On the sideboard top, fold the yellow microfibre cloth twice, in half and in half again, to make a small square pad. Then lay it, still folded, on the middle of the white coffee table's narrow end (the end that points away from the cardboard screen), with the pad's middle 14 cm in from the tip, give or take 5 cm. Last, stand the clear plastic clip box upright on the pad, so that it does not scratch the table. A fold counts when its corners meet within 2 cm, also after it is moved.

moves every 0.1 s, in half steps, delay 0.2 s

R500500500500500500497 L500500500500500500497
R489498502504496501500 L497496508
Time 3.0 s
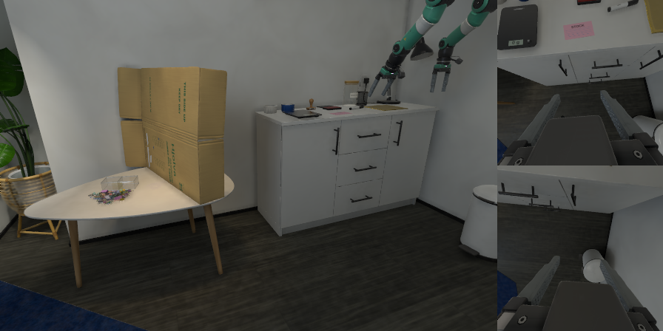C519 R771539663500600500594500535080e779434620 L667538627483588545594500534080e691436563

R472496507509490505492 L493490519501498503495
R448492513516480510500 L490482535504498506500
R427488518520472516495 L487476548505496508496
R412484519524466517500 L485470558507496509500
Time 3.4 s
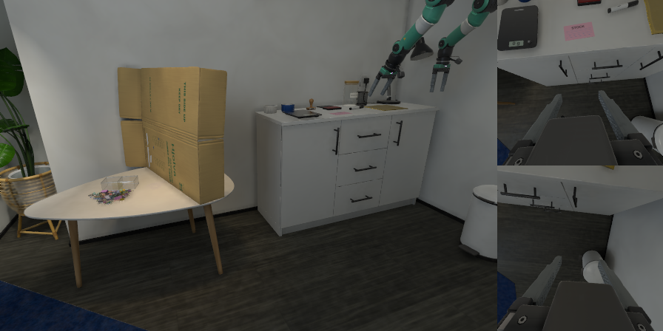C519 R768538664498600503592500538072e778435619 L667537628482587545594501535072e690436563

R403478516527464520496 L487466565509494510495
R397474509526462522500 L489464566510494508500
R395470502525462524495 L493462568510494508495
R393466497525462524500 L495460566512494507500
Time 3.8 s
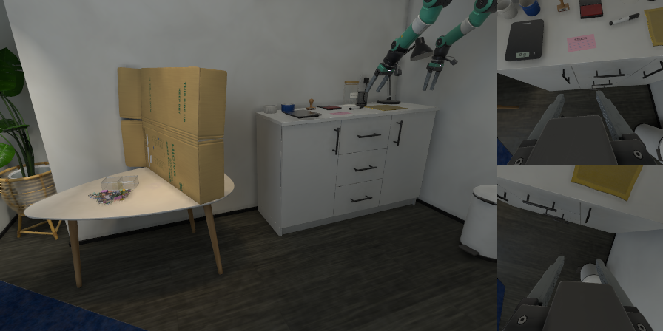C519 R754535666488598515584502554063e778435614 L665532637477585548593504538063e689436566

R393464491525462526495 L500460566512494507495
R394460483525462526500 L501458566512494507500
R394456475522460527495 L506458566512494507495
R396452469522460527500 L508456567513494505500
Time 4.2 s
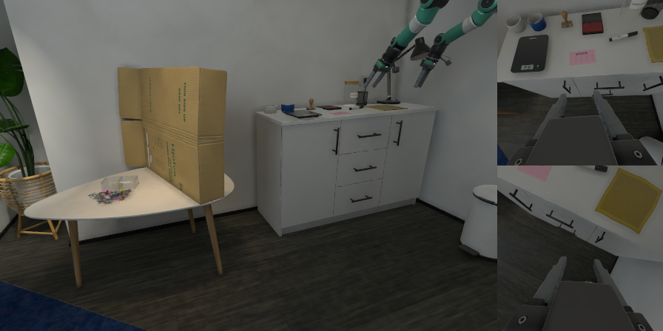C519 R740531666475594522573503568053e779436610 L664527646473581552591504540053e688436569

R397448461521460529496 L511454564513494505496
R400444453521460529500 L515454563514494503500
R403440446519460530495 L518452562514494503495
R405438440519460530500 L521452561514494503500
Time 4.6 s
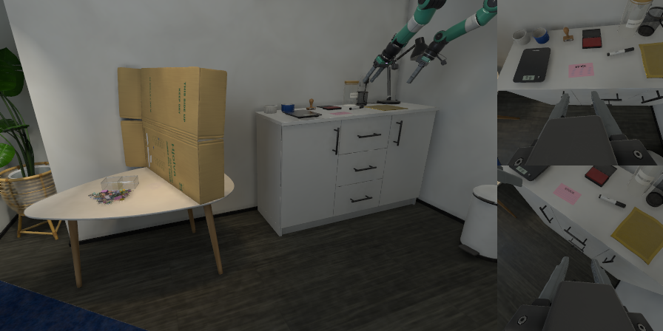C519 R725524662458587526558503582044e781436606 L665521656469577556590504543044e688436572

R409434433517460530497 L524450558514492503497
R418438432516464527500 L525454554513494500500
R431444439512468526500 L523458547513494500500
R449458452508476520500 L517470534
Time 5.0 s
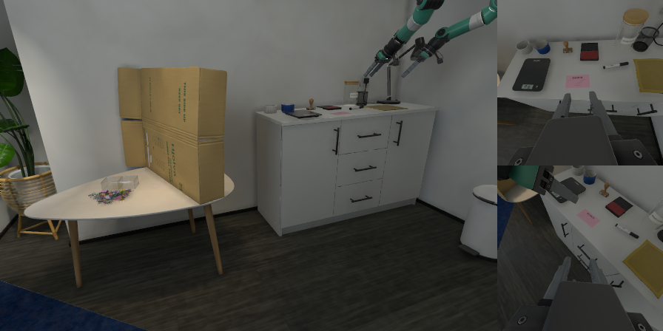C519 R709514652439576524538501593036e785436601 L669512666466572560588502547036e689436576

R470474472506484513500
L505492510
hold
R499498497
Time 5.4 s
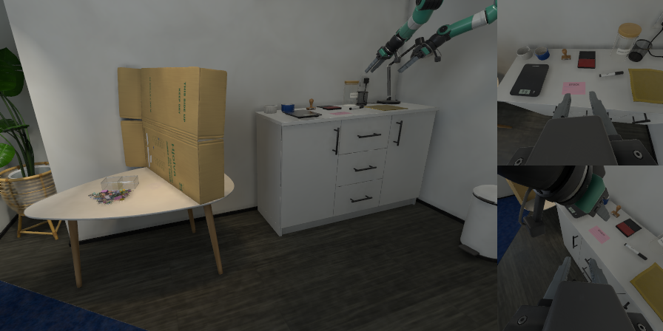C519 R703509647431570520528500596036e786436600 L671509670465570563587500549036e689436578

hold
hold
R500504500 L500502500
R500512500e500512500 L500510500e500512500
R500524500e500524500 L500524500e500524500
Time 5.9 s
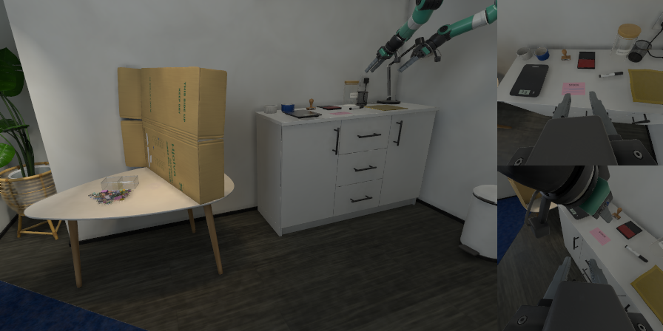C519 R703509646431569520527500596036e787436600 L671509670465570563587500549036e689436578

R500538500e500540500 L500538500e501542498
R500552500e499552502 L500554500e500552500
R500566500e497558503 L500566500e501558504
R500572500e494562504 L500572500e502560507
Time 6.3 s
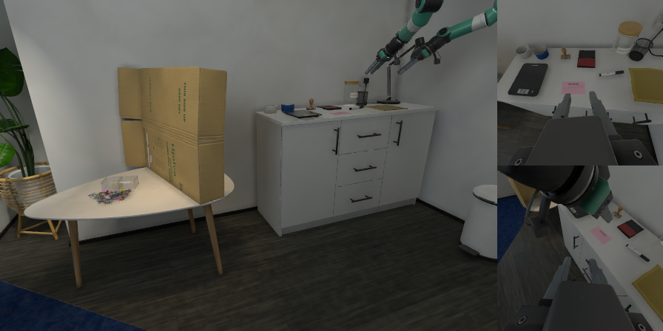C519 R703512646431569520527500596036e786438600 L671512670465570563587500549036e689438579

R500570500e494562504 L500570500e501560504
R500566500e497560503 L500566500e501560503
R500560500e500560500 L500560500e500560500
R500558500e500560500 L500560500e500560500
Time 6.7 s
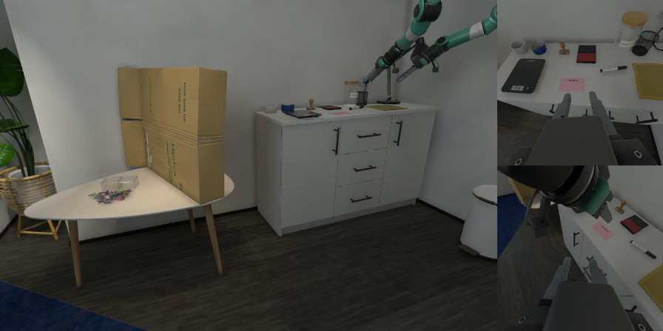C519 R703523646431569520527500596036e786447600 L671523670465569563587500549036e689447579

R500560500e500560500 L500560500e500560500
R500558500e500560500 L500558500e501560498
R500560500e500560500 L500558500e500560500
R499558502e500560500 L500558500e500560500
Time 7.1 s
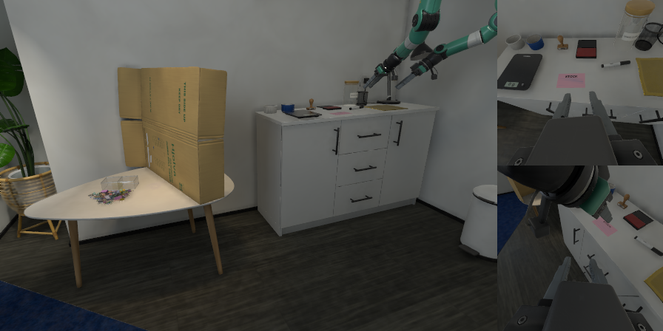C519 R703533646431569520527500596036e786458600 L671533670465570563587500549036e689458579

R500560500e500560500 L500560500e500560500
R500560500e500560500 L500560500e500560500
R500560500e500560500 L500562500e500560500
R500560500e500560500 L500560500e500560500
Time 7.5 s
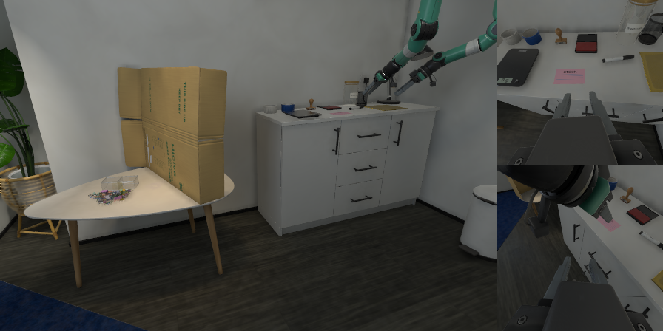C519 R703542646431569520527500596036e786467601 L671542670465570563587500549036e689467579

R500560500e500560500 L500560500e500560500
R500558500e500560500 L500558500e500560500
R500556500e501560498 L500556500e499560497
R500548500e504560495 L500548500e498562493
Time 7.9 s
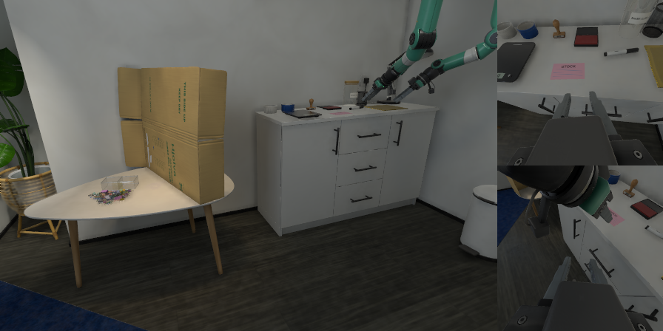C519 R703551646431569520527500596036e786476601 L671551670465570563587500549036e689476579

R500536500e506550496 L500536500e499552491
R500522500 L500522500
hold
hold
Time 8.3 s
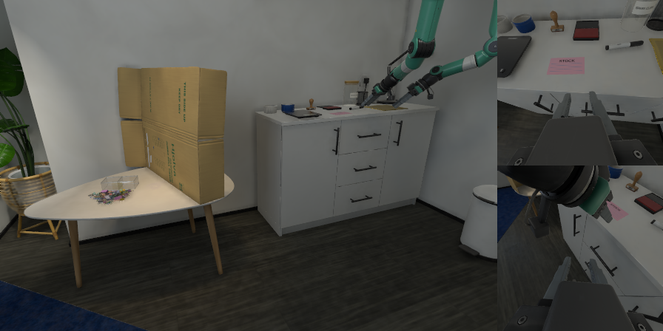C519 R703557646431569520527500596036e787484600 L671557670465570563587500549036e689484578

hold
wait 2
B502500497
B509498489
B519496476
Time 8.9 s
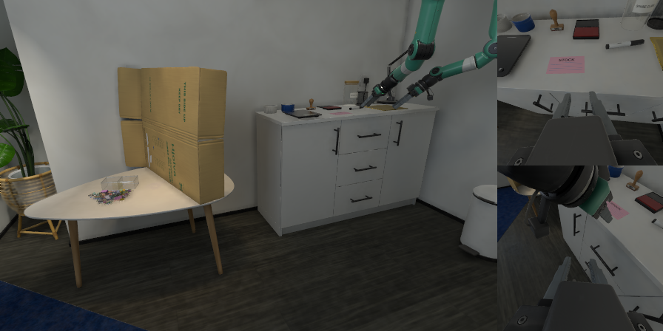C519 R703557646431569520527500596036e786485600 L671557670465570563587500549036e689484579

B530493462
B540491449
B548489438
B555487430
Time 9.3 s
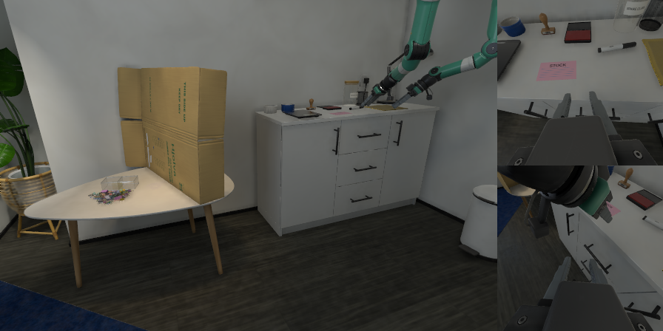C519 R706557657432569525534500594036e786485606 L677557683470570565591500542036e687484594

B560485423
B563484419
B563484417
B563484419
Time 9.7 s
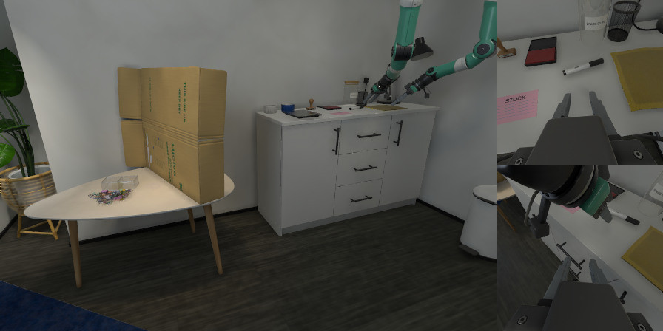C519 R719557684439569538552500585036e787485619 L695557716483569570597500523036e688484628

B561484422
B557486427
B550488434
B543490444
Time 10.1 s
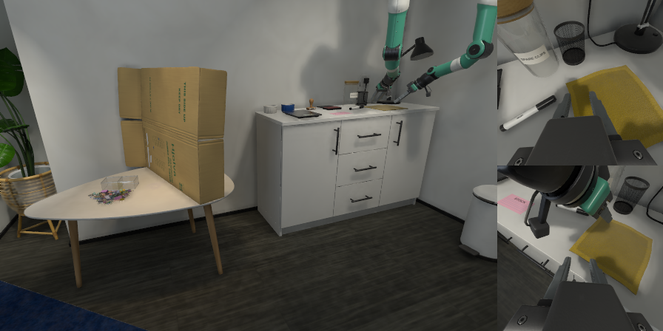C519 R740557712449569551570500571036e791485632 L724557748499569572600500501036e696484662

B534492456
B525494468
B514497482
hold
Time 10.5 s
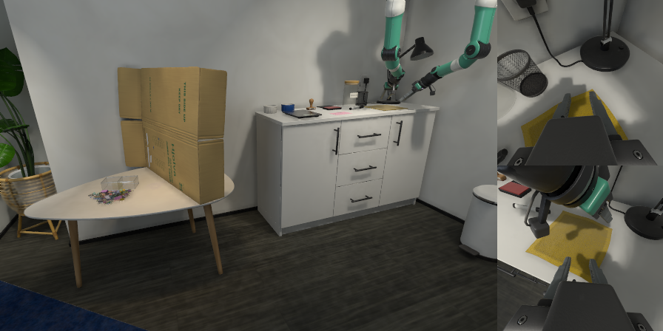C519 R757557727457569558580500560036e795485639 L746557765510569571599500486036e705484682

hold
hold
hold
hold
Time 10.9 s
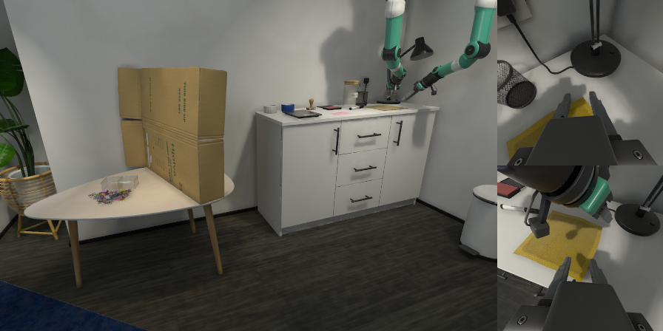C519 R759557728458569558581500558036e796485640 L749557766511570571599500484036e706484683

hold
R499514497497500497500 L499514497496498501500
R499530496493498495500 L498530495491498501500
R498548495490496492500 L496548492487498502500
R498556495488496491500 L495556492487498502500
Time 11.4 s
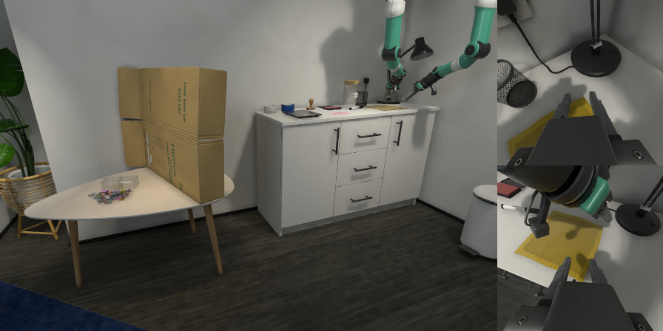C519 R759558728458570558581500558036e796485640 L749558766511570570599500484036e706484684

R497552497 L496552492489498500500
R499544496493498495500 L498542495
R501532498 L499532496496498501500
R501524498 L501524498
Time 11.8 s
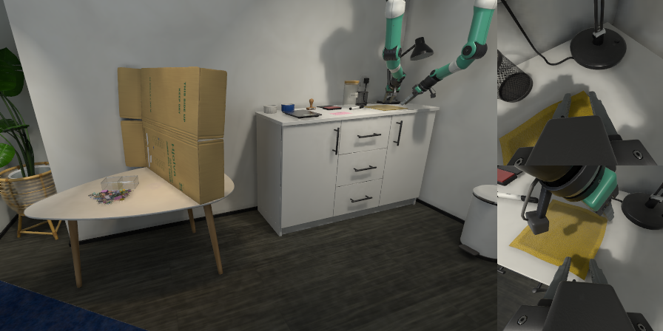C519 R758566727460574554580500560036e794485646 L748566765510574566599500485036e710483688

R502514501498500499500
R500508500
L500504500
hold
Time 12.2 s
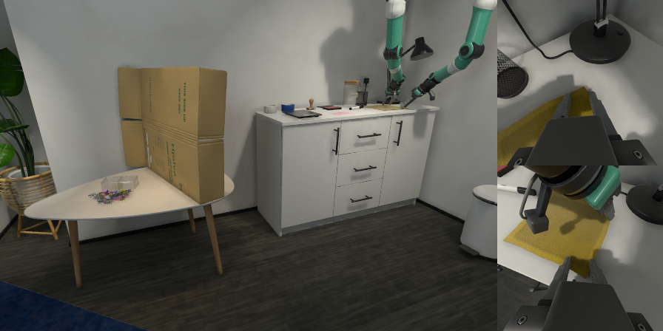C519 R759569727460575553580500560036e794485648 L748569765509575565599500486036e712483690

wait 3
R500504500 L500504500
hold
L500506500
R501506498500500500493 L500504500498500499493
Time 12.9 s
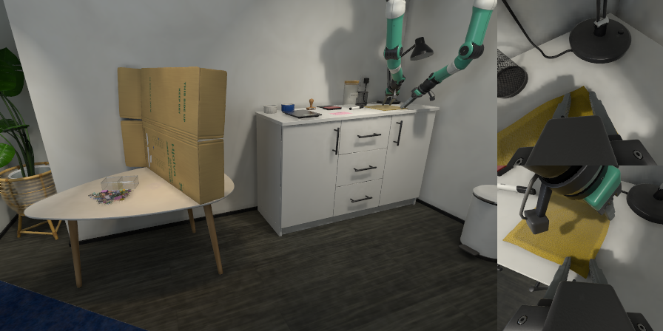C519 R758569727460575552580500560036e794485648 L748569765509575565599500486036e712483690

R499506497 L498504499
R495506496500500500490 L494504498498500499490
R493504495500500500490 L491506497500500500490
R489504494498500499490 L487504495500500500490
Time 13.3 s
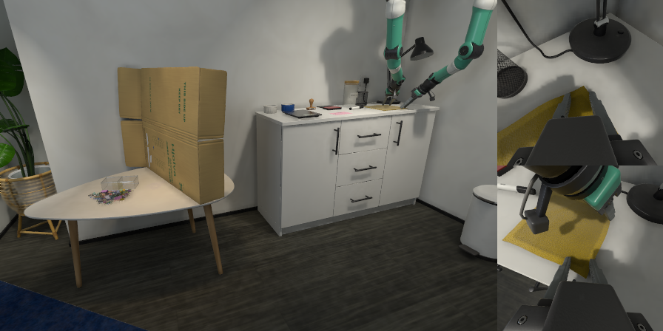C519 R758570727460575553580500560027e794485648 L748570765509575565599500486027e712483690

R489506494 L485506495
R489506494498500499495 L486506493499500502495
R488506493 L485506495
R488506491498500499496 L485506495497500501496
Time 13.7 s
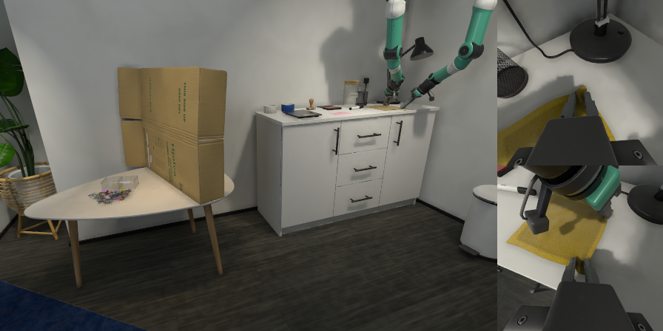C519 R757570727460575553580500560012e794485648 L747570765510575565599500486012e711483689

R486506491 L483506494
R489508490498500499495 L484506492
R487508489 L484506492
R489508490 L483506494
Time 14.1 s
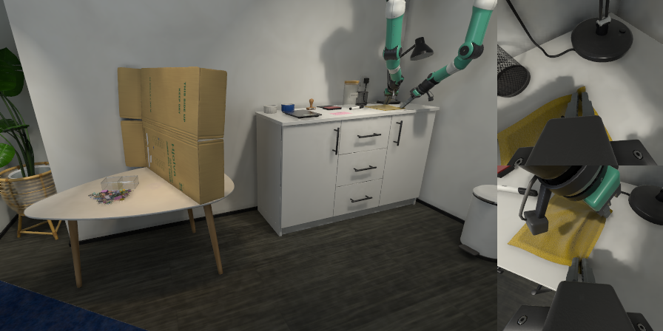C519 R756570727460575553580500560004e794485648 L746570764510575565599500485007e710483688

R491506490
hold
hold
hold
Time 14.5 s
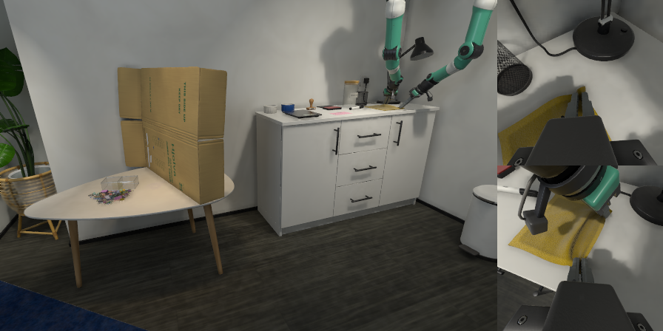C519 R755570727461575553580500560004e794485648 L745570764510575565599499485007e709484687

L493506495
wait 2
R495492490500498500500 L489490494502498501500
R491474488501498503500 L486472493504498501500
R486450484505498504500 L480450491506498500500
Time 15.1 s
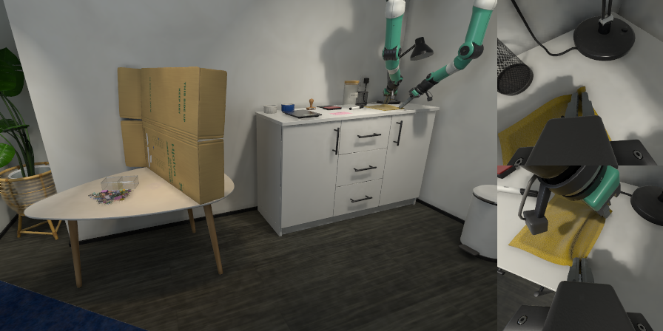C519 R754569726461575553580500560004e794485648 L745569764510575565599500485006e708484687

R479430486508500507500 L476430491511500500495
R464422483510500508500 L458420487513498498500
R443424475512498509500 L437422479515498499500
R424444468512496509500 L417440472515496499500
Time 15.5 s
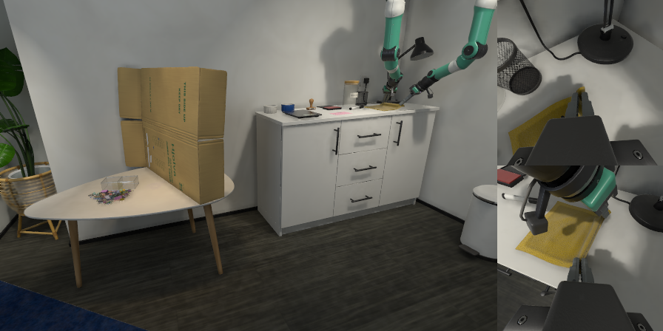C519 R752561724458572555580500560004e796485641 L741561762510573568599500486004e702485679

R410468465510496508500 L403466469513496498500
R410502467506496506500 L403502469511496500500
R417530470 L412530472
R434542476501496503500 L433544480504496499500
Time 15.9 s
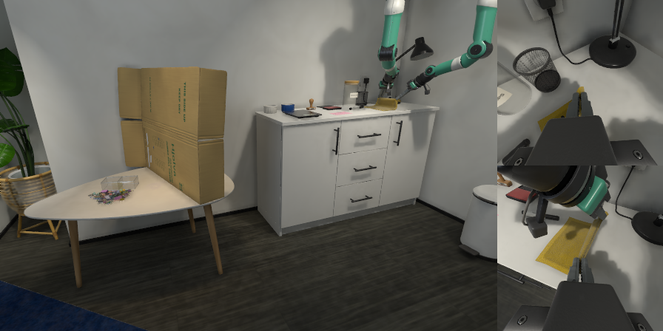C519 R740555720456568559579499561004e799485640 L728555758509568572599500487004e693484667

R452544480 L452544485
R469532485499496502500 L473532492
hold
hold
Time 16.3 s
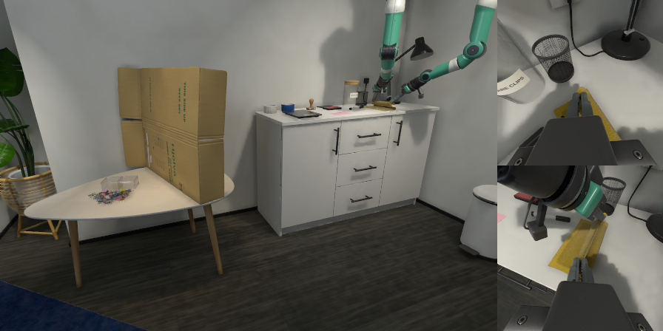C519 R732560718454567559579500562004e796485644 L720560755509567574599500489004e693484664

hold
hold
hold
R491504497 L500500506
R482506498498500499523 L499500508502500501522
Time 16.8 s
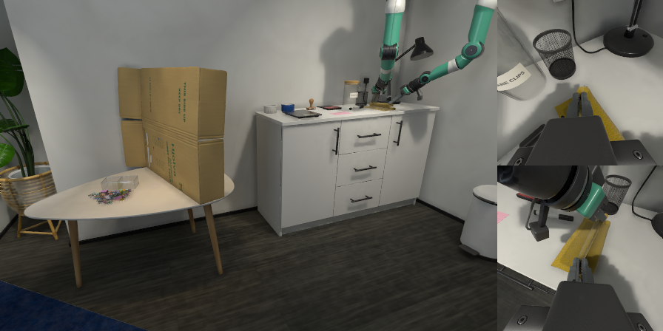C519 R731561717453566558578500563004e795485645 L719562754508567574599499489004e694484664

R480504497
hold
hold
R498502499
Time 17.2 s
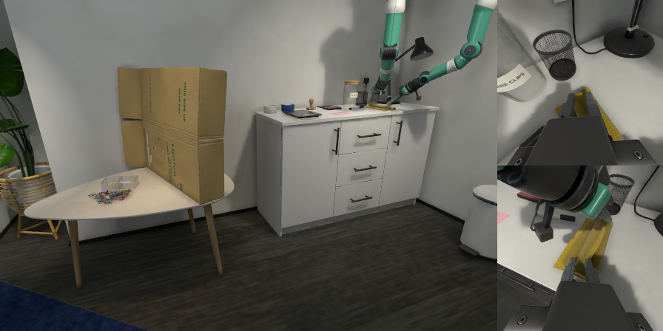C519 R728562717453567558578501562027e793485647 L719562755508567574599500489026e694484665

hold
R498500499 L497500501
R486498497 L486498497
R473492492 L473492492
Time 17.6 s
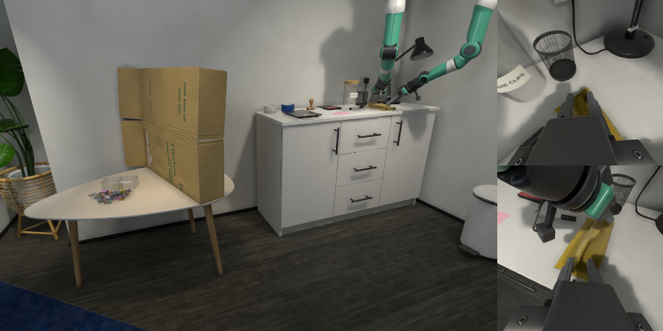C519 R728562717453567558578501563027e793485647 L719562755508566574599500489026e694484665

R462468488 L462470486
R464444489 L460444488
R498430510500506500500 L477434494497506501500
R541432534499512497500 L499440502497514503503
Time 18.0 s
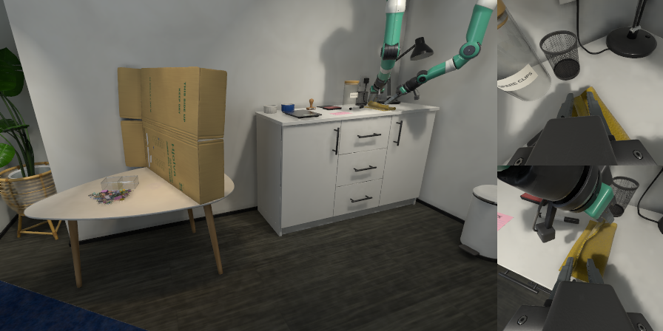C519 R724560716453567558578500563027e792485647 L715560754508567574599500489026e695483662

R583452560499518497500 L522462510495520502500
R608472573497522497500 L535484515495524502500
R622488574497524497500 L539502516495526502500
R630494570498524499500 L541508517495528502500
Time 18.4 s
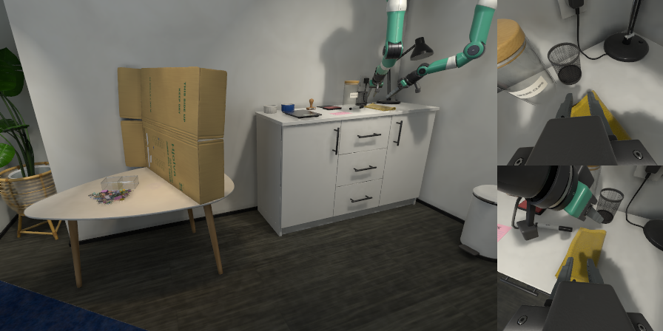C519 R732550722458568560582500557027e796485643 L715552755513569572598501482029e695482657

R637496562498526499500 L541512517495528502500
R642496555498526499500 L541512517495528502500
R646494549499526497500 L539512514495528502500
R648494539499526497500 L539508516496530501503
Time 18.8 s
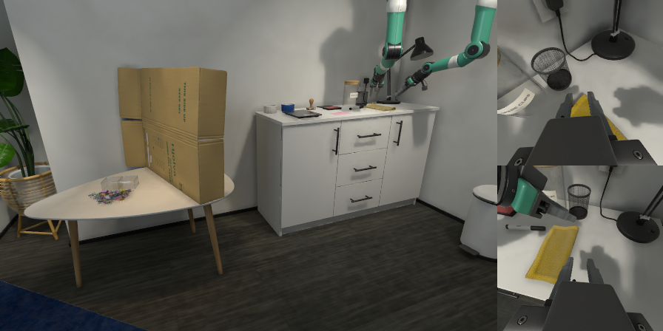C519 R751549731466569563589501546027e797485640 L721553757522571567595501468029e697483661

R652494527499528497500 L539508514496530501500
R653494517501528498500 L539506514496530501504
R652492508501528498500 L540504512496530501500
R654492498501528498500 L538504512496530501500
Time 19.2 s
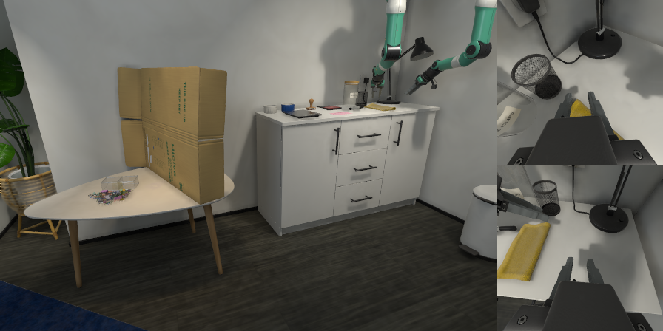C519 R773548736475570567594501535027e795484638 L727554759531572562589501454033e698484666

R652490487501528498500 L536502511496530501500
R648490479501528498500 L535500510497530501500
R634490476503526499500 L533498510497528501500
R613492477501522498500 L527498508498524499500
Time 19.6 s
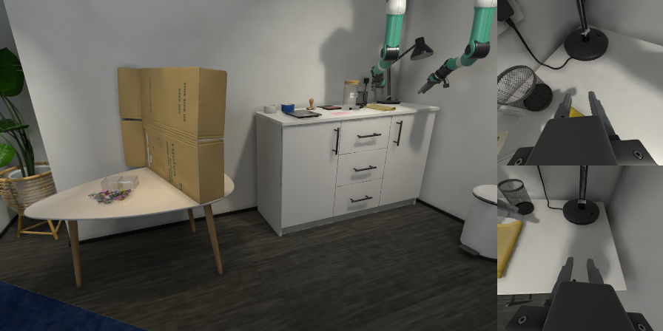C519 R795546735484570570598501522027e792484635 L733555761540574555581500441033e699485672

R576494483501516498500 L519500507500516500500
R544498490 L509500503
L504500501500504500500
hold
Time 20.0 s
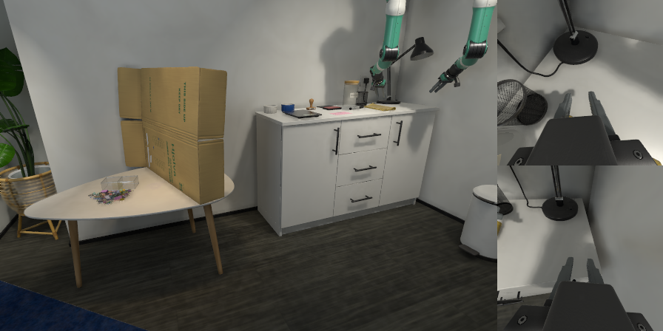C519 R809545732491569571599500513027e789484635 L736555762545574550574500433033e700485676

hold
hold
hold
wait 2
L498502499
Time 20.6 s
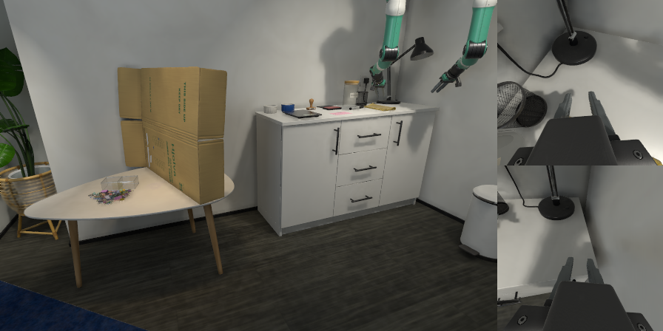C519 R810545732492569571599500512027e789484636 L736555762545574549574500432033e700485676

hold
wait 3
B497503497
B491510489
B481522478
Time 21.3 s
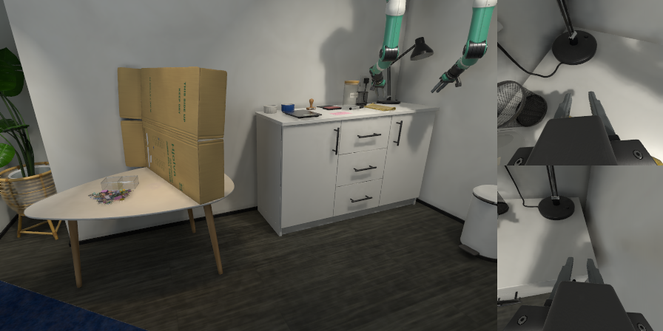C519 R810545732492569571599500512027e789484635 L736555762546574549574500432033e699485676

B472534466
B465543457
B461548451
B460549450
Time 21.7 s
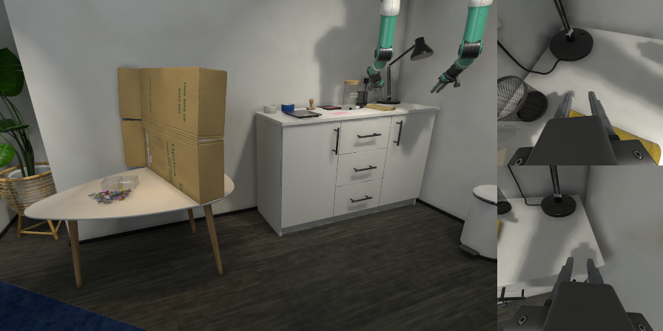C519 R801545720498570572600500503027e772484626 L730555757549574545568500426033e686485674

B462547452
B466541458
B473532466
B482521478
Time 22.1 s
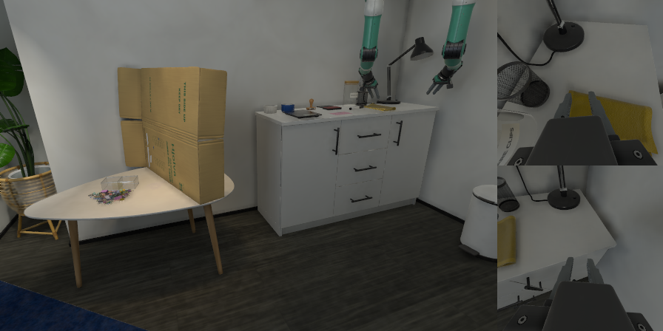C519 R785545704507569572599500490027e744484615 L719555750555574538557500418033e666485674

B493510490
hold
hold
hold
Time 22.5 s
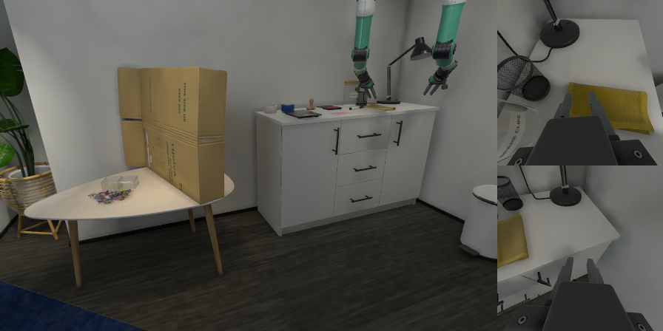C519 R780545700510569571599500486027e736484613 L716555749557574536554500416033e659485675

L499500497
hold
hold
hold
hold
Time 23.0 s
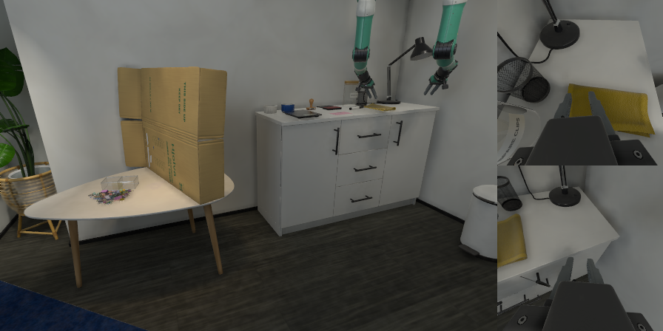C519 R781545701510569571599500486027e736484613 L717555748557574536554500416033e660485675

L499516508497498503500
L498532516492494505500
L499554525487490508500
L498564529483488511500
L498562523
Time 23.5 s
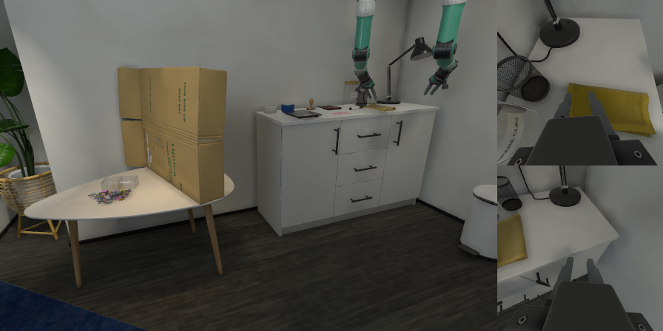C519 R780545700510569571599500486027e736484613 L717557749556575536554499416033e660485676

L496552516491494507500
L497538508
L499528504
hold
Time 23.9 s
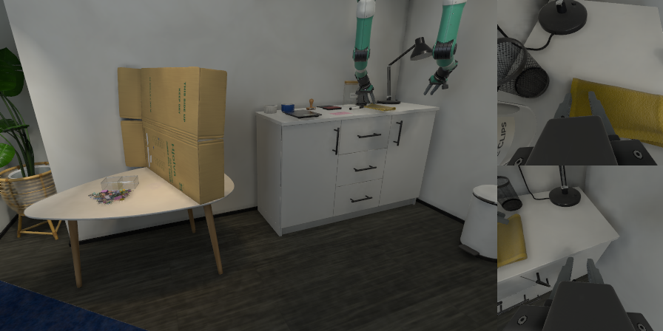C519 R781545701510569571599500486027e736484613 L717566753550580533559496419033e665484686

hold
hold
hold
hold
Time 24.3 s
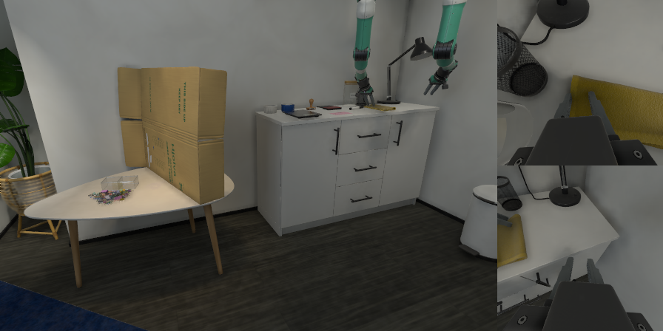C519 R781545700510569571599500486027e736484613 L716569753550581532559496420032e665484688

L500504500
hold
L501504498500500500495
L501504496
L503506492500500500490
L502506490
L502506488500500500493
L503506486
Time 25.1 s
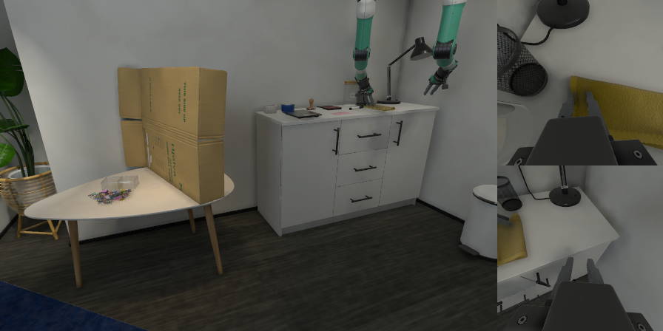C519 R780545701510569571599500486027e736484613 L717569753550580533559496420023e665484688

L503506486497502501494
L503506486
L503506486497502501496
L503506486
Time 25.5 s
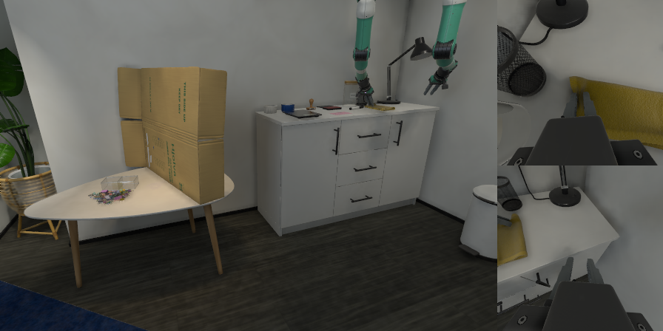C519 R780545701510569571599500486027e736484613 L717569752550580533559496420011e665484687

L503506486
L503506486
L503508486
hold
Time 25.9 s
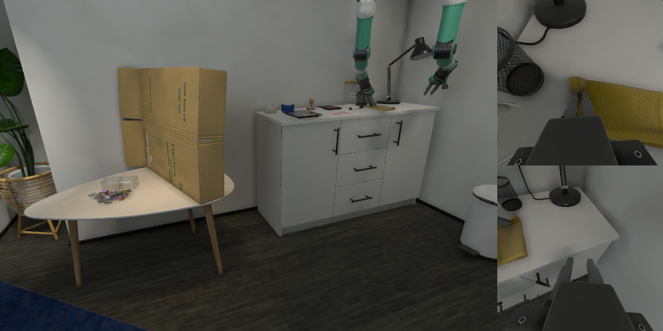C519 R780545701510569571599500486027e736484613 L718569751550580533559496419007e665484686

hold
hold
L500490487504500501500
L501472485511500500500
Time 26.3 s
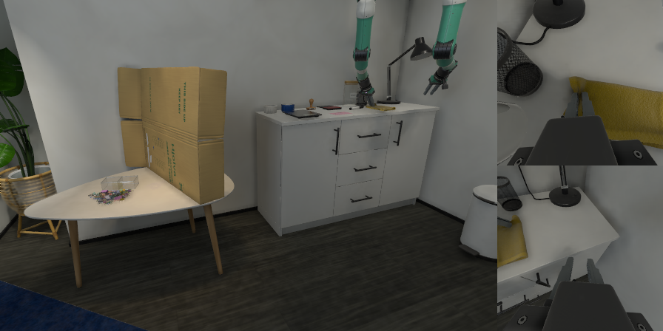C519 R780545701510569571599500486027e736484613 L718569751550580533559497419007e665484686

L503448480521500501500
L506428477530500500500
L514418461535500502500
L522420440538500501500
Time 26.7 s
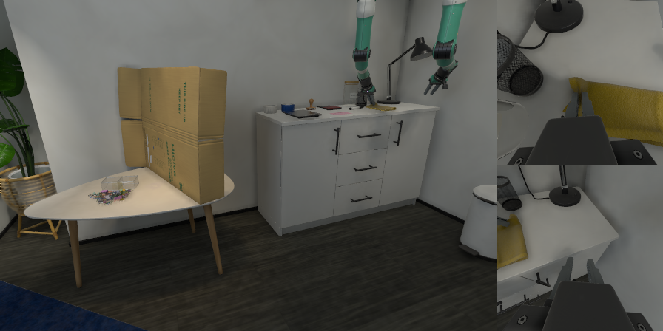C519 R780545700510570571599500486027e736484613 L718565749550578537559501419006e663485681

L528432423538502501500
L534446412536502500500
L537470409533504501500
L540492408533504503500
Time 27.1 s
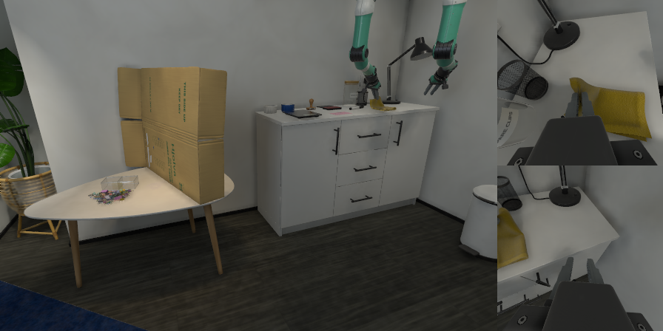C519 R780545700510570571599500486027e736484613 L721554739548570553559519421006e652484668

L538512414531504503500
L534530423529502502500
L532540435525502501500
L526542452519502500500
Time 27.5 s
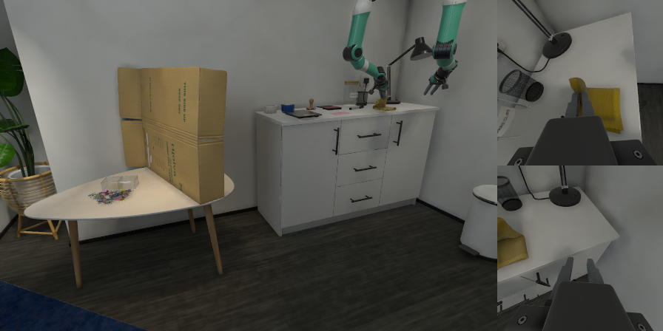C519 R780545700510570571599500486027e736484613 L726555725546563562557533425006e647484672

L519538466515500501520
L509526480
L504516489504500501500
hold
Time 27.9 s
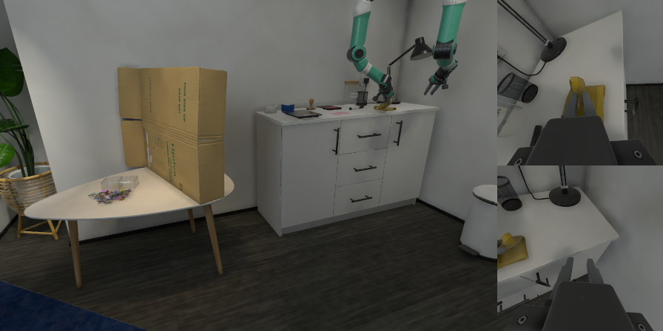C519 R781545700510570571599500486027e736484613 L729561719546557568556540428024e655485676

hold
hold
L501500498496500499500
L501502496490500498500
L503502491480498497500
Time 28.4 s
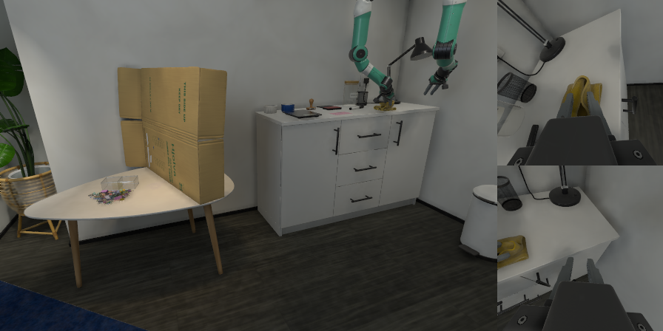C519 R781545700510569571599500486027e736484613 L729561718546557568556541428026e656485676

L505502485470498494500
L508502477463498491500
L510504472459498489500
L513498469457500489508
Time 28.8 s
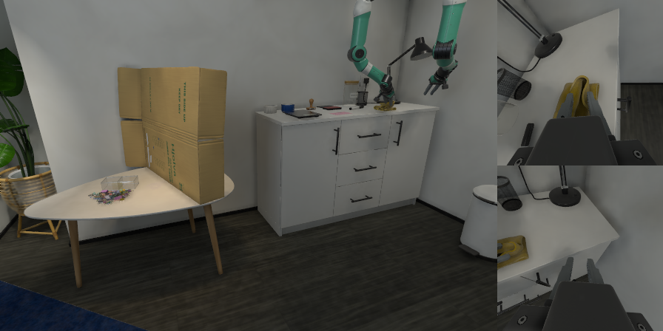C519 R781545700510569571599500486027e736484613 L729562717547563563557533425026e654485676

L513484471460500488500
L511464474463500485520
L508444484472500483500
L505438491482502485500
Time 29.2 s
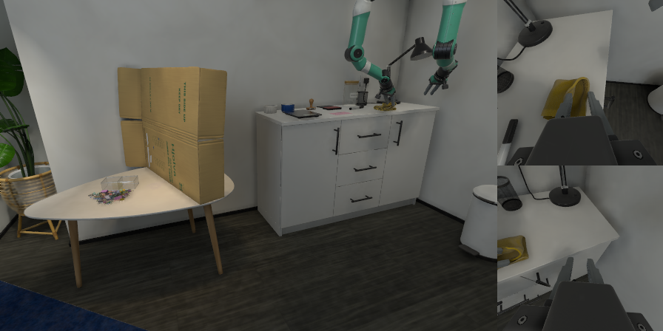C519 R781545700510569571599500486027e736484613 L731561712550572548559513420037e650484675

L503450497491502490500
hold
hold
hold
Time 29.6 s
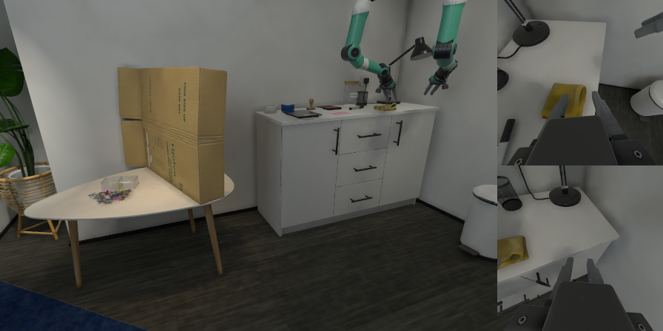C519 R780545701510569571599500486027e736484613 L732553711555573541559501419046e644483672

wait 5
L501500503
hold
hold
hold
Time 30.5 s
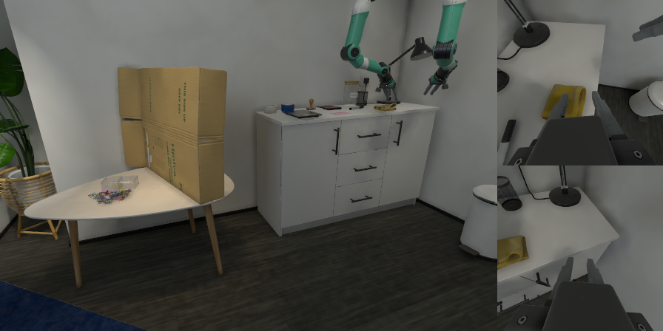C519 R780545700510569571599500486027e736484613 L732552711555573540559500419046e644483672

hold
L497510501500504506500
L495518502501512515500
L490530503502520524500
L489536502502528530500
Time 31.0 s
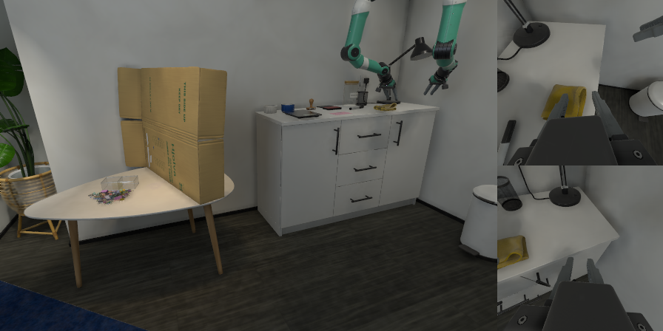C519 R780545700510569571599500486027e736484613 L732553711555574540558501419046e644483671

L484542503500534534500
L482546502500536534500
L487546502499528527500
L489544500500520519500
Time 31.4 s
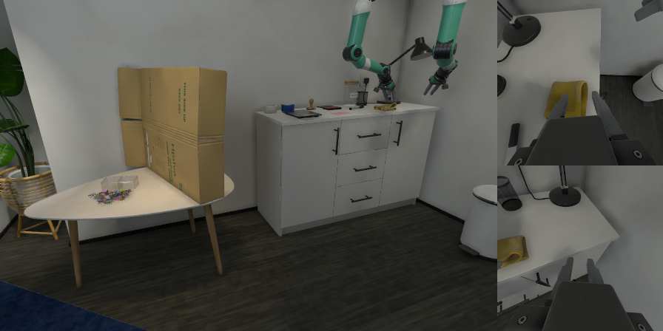C519 R780545700510569571599500486027e736484613 L730558712548581534546510412046e648484671

L494542500
L496538501
L498534499
L500528500
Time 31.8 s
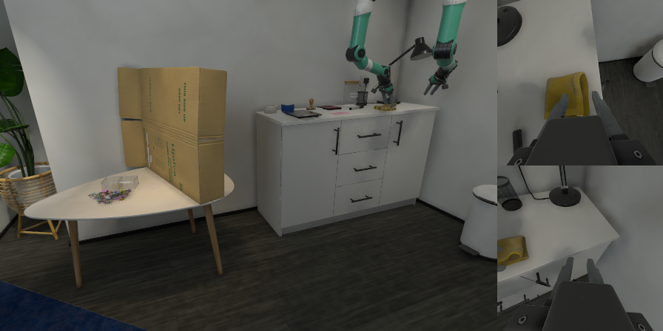C519 R781545700510569571599500486027e736484613 L728564712543585529535514407046e651484672

hold
L500510500
hold
hold
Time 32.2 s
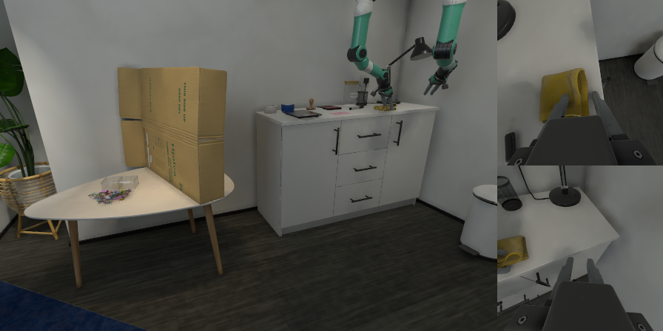C519 R781545700510569571599500486027e736484613 L728569712543586529534514407046e654485673

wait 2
L500504500
L500504500500500500493
L499504502
L499504504500500500487
L497504503
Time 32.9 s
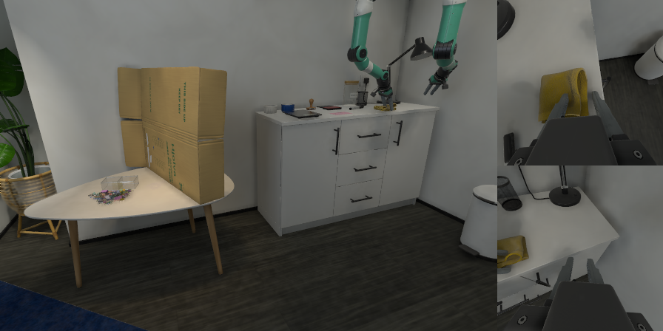C519 R781545700510569571599500486027e736484613 L728569712543586529534514407046e654485673

L496504505497500501492
L495506507
L496506505497500501493
L495506507
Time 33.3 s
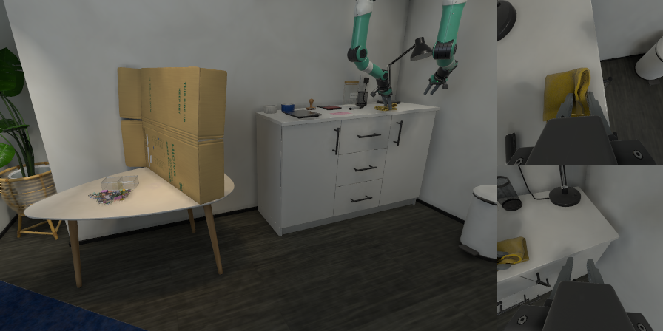C519 R781545701510569571599500486027e736484613 L728569713543585529534515407025e654485673

L496508505500500500493
L495506507
L494508506497500501493
L493506508
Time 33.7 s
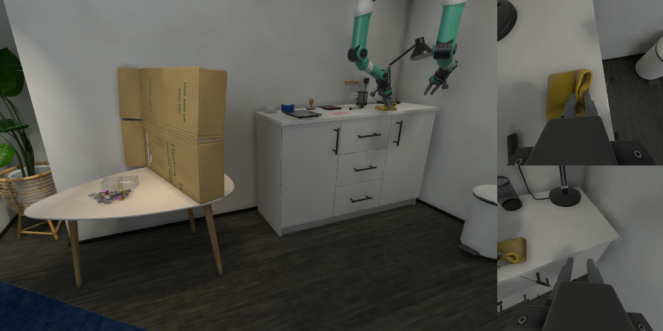C519 R780545701510569571599500486027e736484613 L728569714543585529534514407014e654485673

L493508508497500501495
L493506508499500502495
L494508506
L494506504
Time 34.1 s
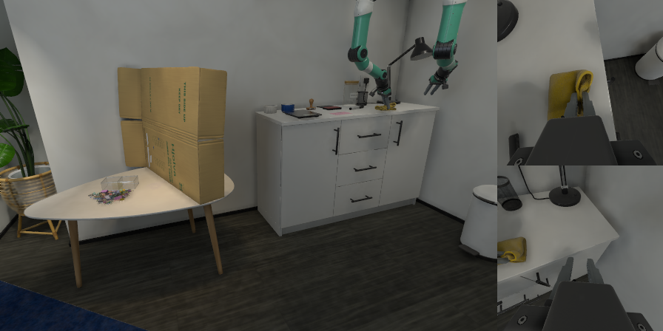C519 R781545700510569571599500486027e736484613 L728568715544585529534514407008e654485673

hold
hold
hold
L494494504499500497500
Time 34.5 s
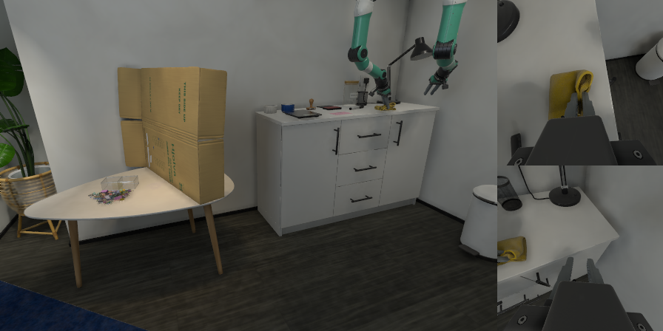C519 R781545700510569571599500486027e736484613 L727568716544585529534514407008e654485673

L492478505498500493500
L490458509497500486500
L490438516499500480500
L487424525500498477500
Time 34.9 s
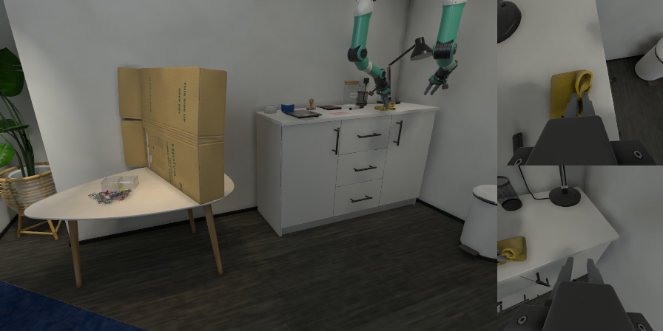C519 R781545701510569571599500486027e736484613 L726566716546585528534512407008e653484671

L481420540503496475500
L473422558506490477500
L462428576511484481500
L450432586514478484500
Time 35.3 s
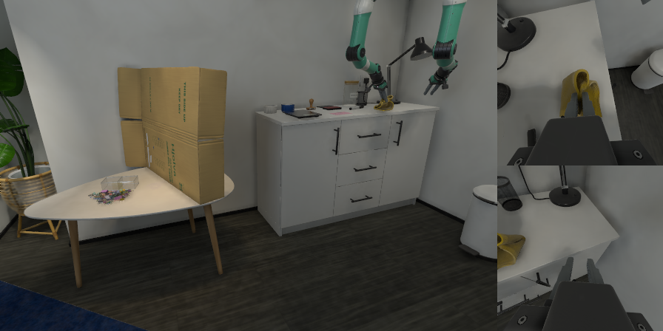C519 R780545700510569571599500486027e736484613 L724555721555579529537508407008e649483665

L442436590517476487500
L444444580516476491500
L449454565513480492500
L465468545510486495500
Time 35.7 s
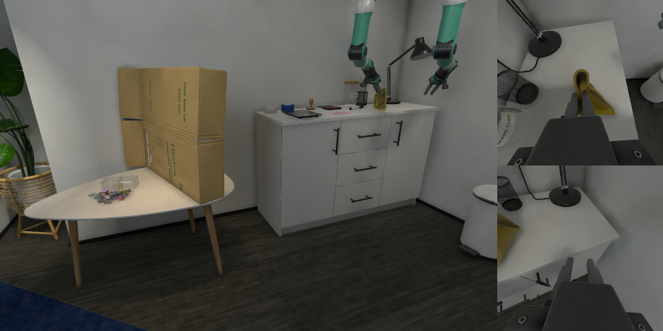C519 R780545701510569571599500486027e736484613 L718546732557572538546511412008e650483661

hold
hold
hold
hold
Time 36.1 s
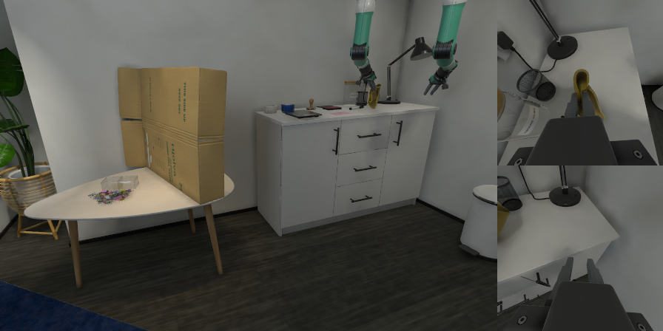C519 R780545700510569571599500486027e736484613 L713541739556569546552514416008e651482658

hold
hold
hold
hold
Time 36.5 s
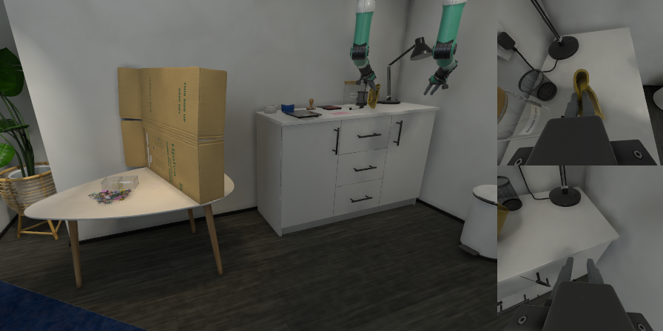C519 R780545700510569571599500486027e736484613 L712541739556569546552514416008e651482658

hold
hold
hold
hold
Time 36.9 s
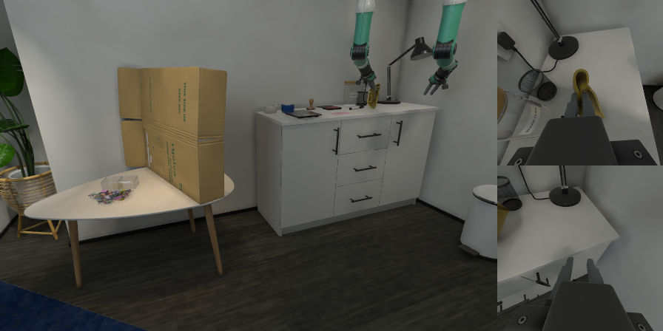C519 R780545700510569571599500486027e736484613 L712541739556569546552514416008e651482658

hold
L500502500
L505508498506502506500
L508516496510504512500
L515528493518508521500
L519536490524510528500
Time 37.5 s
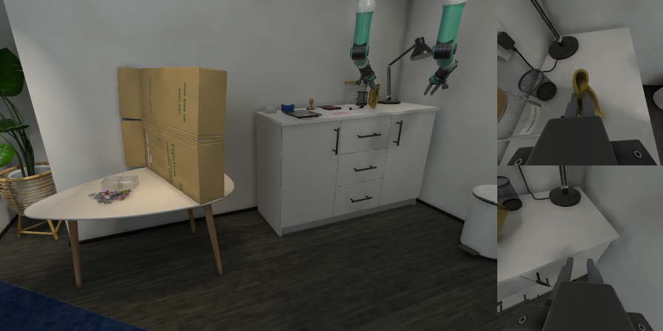C519 R780545700510569571599500486027e736484613 L713541739556569546552514416008e651482658

L524546487527512531500
L526552482525514530500
L526558480516510525500
L521562476506506519500
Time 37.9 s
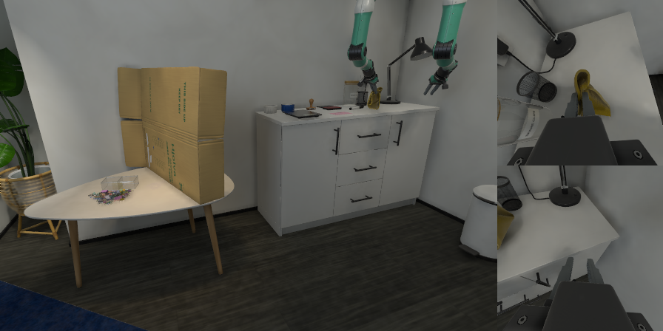C519 R780545700510569571599500486027e736484613 L715547738548571552545531416008e648483663

L518564475495502513500
L514564473487498508500
L514558473482498504500
L511552474476496502500
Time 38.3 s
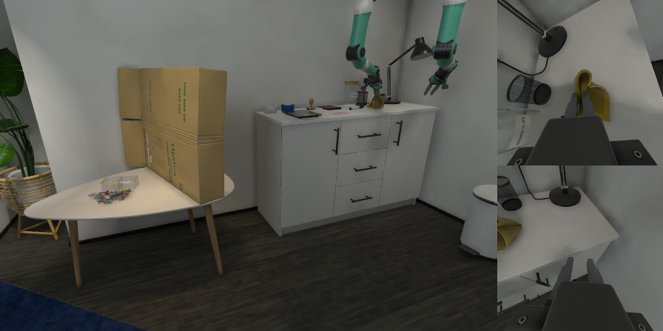C519 R781545700510569571599500486027e736484613 L719556734543573553538538416008e650484668

L511544476477498500500
L507536481477498500532
L505524487
hold
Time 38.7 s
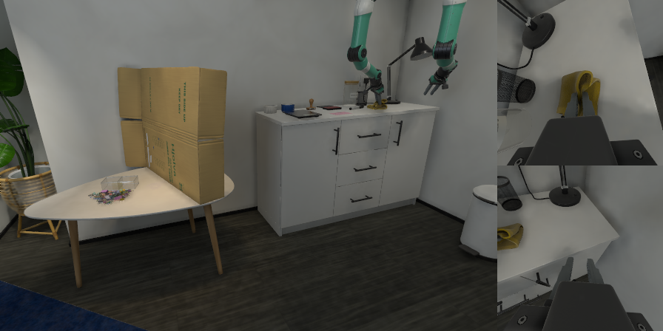C519 R781545700510569571599500486027e736484613 L720564731541579545540529413008e653484671

hold
L501502498498500499500
hold
hold
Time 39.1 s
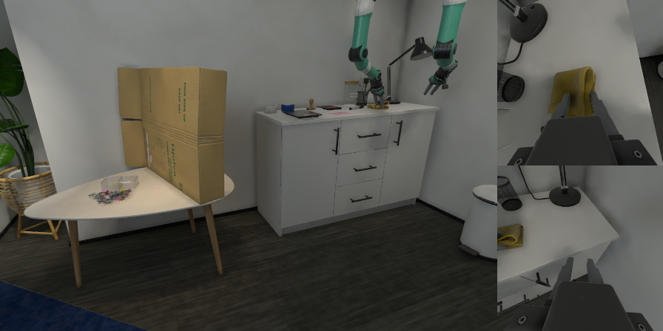C519 R780545700510569571599500486027e736484613 L721566729541581541540525412040e654485671

hold
L500496500498500499500
L501484498494502494500
L502468494490502486504
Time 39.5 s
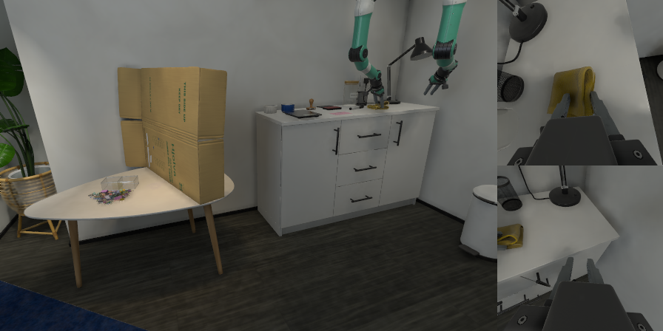C519 R781545700510569571599500486027e736484613 L721567729541581541540524412040e654485671

L504450489484502475500
L505438485480502467500
L510434484479502465500
L509440486482502468500
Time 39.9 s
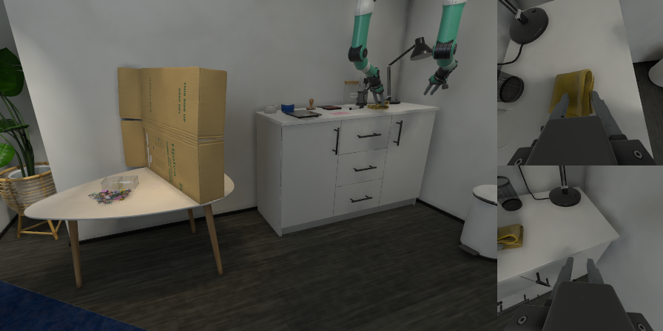C519 R780545700510569571599500486027e736484613 L721561728549580535541514410044e652484668

L510458491487502476500
L506476494493502485503
hold
hold
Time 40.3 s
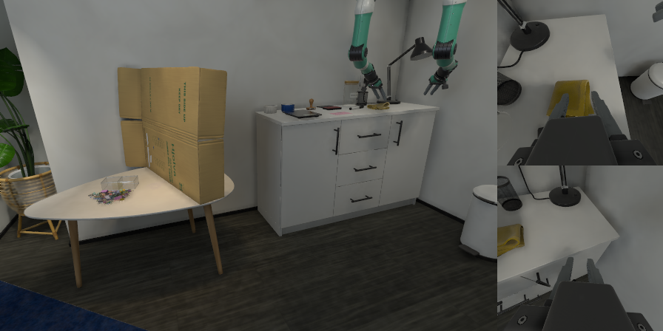C519 R780545700510569571599500486027e736484613 L722553726560575528541501409044e651483664

L500498500500500500500
hold
hold
hold
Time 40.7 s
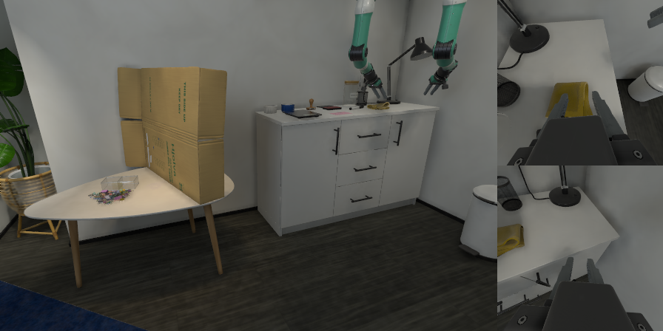C519 R780545700510569571599500486027e736484613 L722553726561574527541500409047e651483664

hold
L498512499501498509497
L497524497503494516500
L495536496503488527500
L496542494507484534496
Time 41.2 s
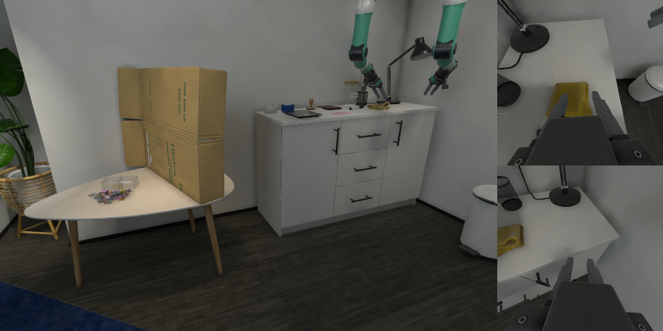C519 R780545700510569571599500486027e736484613 L722554726560575528541501409044e651484664

L494542494510484536500
L491540495513484534500
L492536497510488525500
L494534498507492515500
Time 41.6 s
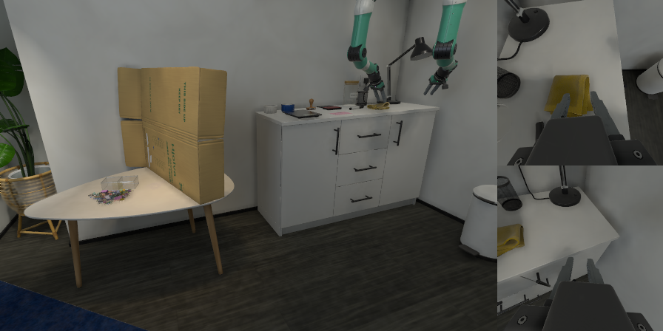C519 R780545701510569571599500486027e736484613 L722559725547582533546509412040e651484668

L498534499
L498532499
L500530500
L500524500
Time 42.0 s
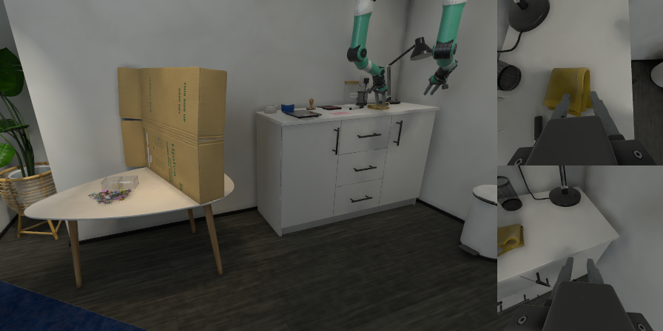C519 R780545700510569571599500486027e736484613 L720565725536585539549519415040e653484672

L500516500
hold
hold
hold
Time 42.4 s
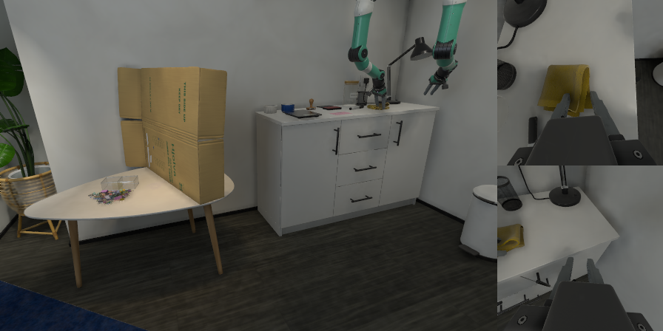C519 R780545701510569571599500486027e736484613 L721569725535585539549519415040e655485672

hold
L500504500
hold
L500504500500500500492
L497504501
L496504505500500500490
L494506504499500502493
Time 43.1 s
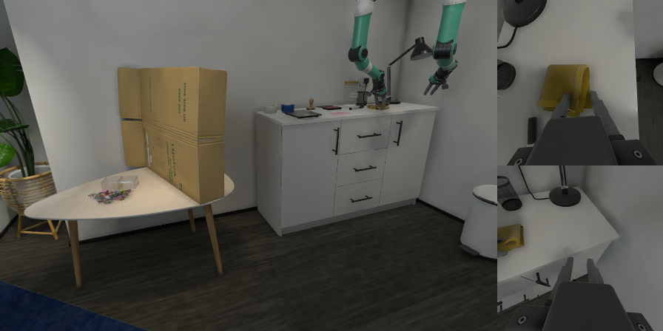C519 R780545701510569571599500486027e736484613 L721569725535585540549519415033e655485673

L494506506499500502490
L494506506
L494506506497498501492
L493506508
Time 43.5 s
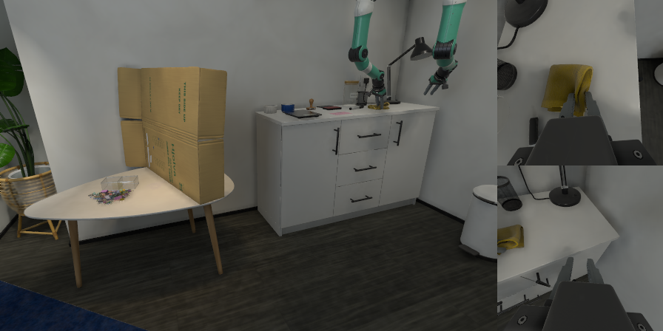C519 R781545701510569571599500486027e736484613 L720569726535585540549520415019e655485672

L494506506498500499494
L492506505
L492506505500500500494
L491506507499500502494
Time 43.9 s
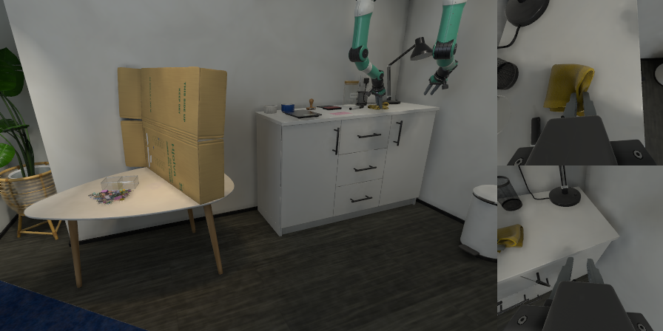C519 R781545700510569571599500486027e736484613 L720569727535585540549519415011e655485672

L494506506499500502495
L494506504499500502495
L495506502497498501495
hold
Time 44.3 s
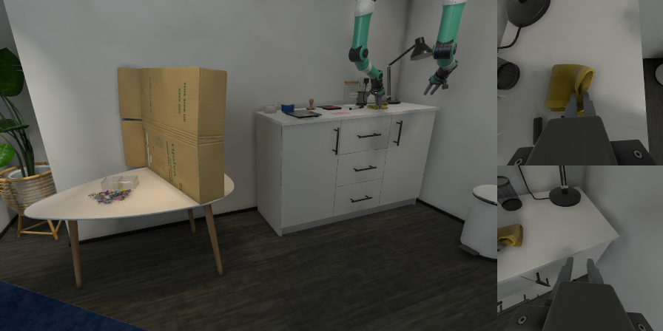C519 R781545700510569571599500486027e736484613 L719569728536585540549519415010e655485672

hold
hold
L496506499499500502500
hold
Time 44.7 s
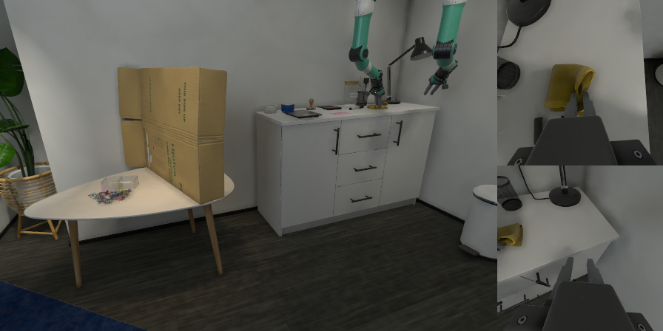C519 R781545700510569571599500486027e736484613 L719569728535585540549519415010e655485672

hold
hold
L496496501497500497500
L496486501496500494500
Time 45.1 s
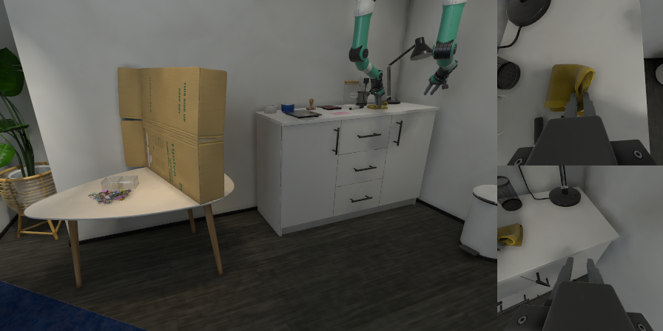C519 R781545701510569571599500486027e736484613 L719569728535585540549519415010e655485672

L496476501495500492500
L498470499495500492500
L500476500496500492500
L500484500
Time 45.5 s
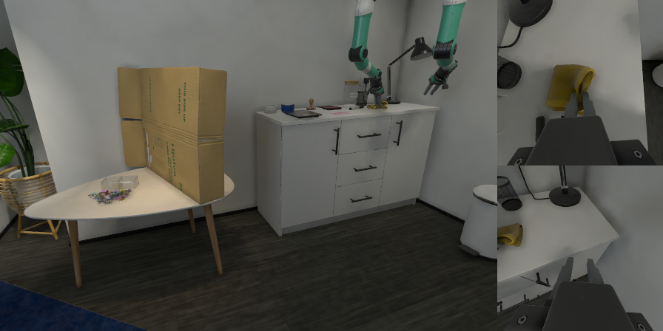C519 R780545701510569571599500486027e736484613 L718566728538585538550516415010e654485671

hold
hold
hold
hold
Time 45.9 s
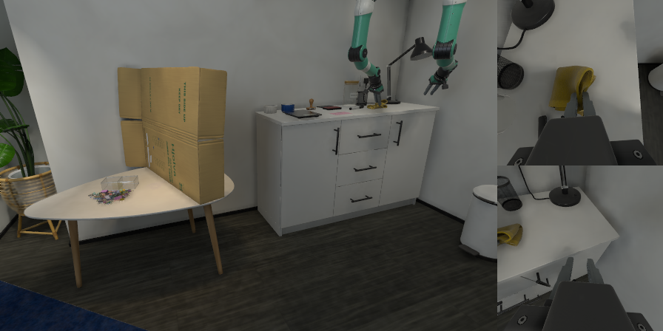C519 R780545701510569571599500486027e736484613 L718564728540584537550514415010e653484670

L501500498500500500510
L501500498500500500509
hold
L500500500
L500500500500500500507
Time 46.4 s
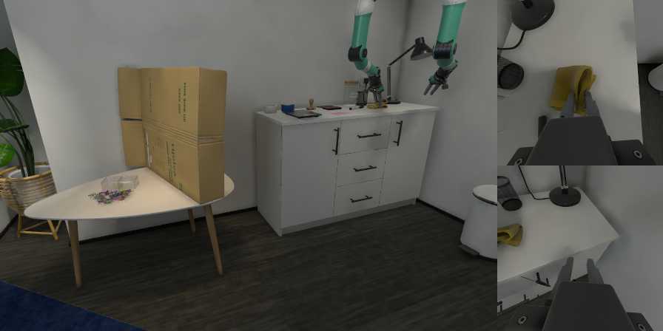C519 R780545700510569571599500486027e736484613 L718564728540584537550514415019e653484670

hold
hold
hold
hold
hold
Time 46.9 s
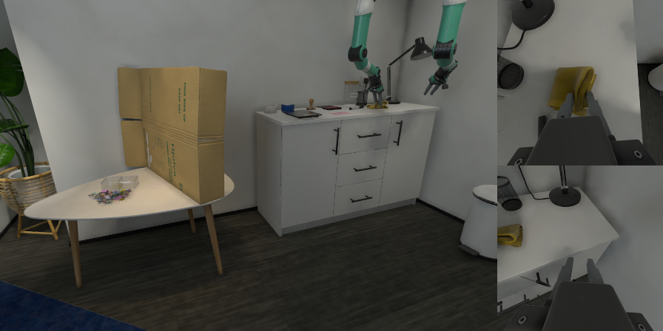C519 R780545700510569571599500486027e736484613 L718564728540584537550514415026e653484670

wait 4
L501500498500500500507
L505500493500500500517
L507498488499502497500
L507492481498504495503
L504480476494508487500
L499468472490510480489
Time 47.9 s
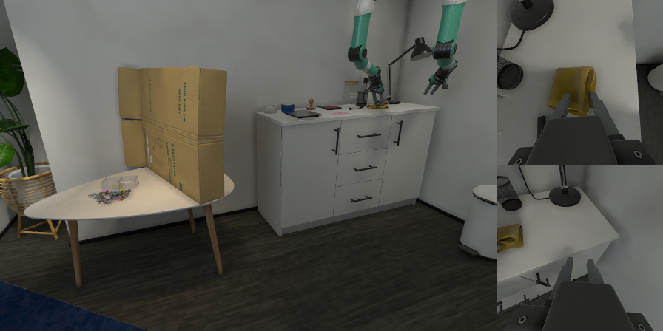C519 R781545700510569571599500486027e736484613 L719564727540584537550514414043e652484669

L497464473488512474500
L500464477490510475500
L501472485493508483500
hold
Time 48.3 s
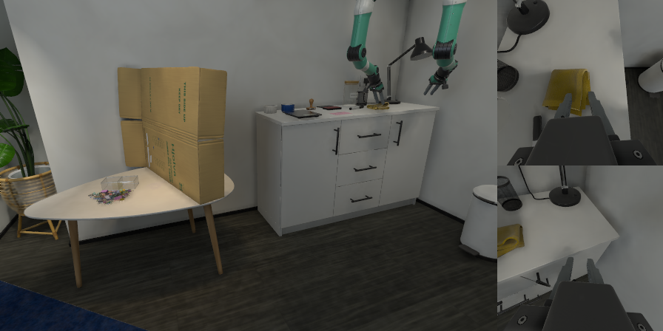C519 R780545701510569571599500486027e736484613 L719561723548582531547506412032e650484666

L501492496
hold
hold
hold
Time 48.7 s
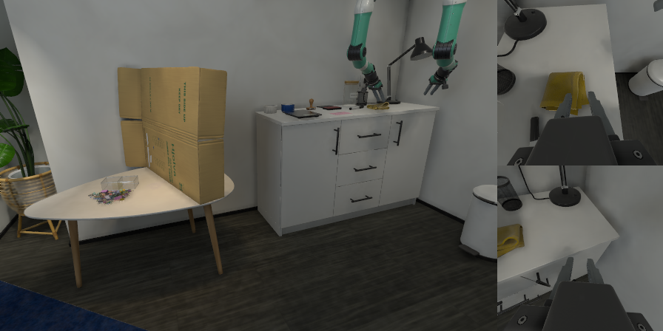C519 R781545701510569571599500486027e736484613 L719557722555579527544500410032e649483663

hold
L500510500501498509500
L501520498502496518500
L501528496506494532500
L502532494509494539503
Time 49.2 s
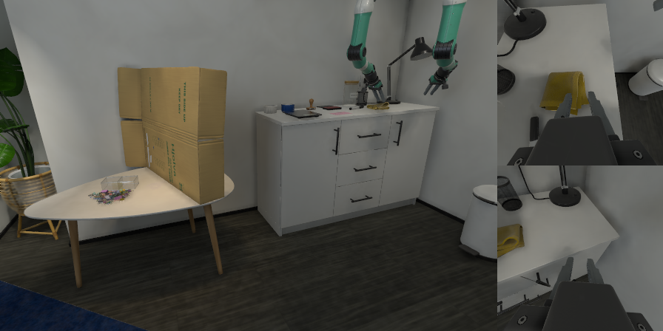C519 R780545700510569571599500486027e736484613 L719558721553580527544501410032e649483663

L502532494511492540500
L501532496512492536500
L501534498510494525500
L501534498
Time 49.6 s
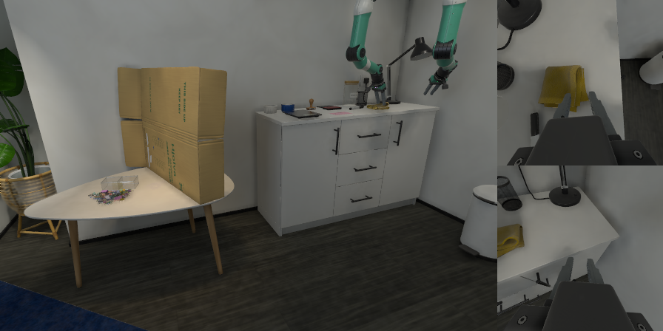C519 R781545701510569571599500486027e736484613 L719563720535588533546515412035e651484670

L501532498
L499528497
hold
L500510500
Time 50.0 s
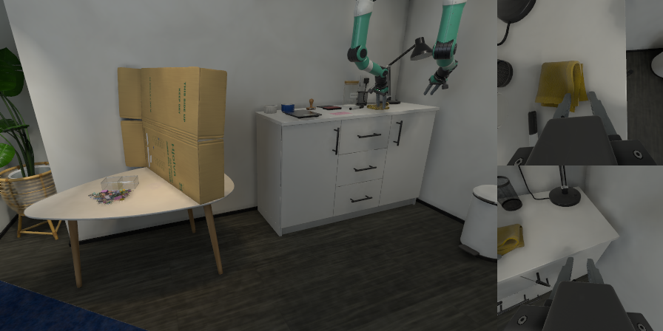C519 R780545700510569571599500486027e736484613 L719568720529589536546520414035e654485673

L500504500500500500497
hold
hold
hold
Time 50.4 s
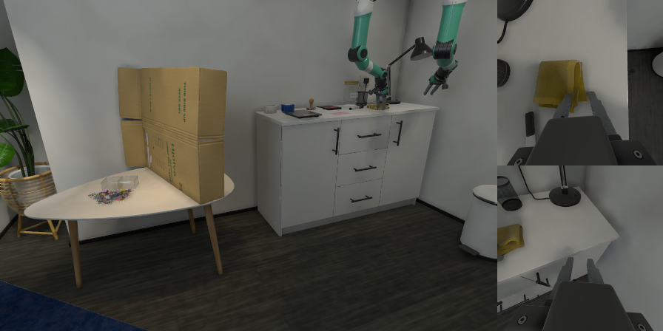C519 R781545701510569571599500486027e736484613 L719569720529588537546521414034e654485673

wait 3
L498504499
L498506499500500500494
L497506501
L496504505499500502490
L496504505497500501493
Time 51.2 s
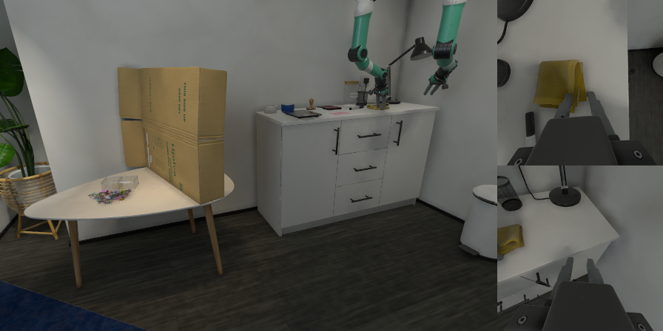C519 R781545701510569571599500486027e736484613 L719569720529588537546521414026e654485673

L495506507497500501490
L494506506
L494506506498500499495
L493506508
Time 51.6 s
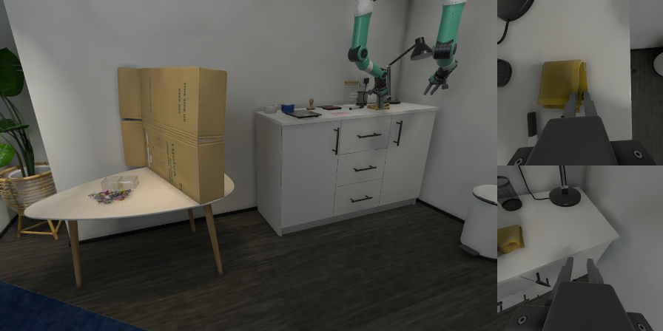C519 R780545701510569571599500486027e736484613 L719569721528589537546521414013e655485673

L494506506
L493506508
L491506507
hold
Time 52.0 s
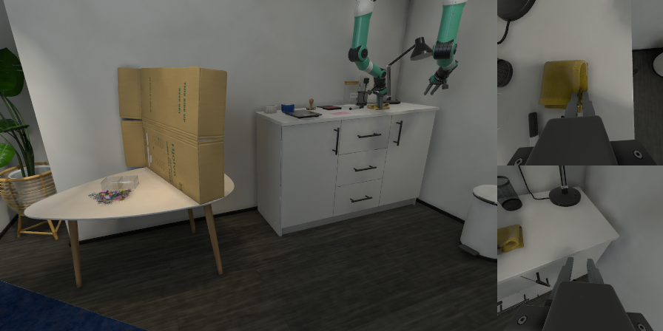C519 R781545700510569571599500486027e736484613 L718569723529588537546521414008e655485673

L495506502
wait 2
L496500501499502497500
L493492502498504493500
L489484502498510489500
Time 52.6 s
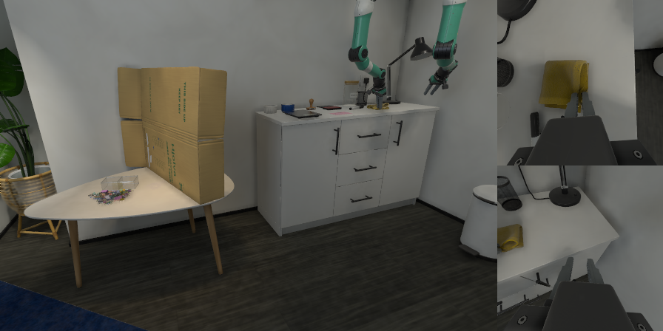C519 R781545700510569571599500486027e736484613 L718569723529588536546521414008e655485673

L485478505497516484500
L480478508497522484500
L477482511499528485495
L474486512500532487500
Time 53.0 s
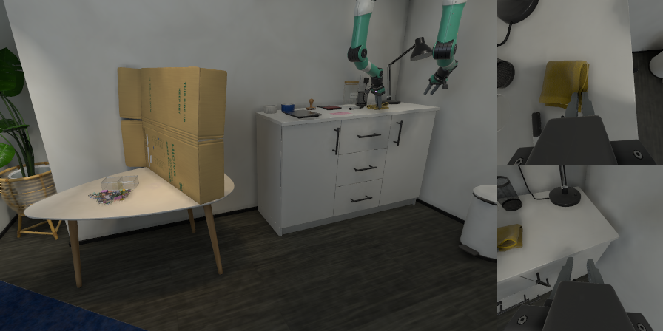C519 R781545701510569571599500486027e736484613 L716567724536587533542517411007e652484669

L474490512502534490500
L476492513503532491500
L481494510503526492500
L489496507502518494500
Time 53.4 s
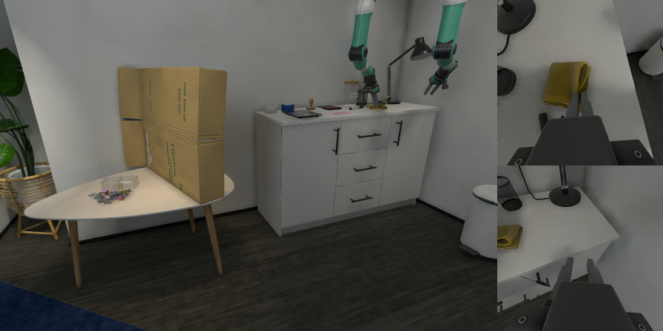C519 R780545700510569571599500486027e736484613 L713565725546585526529514405004e653484665

L494498504
hold
hold
hold
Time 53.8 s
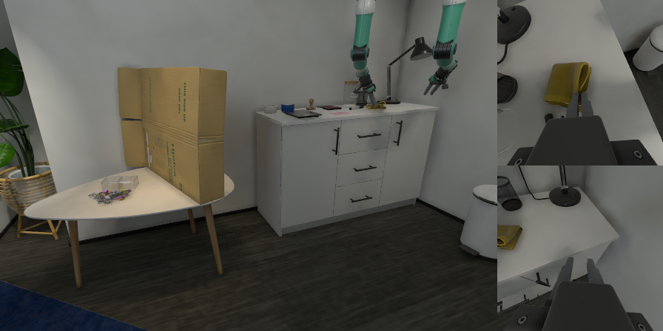C519 R780545701510569571599500486027e736484613 L711564726551583522521514403004e655484665

hold
R479508511500492500497 L506500496
R453516523500484500492 L512500491
R420528539502474501500 L517500487
R395536549502468501492 L523500483500498500500
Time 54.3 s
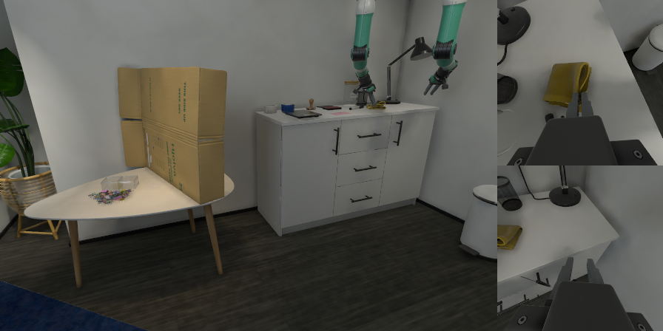C519 R779546701509570571599500487027e737484613 L711564726551583522520514403004e654484665

R375540551502462501500 L528500482
R366542547502460501495 L530498481
R360542539501458503500 L531498484501498498500
R358542529501458503500 L531494486
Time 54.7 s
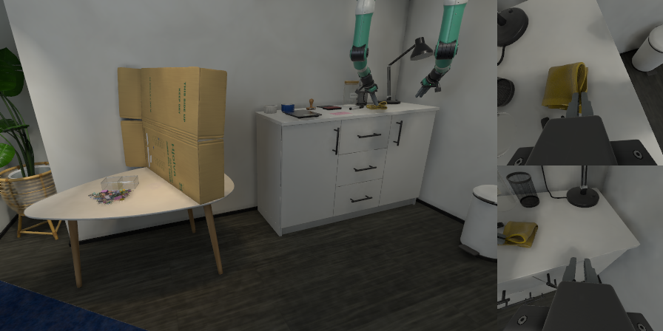C519 R767550707500569572600500500015e739484614 L714564724550583523521514403004e653484665

R355540520501458503500 L527490489501498496500
R354538509500458500497 L522486493502500494500
R358536500500460500500 L514478497
R367532492500462500495 L504470501500502494500
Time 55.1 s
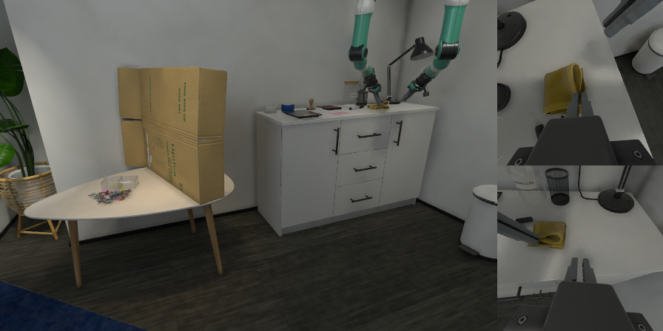C519 R744557713483569571597500524003e743485618 L719563722551583524522514404004e652484666

R384528490502466501500 L499468502500502494500
R406522489502472501500 L496470505
R437514492 L499478504
R466508494499490502500 L499488502
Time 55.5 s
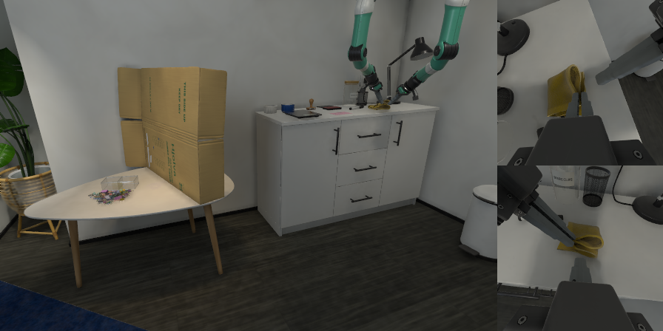C519 R725562713470568567591499542000e743485622 L719559722553581524522514404004e651483664

L500494500501500498500
hold
R498500499 L500500500
hold
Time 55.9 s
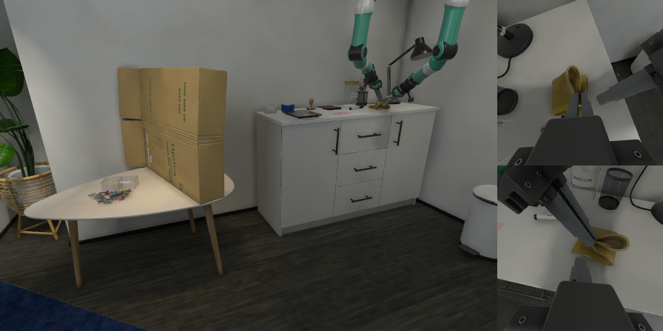C519 R719564712466568565588500547000e743485623 L719557722554580524523514404004e650483664

hold
hold
R490504509
R481508518
R467514533
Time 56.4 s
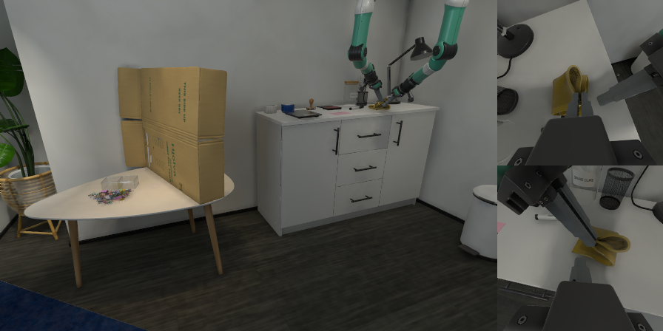C519 R719564712466568564588500547000e743485623 L719557722555580524523514404004e650483664

R458518540
R460522539
R468524531
R481524518
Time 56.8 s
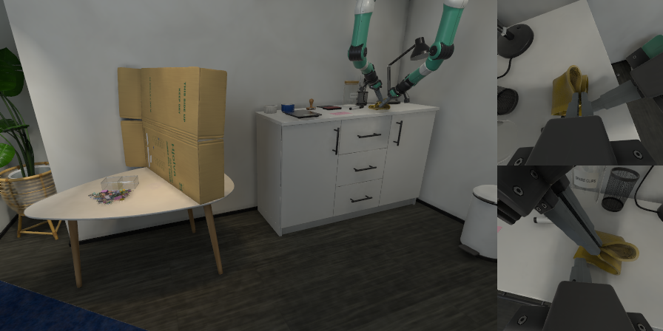C519 R713566717465568565588500547000e742484631 L719557722555580524523514404004e650483664

R490522511
hold
hold
hold
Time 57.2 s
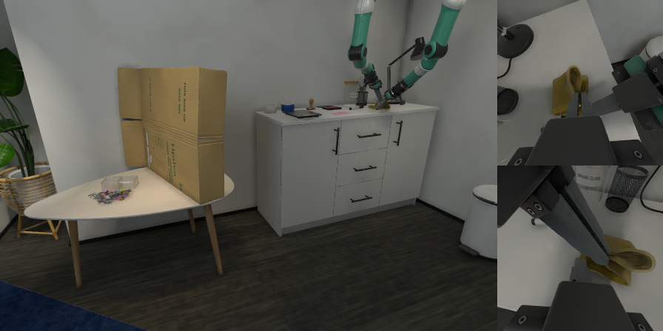C519 R711569720465568565588500547000e740483638 L719557722555580524523514404004e650483664

hold
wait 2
L493502502
L486504503499500502500
L476506506
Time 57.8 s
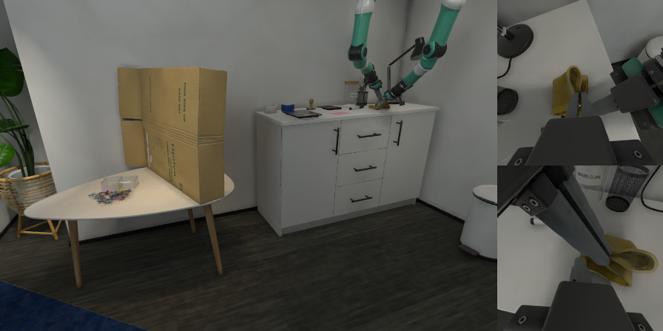C519 R711569720465568565588500547000e740483639 L719557722555580524523514404004e650483664

L471510509501500504500
L469512510501502504500
L469516508500502506500
L472522507
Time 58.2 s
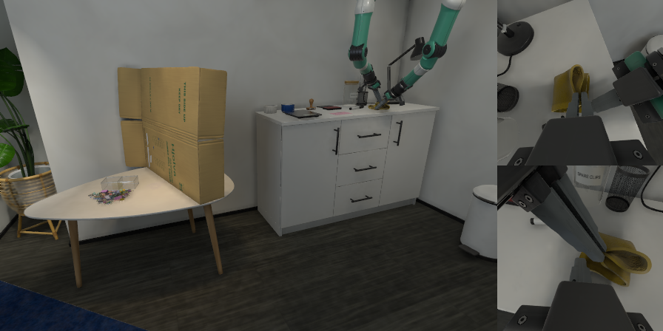C519 R711569720465568565588500547000e740483639 L716558723554581524523514404004e651483663

L477524504498502506500
L484526503
L489522500498502506500
L494516500
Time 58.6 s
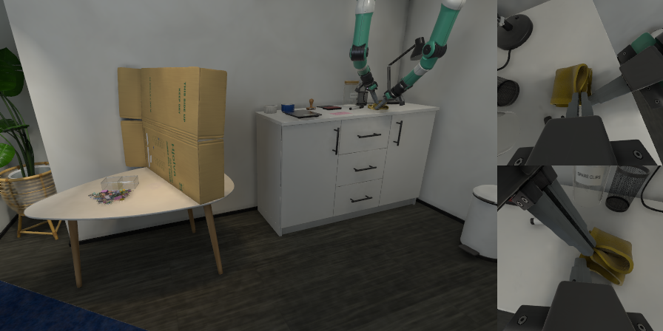C519 R711569720465568565588500547000e740483639 L712561724552582523521514403004e653483663

L498508499501500503500
hold
hold
hold
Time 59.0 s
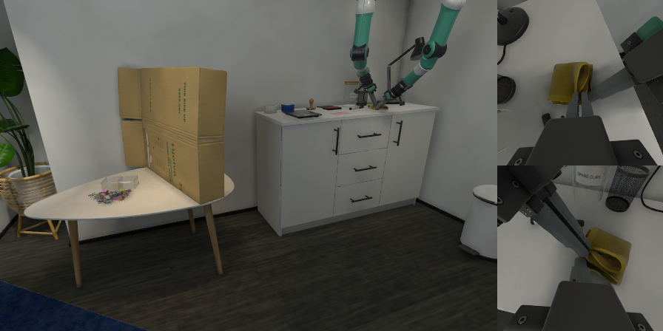C519 R711569720465568565588500547000e740483639 L711564724551583523521514403004e653484663

hold
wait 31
L500500500500500500510
L500500500500500500509
hold
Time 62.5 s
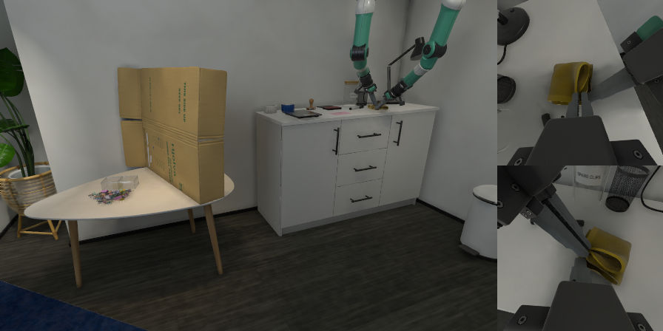C519 R711569720465568565588500547000e740483639 L711564724551583523521514403004e653484663

hold
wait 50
R508492490
R520480480
R542466471500504500500
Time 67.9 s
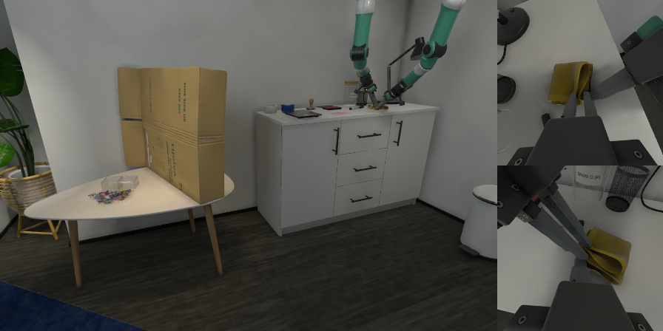C519 R711569720465568565588500547000e740483639 L711564724551583523521514403013e653484663

R567454467500510500510 L501500498500500500509
R599452478500520500508 L501500496498500499500
R624454492498528499510 L505500491496498499520
R644458501498536499500 L507500486494496498500
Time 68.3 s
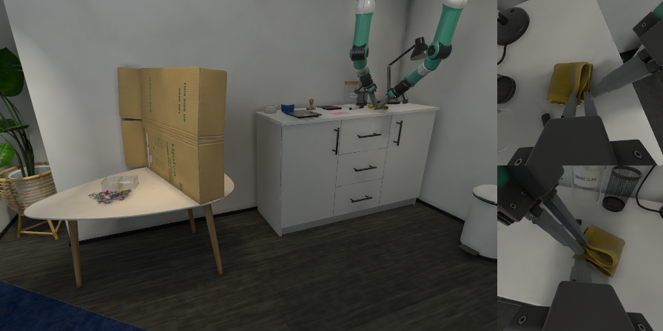C519 R717565716467568565589501545002e743485627 L711564724551583523521514403022e653484663

R652460502498540499507 L512496483492494497506
R655460494500542500500 L520478486490490492500
R655460484501542498504 L528460493486488484500
R653460472501542498500 L530448500485486482500
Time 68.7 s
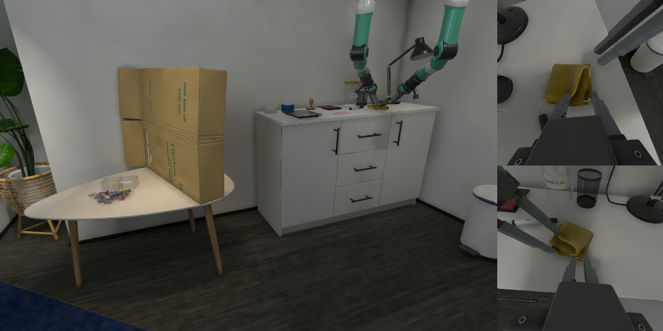C519 R737558715478569569596501529015e743485620 L712564722551583522523511403042e652483663

R651458463499542497504 L526450505488488481500
R647456453499544497500 L518464504
R641456445499542497503 L512480502495496492500
R625460443498540499500
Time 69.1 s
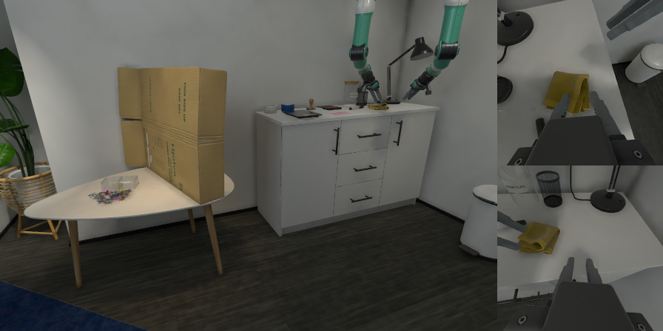C519 R760552711493569572600501509023e741485615 L716557722557580520530502405042e652483662

R604466448498532499500
R571478464498522499500
hold
R516494491501506498500
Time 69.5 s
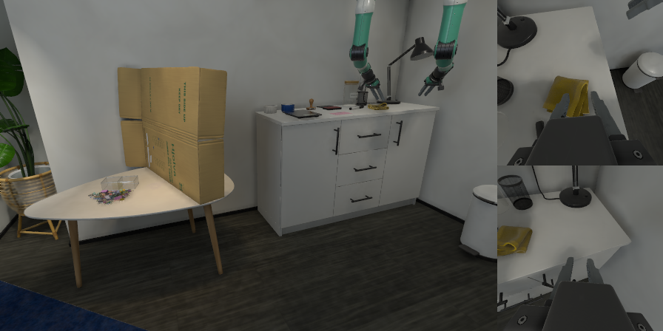C519 R776547704506569572600501491026e738484614 L718555722559579519531500405042e652483662

R505498498
hold
hold
L493510495504502508497
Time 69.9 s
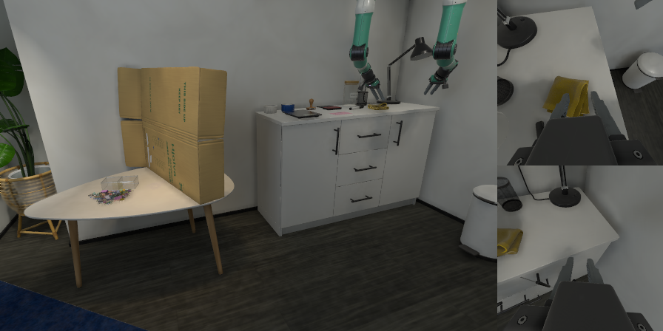C519 R781545701510569571599500486026e736484613 L718555722559579519531500405042e652483662

R500500500 L489520490507504517500
L480534480509506529500
L475542476512508536489
L476544479512508532500
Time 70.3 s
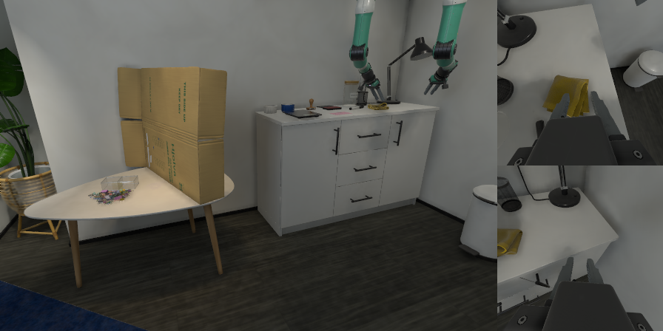C519 R781545701510569571599500486026e736484613 L717557721555581520530503405039e651483662

L480544484510506525500
L488542493
L494538498504502508500
L498532499
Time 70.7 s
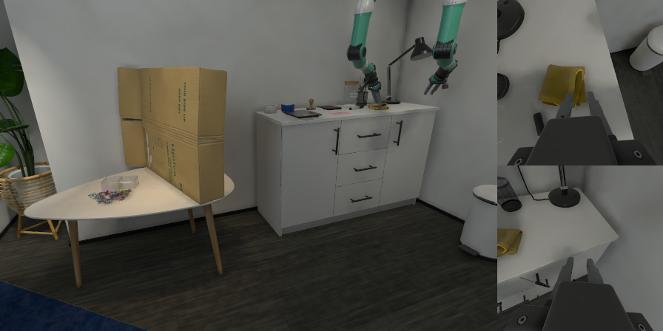C519 R781545701510569571599500486026e736484613 L713563718543588523525513404028e649483664

L498526499
L498518499
hold
hold
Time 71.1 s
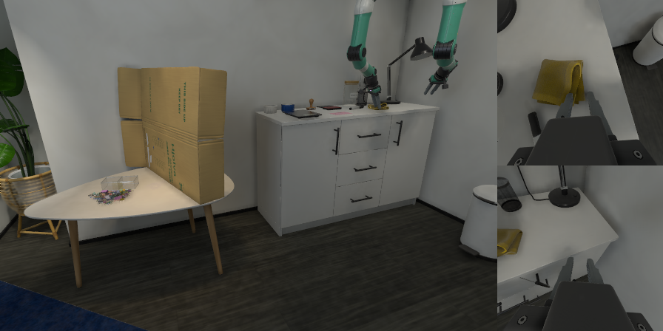C519 R781545701510569571599500486026e736484613 L713568718541588523524514404028e650484665

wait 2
L500502500
hold
L500504500
hold
L500502500500500500493
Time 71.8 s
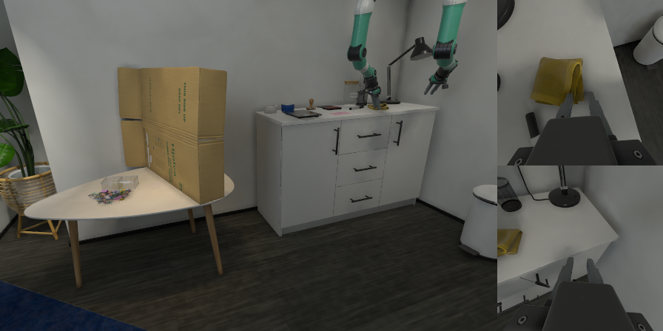C519 R781545701510569571599500486026e736484613 L713569718541588524524514404028e650484666

L499502504
L498502506500500500486
L497502508
L497502508498500499494
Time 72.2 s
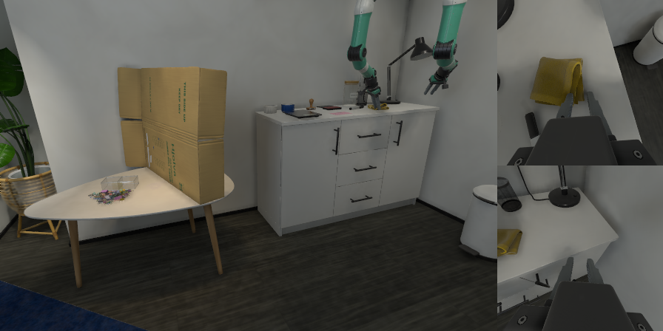C519 R781545701510569571599500486026e736484613 L713569718541588524524514404015e651484666

L498502510
L497504509499500502495
L497504509
L497504508
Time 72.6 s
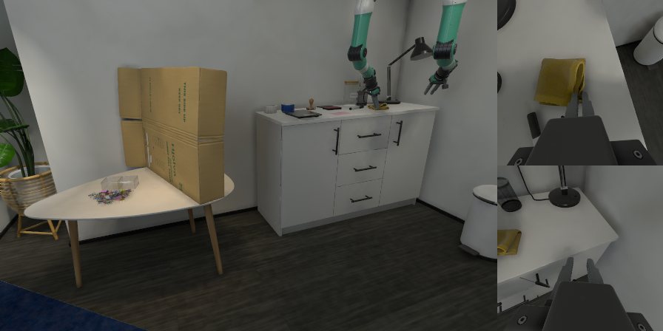C519 R781545701510569571599500486026e736484613 L712569719541588523524514404003e651484666

L498504506
hold
hold
hold
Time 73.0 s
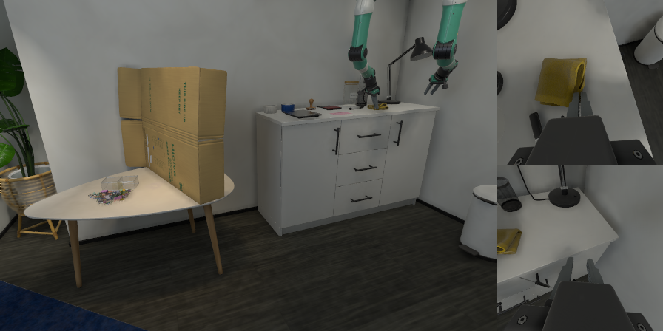C519 R781545701510569571599500486026e736484613 L712569721541588523524514404002e652484667

R477508511500494500497 L500498500501500498500
R451516523500486500493 L500492500499500496500
R418528538500474500500 L502486501500502494500
R394536547502466501493 L504480499500502494500
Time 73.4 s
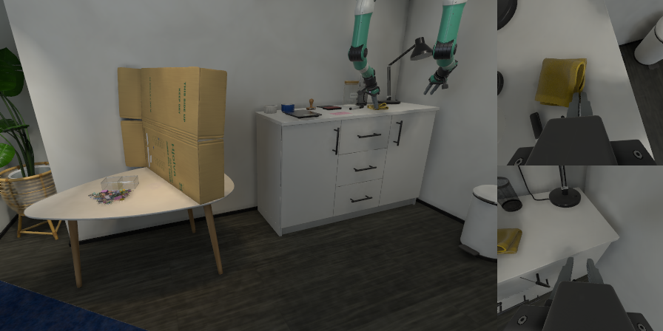C519 R779546702509569571599500488022e737484613 L712569721541588524524514404002e652484666

R375540546501462503500 L510480495503502492500
R364542542501460503495 L515480493503502492500
R359542532501458503500 L519484490503502491500
R355542524502458501500 L520484490502502490500
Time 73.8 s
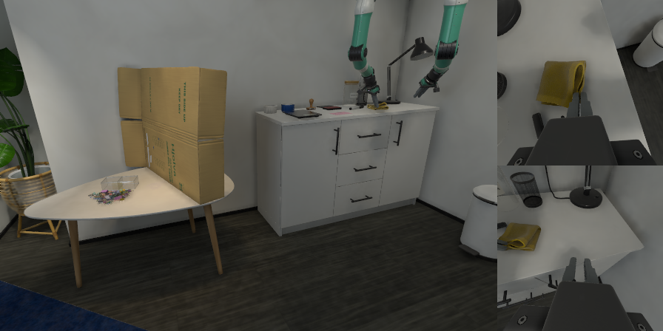C519 R762551709496569572600500505010e740485614 L713566720544586524524514404002e651484665

R354542515502458501500 L519486490502502490500
R352542504502458501496 L515482493502500490500
R357538495502460501500 L510476497503502491500
R364536487500462500495 L503470503503502491500
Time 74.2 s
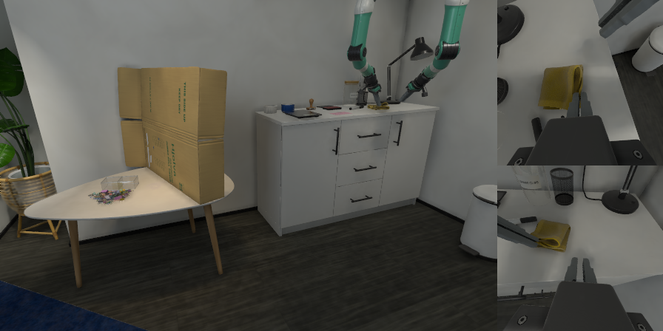C519 R741558713481569570597500526002e743485617 L716564719549584524524514404002e649483664

R383530483500466500500 L498468506502502490500
R404524484500472500500 L495470507502502490500
R436516488499480502500
R464508493 L499488502501500496500
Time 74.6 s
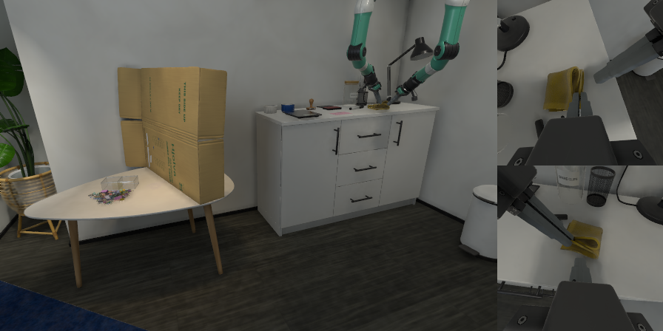C519 R724562712470568567591499541000e743485620 L716560719552581525524514404002e649483662

hold
R496500501500498500500
R498500499
hold
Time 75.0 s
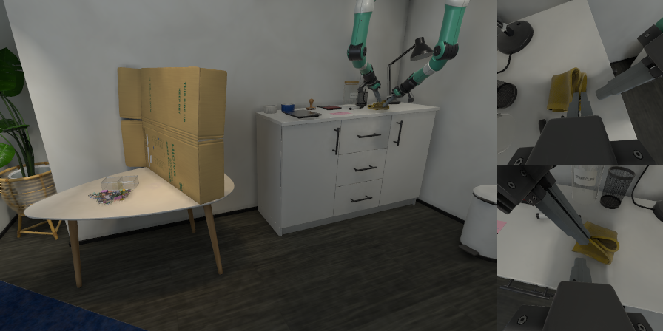C519 R718564711466568564588500547000e743485622 L716558720554580525524514404002e648482661

hold
R490504509
R481508518
R469514533
R462518541
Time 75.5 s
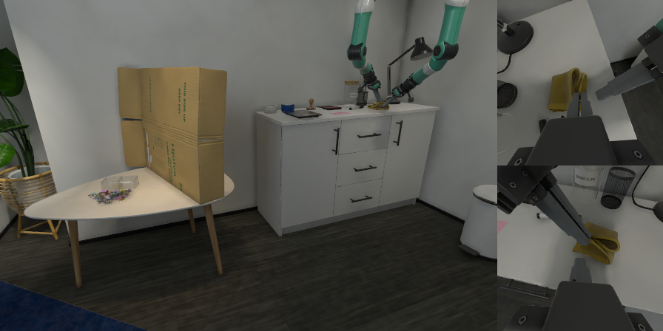C519 R718564711466568564588500547000e743485623 L716558720554580525524514404002e648482661

R462522540
R469524533
R479522522 L500500500
R488520515
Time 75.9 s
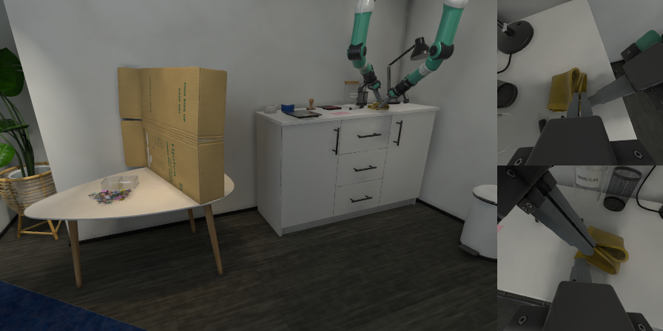C519 R713566716466568565588500547000e742484630 L716558720554580526524514404002e648482661

R495514509
hold
hold
hold
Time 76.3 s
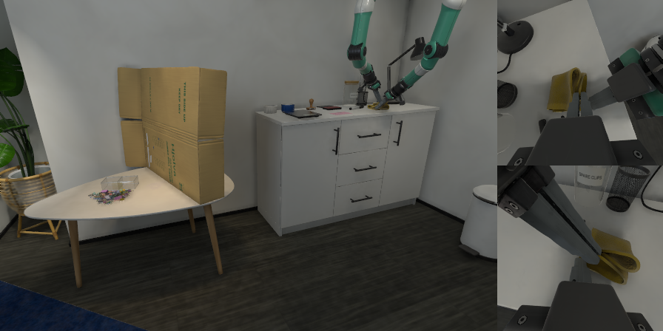C519 R710569719466568565588500547000e740483638 L716558720554580525524514404002e648482661

hold
hold
L495502502
L490504505499502502500
L482506508
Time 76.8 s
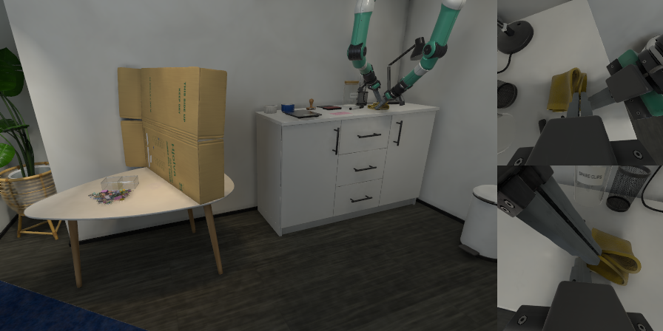C519 R710569719466568565588500547000e740483638 L716558720554580525524514404002e648482661

L476508513499502504500
L474512514499502504500
L472514513500502506500
L477518511
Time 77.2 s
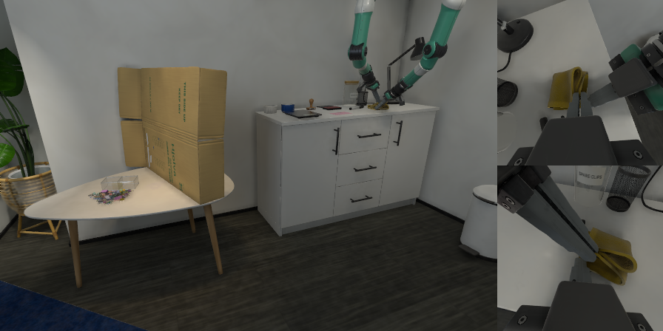C519 R710569719466568565588500547000e740483638 L713559721554581524523514404002e650483660

L480522508500500506500
L488522504
L492520504498498506500
L496514501
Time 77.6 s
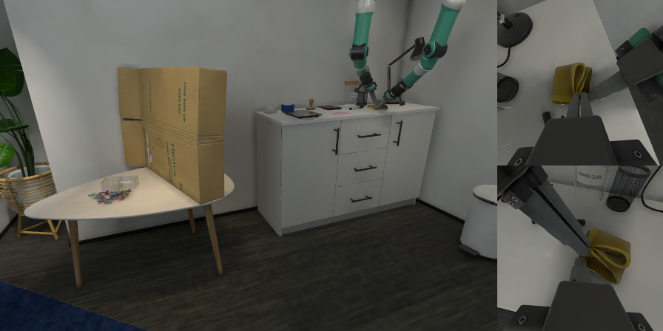C519 R710569719466568565588500547000e740483638 L710561722552582524522514404002e652483660

L500508500499500502500
L500504500
hold
hold
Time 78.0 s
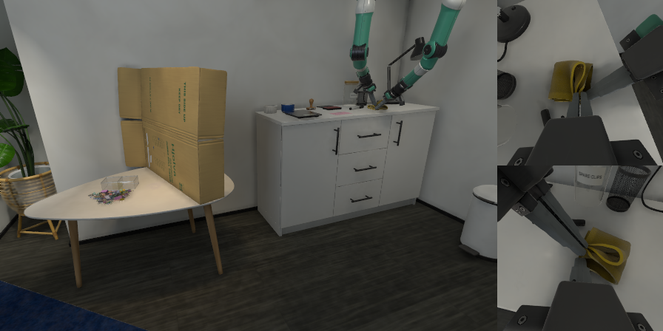C519 R710569719466568565588500547000e740483638 L709564723550583524523514404002e652483661

hold
hold
L499498504500500500512
L498496506500500500520
L497492508
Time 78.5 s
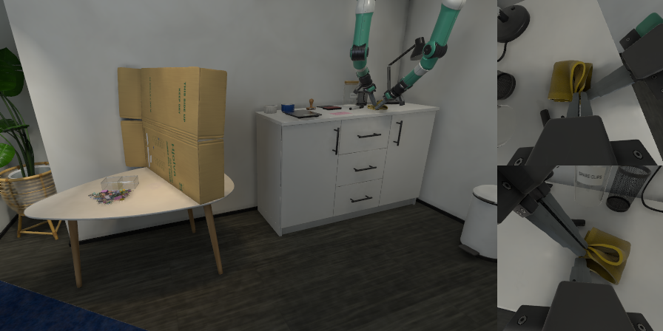C519 R710569719466568565588500547000e740483638 L709564723550583524522514404002e652483661

L498488506
L501482504499500497500
R499502497 L506476502496498494511
R500498494 L517468500491494488500
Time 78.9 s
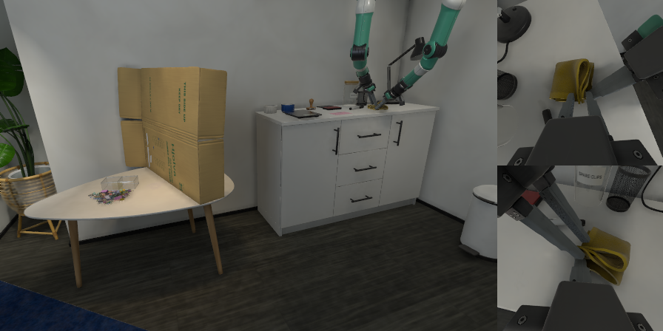C519 R710569719466568565588500547000e740483638 L709563724550583524522514404022e653483661

R505492491 L528462499486490484510
R518484481 L539462499483488481500
R539476474500504500510 L542468500483488483500
R573470482500514500507 L533478501488490487500
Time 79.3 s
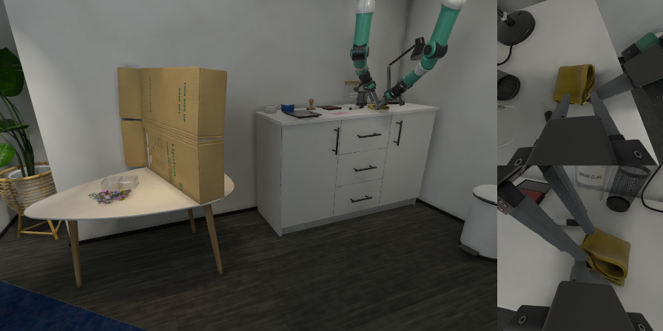C519 R711569719466568565588500547000e741483636 L711558724554581522526508404043e653483661

R605468493499524502509
R626464505499532502500
R638464507500534500500
R642462502500536500500
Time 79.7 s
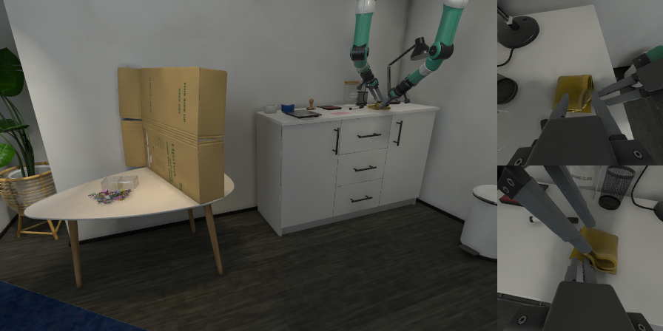C519 R721565716470568566591500541010e743485626 L716555724558579519531501405043e653483662

R644462495498536499506
R643460486498538499500
R640458476498538499509
R639456467499538497500
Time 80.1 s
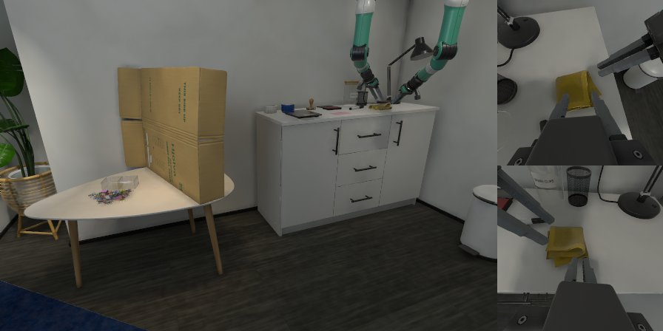C519 R742559716481568570597501525016e743485621 L716554724559579519531500405043e653483663

R636456458499538497504
R633454450499538497500
R625454443499538497500
R610458444499534497500
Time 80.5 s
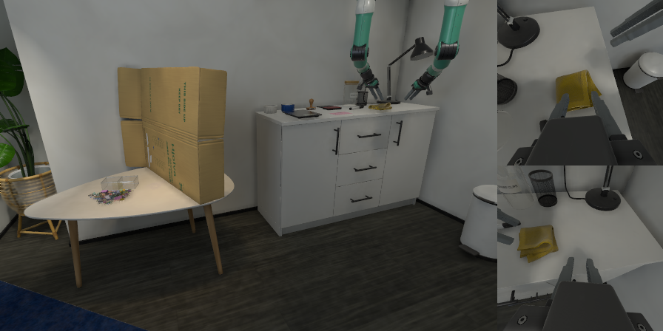C519 R762552711495569572600501506024e741485616 L716554724559579519531500405043e653483663

R590464450499528497500
R562476465500520500500
R535486481500512500503
hold
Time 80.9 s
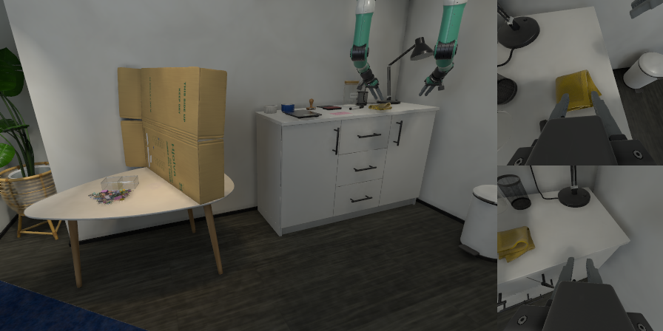C519 R777547704507570572600500491024e738484614 L716554724558579519531500405043e653483663

R505498498
hold
hold
hold
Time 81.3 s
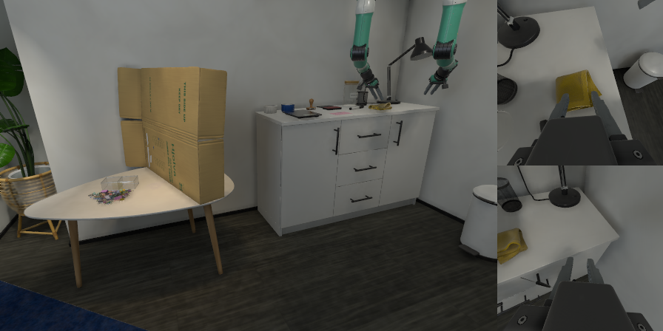C519 R781545701510570571599500486027e737484613 L716554724558579519531500405043e653483663

hold
L506510494499496508500
L515522488498490516496
L524534481499484525500
L529540472504478531496
L531536467510474531500
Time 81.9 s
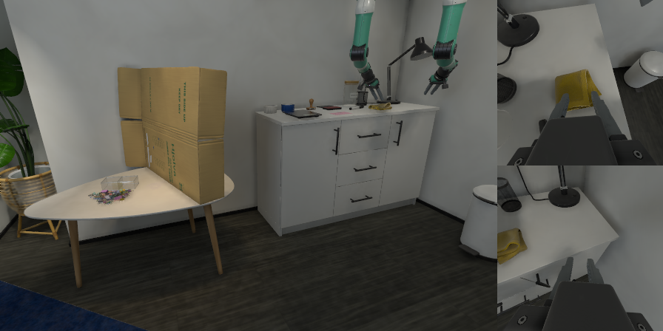C519 R781545701510570571599500485027e736484613 L717556723554582520534501406039e652484664

L533528463517472530500
L529524468518474521500
L521524476516480514500
L513528488
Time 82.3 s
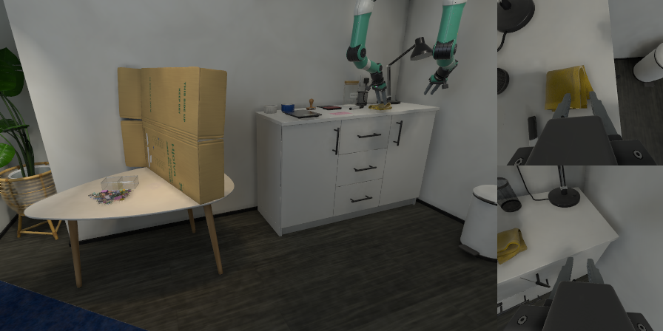C519 R781545701510570571599500485027e736484613 L721562718539588528543510410036e651484669

L505532493
L501530496
L501526498
hold
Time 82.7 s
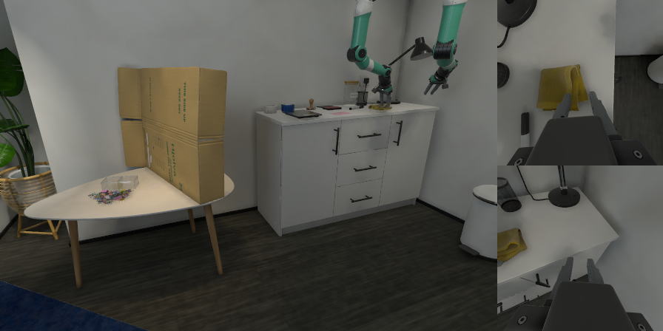C519 R781545701510570571599500485027e736484613 L724566716531588537549519415036e654485674

L500510500500500500497
hold
hold
hold
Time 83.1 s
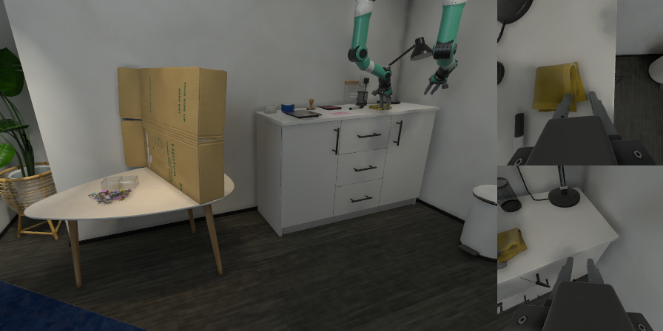C519 R781545701510570571599500485027e736484613 L724569715531587538549519415035e655485674

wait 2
L500502500
L500504500500500500503
hold
L500504500
L500504500500500500492
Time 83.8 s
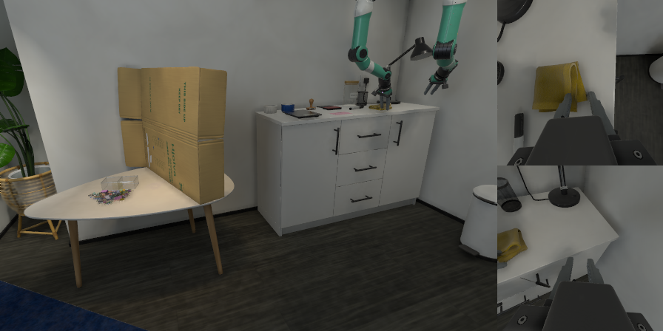C519 R781545701510570571599500485027e737484613 L724569716531587538549519415036e655485674

L497504503
L496504505498500499490
L495504507
L495504507498500499491
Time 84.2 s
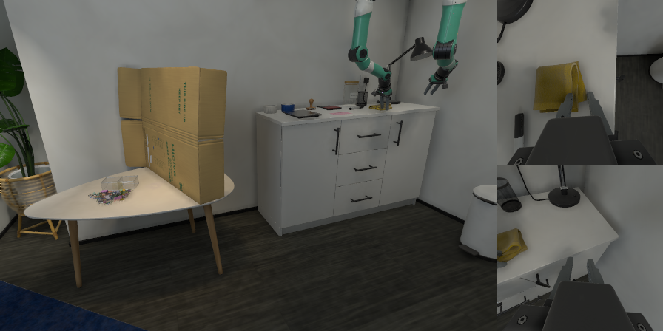C519 R781545701510570571599500485027e736484613 L723569716531587538549520415021e655485674

L493506508
L494506506500500500495
L493506508
L494506506
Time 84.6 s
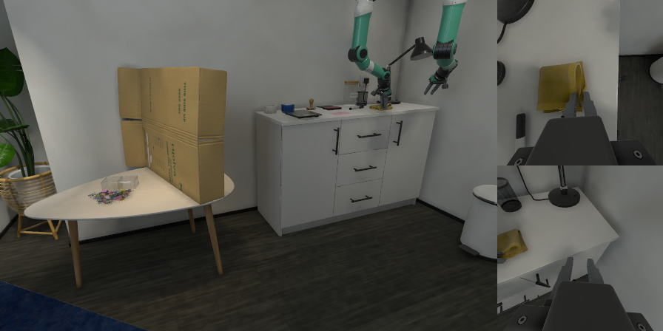C519 R781545701510570571599500485027e737484613 L723569717531587538549519415008e655485674

L493506508
L493506508
hold
hold
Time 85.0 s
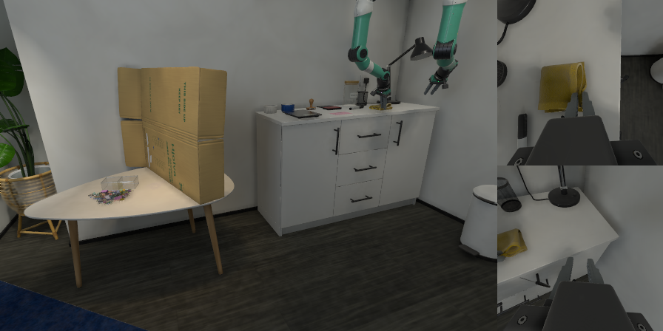C519 R781545701510570571599500485027e737484613 L723569718531587538549519415008e655485674

hold
L496506501
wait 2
R475508510500492500496 L496500501498502499500
R447518523500482500491 L493496502498506499500
R411532536502470501500 L492488504497510497500
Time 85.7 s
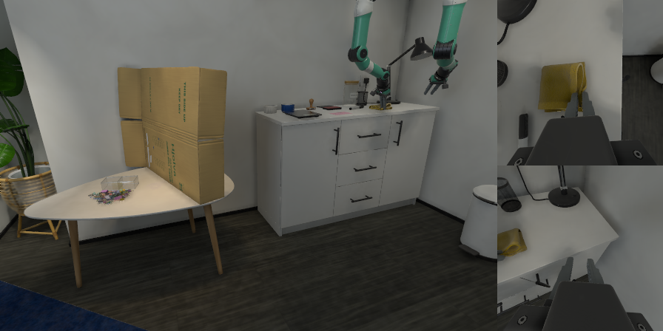C519 R781545701510570571599500485027e736484613 L722569718531587538549519415008e655485674

R383540543502462501495 L492482504498516493500
R362546541502456501500 L495474502500520489500
R351548535502454501496 L497472503500522487500
R344548525502452501500 L496468505501524485500
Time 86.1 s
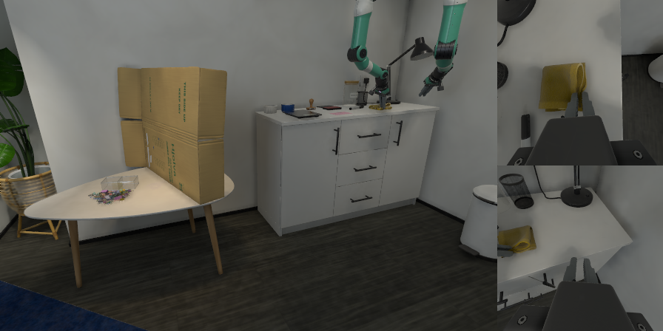C519 R769549706500569572600500499013e739484614 L721567719535587535545517413007e652484671

R344548514502452501500 L495468507501524485500
R342546502502452501500 L495468509501526485500
R346546491502452501492 L493468508503524486500
R359540483500456500500 L495470509504522489500
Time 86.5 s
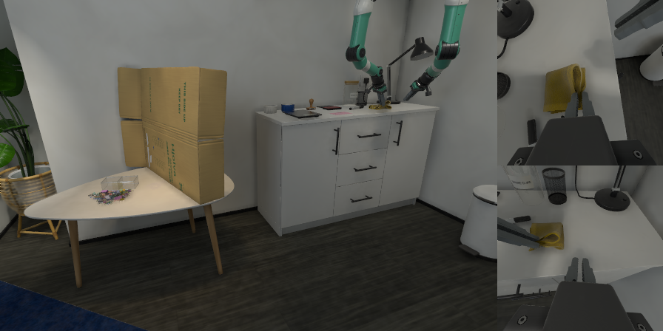C519 R749556711485569571598500520008e742485615 L721563719543585531537515408007e650484668

R383534483500464500500 L495474507503518491500
R420522486499476502500
R454512492499486502500
L500496500501504498500
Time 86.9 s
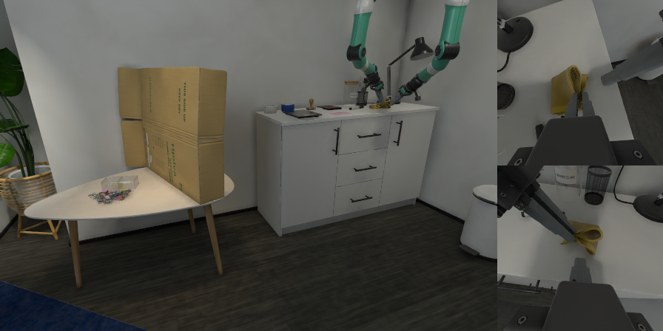C519 R726563709469569566590499543000e743485619 L720558721553581526526514404007e649483664

hold
hold
hold
hold
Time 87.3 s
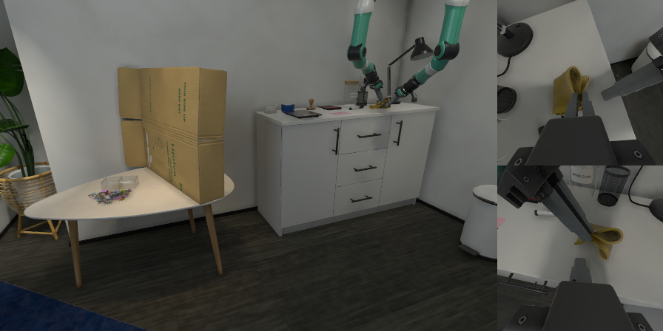C519 R722564709466568564588500547000e744485620 L720558721554580525524514404007e649483664

L500500500500500500505
hold
hold
hold
hold
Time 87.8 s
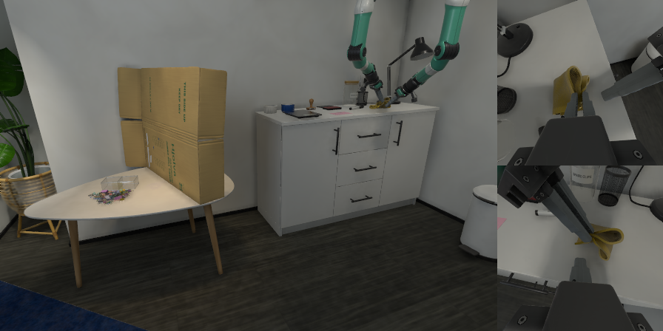C519 R722564709466568564588500547000e744485620 L720558721554580525524514404012e649483664

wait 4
R491504507 L500500500500500500494
R479510516 L500500500500500500494
R465514528 L500500500500500500495
R455520535
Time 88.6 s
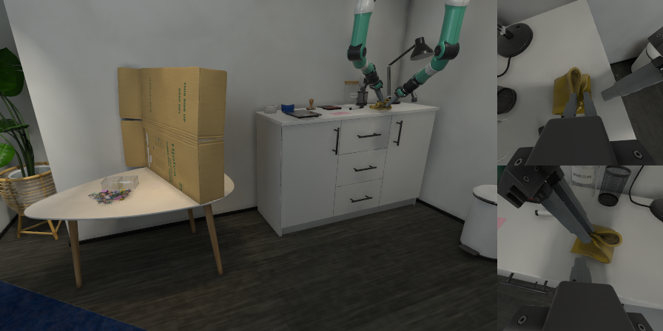C519 R722564709466568564588500547000e744485621 L720558721554580525524514404006e649483664

R458522534
R466524530
R477522522 L500500500500500500490
R488518515
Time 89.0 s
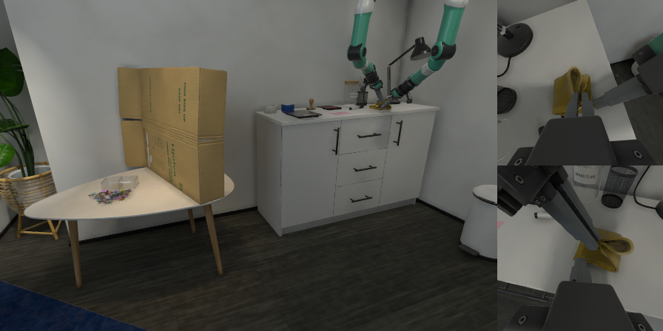C519 R716567714466568564588500547000e743484629 L720558721554580525524514404006e649483664

R495512509
hold
R499504502
hold
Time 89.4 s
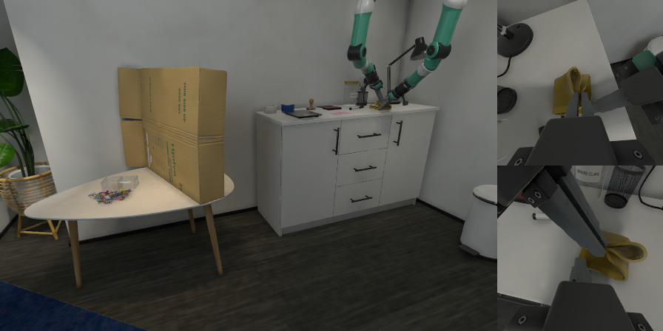C519 R714569716466568564588500547000e742484633 L720558721554580525524514404005e649483664

hold
hold
L494502500
L487502502
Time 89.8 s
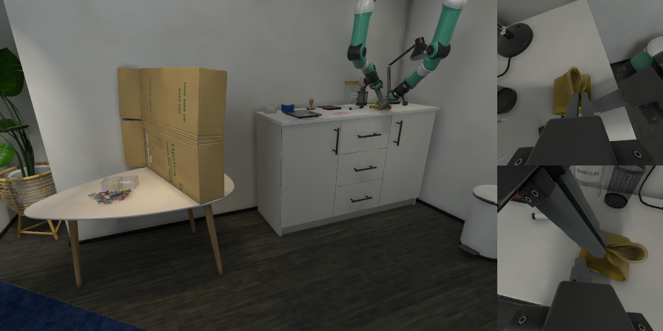C519 R714569716466568565588500547000e742484634 L720558721554580525524514404005e649483664

L478504501499502502500
L473506503
L470508502499502504500
L469510504
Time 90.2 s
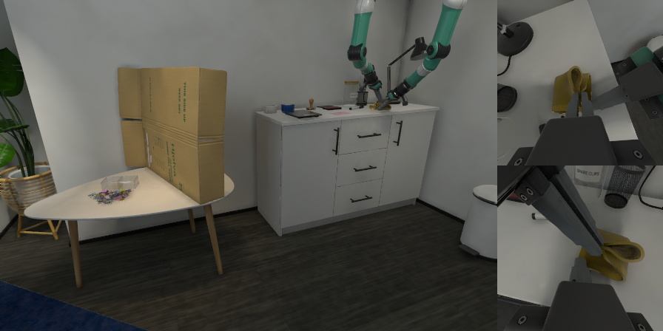C519 R714569716466568565588500547000e742484634 L718558721554580525524514404005e649483663

L468512501
L470514502499500504500
L473518503499500504500
L480522503498500506500
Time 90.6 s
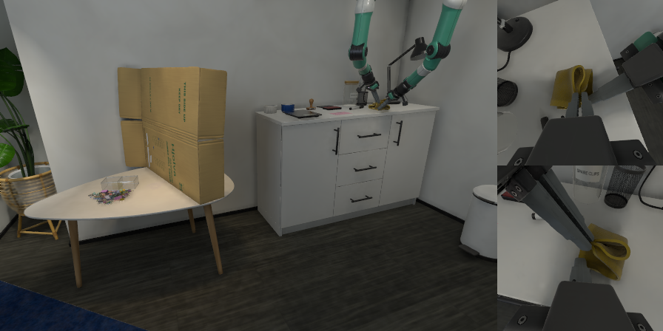C519 R714569716466568565588500547000e742484634 L713560721553581524523514404005e650483660

L488522504
L493520502
hold
L499506502501500503500
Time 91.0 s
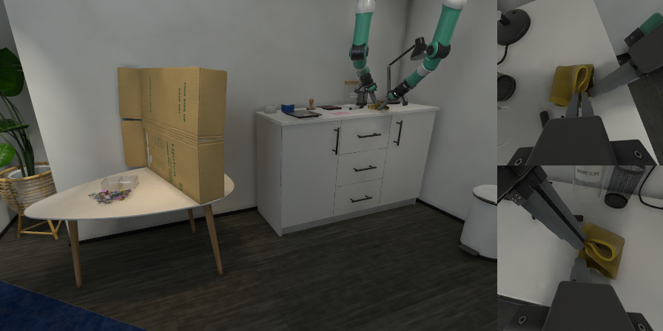C519 R714569716466568565588500547000e742484634 L710563722551583524522514404005e651483661

hold
hold
L500500500
hold
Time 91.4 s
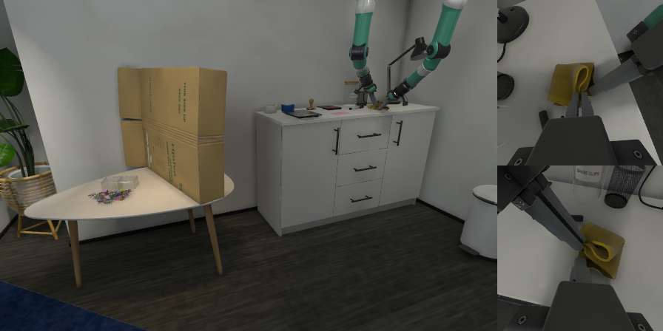C519 R714569716466568565588500547000e742484634 L710564722550583524522514404005e652483661

R501500498
R502492494
R510482489500500500500
R529468479500502500500
R553458472500506500510
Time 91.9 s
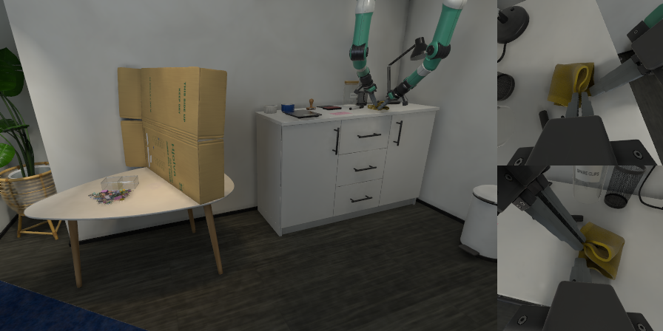C519 R714569716466568564588500547000e742484632 L710564722550583524522514404005e652483661

R588454481500518500508
R615454493500528500507 L501500498498500499510
R637456505500536500500 L502500494
R647458506500540500508 L504500489496500499525
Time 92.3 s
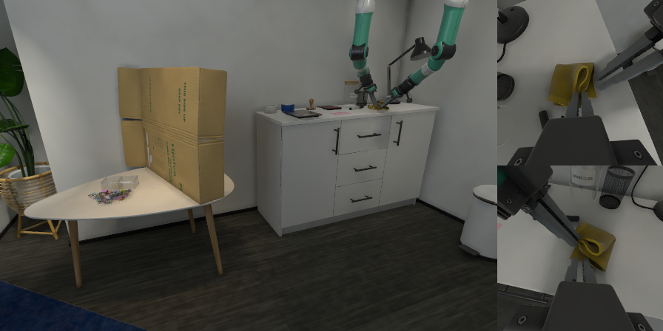C519 R722563713468568566590500543010e744485622 L710564722550583524522514404005e652483661

R651458499498542499500 L506500483
R652458491498544499504 L507500481496500499521
R652458480499544497500 L507500479496500501500
R651458472499544497505 L507502479496500501500
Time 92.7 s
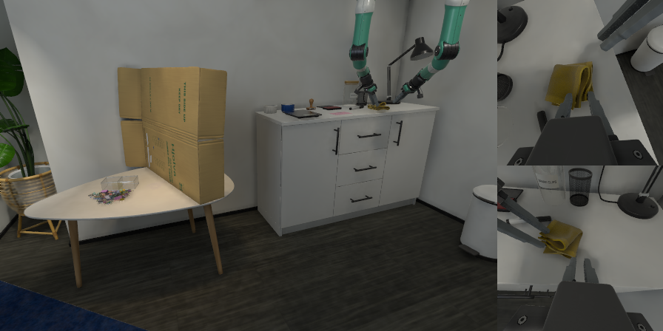C519 R743557713481569570597501525019e742485617 L711564720551583523522513403037e651483661

R648456460499544497500
R641458451499542497500 L503500491498500499500
R627460450498540499500 L503488497499498497500
R604468455498534499500 L504476501
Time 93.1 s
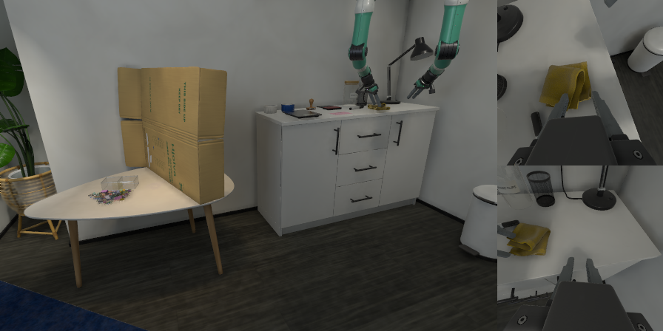C519 R765550708497569572600500503024e739484614 L712564717551584521522511403046e650483661

R571478468 L510464508496494492500
R540488483501514498503 L517456517493490489497
L524460521488488485500
R505498498 L527466527486486484500
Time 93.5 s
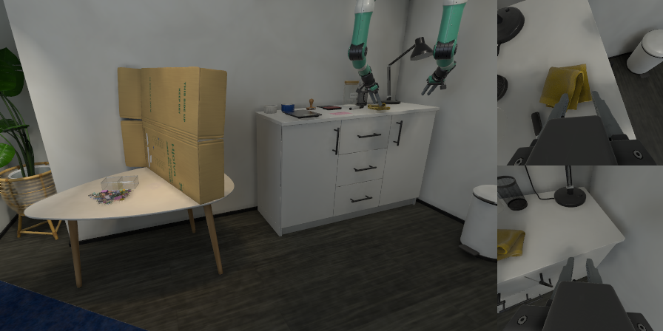C519 R780545702509570571599500487024e737484613 L712561718552583521524509403046e649482660

L522478521488490487500
R500500500500500500500
R500500500
hold
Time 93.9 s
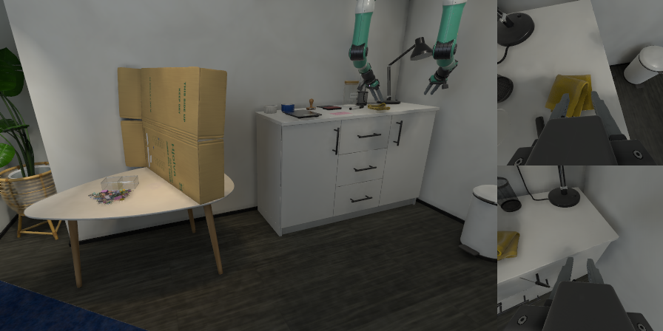C519 R781545701511569571599500485027e736484613 L716556721557580519531501405043e652483662

hold
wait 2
L485510512508504503503
L473518522513506505500
L466530530516508508500
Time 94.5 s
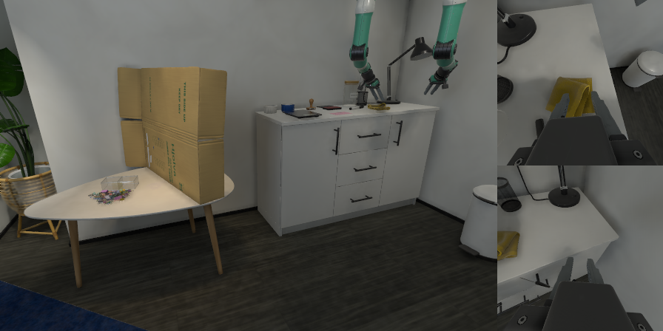C519 R781545701511569571599500485027e736484613 L717555721557580519531500405043e652483662

L466538528516508508500
L477542522512506509500
L485542512
L494536504502500507500
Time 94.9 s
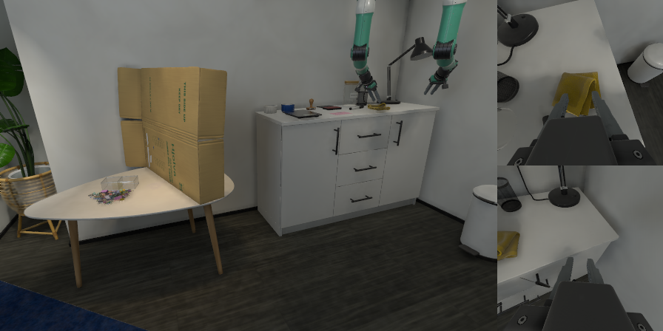C519 R781545701511569571599500485027e736484613 L712559725556580523527508404046e654483663

L497530501
hold
L500510500499500502500
L500504500
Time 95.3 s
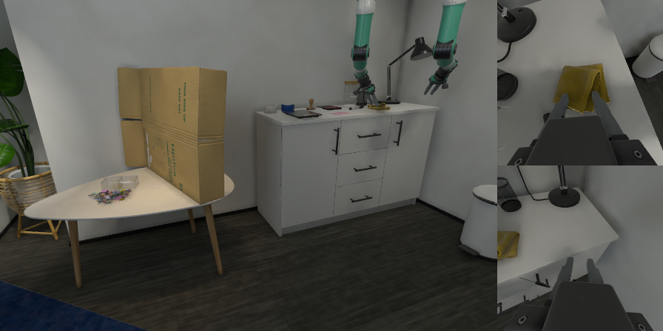C519 R781545701511569571599500485027e736484613 L711565726554581523526510404046e655484665

hold
hold
L499502504500500500490
L497502508500500500490
L498502510500500500490
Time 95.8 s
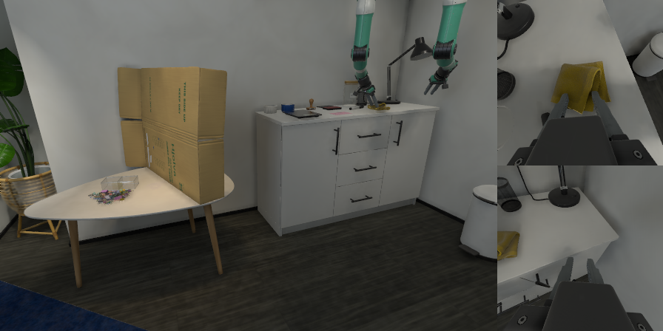C519 R781545701511569571599500485027e736484613 L711566726553581523526510404046e655484665

L498502512500500500490
L496502511500500500490
L495502513500500500490
L495502513500500500490
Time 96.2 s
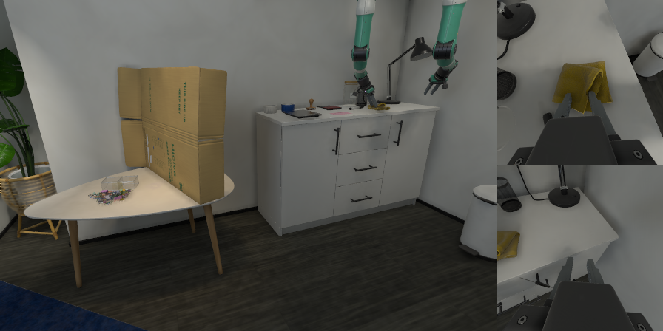C519 R781545701511569571599500485027e736484613 L711566728553581523526510404026e656484666

L495502513500500500490
L496500511500500500492
L496500511500500500493
hold
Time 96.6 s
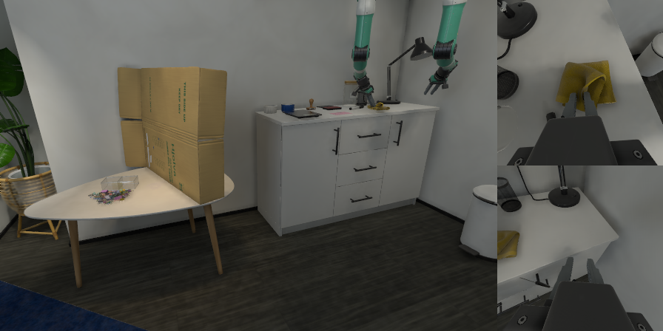C519 R781545701511569571599500485027e736484613 L710566730553581523526510404007e657484668

hold
hold
hold
L500492500
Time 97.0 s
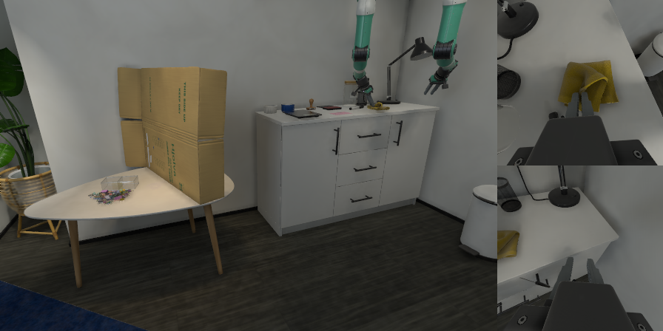C519 R781545701511569571599500485027e736484613 L710566731553581523526510404005e657484668

L501480498
L501472496
L501468496
L501476496
hold
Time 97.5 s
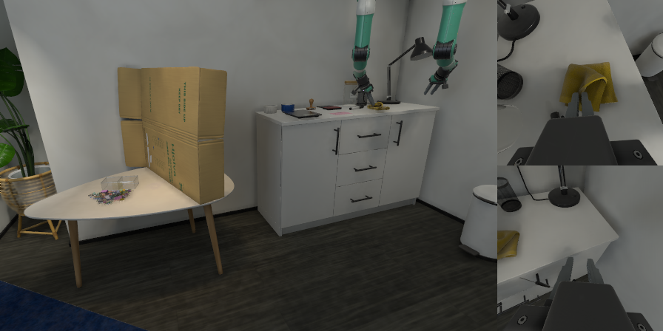C519 R781545701511569571599500485027e736484613 L710563730553581523526510404005e656484666

hold
hold
hold
L504500495498492499500
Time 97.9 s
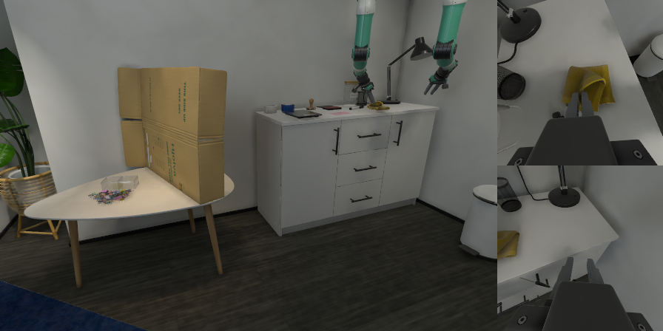C519 R781545701511569571599500485027e736484613 L710561730553581523526510404005e656484666

L507498488496484499500
L512498479494474498500
L515498471492466497500
L518500468491462497500
L520502467489460494500
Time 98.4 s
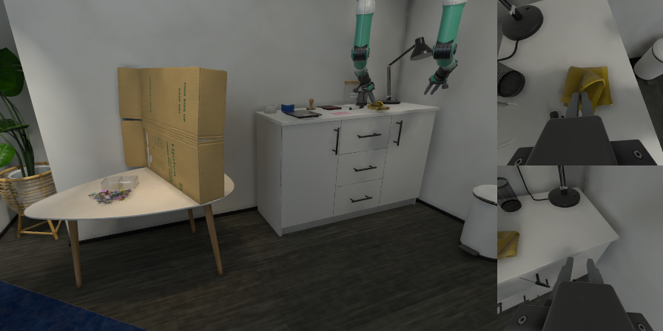C519 R781545701511569571599500485027e736484613 L711561728552582526534509406005e653484663

L522502470490464492500
L520502475490468492500
hold
hold
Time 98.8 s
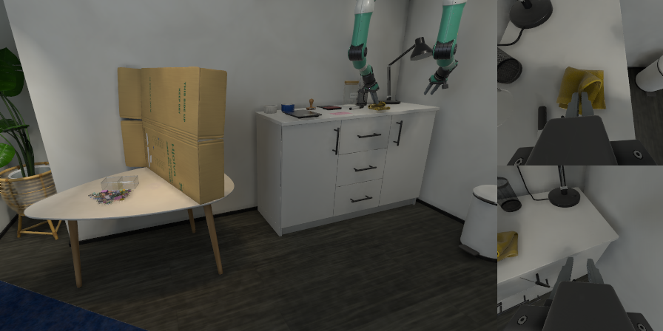C519 R781545701511569571599500485027e736484613 L713561724548582531550504413005e650483663

hold
L501500498
hold
hold
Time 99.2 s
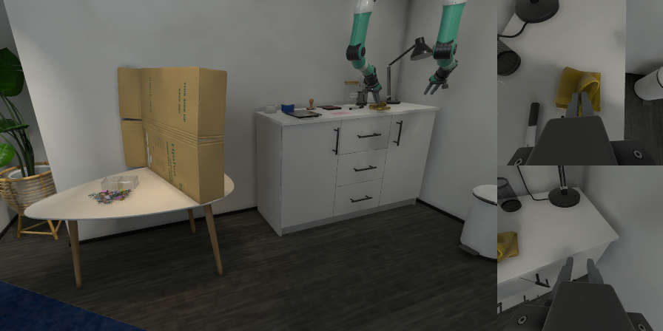C519 R781545701511569571599500485027e736484613 L715561722547582533557500418005e648483663

L497502501502506501500
L496504505502512501500
L493506508503520503500
L491506512505528504500
L489506513507532505500
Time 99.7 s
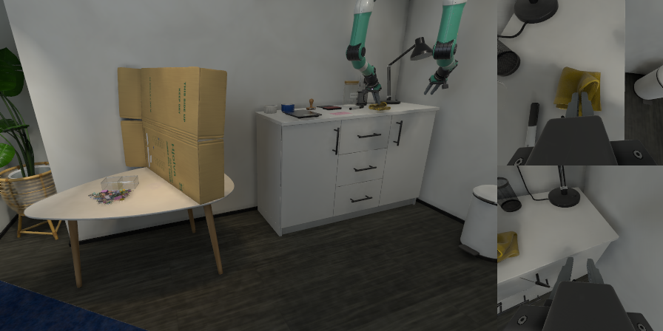C519 R781545701511569571599500485027e736484613 L715562722548582532556501417005e648483663

L488506515508534503500
L491506514508532503500
L491506512508528503504
L496504505506520502500
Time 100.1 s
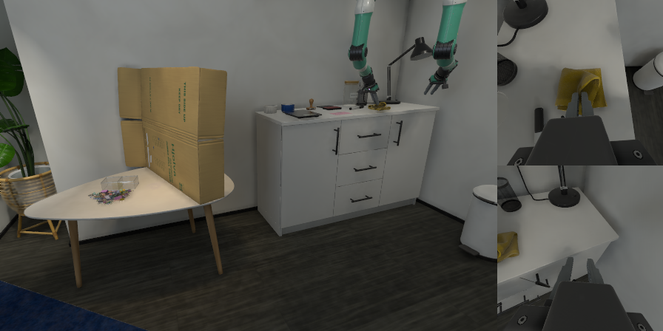C519 R781545701511569571599500485027e736484613 L713563724551582526541504409005e652483663

L499502497504512501517
L502500490504508501500
L504498484504506501514
L504498482504506501500
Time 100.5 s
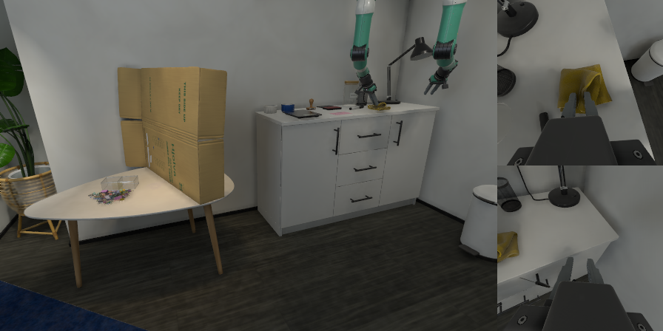C519 R781545701511569571599500485027e736484613 L712563725553582523531507405022e653484664

L507498481504506501508
L506498483504506501500
L505498485
hold
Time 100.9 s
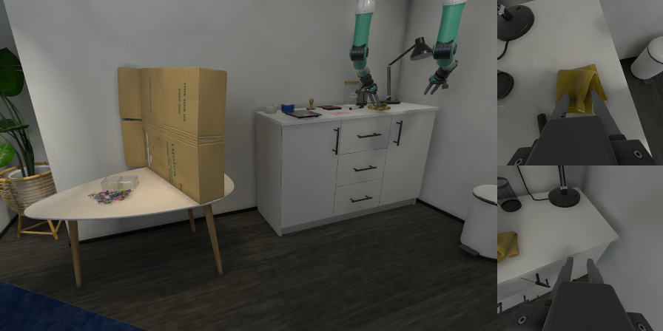C519 R781545701511569571599500485027e736484613 L713563723553582523528509404043e652483663

hold
L501500498
hold
hold
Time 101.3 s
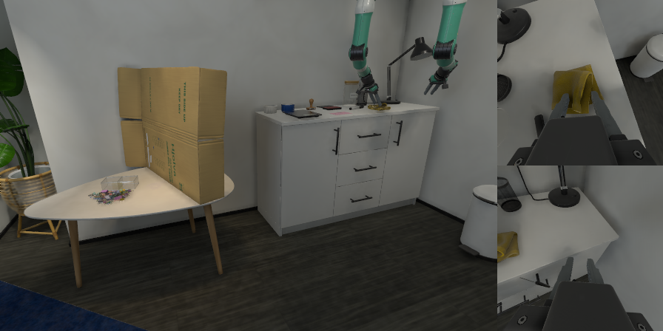C519 R781545701511569571599500485027e736484613 L713563721553582523526510404043e651483662

L504504499499500504500
L508508501495500507503
L510514502495500509500
L508518503
L504518501496500505500
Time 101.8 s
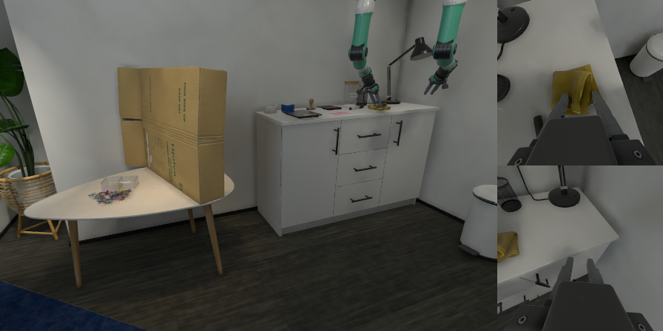C519 R781545701511569571599500485027e736484613 L714564721551583522526510404046e652483664

L502516501
hold
hold
L500502500500500500497
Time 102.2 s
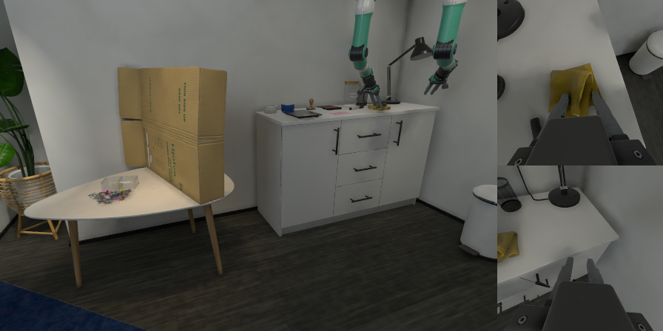C519 R781545701511569571599500485027e736484613 L715566721549584521526509404046e653484666

L500502500500500500509
hold
hold
hold
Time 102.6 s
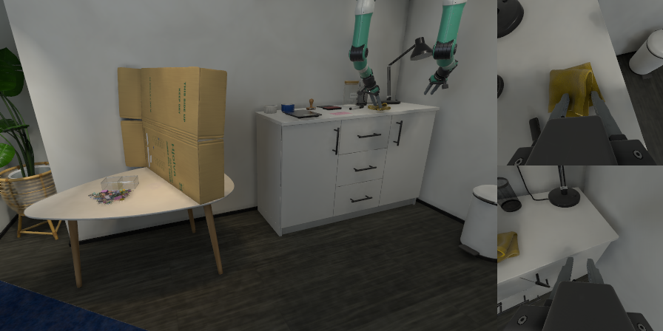C519 R781545701511569571599500485027e736484613 L715567721549585521526509404045e653484666

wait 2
L499500504500500500490
L499500508500500500490
L498500510500500500490
L498500512
L496500511
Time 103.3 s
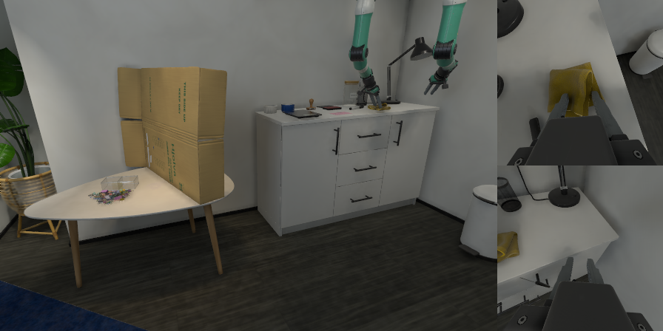C519 R781545701511569571599500485027e736484613 L715567722549585521526509404045e653484666

L495502513
L495502513500500500490
L495502513500500500490
L496500511500500500490
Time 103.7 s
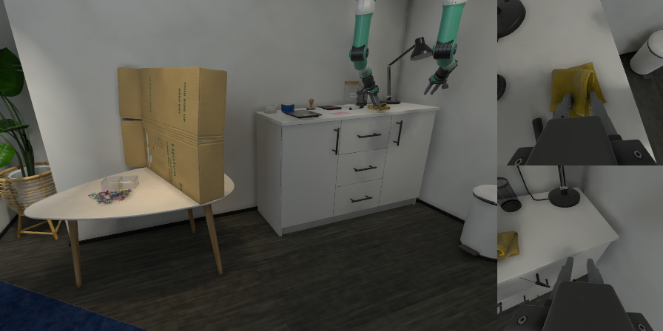C519 R781545701511569571599500485027e736484613 L714567723549584521526509404032e654484667

L496500511500500500490
L499500508500500500490
L500500506500500500492
L499500502500500500494
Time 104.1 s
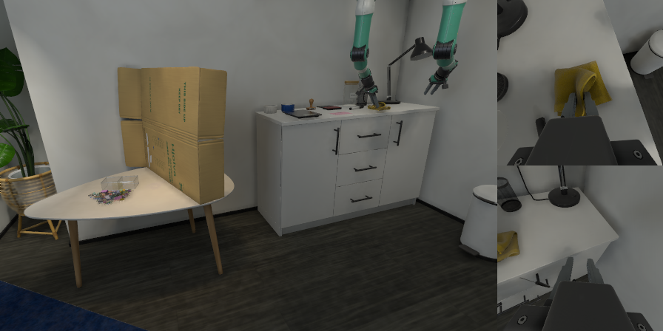C519 R781545701511569571599500485027e736484613 L714567725549584521526509404012e655484668

L500498500
L501490498
L501478496
L501470496
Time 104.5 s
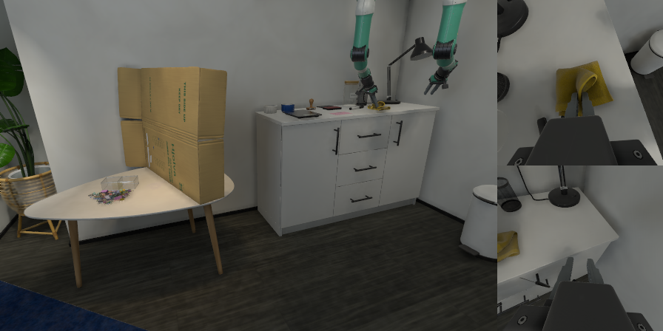C519 R781545701511569571599500485027e736484613 L714567726549584521526509404007e655484668

L500466494
L501474496
hold
hold
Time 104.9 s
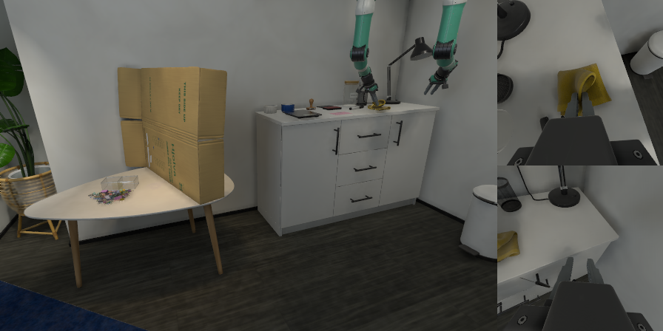C519 R781545701511569571599500485027e736484613 L714563725549584521526509404007e654484666

hold
hold
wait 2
L504500495498492499500
L510500489497482497500
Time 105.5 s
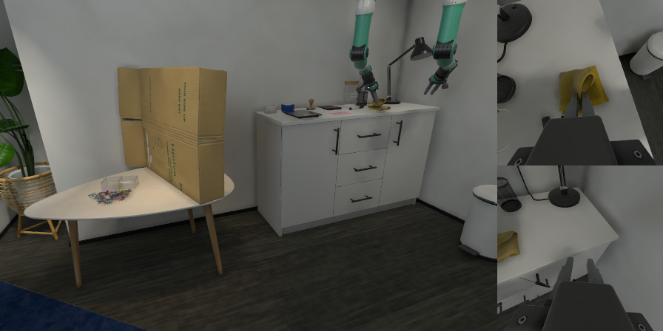C519 R781545701511569571599500485027e736484613 L714561725549584521526509404007e653484665

L518502481495472496500
L521502476495464496500
L521500476496464494500
L520500480496468494500
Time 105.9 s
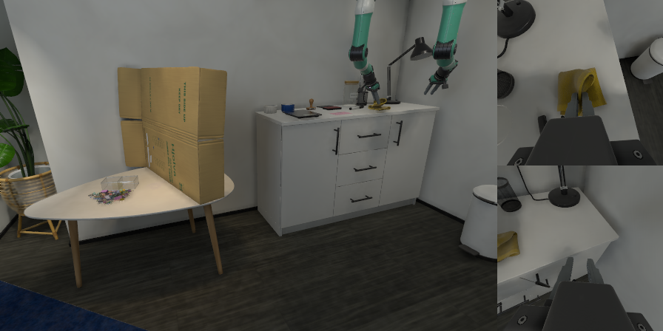C519 R781545701511569571599500485027e736484613 L715561723548584524534507406007e652484665

L516498486498478495500
L509500493497486497500
hold
L501500498
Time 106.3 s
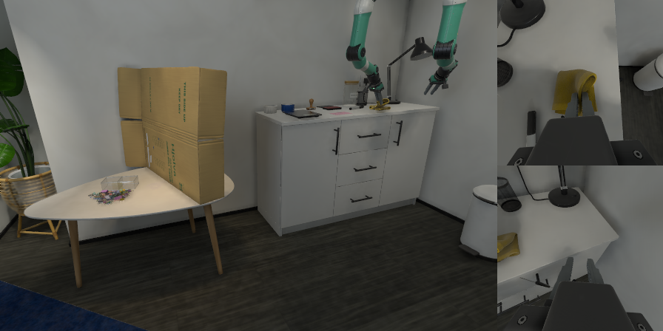C519 R781545701511569571599500485027e736484613 L718561720546584530549504413007e648483666

hold
hold
L501500496500500500505
L505500493500500500515
L507500488
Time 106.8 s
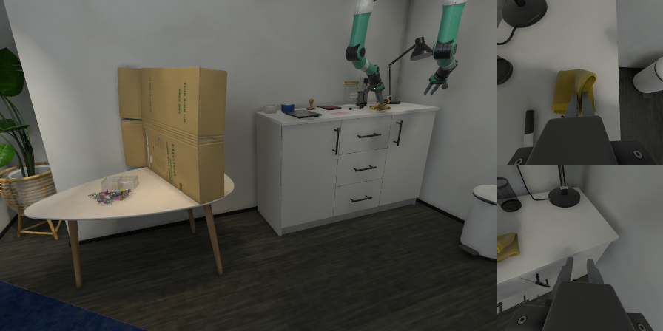C519 R781545701511569571599500485027e736484613 L718561720546584530550503414007e648483666

L510500484500500500522
L511500481
L511498481502500501509
L511488481507506498500
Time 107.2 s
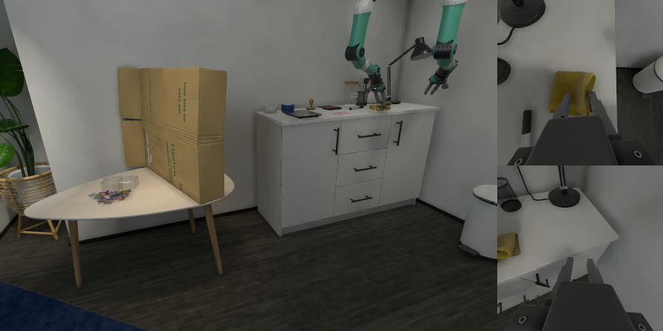C519 R781545701511569571599500485027e736484613 L720561718546584530550504414036e647483666

L509480482514510497500
L505470487521516495500
L503468491523516496500
L500476494518514496500
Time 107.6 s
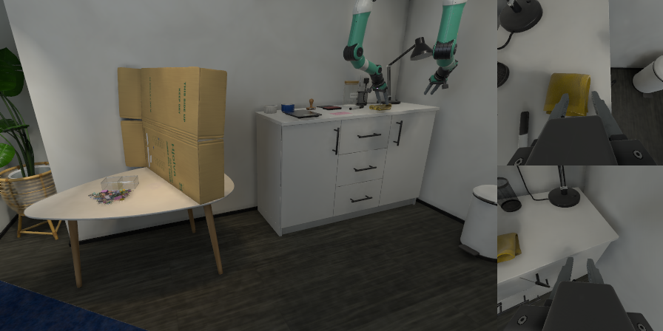C519 R781545701511569571599500485027e736484613 L721559715548582533547508412044e644483666

hold
hold
hold
hold
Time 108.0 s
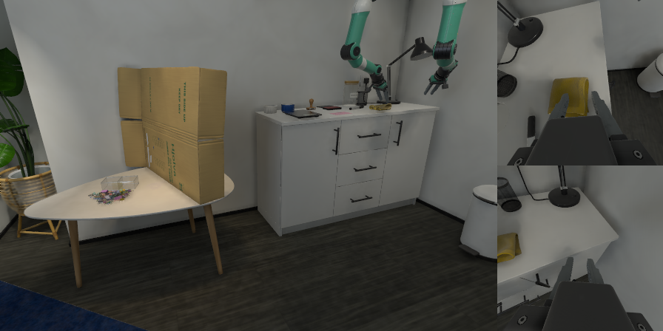C519 R781545701510569571599500485027e736484613 L721556714551578536542514410044e641482665

L502508505500504506504
L504518508499508515506
L505532515498514523500
L507540517499516525500
L503542514499514521500
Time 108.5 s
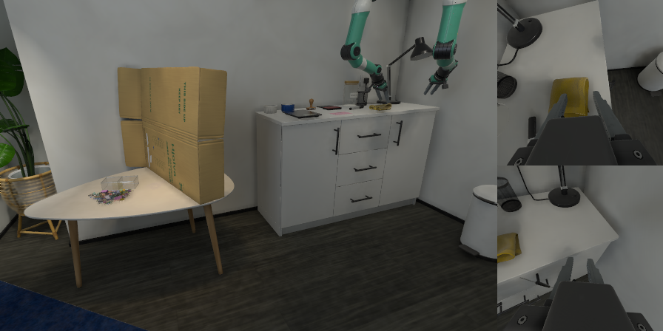C519 R781545701511569571599500485027e736484613 L721558715549580535539515409050e644483666

L504540508499510515500
L501536504
L500534500
L500530500
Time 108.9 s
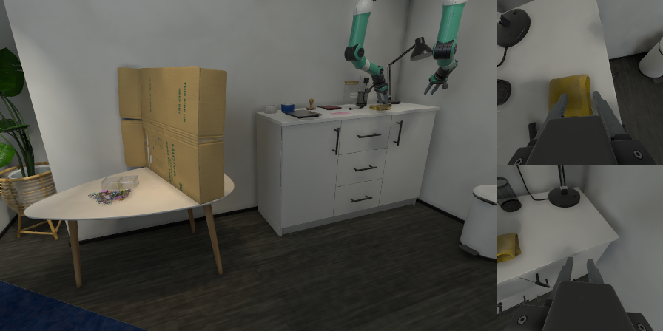C519 R781545701511569571599500485027e736484613 L722564717543585531531519407050e649484669

L500524500
L500516500
hold
hold
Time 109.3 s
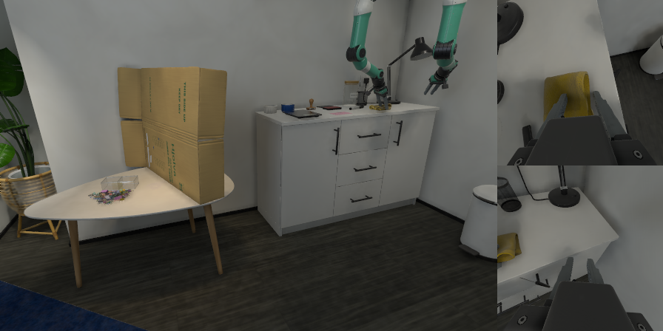C519 R781545701511569571599500485027e736484613 L722568717542585531530519407050e651484670

L500502500
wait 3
L500504500
hold
L500506500
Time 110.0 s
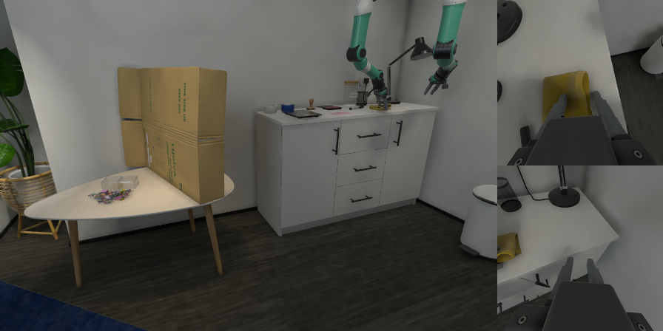C519 R781545701511569571599500485027e736484613 L722569717542585531530519407050e652484671

L500504500500500500493
L499504502
L498504506500500500488
L497504508
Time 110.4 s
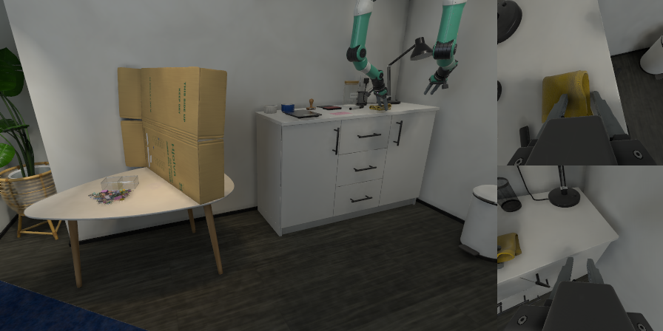C519 R781545701511569571599500485027e736484613 L722569717543585531530519407044e652484671

L495504507500500500490
L497506508500500500490
L496506505499500502494
L495506507
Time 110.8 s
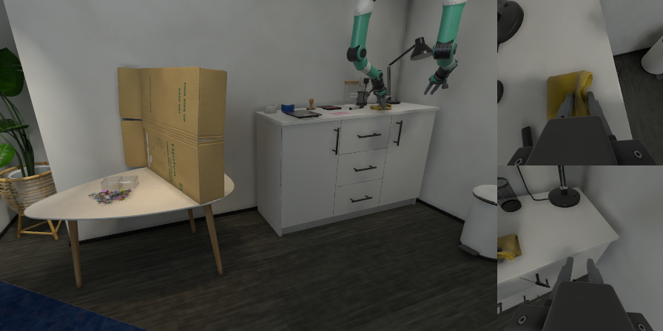C519 R781545701511569571599500485027e736484613 L722569719543585532530520407027e652484671

L495506507497500501492
L495506509
L495508507497500501492
L495506509
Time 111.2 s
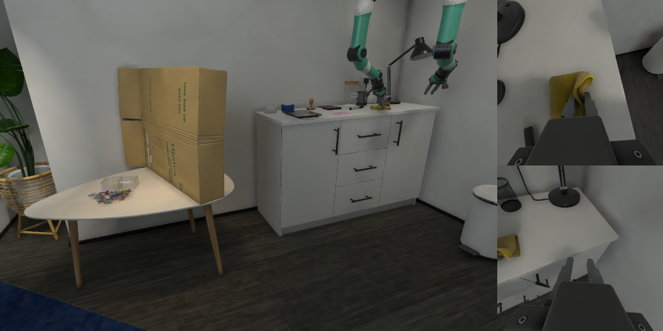C519 R781545701511569571599500485027e736484613 L722569720543585532530520407015e652484671

L495508507499500502494
L495506509499500502494
L495506509499500502495
hold
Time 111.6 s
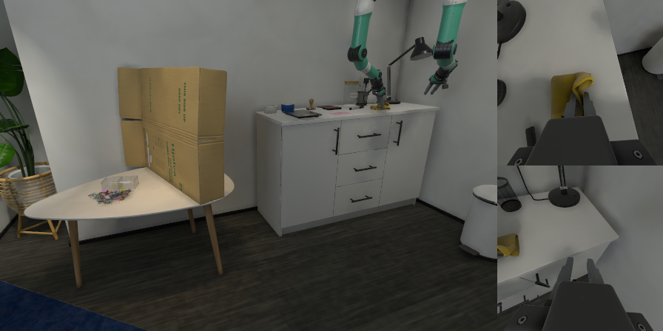C519 R781545701511569571599500485027e736484613 L721569721543585532530520407010e653484670

hold
hold
hold
hold
hold
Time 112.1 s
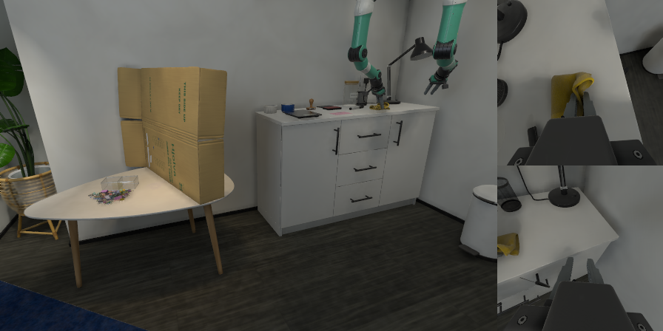C519 R781545701511569571599500485027e736484613 L721569722543585532530519407010e653484671

L496492501498500495500
L495476502495500490500
L494454504492500482500
L497436508489502477500
L500430506490502475500
L502436507491504478500
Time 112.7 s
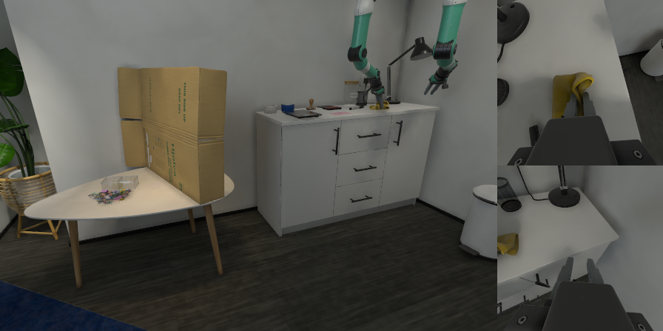C519 R781545701510569571599500485027e736484613 L720565722547583529531515406010e651484667

L501454503
L501474503497502490500
hold
hold
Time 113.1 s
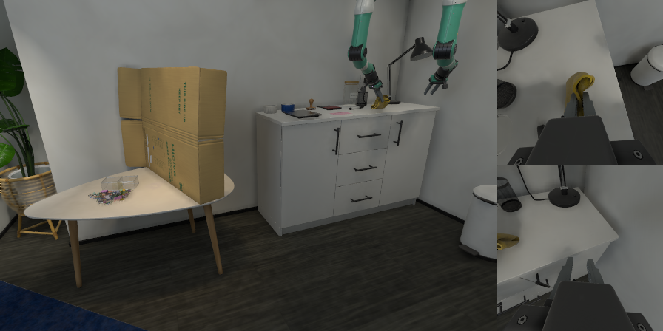C519 R781545701510569571599500485027e736484613 L720556723556579525531508405010e651483664

hold
hold
L496492511501496498500
L491480524504490495500
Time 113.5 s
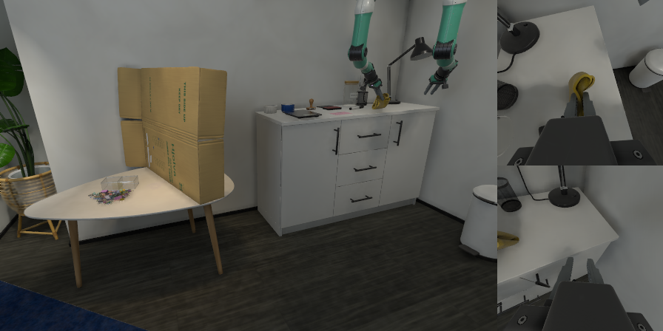C519 R781545701511569571599500485027e736484613 L720555723557579524531507405010e651483663

L482466543509484493500
L476454555512478491500
L471444564514474490500
L467442567515472488500
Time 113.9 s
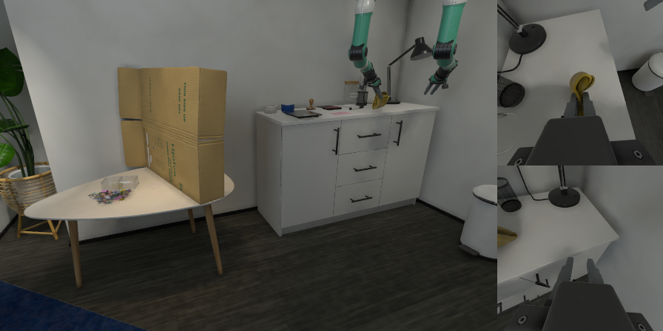C519 R781545701510569571599500485027e736484613 L718551728557576530537509407010e651483662

L468446559514474490500
L472454549512478491500
L480468533508484495500
hold
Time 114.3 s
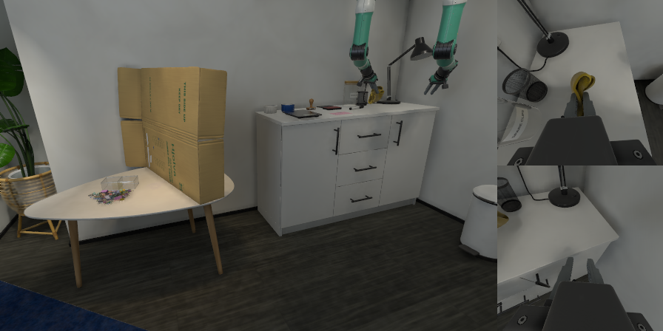C519 R781545701510569571599500485027e736484613 L714543737557571542549513414010e651482659

hold
hold
hold
hold
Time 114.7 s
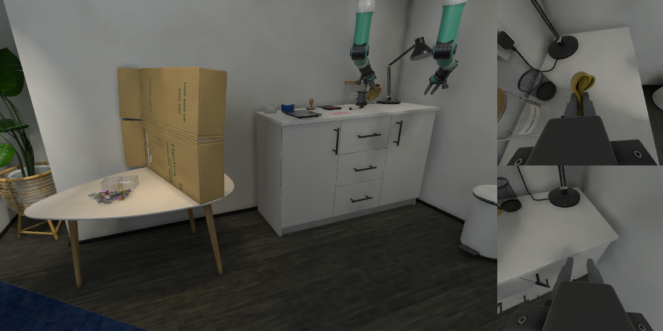C519 R781545701511569571599500485027e736484613 L712541739556569546552514416010e651482658

hold
hold
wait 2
B497500500
B492500500
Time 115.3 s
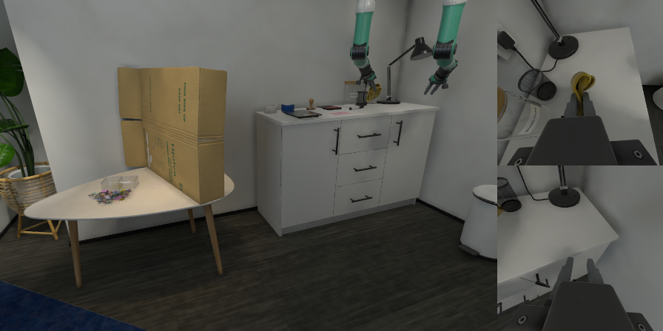C519 R781545701511569571599500485027e736484613 L712541739556569546553514416010e651482658

B487501499
B483501499
B479502498
B475502498
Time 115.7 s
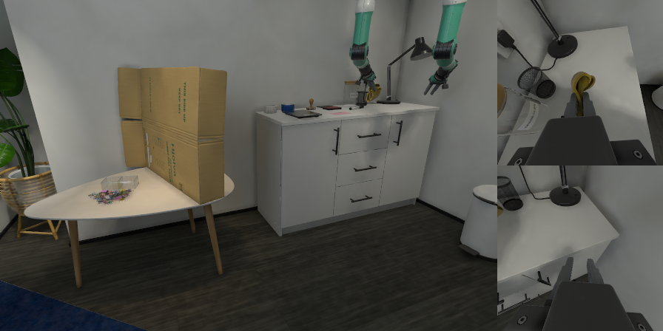C519 R779545698511569571599500485027e735484611 L711541736556569546552514416010e650482656

B471502498
B467502498
B463503498
B459504497
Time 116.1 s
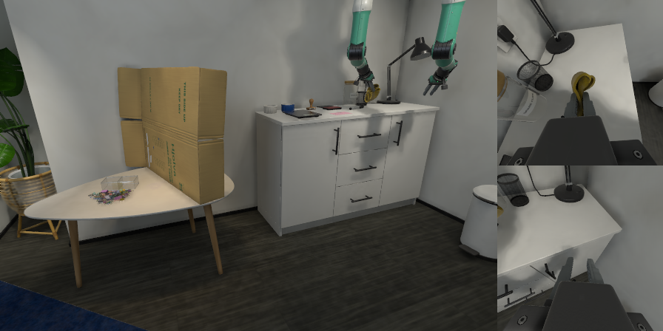C519 R772545688511569571599500485027e727484601 L704541727556569546552514416010e642482646

B456504497
B452504497
B449504497
B445504496
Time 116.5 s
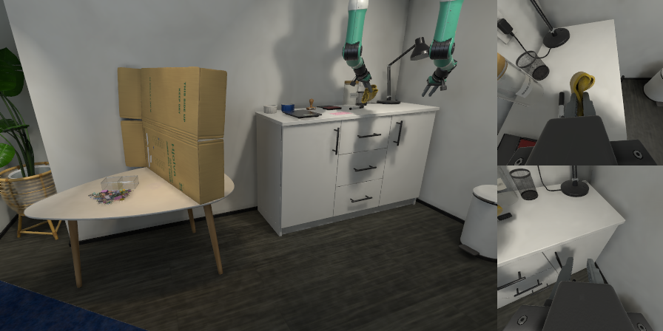C519 R763545676512569571599500484027e719484591 L695541715556569545551514415010e634482637

B442504496
B439505496
B436505496
B434505495
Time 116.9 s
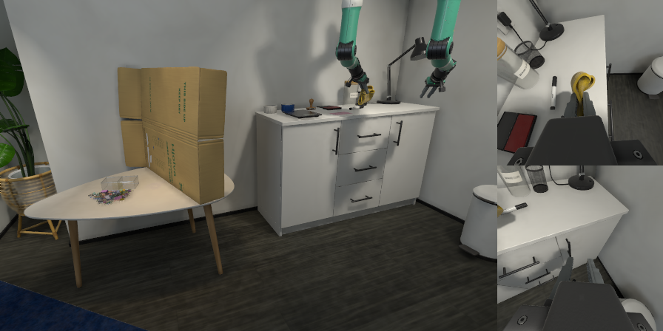C519 R748545655512570571599500483027e701484568 L680541695557569545550514415010e617482615

B431505495
B429506495
B427506495
B425506495
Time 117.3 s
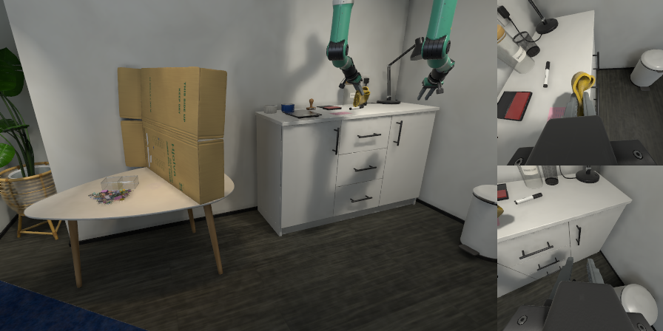C519 R731545632513569571598500482027e683484546 L664541673558569544549514414010e599482595

B423506495
B421506495
B421507494
B420507494
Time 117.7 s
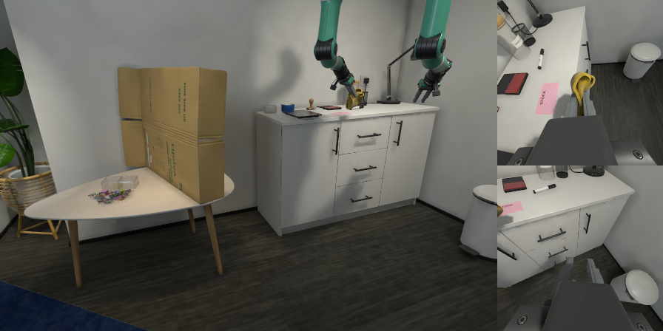C519 R712545608514570570598500480027e662484522 L645541649558569543548514413010e580482572

B419507495
B418506495
B418506495
B418506494
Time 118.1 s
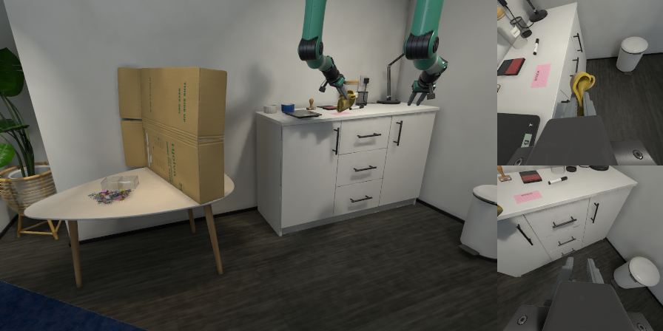C519 R691545582515570570598500479027e640484497 L625541624559569542547514413010e558482548

B418507494
B419507494
B419507495
B420506495
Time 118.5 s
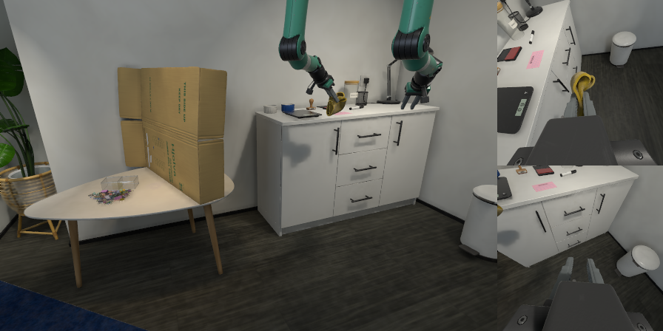C519 R669545556516570570597500477027e617484472 L604541599559569541545514412010e536482524

B421506495
B423506494
B424506495
B426506495
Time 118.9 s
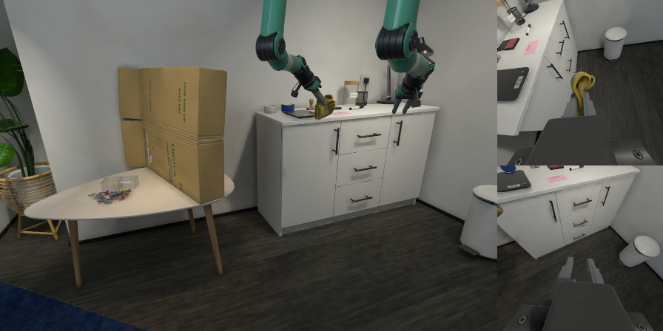C519 R651545534517570570597500476027e601484454 L586541578560569541544514411010e520482507

B428506495
B430506495
B432506495
B434505496
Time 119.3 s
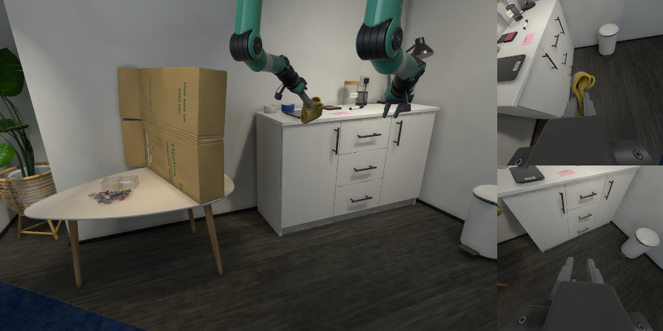C519 R631545511518569570597500474027e579484431 L567541557560569540543514411010e500482486

B437505496
B440504496
B444504496
B447504496
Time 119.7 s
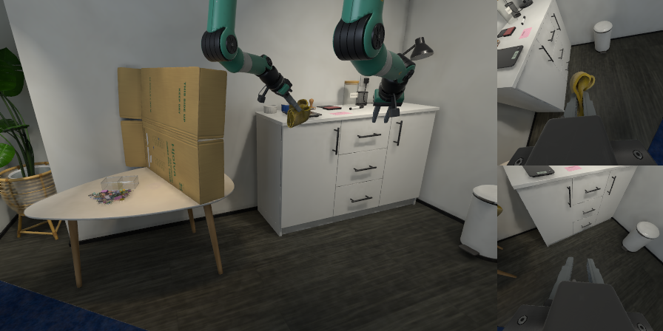C519 R613545491519570569596500473027e560484412 L550541537561569539542514410010e481482467

B450504497
B453504497
B457504497
B461503497
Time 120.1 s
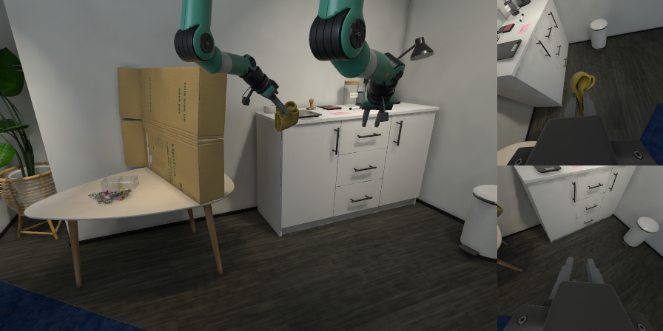C519 R598545475520569569596500472027e544484396 L535541522561569539541514410010e466482452

B465503498
B469502498
B472502498
B477502498
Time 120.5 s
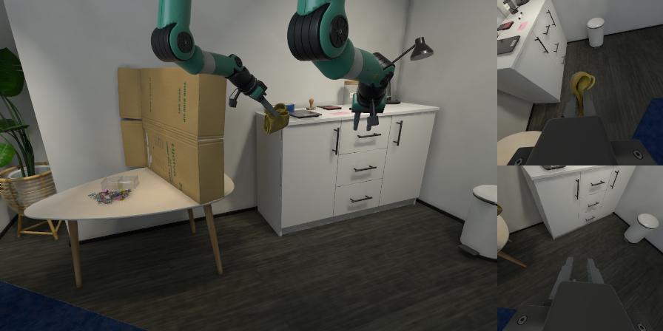C519 R587545463521569569596500472027e530484382 L524541510562569538541514410010e452482439

B481502499
B485501499
L502500501500502500500 B489500499
B494500499
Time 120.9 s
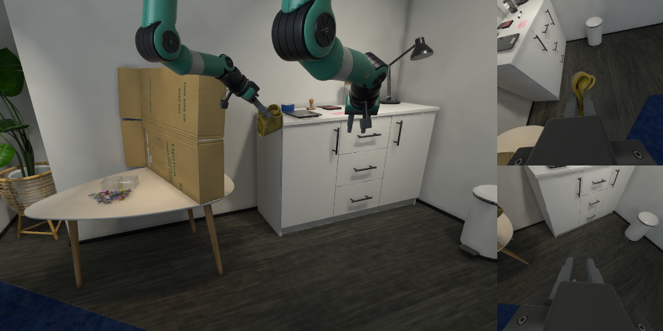C519 R581545457521569569596500471027e524484376 L518541505562569538540514409010e446482433

B496501500
B491505499
B479511498
B465518497
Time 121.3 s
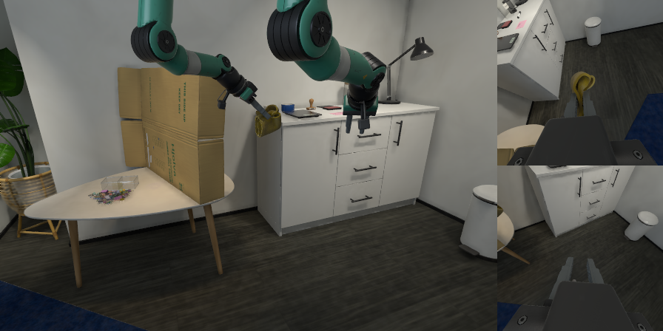C519 R579545455521569569596500471027e522484375 L517541503562569537540514409010e444482432

B453524496
B446528495
B442530494
B441530494
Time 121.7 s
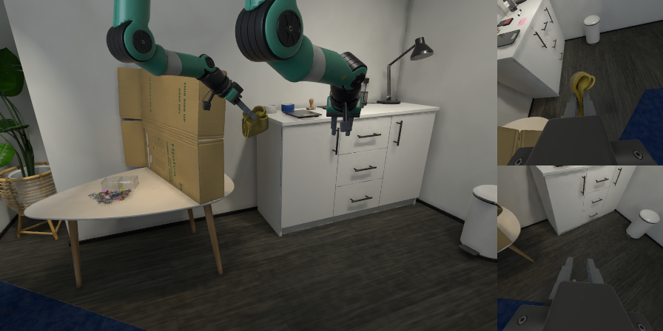C519 R562545447522570569595500470027e504484368 L500541496562569537539514409010e427482426

B443528495
B449525496
B459521496
B471515497
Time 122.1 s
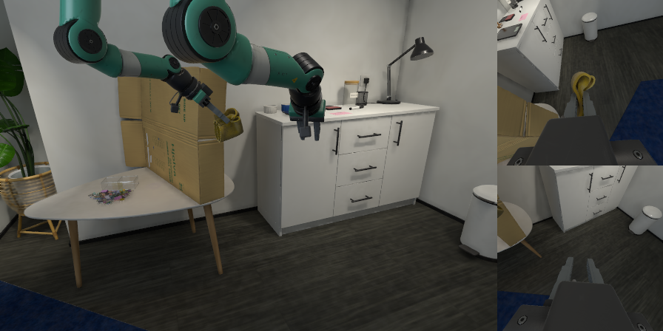C519 R538545437523570568595500469027e479484358 L477541486563569536537514408010e403482417

B484509498
B494504500
B498504500
B496509499
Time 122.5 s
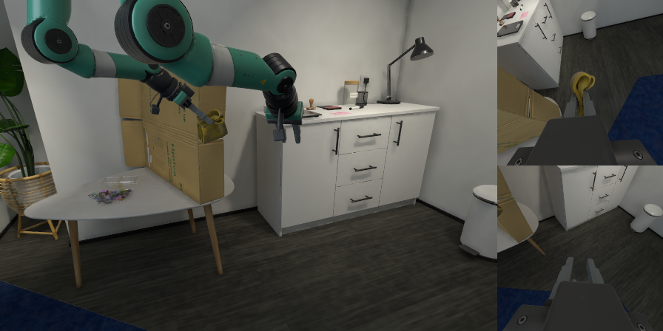C519 R529545433523569568595500468027e470484355 L468541483563569535537514408010e394482414

B492515499
B488521498
B486526498
B483532498
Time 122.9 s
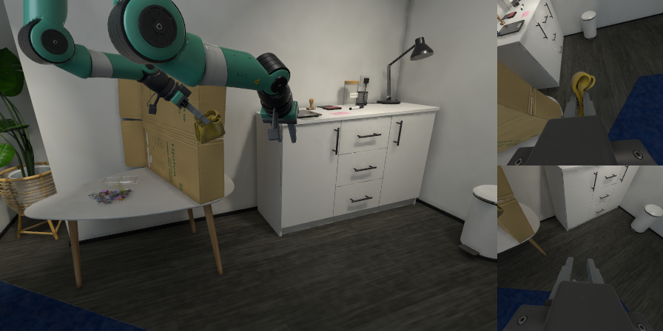C519 R524545435523569568595500468027e464484356 L464541485563569535536514408010e389482416

B480537498
B477541497
B476545497
B474549497
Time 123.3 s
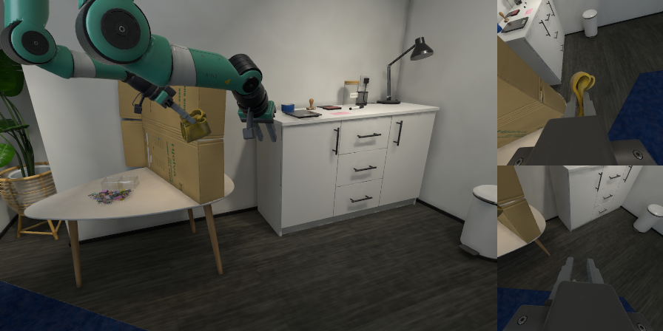C519 R511545438524569568595500467027e453484359 L451541488563569535536514408010e378482419

B472553496
B469557496
B468560496
B467563496
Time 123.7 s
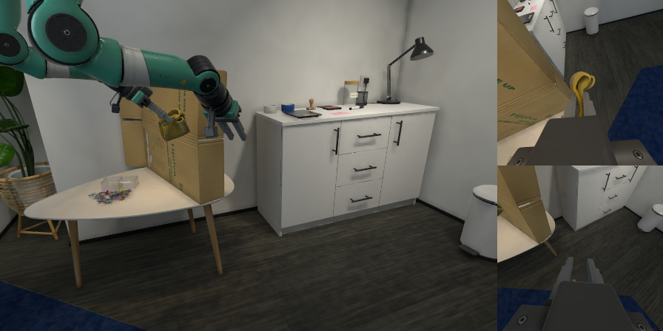C519 R487545444524569568594500466027e425484367 L427541495564569534535514407010e351482428

B466565495
B464567495
B463568495
B463569495
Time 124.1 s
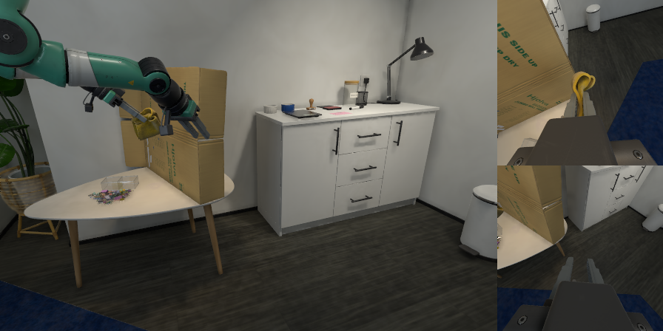C519 R459545452525569567594500465027e397484375 L400541503564569533534514407010e323482437

B463570495
B462571495
B462571496
B462570496
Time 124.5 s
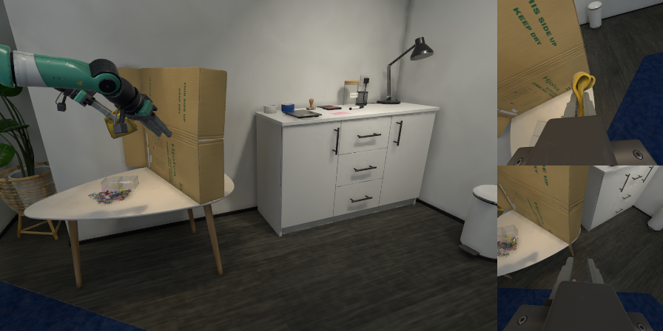C519 R429545460526569567593500464027e365484384 L370541512565569533532514406010e293482447

B463569495
B464568495
B465566495
B466563496
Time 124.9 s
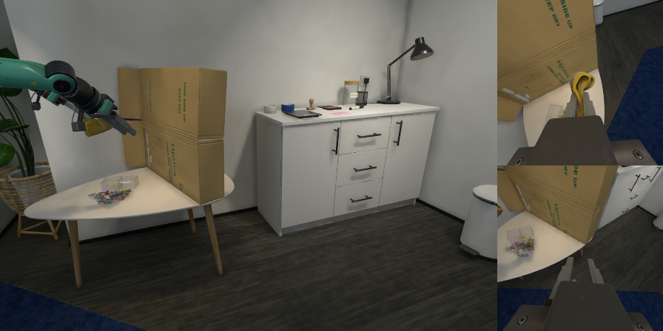C519 R402545467527569567593500463027e342484391 L345541520565569532531514406010e270482455

B468560496
B469558496
B471555496
B473551496
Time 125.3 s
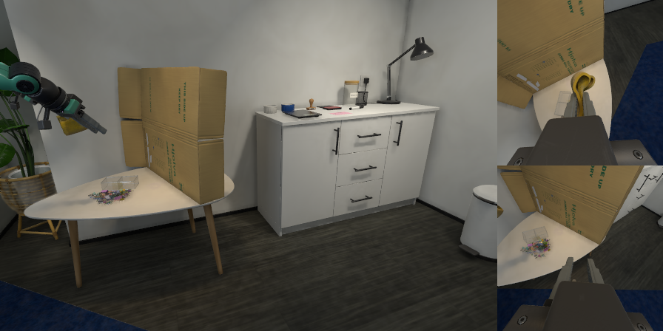C519 R373545477528569566592500461027e308484402 L316541530566569531530514406010e236482467

B475546497
B477542497
B480538498
B482533498
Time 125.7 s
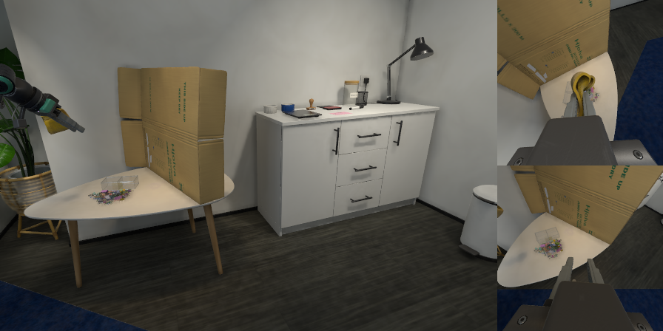C519 R352545483528569566592500461027e287484409 L296541537566569530529514405010e216482475

B485528498
B488523498
B491518499
B493512499
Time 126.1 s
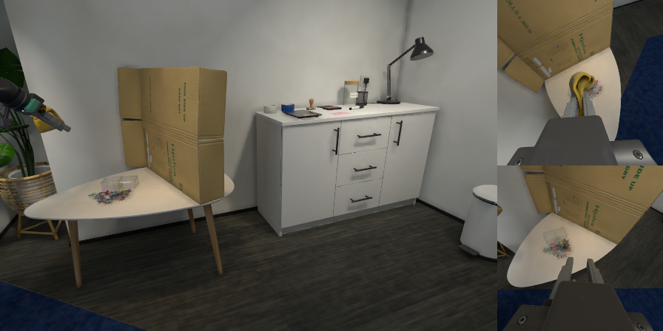C519 R339545487529569566592500460027e274484414 L283541542566569530529514405010e203482480

B496506499
hold
hold
hold
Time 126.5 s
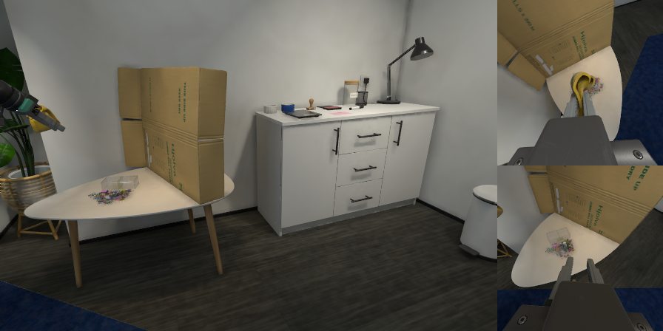C519 R336545488529569566592500460027e270484415 L280541543566569530528514405010e200482481

hold
hold
hold
hold
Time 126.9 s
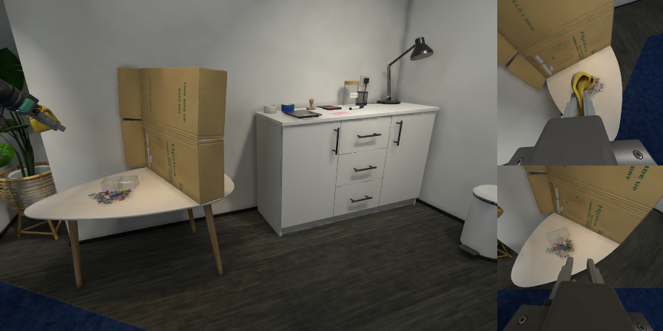C519 R336545488529569566592500460027e270484415 L280541543566569530528514405010e200482481

hold
L500500500
hold
hold
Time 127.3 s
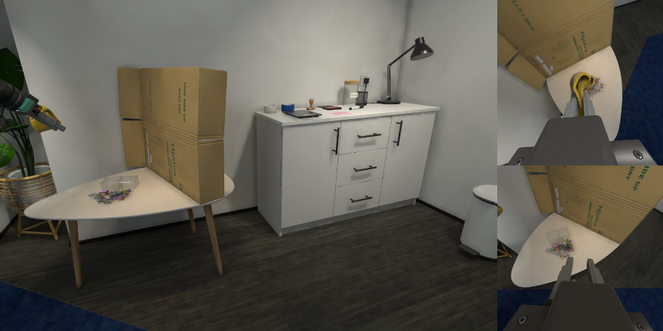C519 R336545488529569566592500460027e270484415 L280541543566569530528514405010e200482481

hold
hold
hold
hold
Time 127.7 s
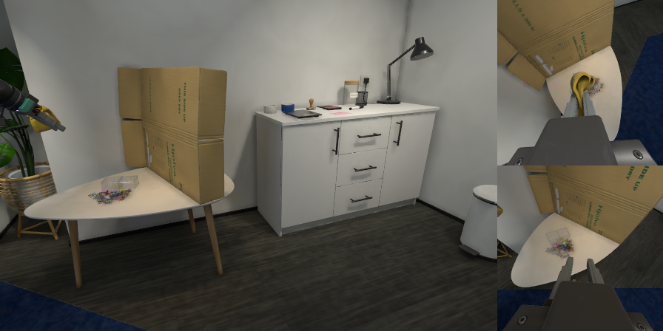C519 R336545488529569566592500460027e270484415 L280541543566569530528514405010e200482481

R500504500 L500504500
R500512500e500512500 L500512500e500512500
R500524500e500524500 L500524500e500524500
R500538500e500540500 L500538500e500540500
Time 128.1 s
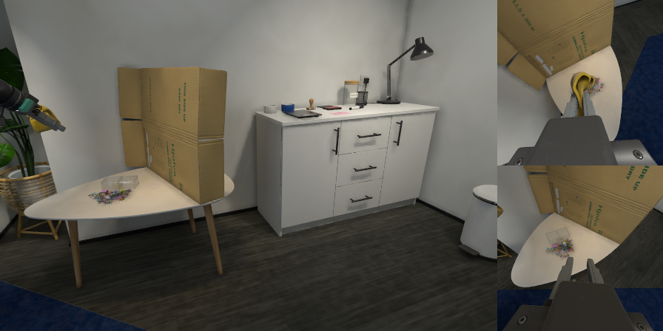C519 R336545488529569566592500460027e270484415 L280541543566569530528514405010e200482481

R500550500e500550500 L500550500e500550500
R500562500e502556501 L500562500e500556500
R500570500e504560501 L500570500e501560503
R500570500e504560501 L500570500e501560503
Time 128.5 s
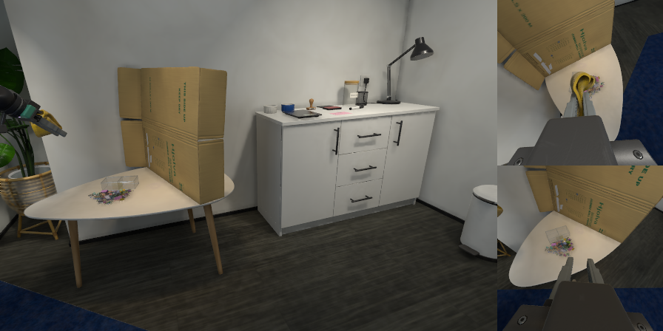C519 R336551488529569566592500460027e270489415 L280547543566569530528514405010e200487481

R500564500e502560501 L500564500e500560500
R500560500e500560500 L500558500e500560500
R500558500e500560500 L500558500e500560500
R500560500e500560500 L501560498e500560500
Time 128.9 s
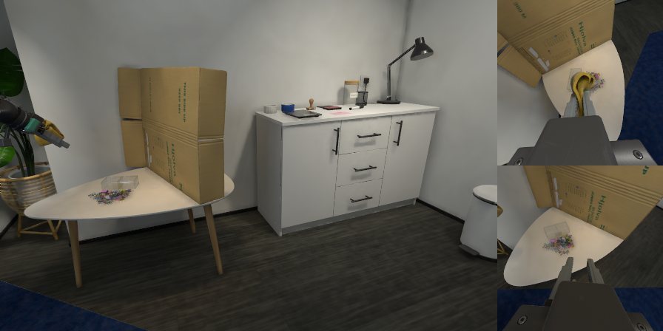C519 R336562488529569566592500460027e270500415 L280558543566569530528514405010e200498481

R500558500e500560500 L501560498e500560500
R500560500e500560500 L501560498e500560500
R500558500e500560500 L500558500e500560500
R500562500e500560500 L500560500e500560500
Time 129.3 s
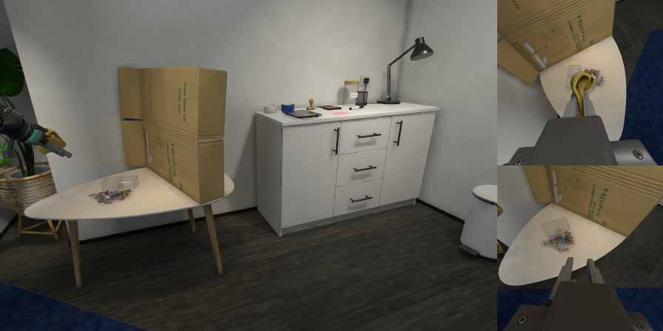C519 R336571488529569566592500460027e270509415 L280567543566569530528514405010e200507481

R500560500e500560500 L500558500e500560500
R500562500e500560500 L500560500e500560500
R500558500e500560500 L502558501e500560500
R500558500e500560500 L500560500e500560500
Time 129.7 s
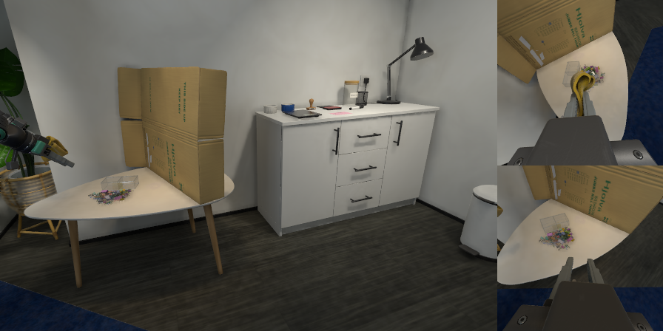C519 R336580488529569566592500460027e270517415 L280576543566569530528514405010e200516481

R500558500e500560500 L500560500e500560500
R500558500e500560500 L500560500e500560500
R500560500e500560500 L500560500e500560500
R500560500e500560500 L500560500e500560500
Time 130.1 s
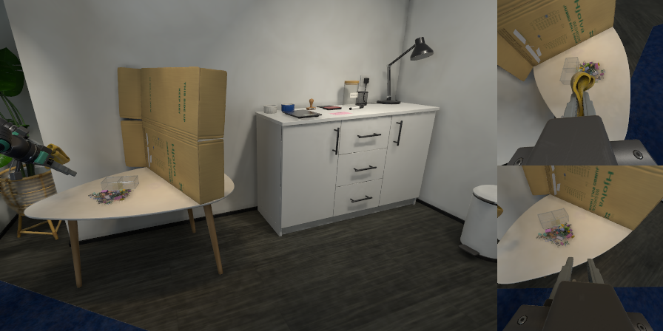C519 R336589488529569566592500460027e270526415 L280585543566569530528514405010e200525481

R500560500e500560500 L500558500e500560500
R500560500e500560500 L500558500e500560500
R500560500e500560500 L500558500e500560500
R500554500e498560499 L500554500e498560499
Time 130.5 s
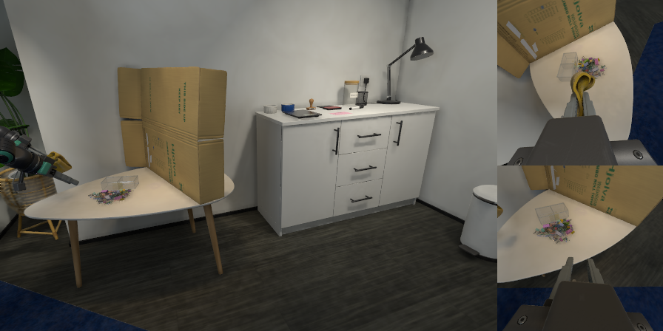C519 R336598488529569566592500460027e270535415 L280594543566569530528514405010e200534481

R500546500e496560499 L500546500e496560499
R500534500e496548499 L501536498e498546499
R500522500
L501512498
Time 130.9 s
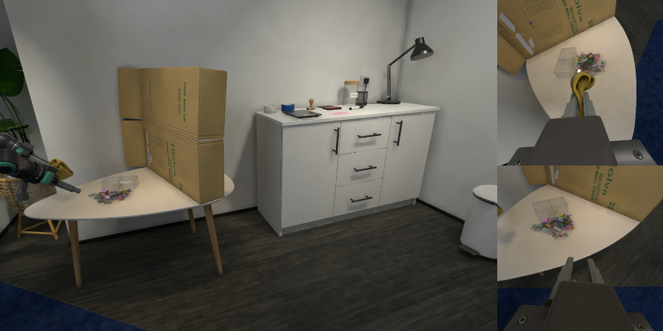C519 R336605488529569566592500460027e270542415 L280601543566569530529514405010e200540481

hold
hold
hold
hold
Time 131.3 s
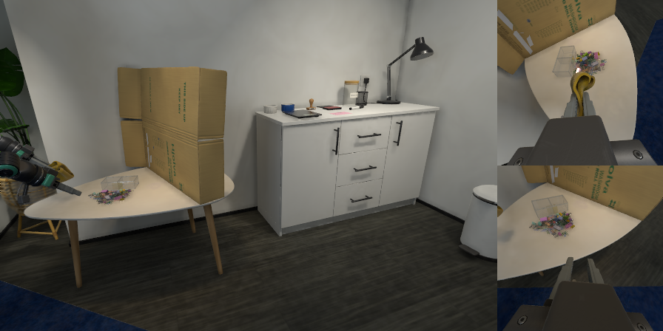C519 R336607488529569566592500460027e270546415 L280603543566569530528514405010e200544481

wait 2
L498516499507500505500
L496534499513500511500
L493558495523498519500
L491574495530498524500
L493582491532498524500
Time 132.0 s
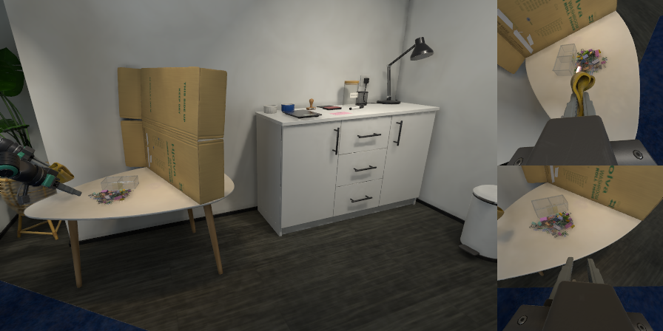C519 R336607488529569566592500460027e270546415 L280607543563570533528519406010e199544482

L498584489530498524500
L502578484521500518500
L506574479512498515500
L507568475500498513500
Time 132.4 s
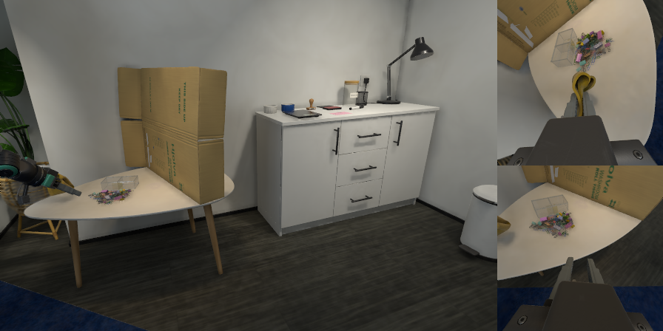C519 R336607488529569566592500460027e270546415 L278618542554572544527535410009e198544486

L508564473490496509500
L508558471482496508500
L508550473479496505500
L507542475475496504500
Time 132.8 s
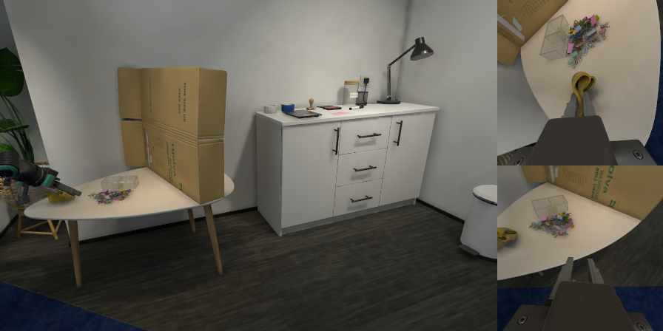C519 R336607488529569566592500460027e270546415 L280629538549575544526536410009e204546492

L506534479478498503500
L503522486482498502500
L503512492
hold
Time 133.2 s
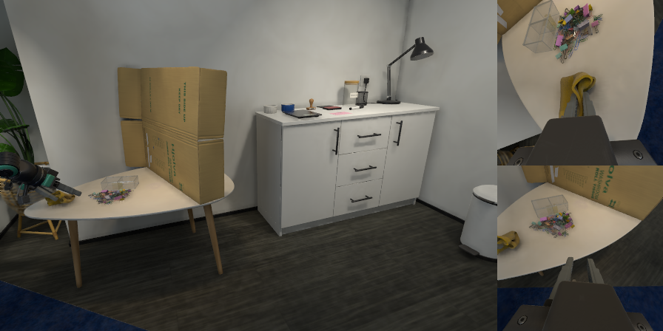C519 R336607488529569566592500460027e270546415 L281635534547580536527526407010e208546494

hold
hold
hold
L501500498500500500505
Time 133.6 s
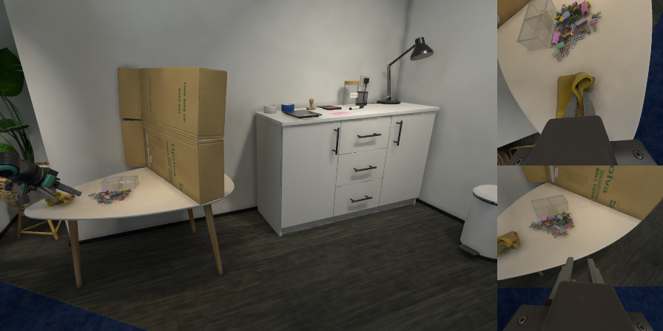C519 R336607488529569566592500460027e270546415 L281635534547581535527524407009e208546494

L501498498500500500510
L501498496500500500504
L502498494500500500509
L503496492
L502496490500500500527
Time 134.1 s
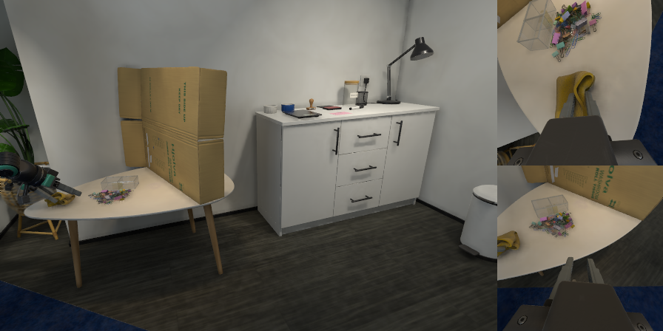C519 R336607488529569566592500460027e270546415 L281635534547581535527524407015e208546494

L502494488
L503490486499500497505
L505476485496502492500
L505462485494502487500
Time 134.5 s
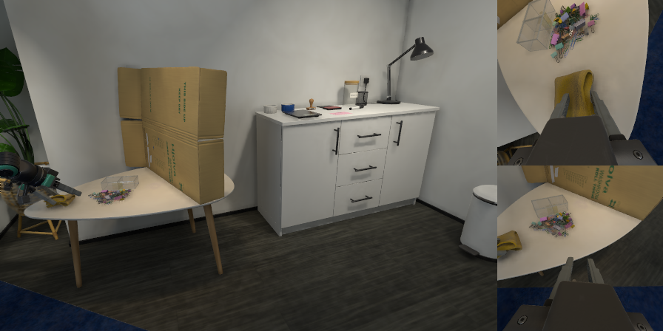C519 R336607488529569566592500460027e270546415 L281634532546581535527525407045e208546494

L505454487493504485500
L503454491493504483500
L502466494
hold
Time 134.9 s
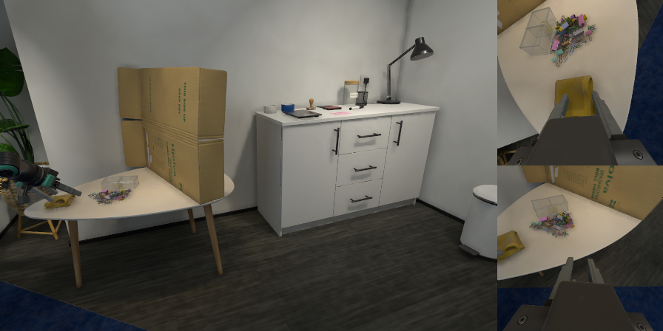C519 R336607488529569566592500460027e270546415 L282628530552579531527520406045e202546491

hold
hold
hold
hold
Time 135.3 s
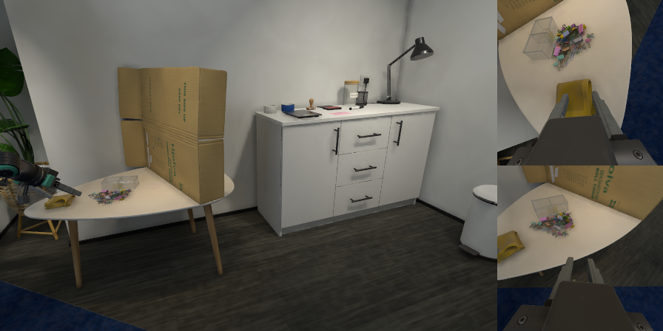C519 R336607488529569566592500460027e270546415 L282626530555578530527518405045e200545490

L500512500494500504500
L499526497487502508500
L499540496481502510500
L499548496481504512500
L501546498484504509500
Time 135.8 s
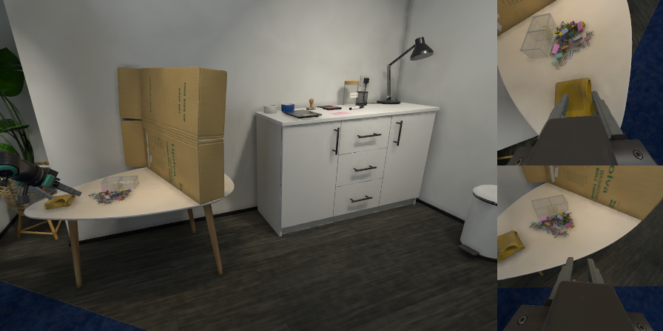C519 R336607488529569566592500460027e270546415 L282629529553581526526514405045e203546491

L498540499489502507500
L498532499
L499524502
hold
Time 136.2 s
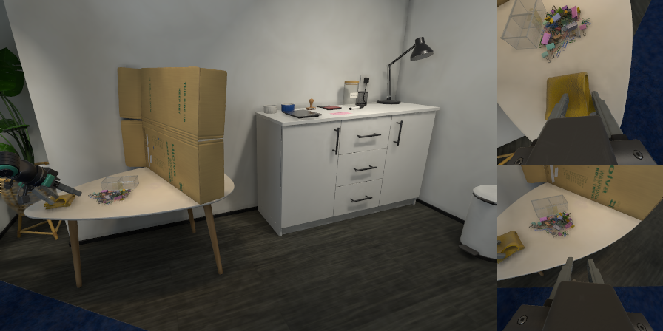C519 R336607488529569566592500460027e270546415 L282635529550584520524509403045e207546493

hold
L500504500
hold
hold
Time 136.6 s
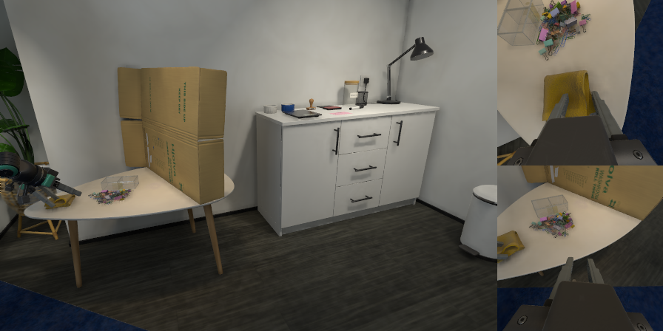C519 R336607488529569566592500460027e270546415 L282637529550584520524508403045e209546494

hold
L499500504500500500492
L497500508500500500482
L497500509
L498502512500500500490
L496502511500500500490
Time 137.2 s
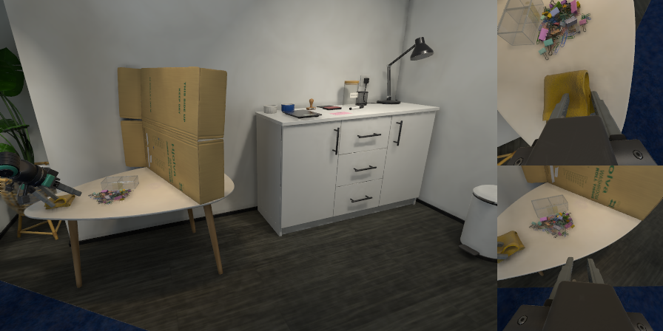C519 R336607488529569566592500460027e270546415 L282637530550584520524508403035e210546494

L498502512500500500490
L496502511500500500491
L495500513500500500492
L495500513500500500495
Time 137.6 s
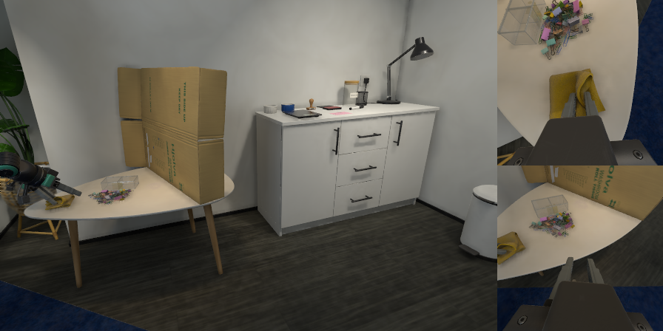C519 R336607488529569566592500460027e270546415 L281637532550584520524508403010e210546494

L495500513
hold
hold
hold
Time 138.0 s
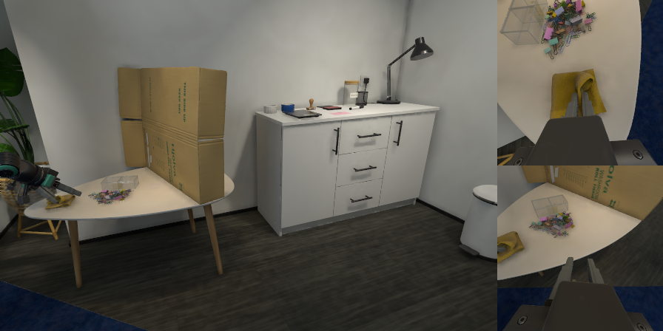C519 R336607488529569566592500460027e270546415 L280637533550584520524508403006e211546494

hold
L500490500
L501480498
L502470494
L502468494
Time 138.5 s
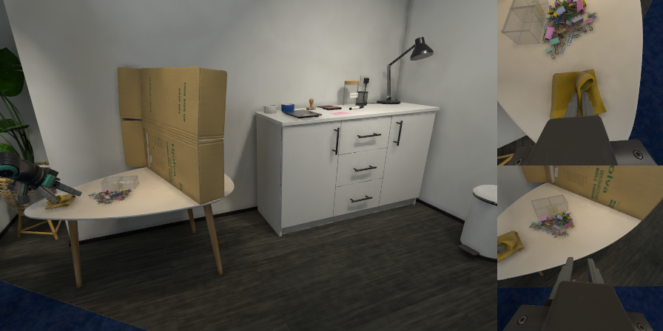C519 R336607488529569566592500460027e270546415 L280637534550584520524508403006e210546494

L504474495
hold
L501494498
hold
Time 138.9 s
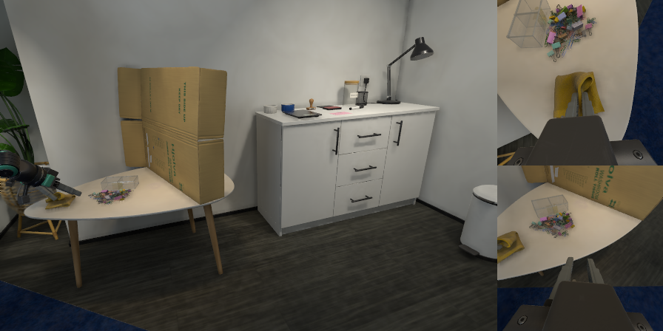C519 R336607488529569566592500460027e270546415 L281632533550584520524508403006e208546492

hold
L508500495495488496500
L515500488491478495500
L515500488491478495500
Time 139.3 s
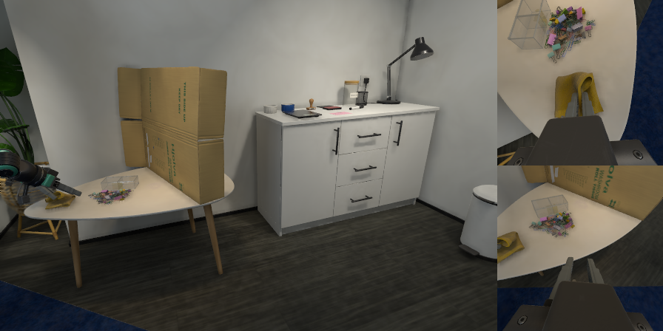C519 R336607488529569566592500460027e270546415 L281632533550584520525508404006e208546492

hold
hold
hold
hold
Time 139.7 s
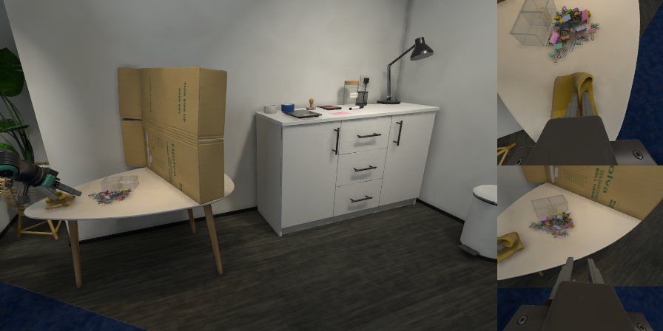C519 R336607488529569566592500460027e270546415 L283632531550584521534504406006e208546493

hold
L501500496500500500503
L503500492500500500516
L505498487
L507498481500500500524
L507498479
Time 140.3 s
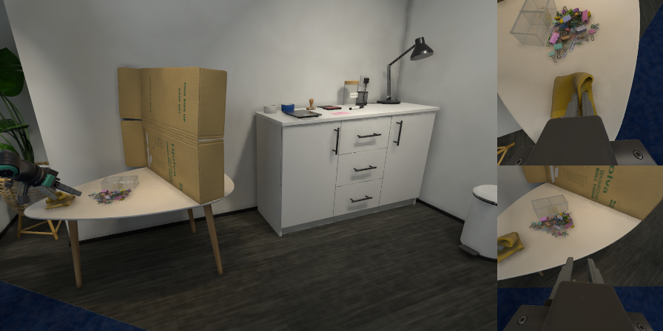C519 R336607488529569566592500460027e270546415 L283632531550584521534504406011e208546493

L506496479501500498514
L506486479503504492500
L505472481507508488507
L503460486510512484500
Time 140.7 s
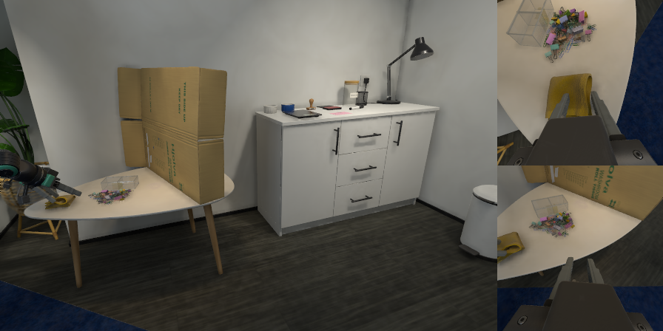C519 R336607488529569566592500460027e270546415 L284632528550584522534504406049e206546493

L500454489512514483500
L500462494512510485500
hold
hold
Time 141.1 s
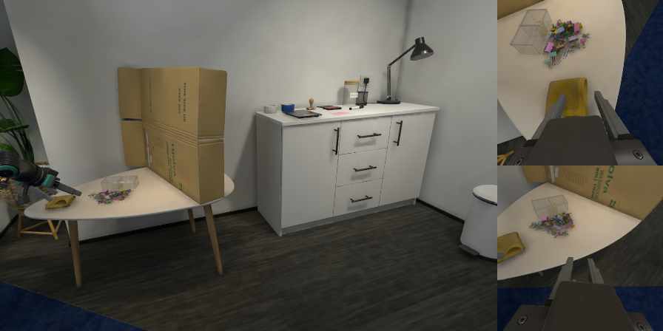C519 R336607488529569566592500460027e270546415 L284626526557579522529506405056e200545490

hold
hold
hold
L511504517496506501507
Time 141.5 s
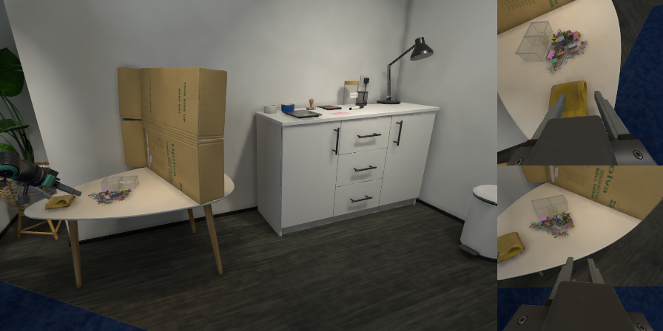C519 R336607488529569566592500460027e270546415 L284624525560576524528507404056e199545490

L521508537494512500518
L531508567490518498500
L536502588491522495507
L531494592493522491500
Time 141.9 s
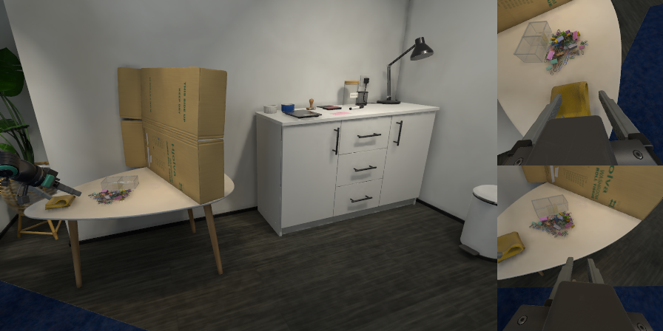C519 R336607488529569566592500460027e270546415 L286625529561577519524505403074e204546490

L521488584495520490500
L511488559
hold
hold
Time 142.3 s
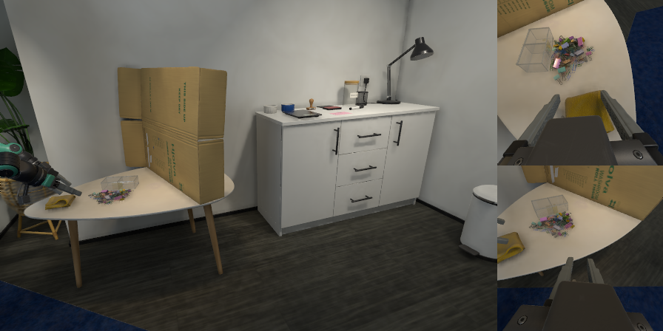C519 R336607488529569566592500460027e270546415 L290624542566575509514500401080e214546497

hold
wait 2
B501500500
B507500500
B519500499
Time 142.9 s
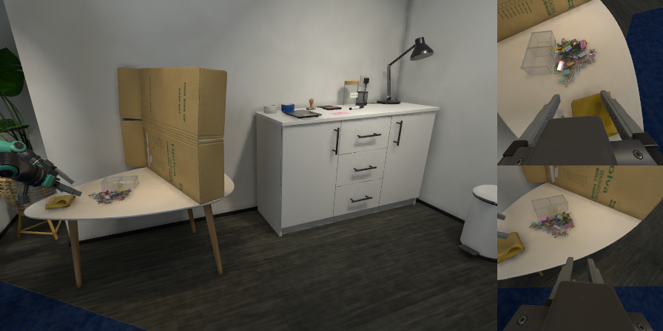C519 R336607488529569566592500460027e270546415 L290624543566575509513500401080e215546499

B534501498
B547501497
B557501497
B564501497
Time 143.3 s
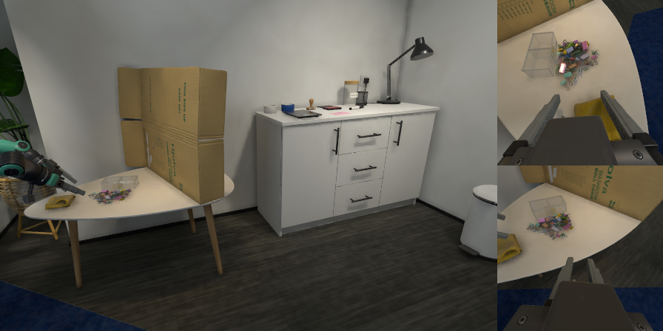C519 R342607493529570566591500459027e278546423 L297624549566575509513500401080e224546506

B567501496
B566501496
B562501496
B554502497
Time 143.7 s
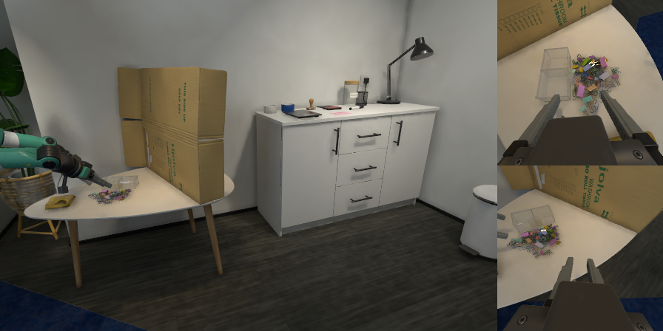C519 R362607510530569566591500458027e297546440 L317624566566575508512500401080e244546524

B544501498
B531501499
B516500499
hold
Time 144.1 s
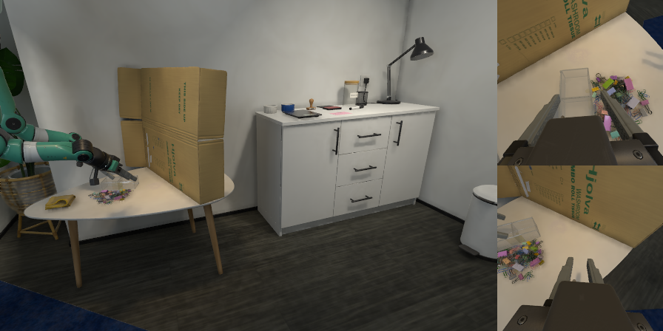C519 R377607523530569565591500458027e309546451 L333624579566575508511500401080e256546535

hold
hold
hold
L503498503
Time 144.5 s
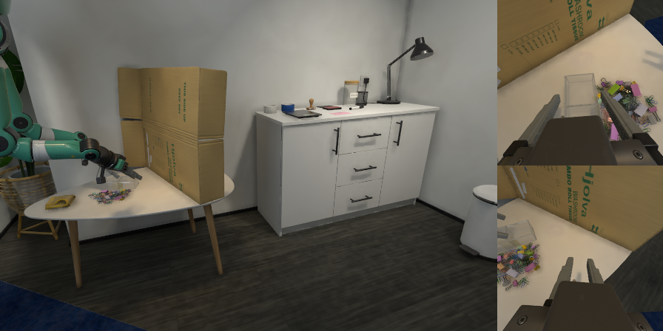C519 R379607524530570565591500458027e312546453 L335624580566575507511500401080e259546538

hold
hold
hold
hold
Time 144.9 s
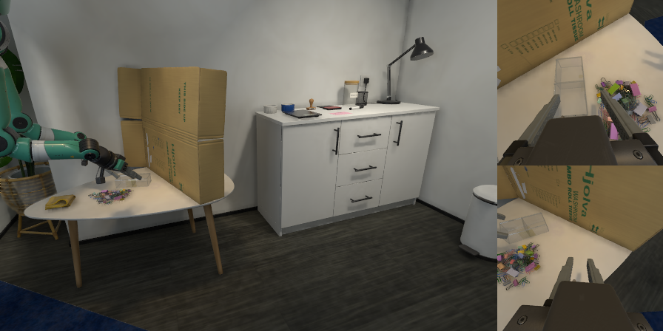C519 R380607525530569565591500458027e312546453 L335624581566575507511500401080e259546538

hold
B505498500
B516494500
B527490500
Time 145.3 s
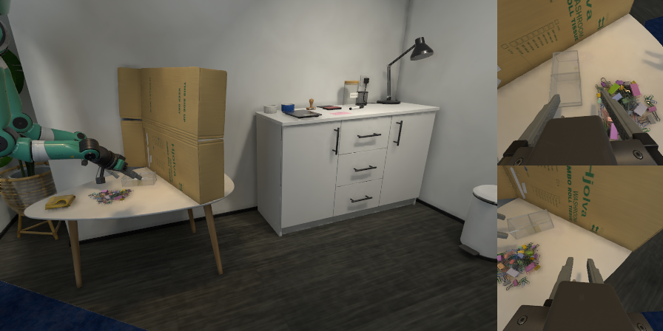C519 R380607525530569565591500458027e312546453 L335624581566575507511500401080e259546538

B530489499
B521492499
hold
hold
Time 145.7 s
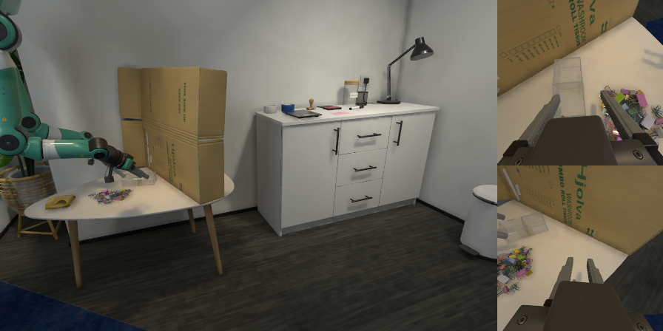C519 R389606528531569565591500458027e320546456 L344624584566574507511500401080e268546541

hold
hold
hold
hold
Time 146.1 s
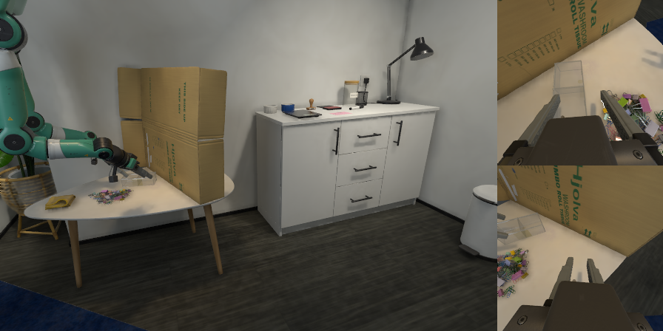C519 R390607528530570565591500458027e323546457 L345624584566575507510500401080e270546542

hold
hold
hold
hold
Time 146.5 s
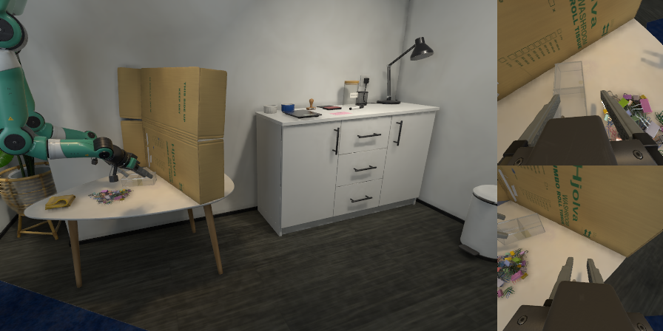C519 R390607528531569565591500458027e322546457 L346624585566575507510500401080e270546542

hold
L510504508499500504500
L519506518498500510500
L534512529498500516500
L543514539497500520500
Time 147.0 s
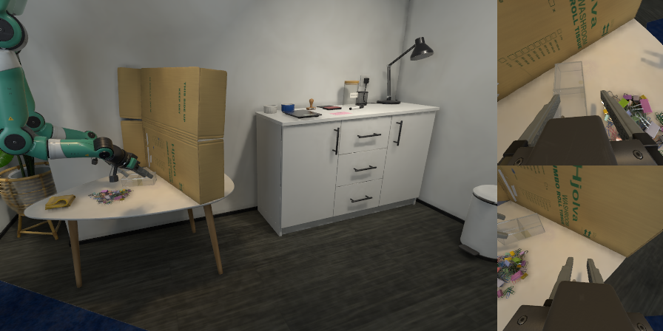C519 R390607528531569565591500458027e322546457 L346624585566575507511500401080e271546543

L545514540497500520500
L540512536498498518500
L527508525499500515500
hold
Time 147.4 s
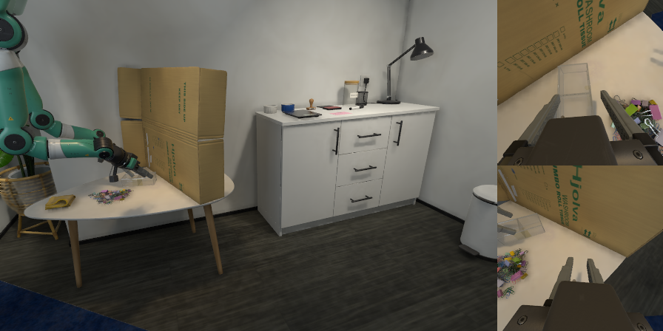C519 R391607528531569565591500457027e322546457 L352626590558581506510500401080e280544551

hold
hold
L500500500
hold
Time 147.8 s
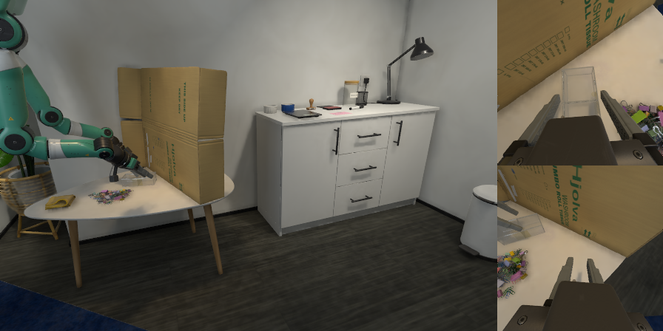C519 R391607528531569565591500458027e322546457 L355627592554584506511500401080e283543554

hold
L498504499
L498510499
L496514499
L498516499
L498516499
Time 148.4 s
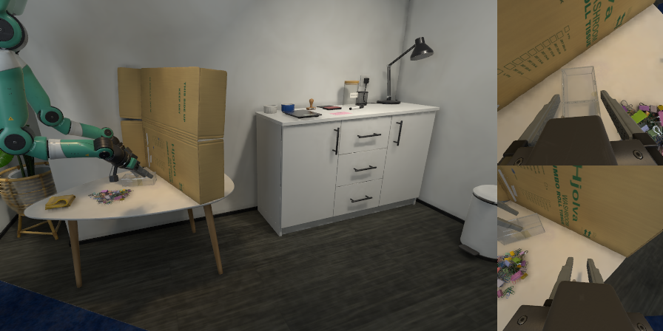C519 R390607528531569565591500458027e322546457 L355628592554584506510500401080e283543554

L498516499
L500516500
L500516500
L502516501
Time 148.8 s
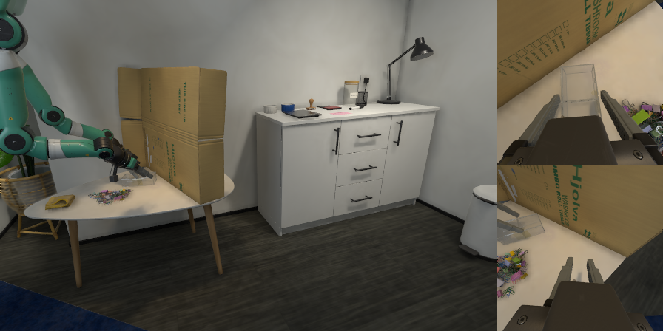C519 R391607528531569565591500458027e322546457 L355630592554584506510500401080e284543555

L501518498
L501518498
L500518500
L500514500
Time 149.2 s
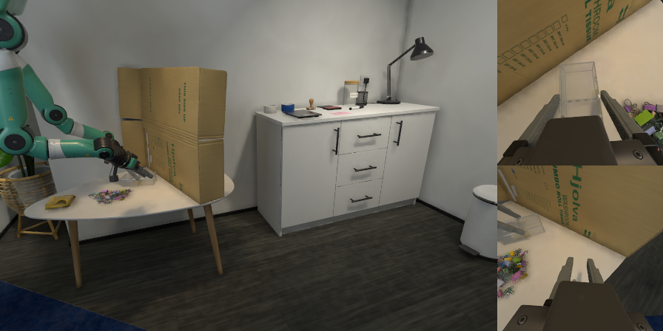C519 R391607528531569565591500458027e322546457 L355633592554584506511500401080e287542557

hold
hold
L500500500500500500496
hold
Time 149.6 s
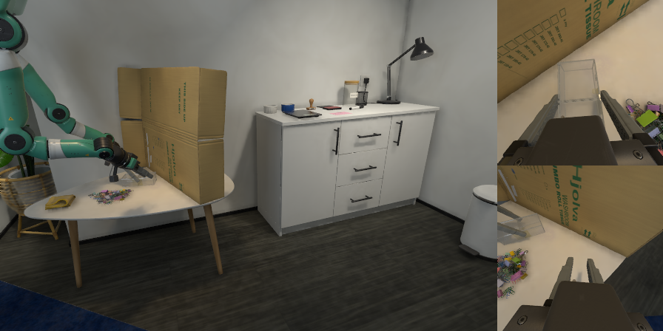C519 R391607528531569565591500458027e322546457 L355635592554584506511500401080e288541559

L500500500
L500500500500500500496
L500500500500500500496
hold
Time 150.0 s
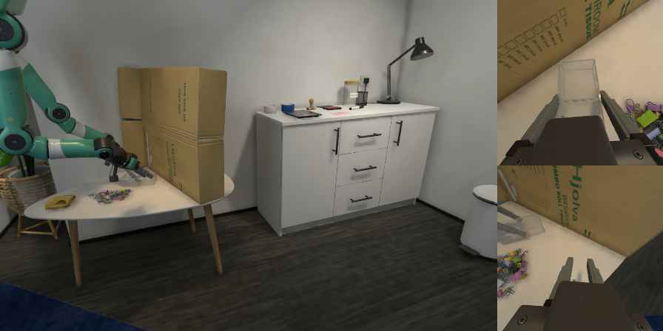C519 R391607528531569565591500458027e322546457 L355635592554584506511500401076e288541559

hold
L500500500500500500496
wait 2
L500486500
L500470500
L499448497
L495434492
L479436469
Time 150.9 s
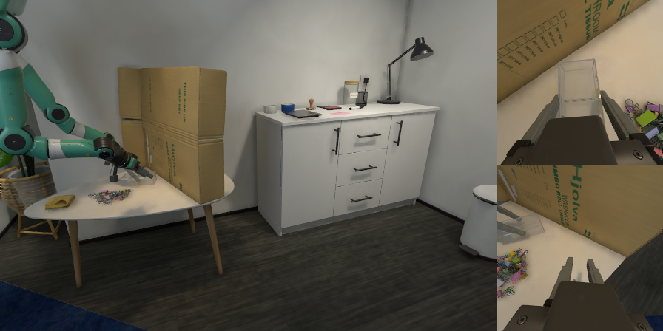C519 R391607528531569565591500458027e322546457 L355633592554584506510500401075e287541557

L461448443
L443466416500498500500
L432478399
L428486393
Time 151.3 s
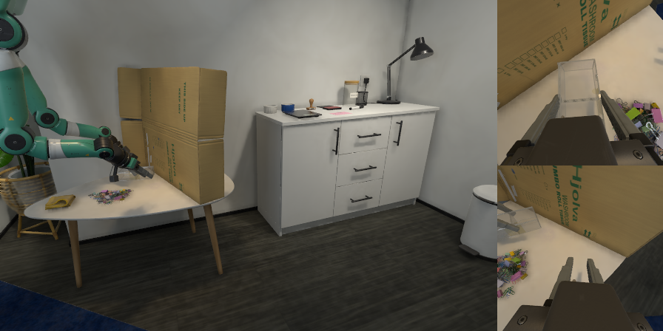C519 R391607528531569565591500458027e323546457 L352623588554584506511500401075e275546546

L427488391498498499500
L429490391
L428490393
L435492404
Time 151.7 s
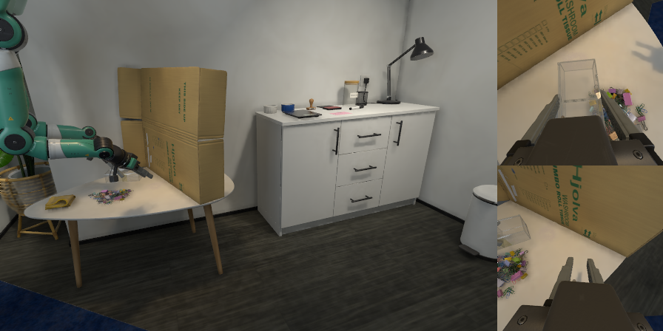C519 R390607528531569565591500458027e323546457 L342621574554584507512500401075e264546536

L446494419501498498500
L464496447
L481498470
hold
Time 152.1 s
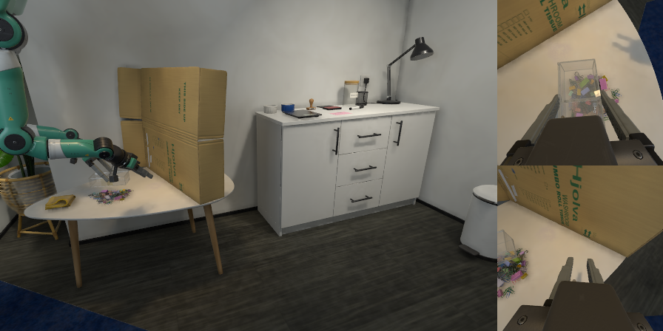C519 R390607528531569565591500458027e323546457 L332620559554584507513500401075e249544529

hold
hold
hold
hold
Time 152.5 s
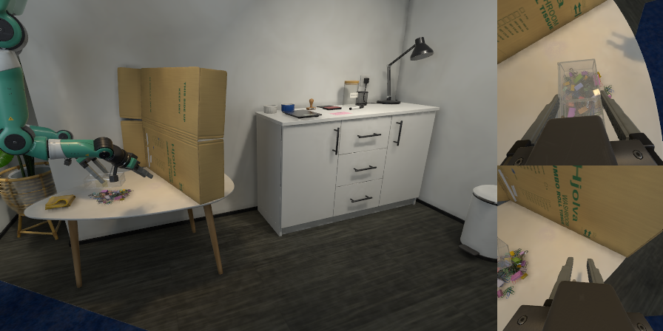C519 R390607528531569565591500458027e323546457 L329620555554584508513500401075e245542529

hold
B496501501
B486503505
B471506511
B457509517
B446511521
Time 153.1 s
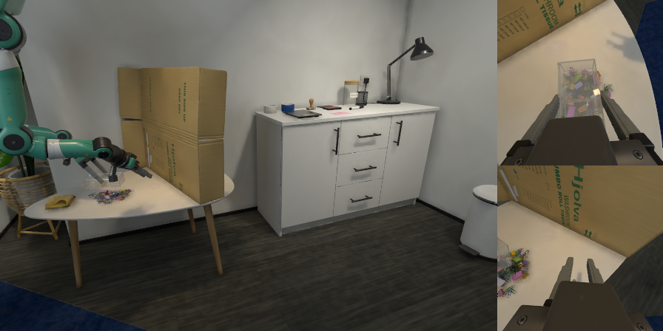C519 R387606528530569566591500459027e319546455 L325620554554584508515500401075e240542526

B440512523
B439513524
B443512522
B452510519
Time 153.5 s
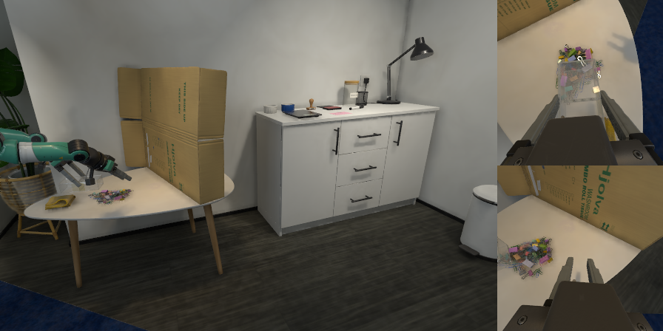C519 R366607522526570567593500464027e306546448 L304620545553584511520500402075e224542515

B465507514
B480504508
L507498505
hold
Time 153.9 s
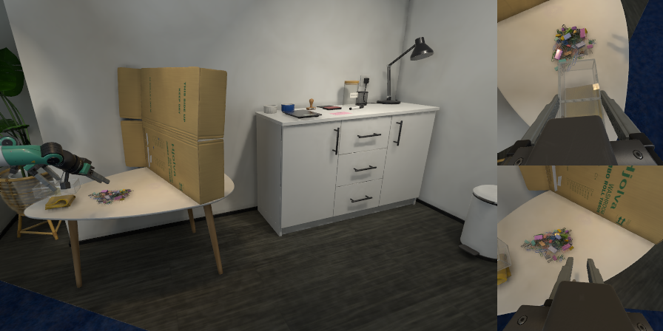C519 R348607516523570568595500468027e289546437 L284620535553584514525500403075e204542500

hold
hold
hold
hold
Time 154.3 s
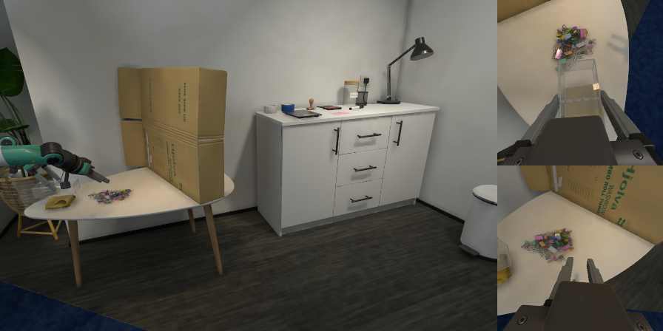C519 R349607516523569568595500468027e289546437 L285620536553584514525500403075e204542500

hold
hold
L500504500
L500510500
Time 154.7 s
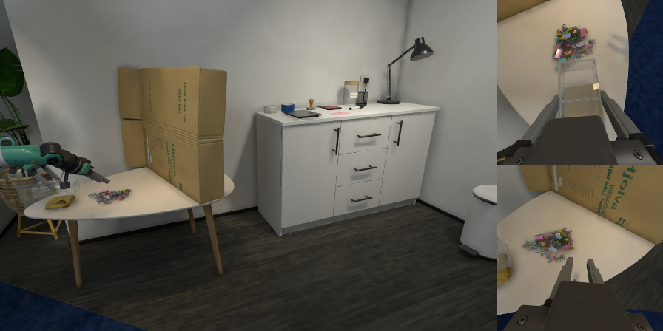C519 R349607516523569568595500468027e289546437 L285620536553584514525500403075e204542500

L500514500
L500516500
L500516500
L500516500
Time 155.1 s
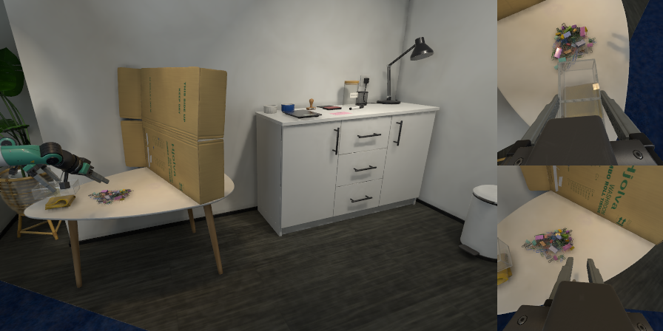C519 R348607516523569568595500468027e289546437 L285622536553584514525500403075e204543500

L500516500
L500516500
L500516500
L500516500
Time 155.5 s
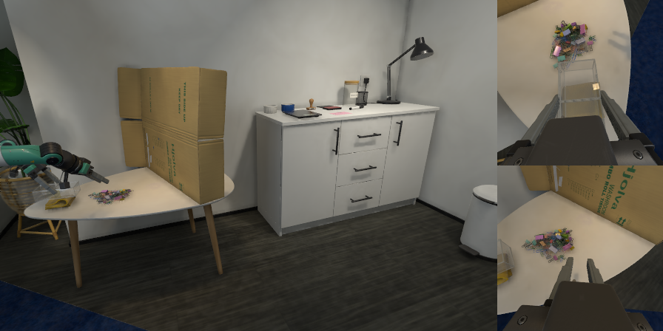C519 R348607516523569568595500468027e289546437 L285624536553584514525500403075e205543501

L500516500
L500516500
L500516500
L500516500
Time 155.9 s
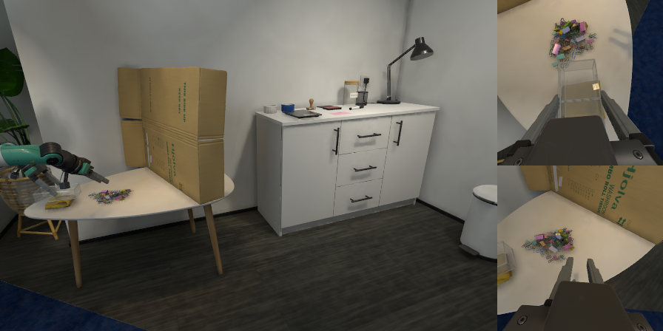C519 R348607516523569568595500468027e289546437 L285627536553584514525500403075e206543502

L500516500
L500516500
L500516500
L500516500
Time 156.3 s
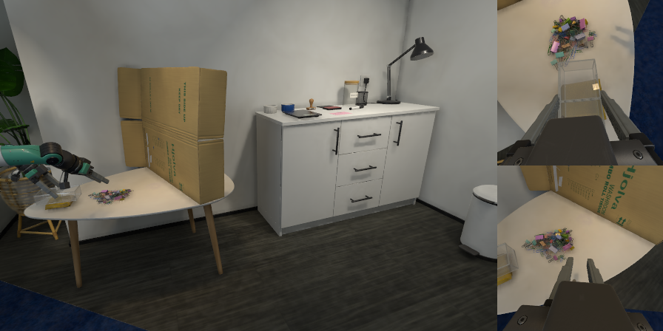C519 R348607516523569568595500468027e289546437 L285629536553584514525500403075e207544502

L500516500
L500516500
L500496500
hold
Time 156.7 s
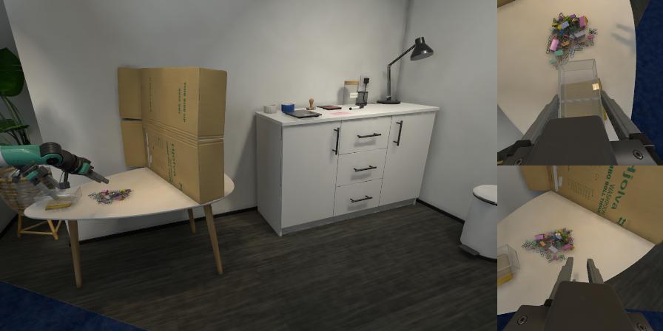C519 R348607516523569568595500468027e289546437 L285631536553584514525500403075e208544503

hold
hold
hold
hold
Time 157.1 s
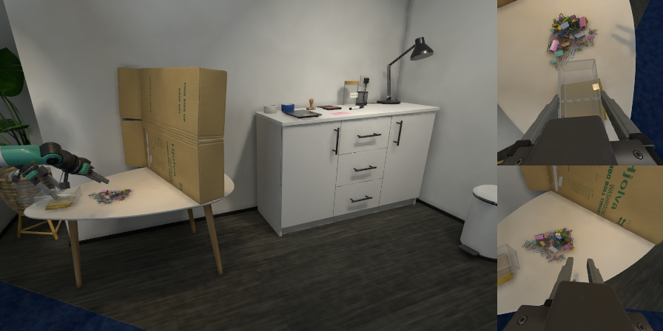C519 R348607516523569568595500468027e289546437 L285630536553584514525500403075e208544503

L500502500500500500510
hold
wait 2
L502494501
L500478500
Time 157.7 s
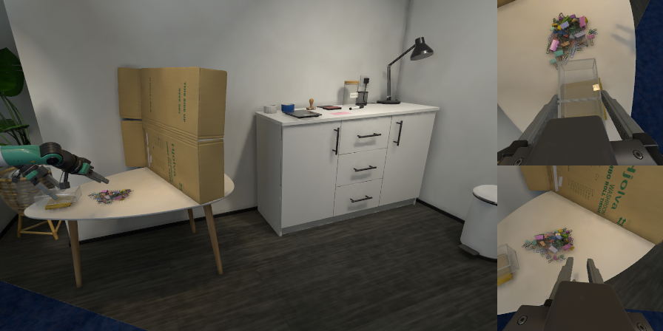C519 R348607516523569568595500468027e289546437 L285630536553584514525500403080e208544503

L500460500
L496438499499500496500
L489422496502502488500
L477406494506502472500
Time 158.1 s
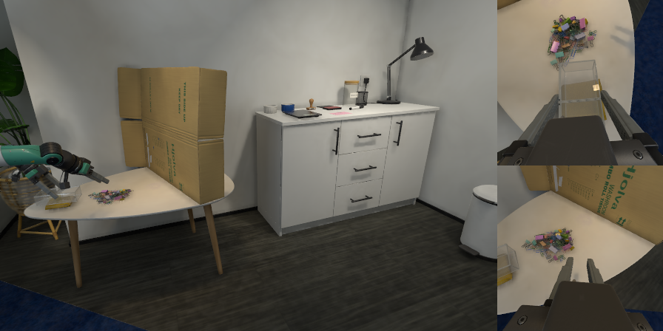C519 R349607516523569568595500468027e289546437 L285627536553584514525500403080e206543501

L469404491509502463500
L467410490510500461500
L475428493510498465500
L485452499
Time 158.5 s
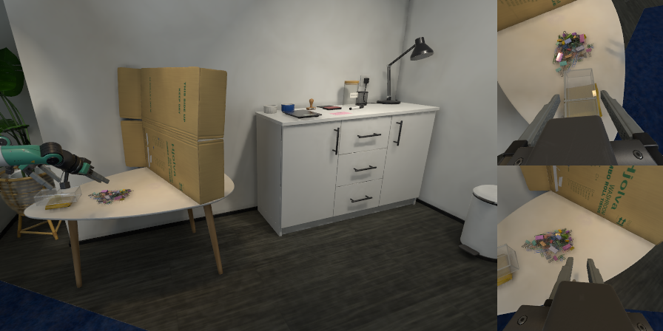C519 R348607516523569568595500469027e289546437 L281614535563577514524499403080e200539490

hold
hold
hold
L500500500501500498500
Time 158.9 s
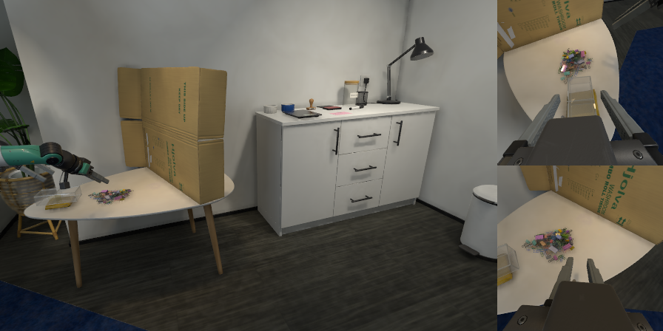C519 R349607516523569568595500468027e289546437 L279607534571568518524500403080e201536481

hold
hold
hold
hold
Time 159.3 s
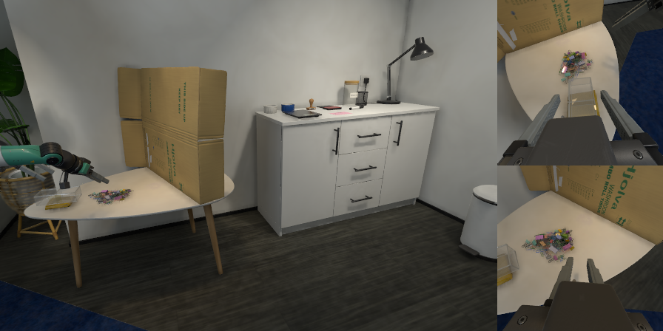C519 R348607516523569568595500468027e289546437 L279606534572567518524500403080e201536481

hold
hold
hold
hold
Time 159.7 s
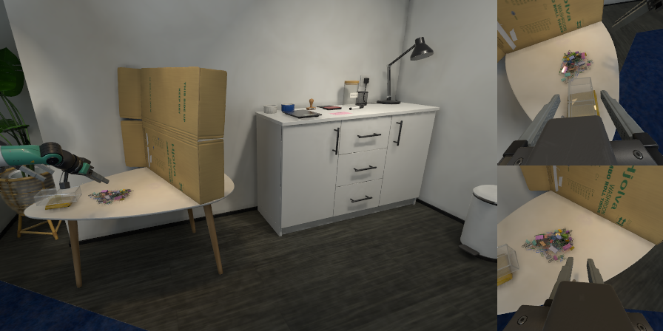C519 R348607516523569568595500468027e289546437 L279606534572567518524500403080e201536481

hold
hold
hold
hold
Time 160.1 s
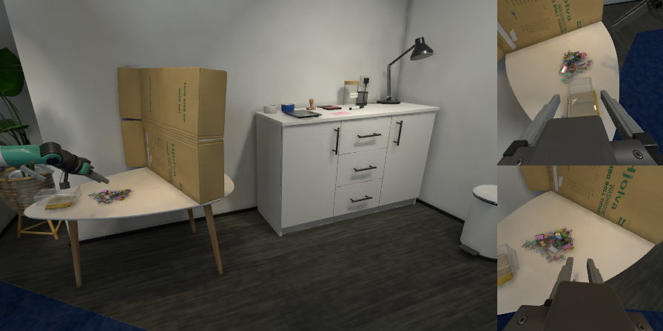C519 R348607516523569568595500468027e289546437 L279606534572567518524500403080e201536481

done
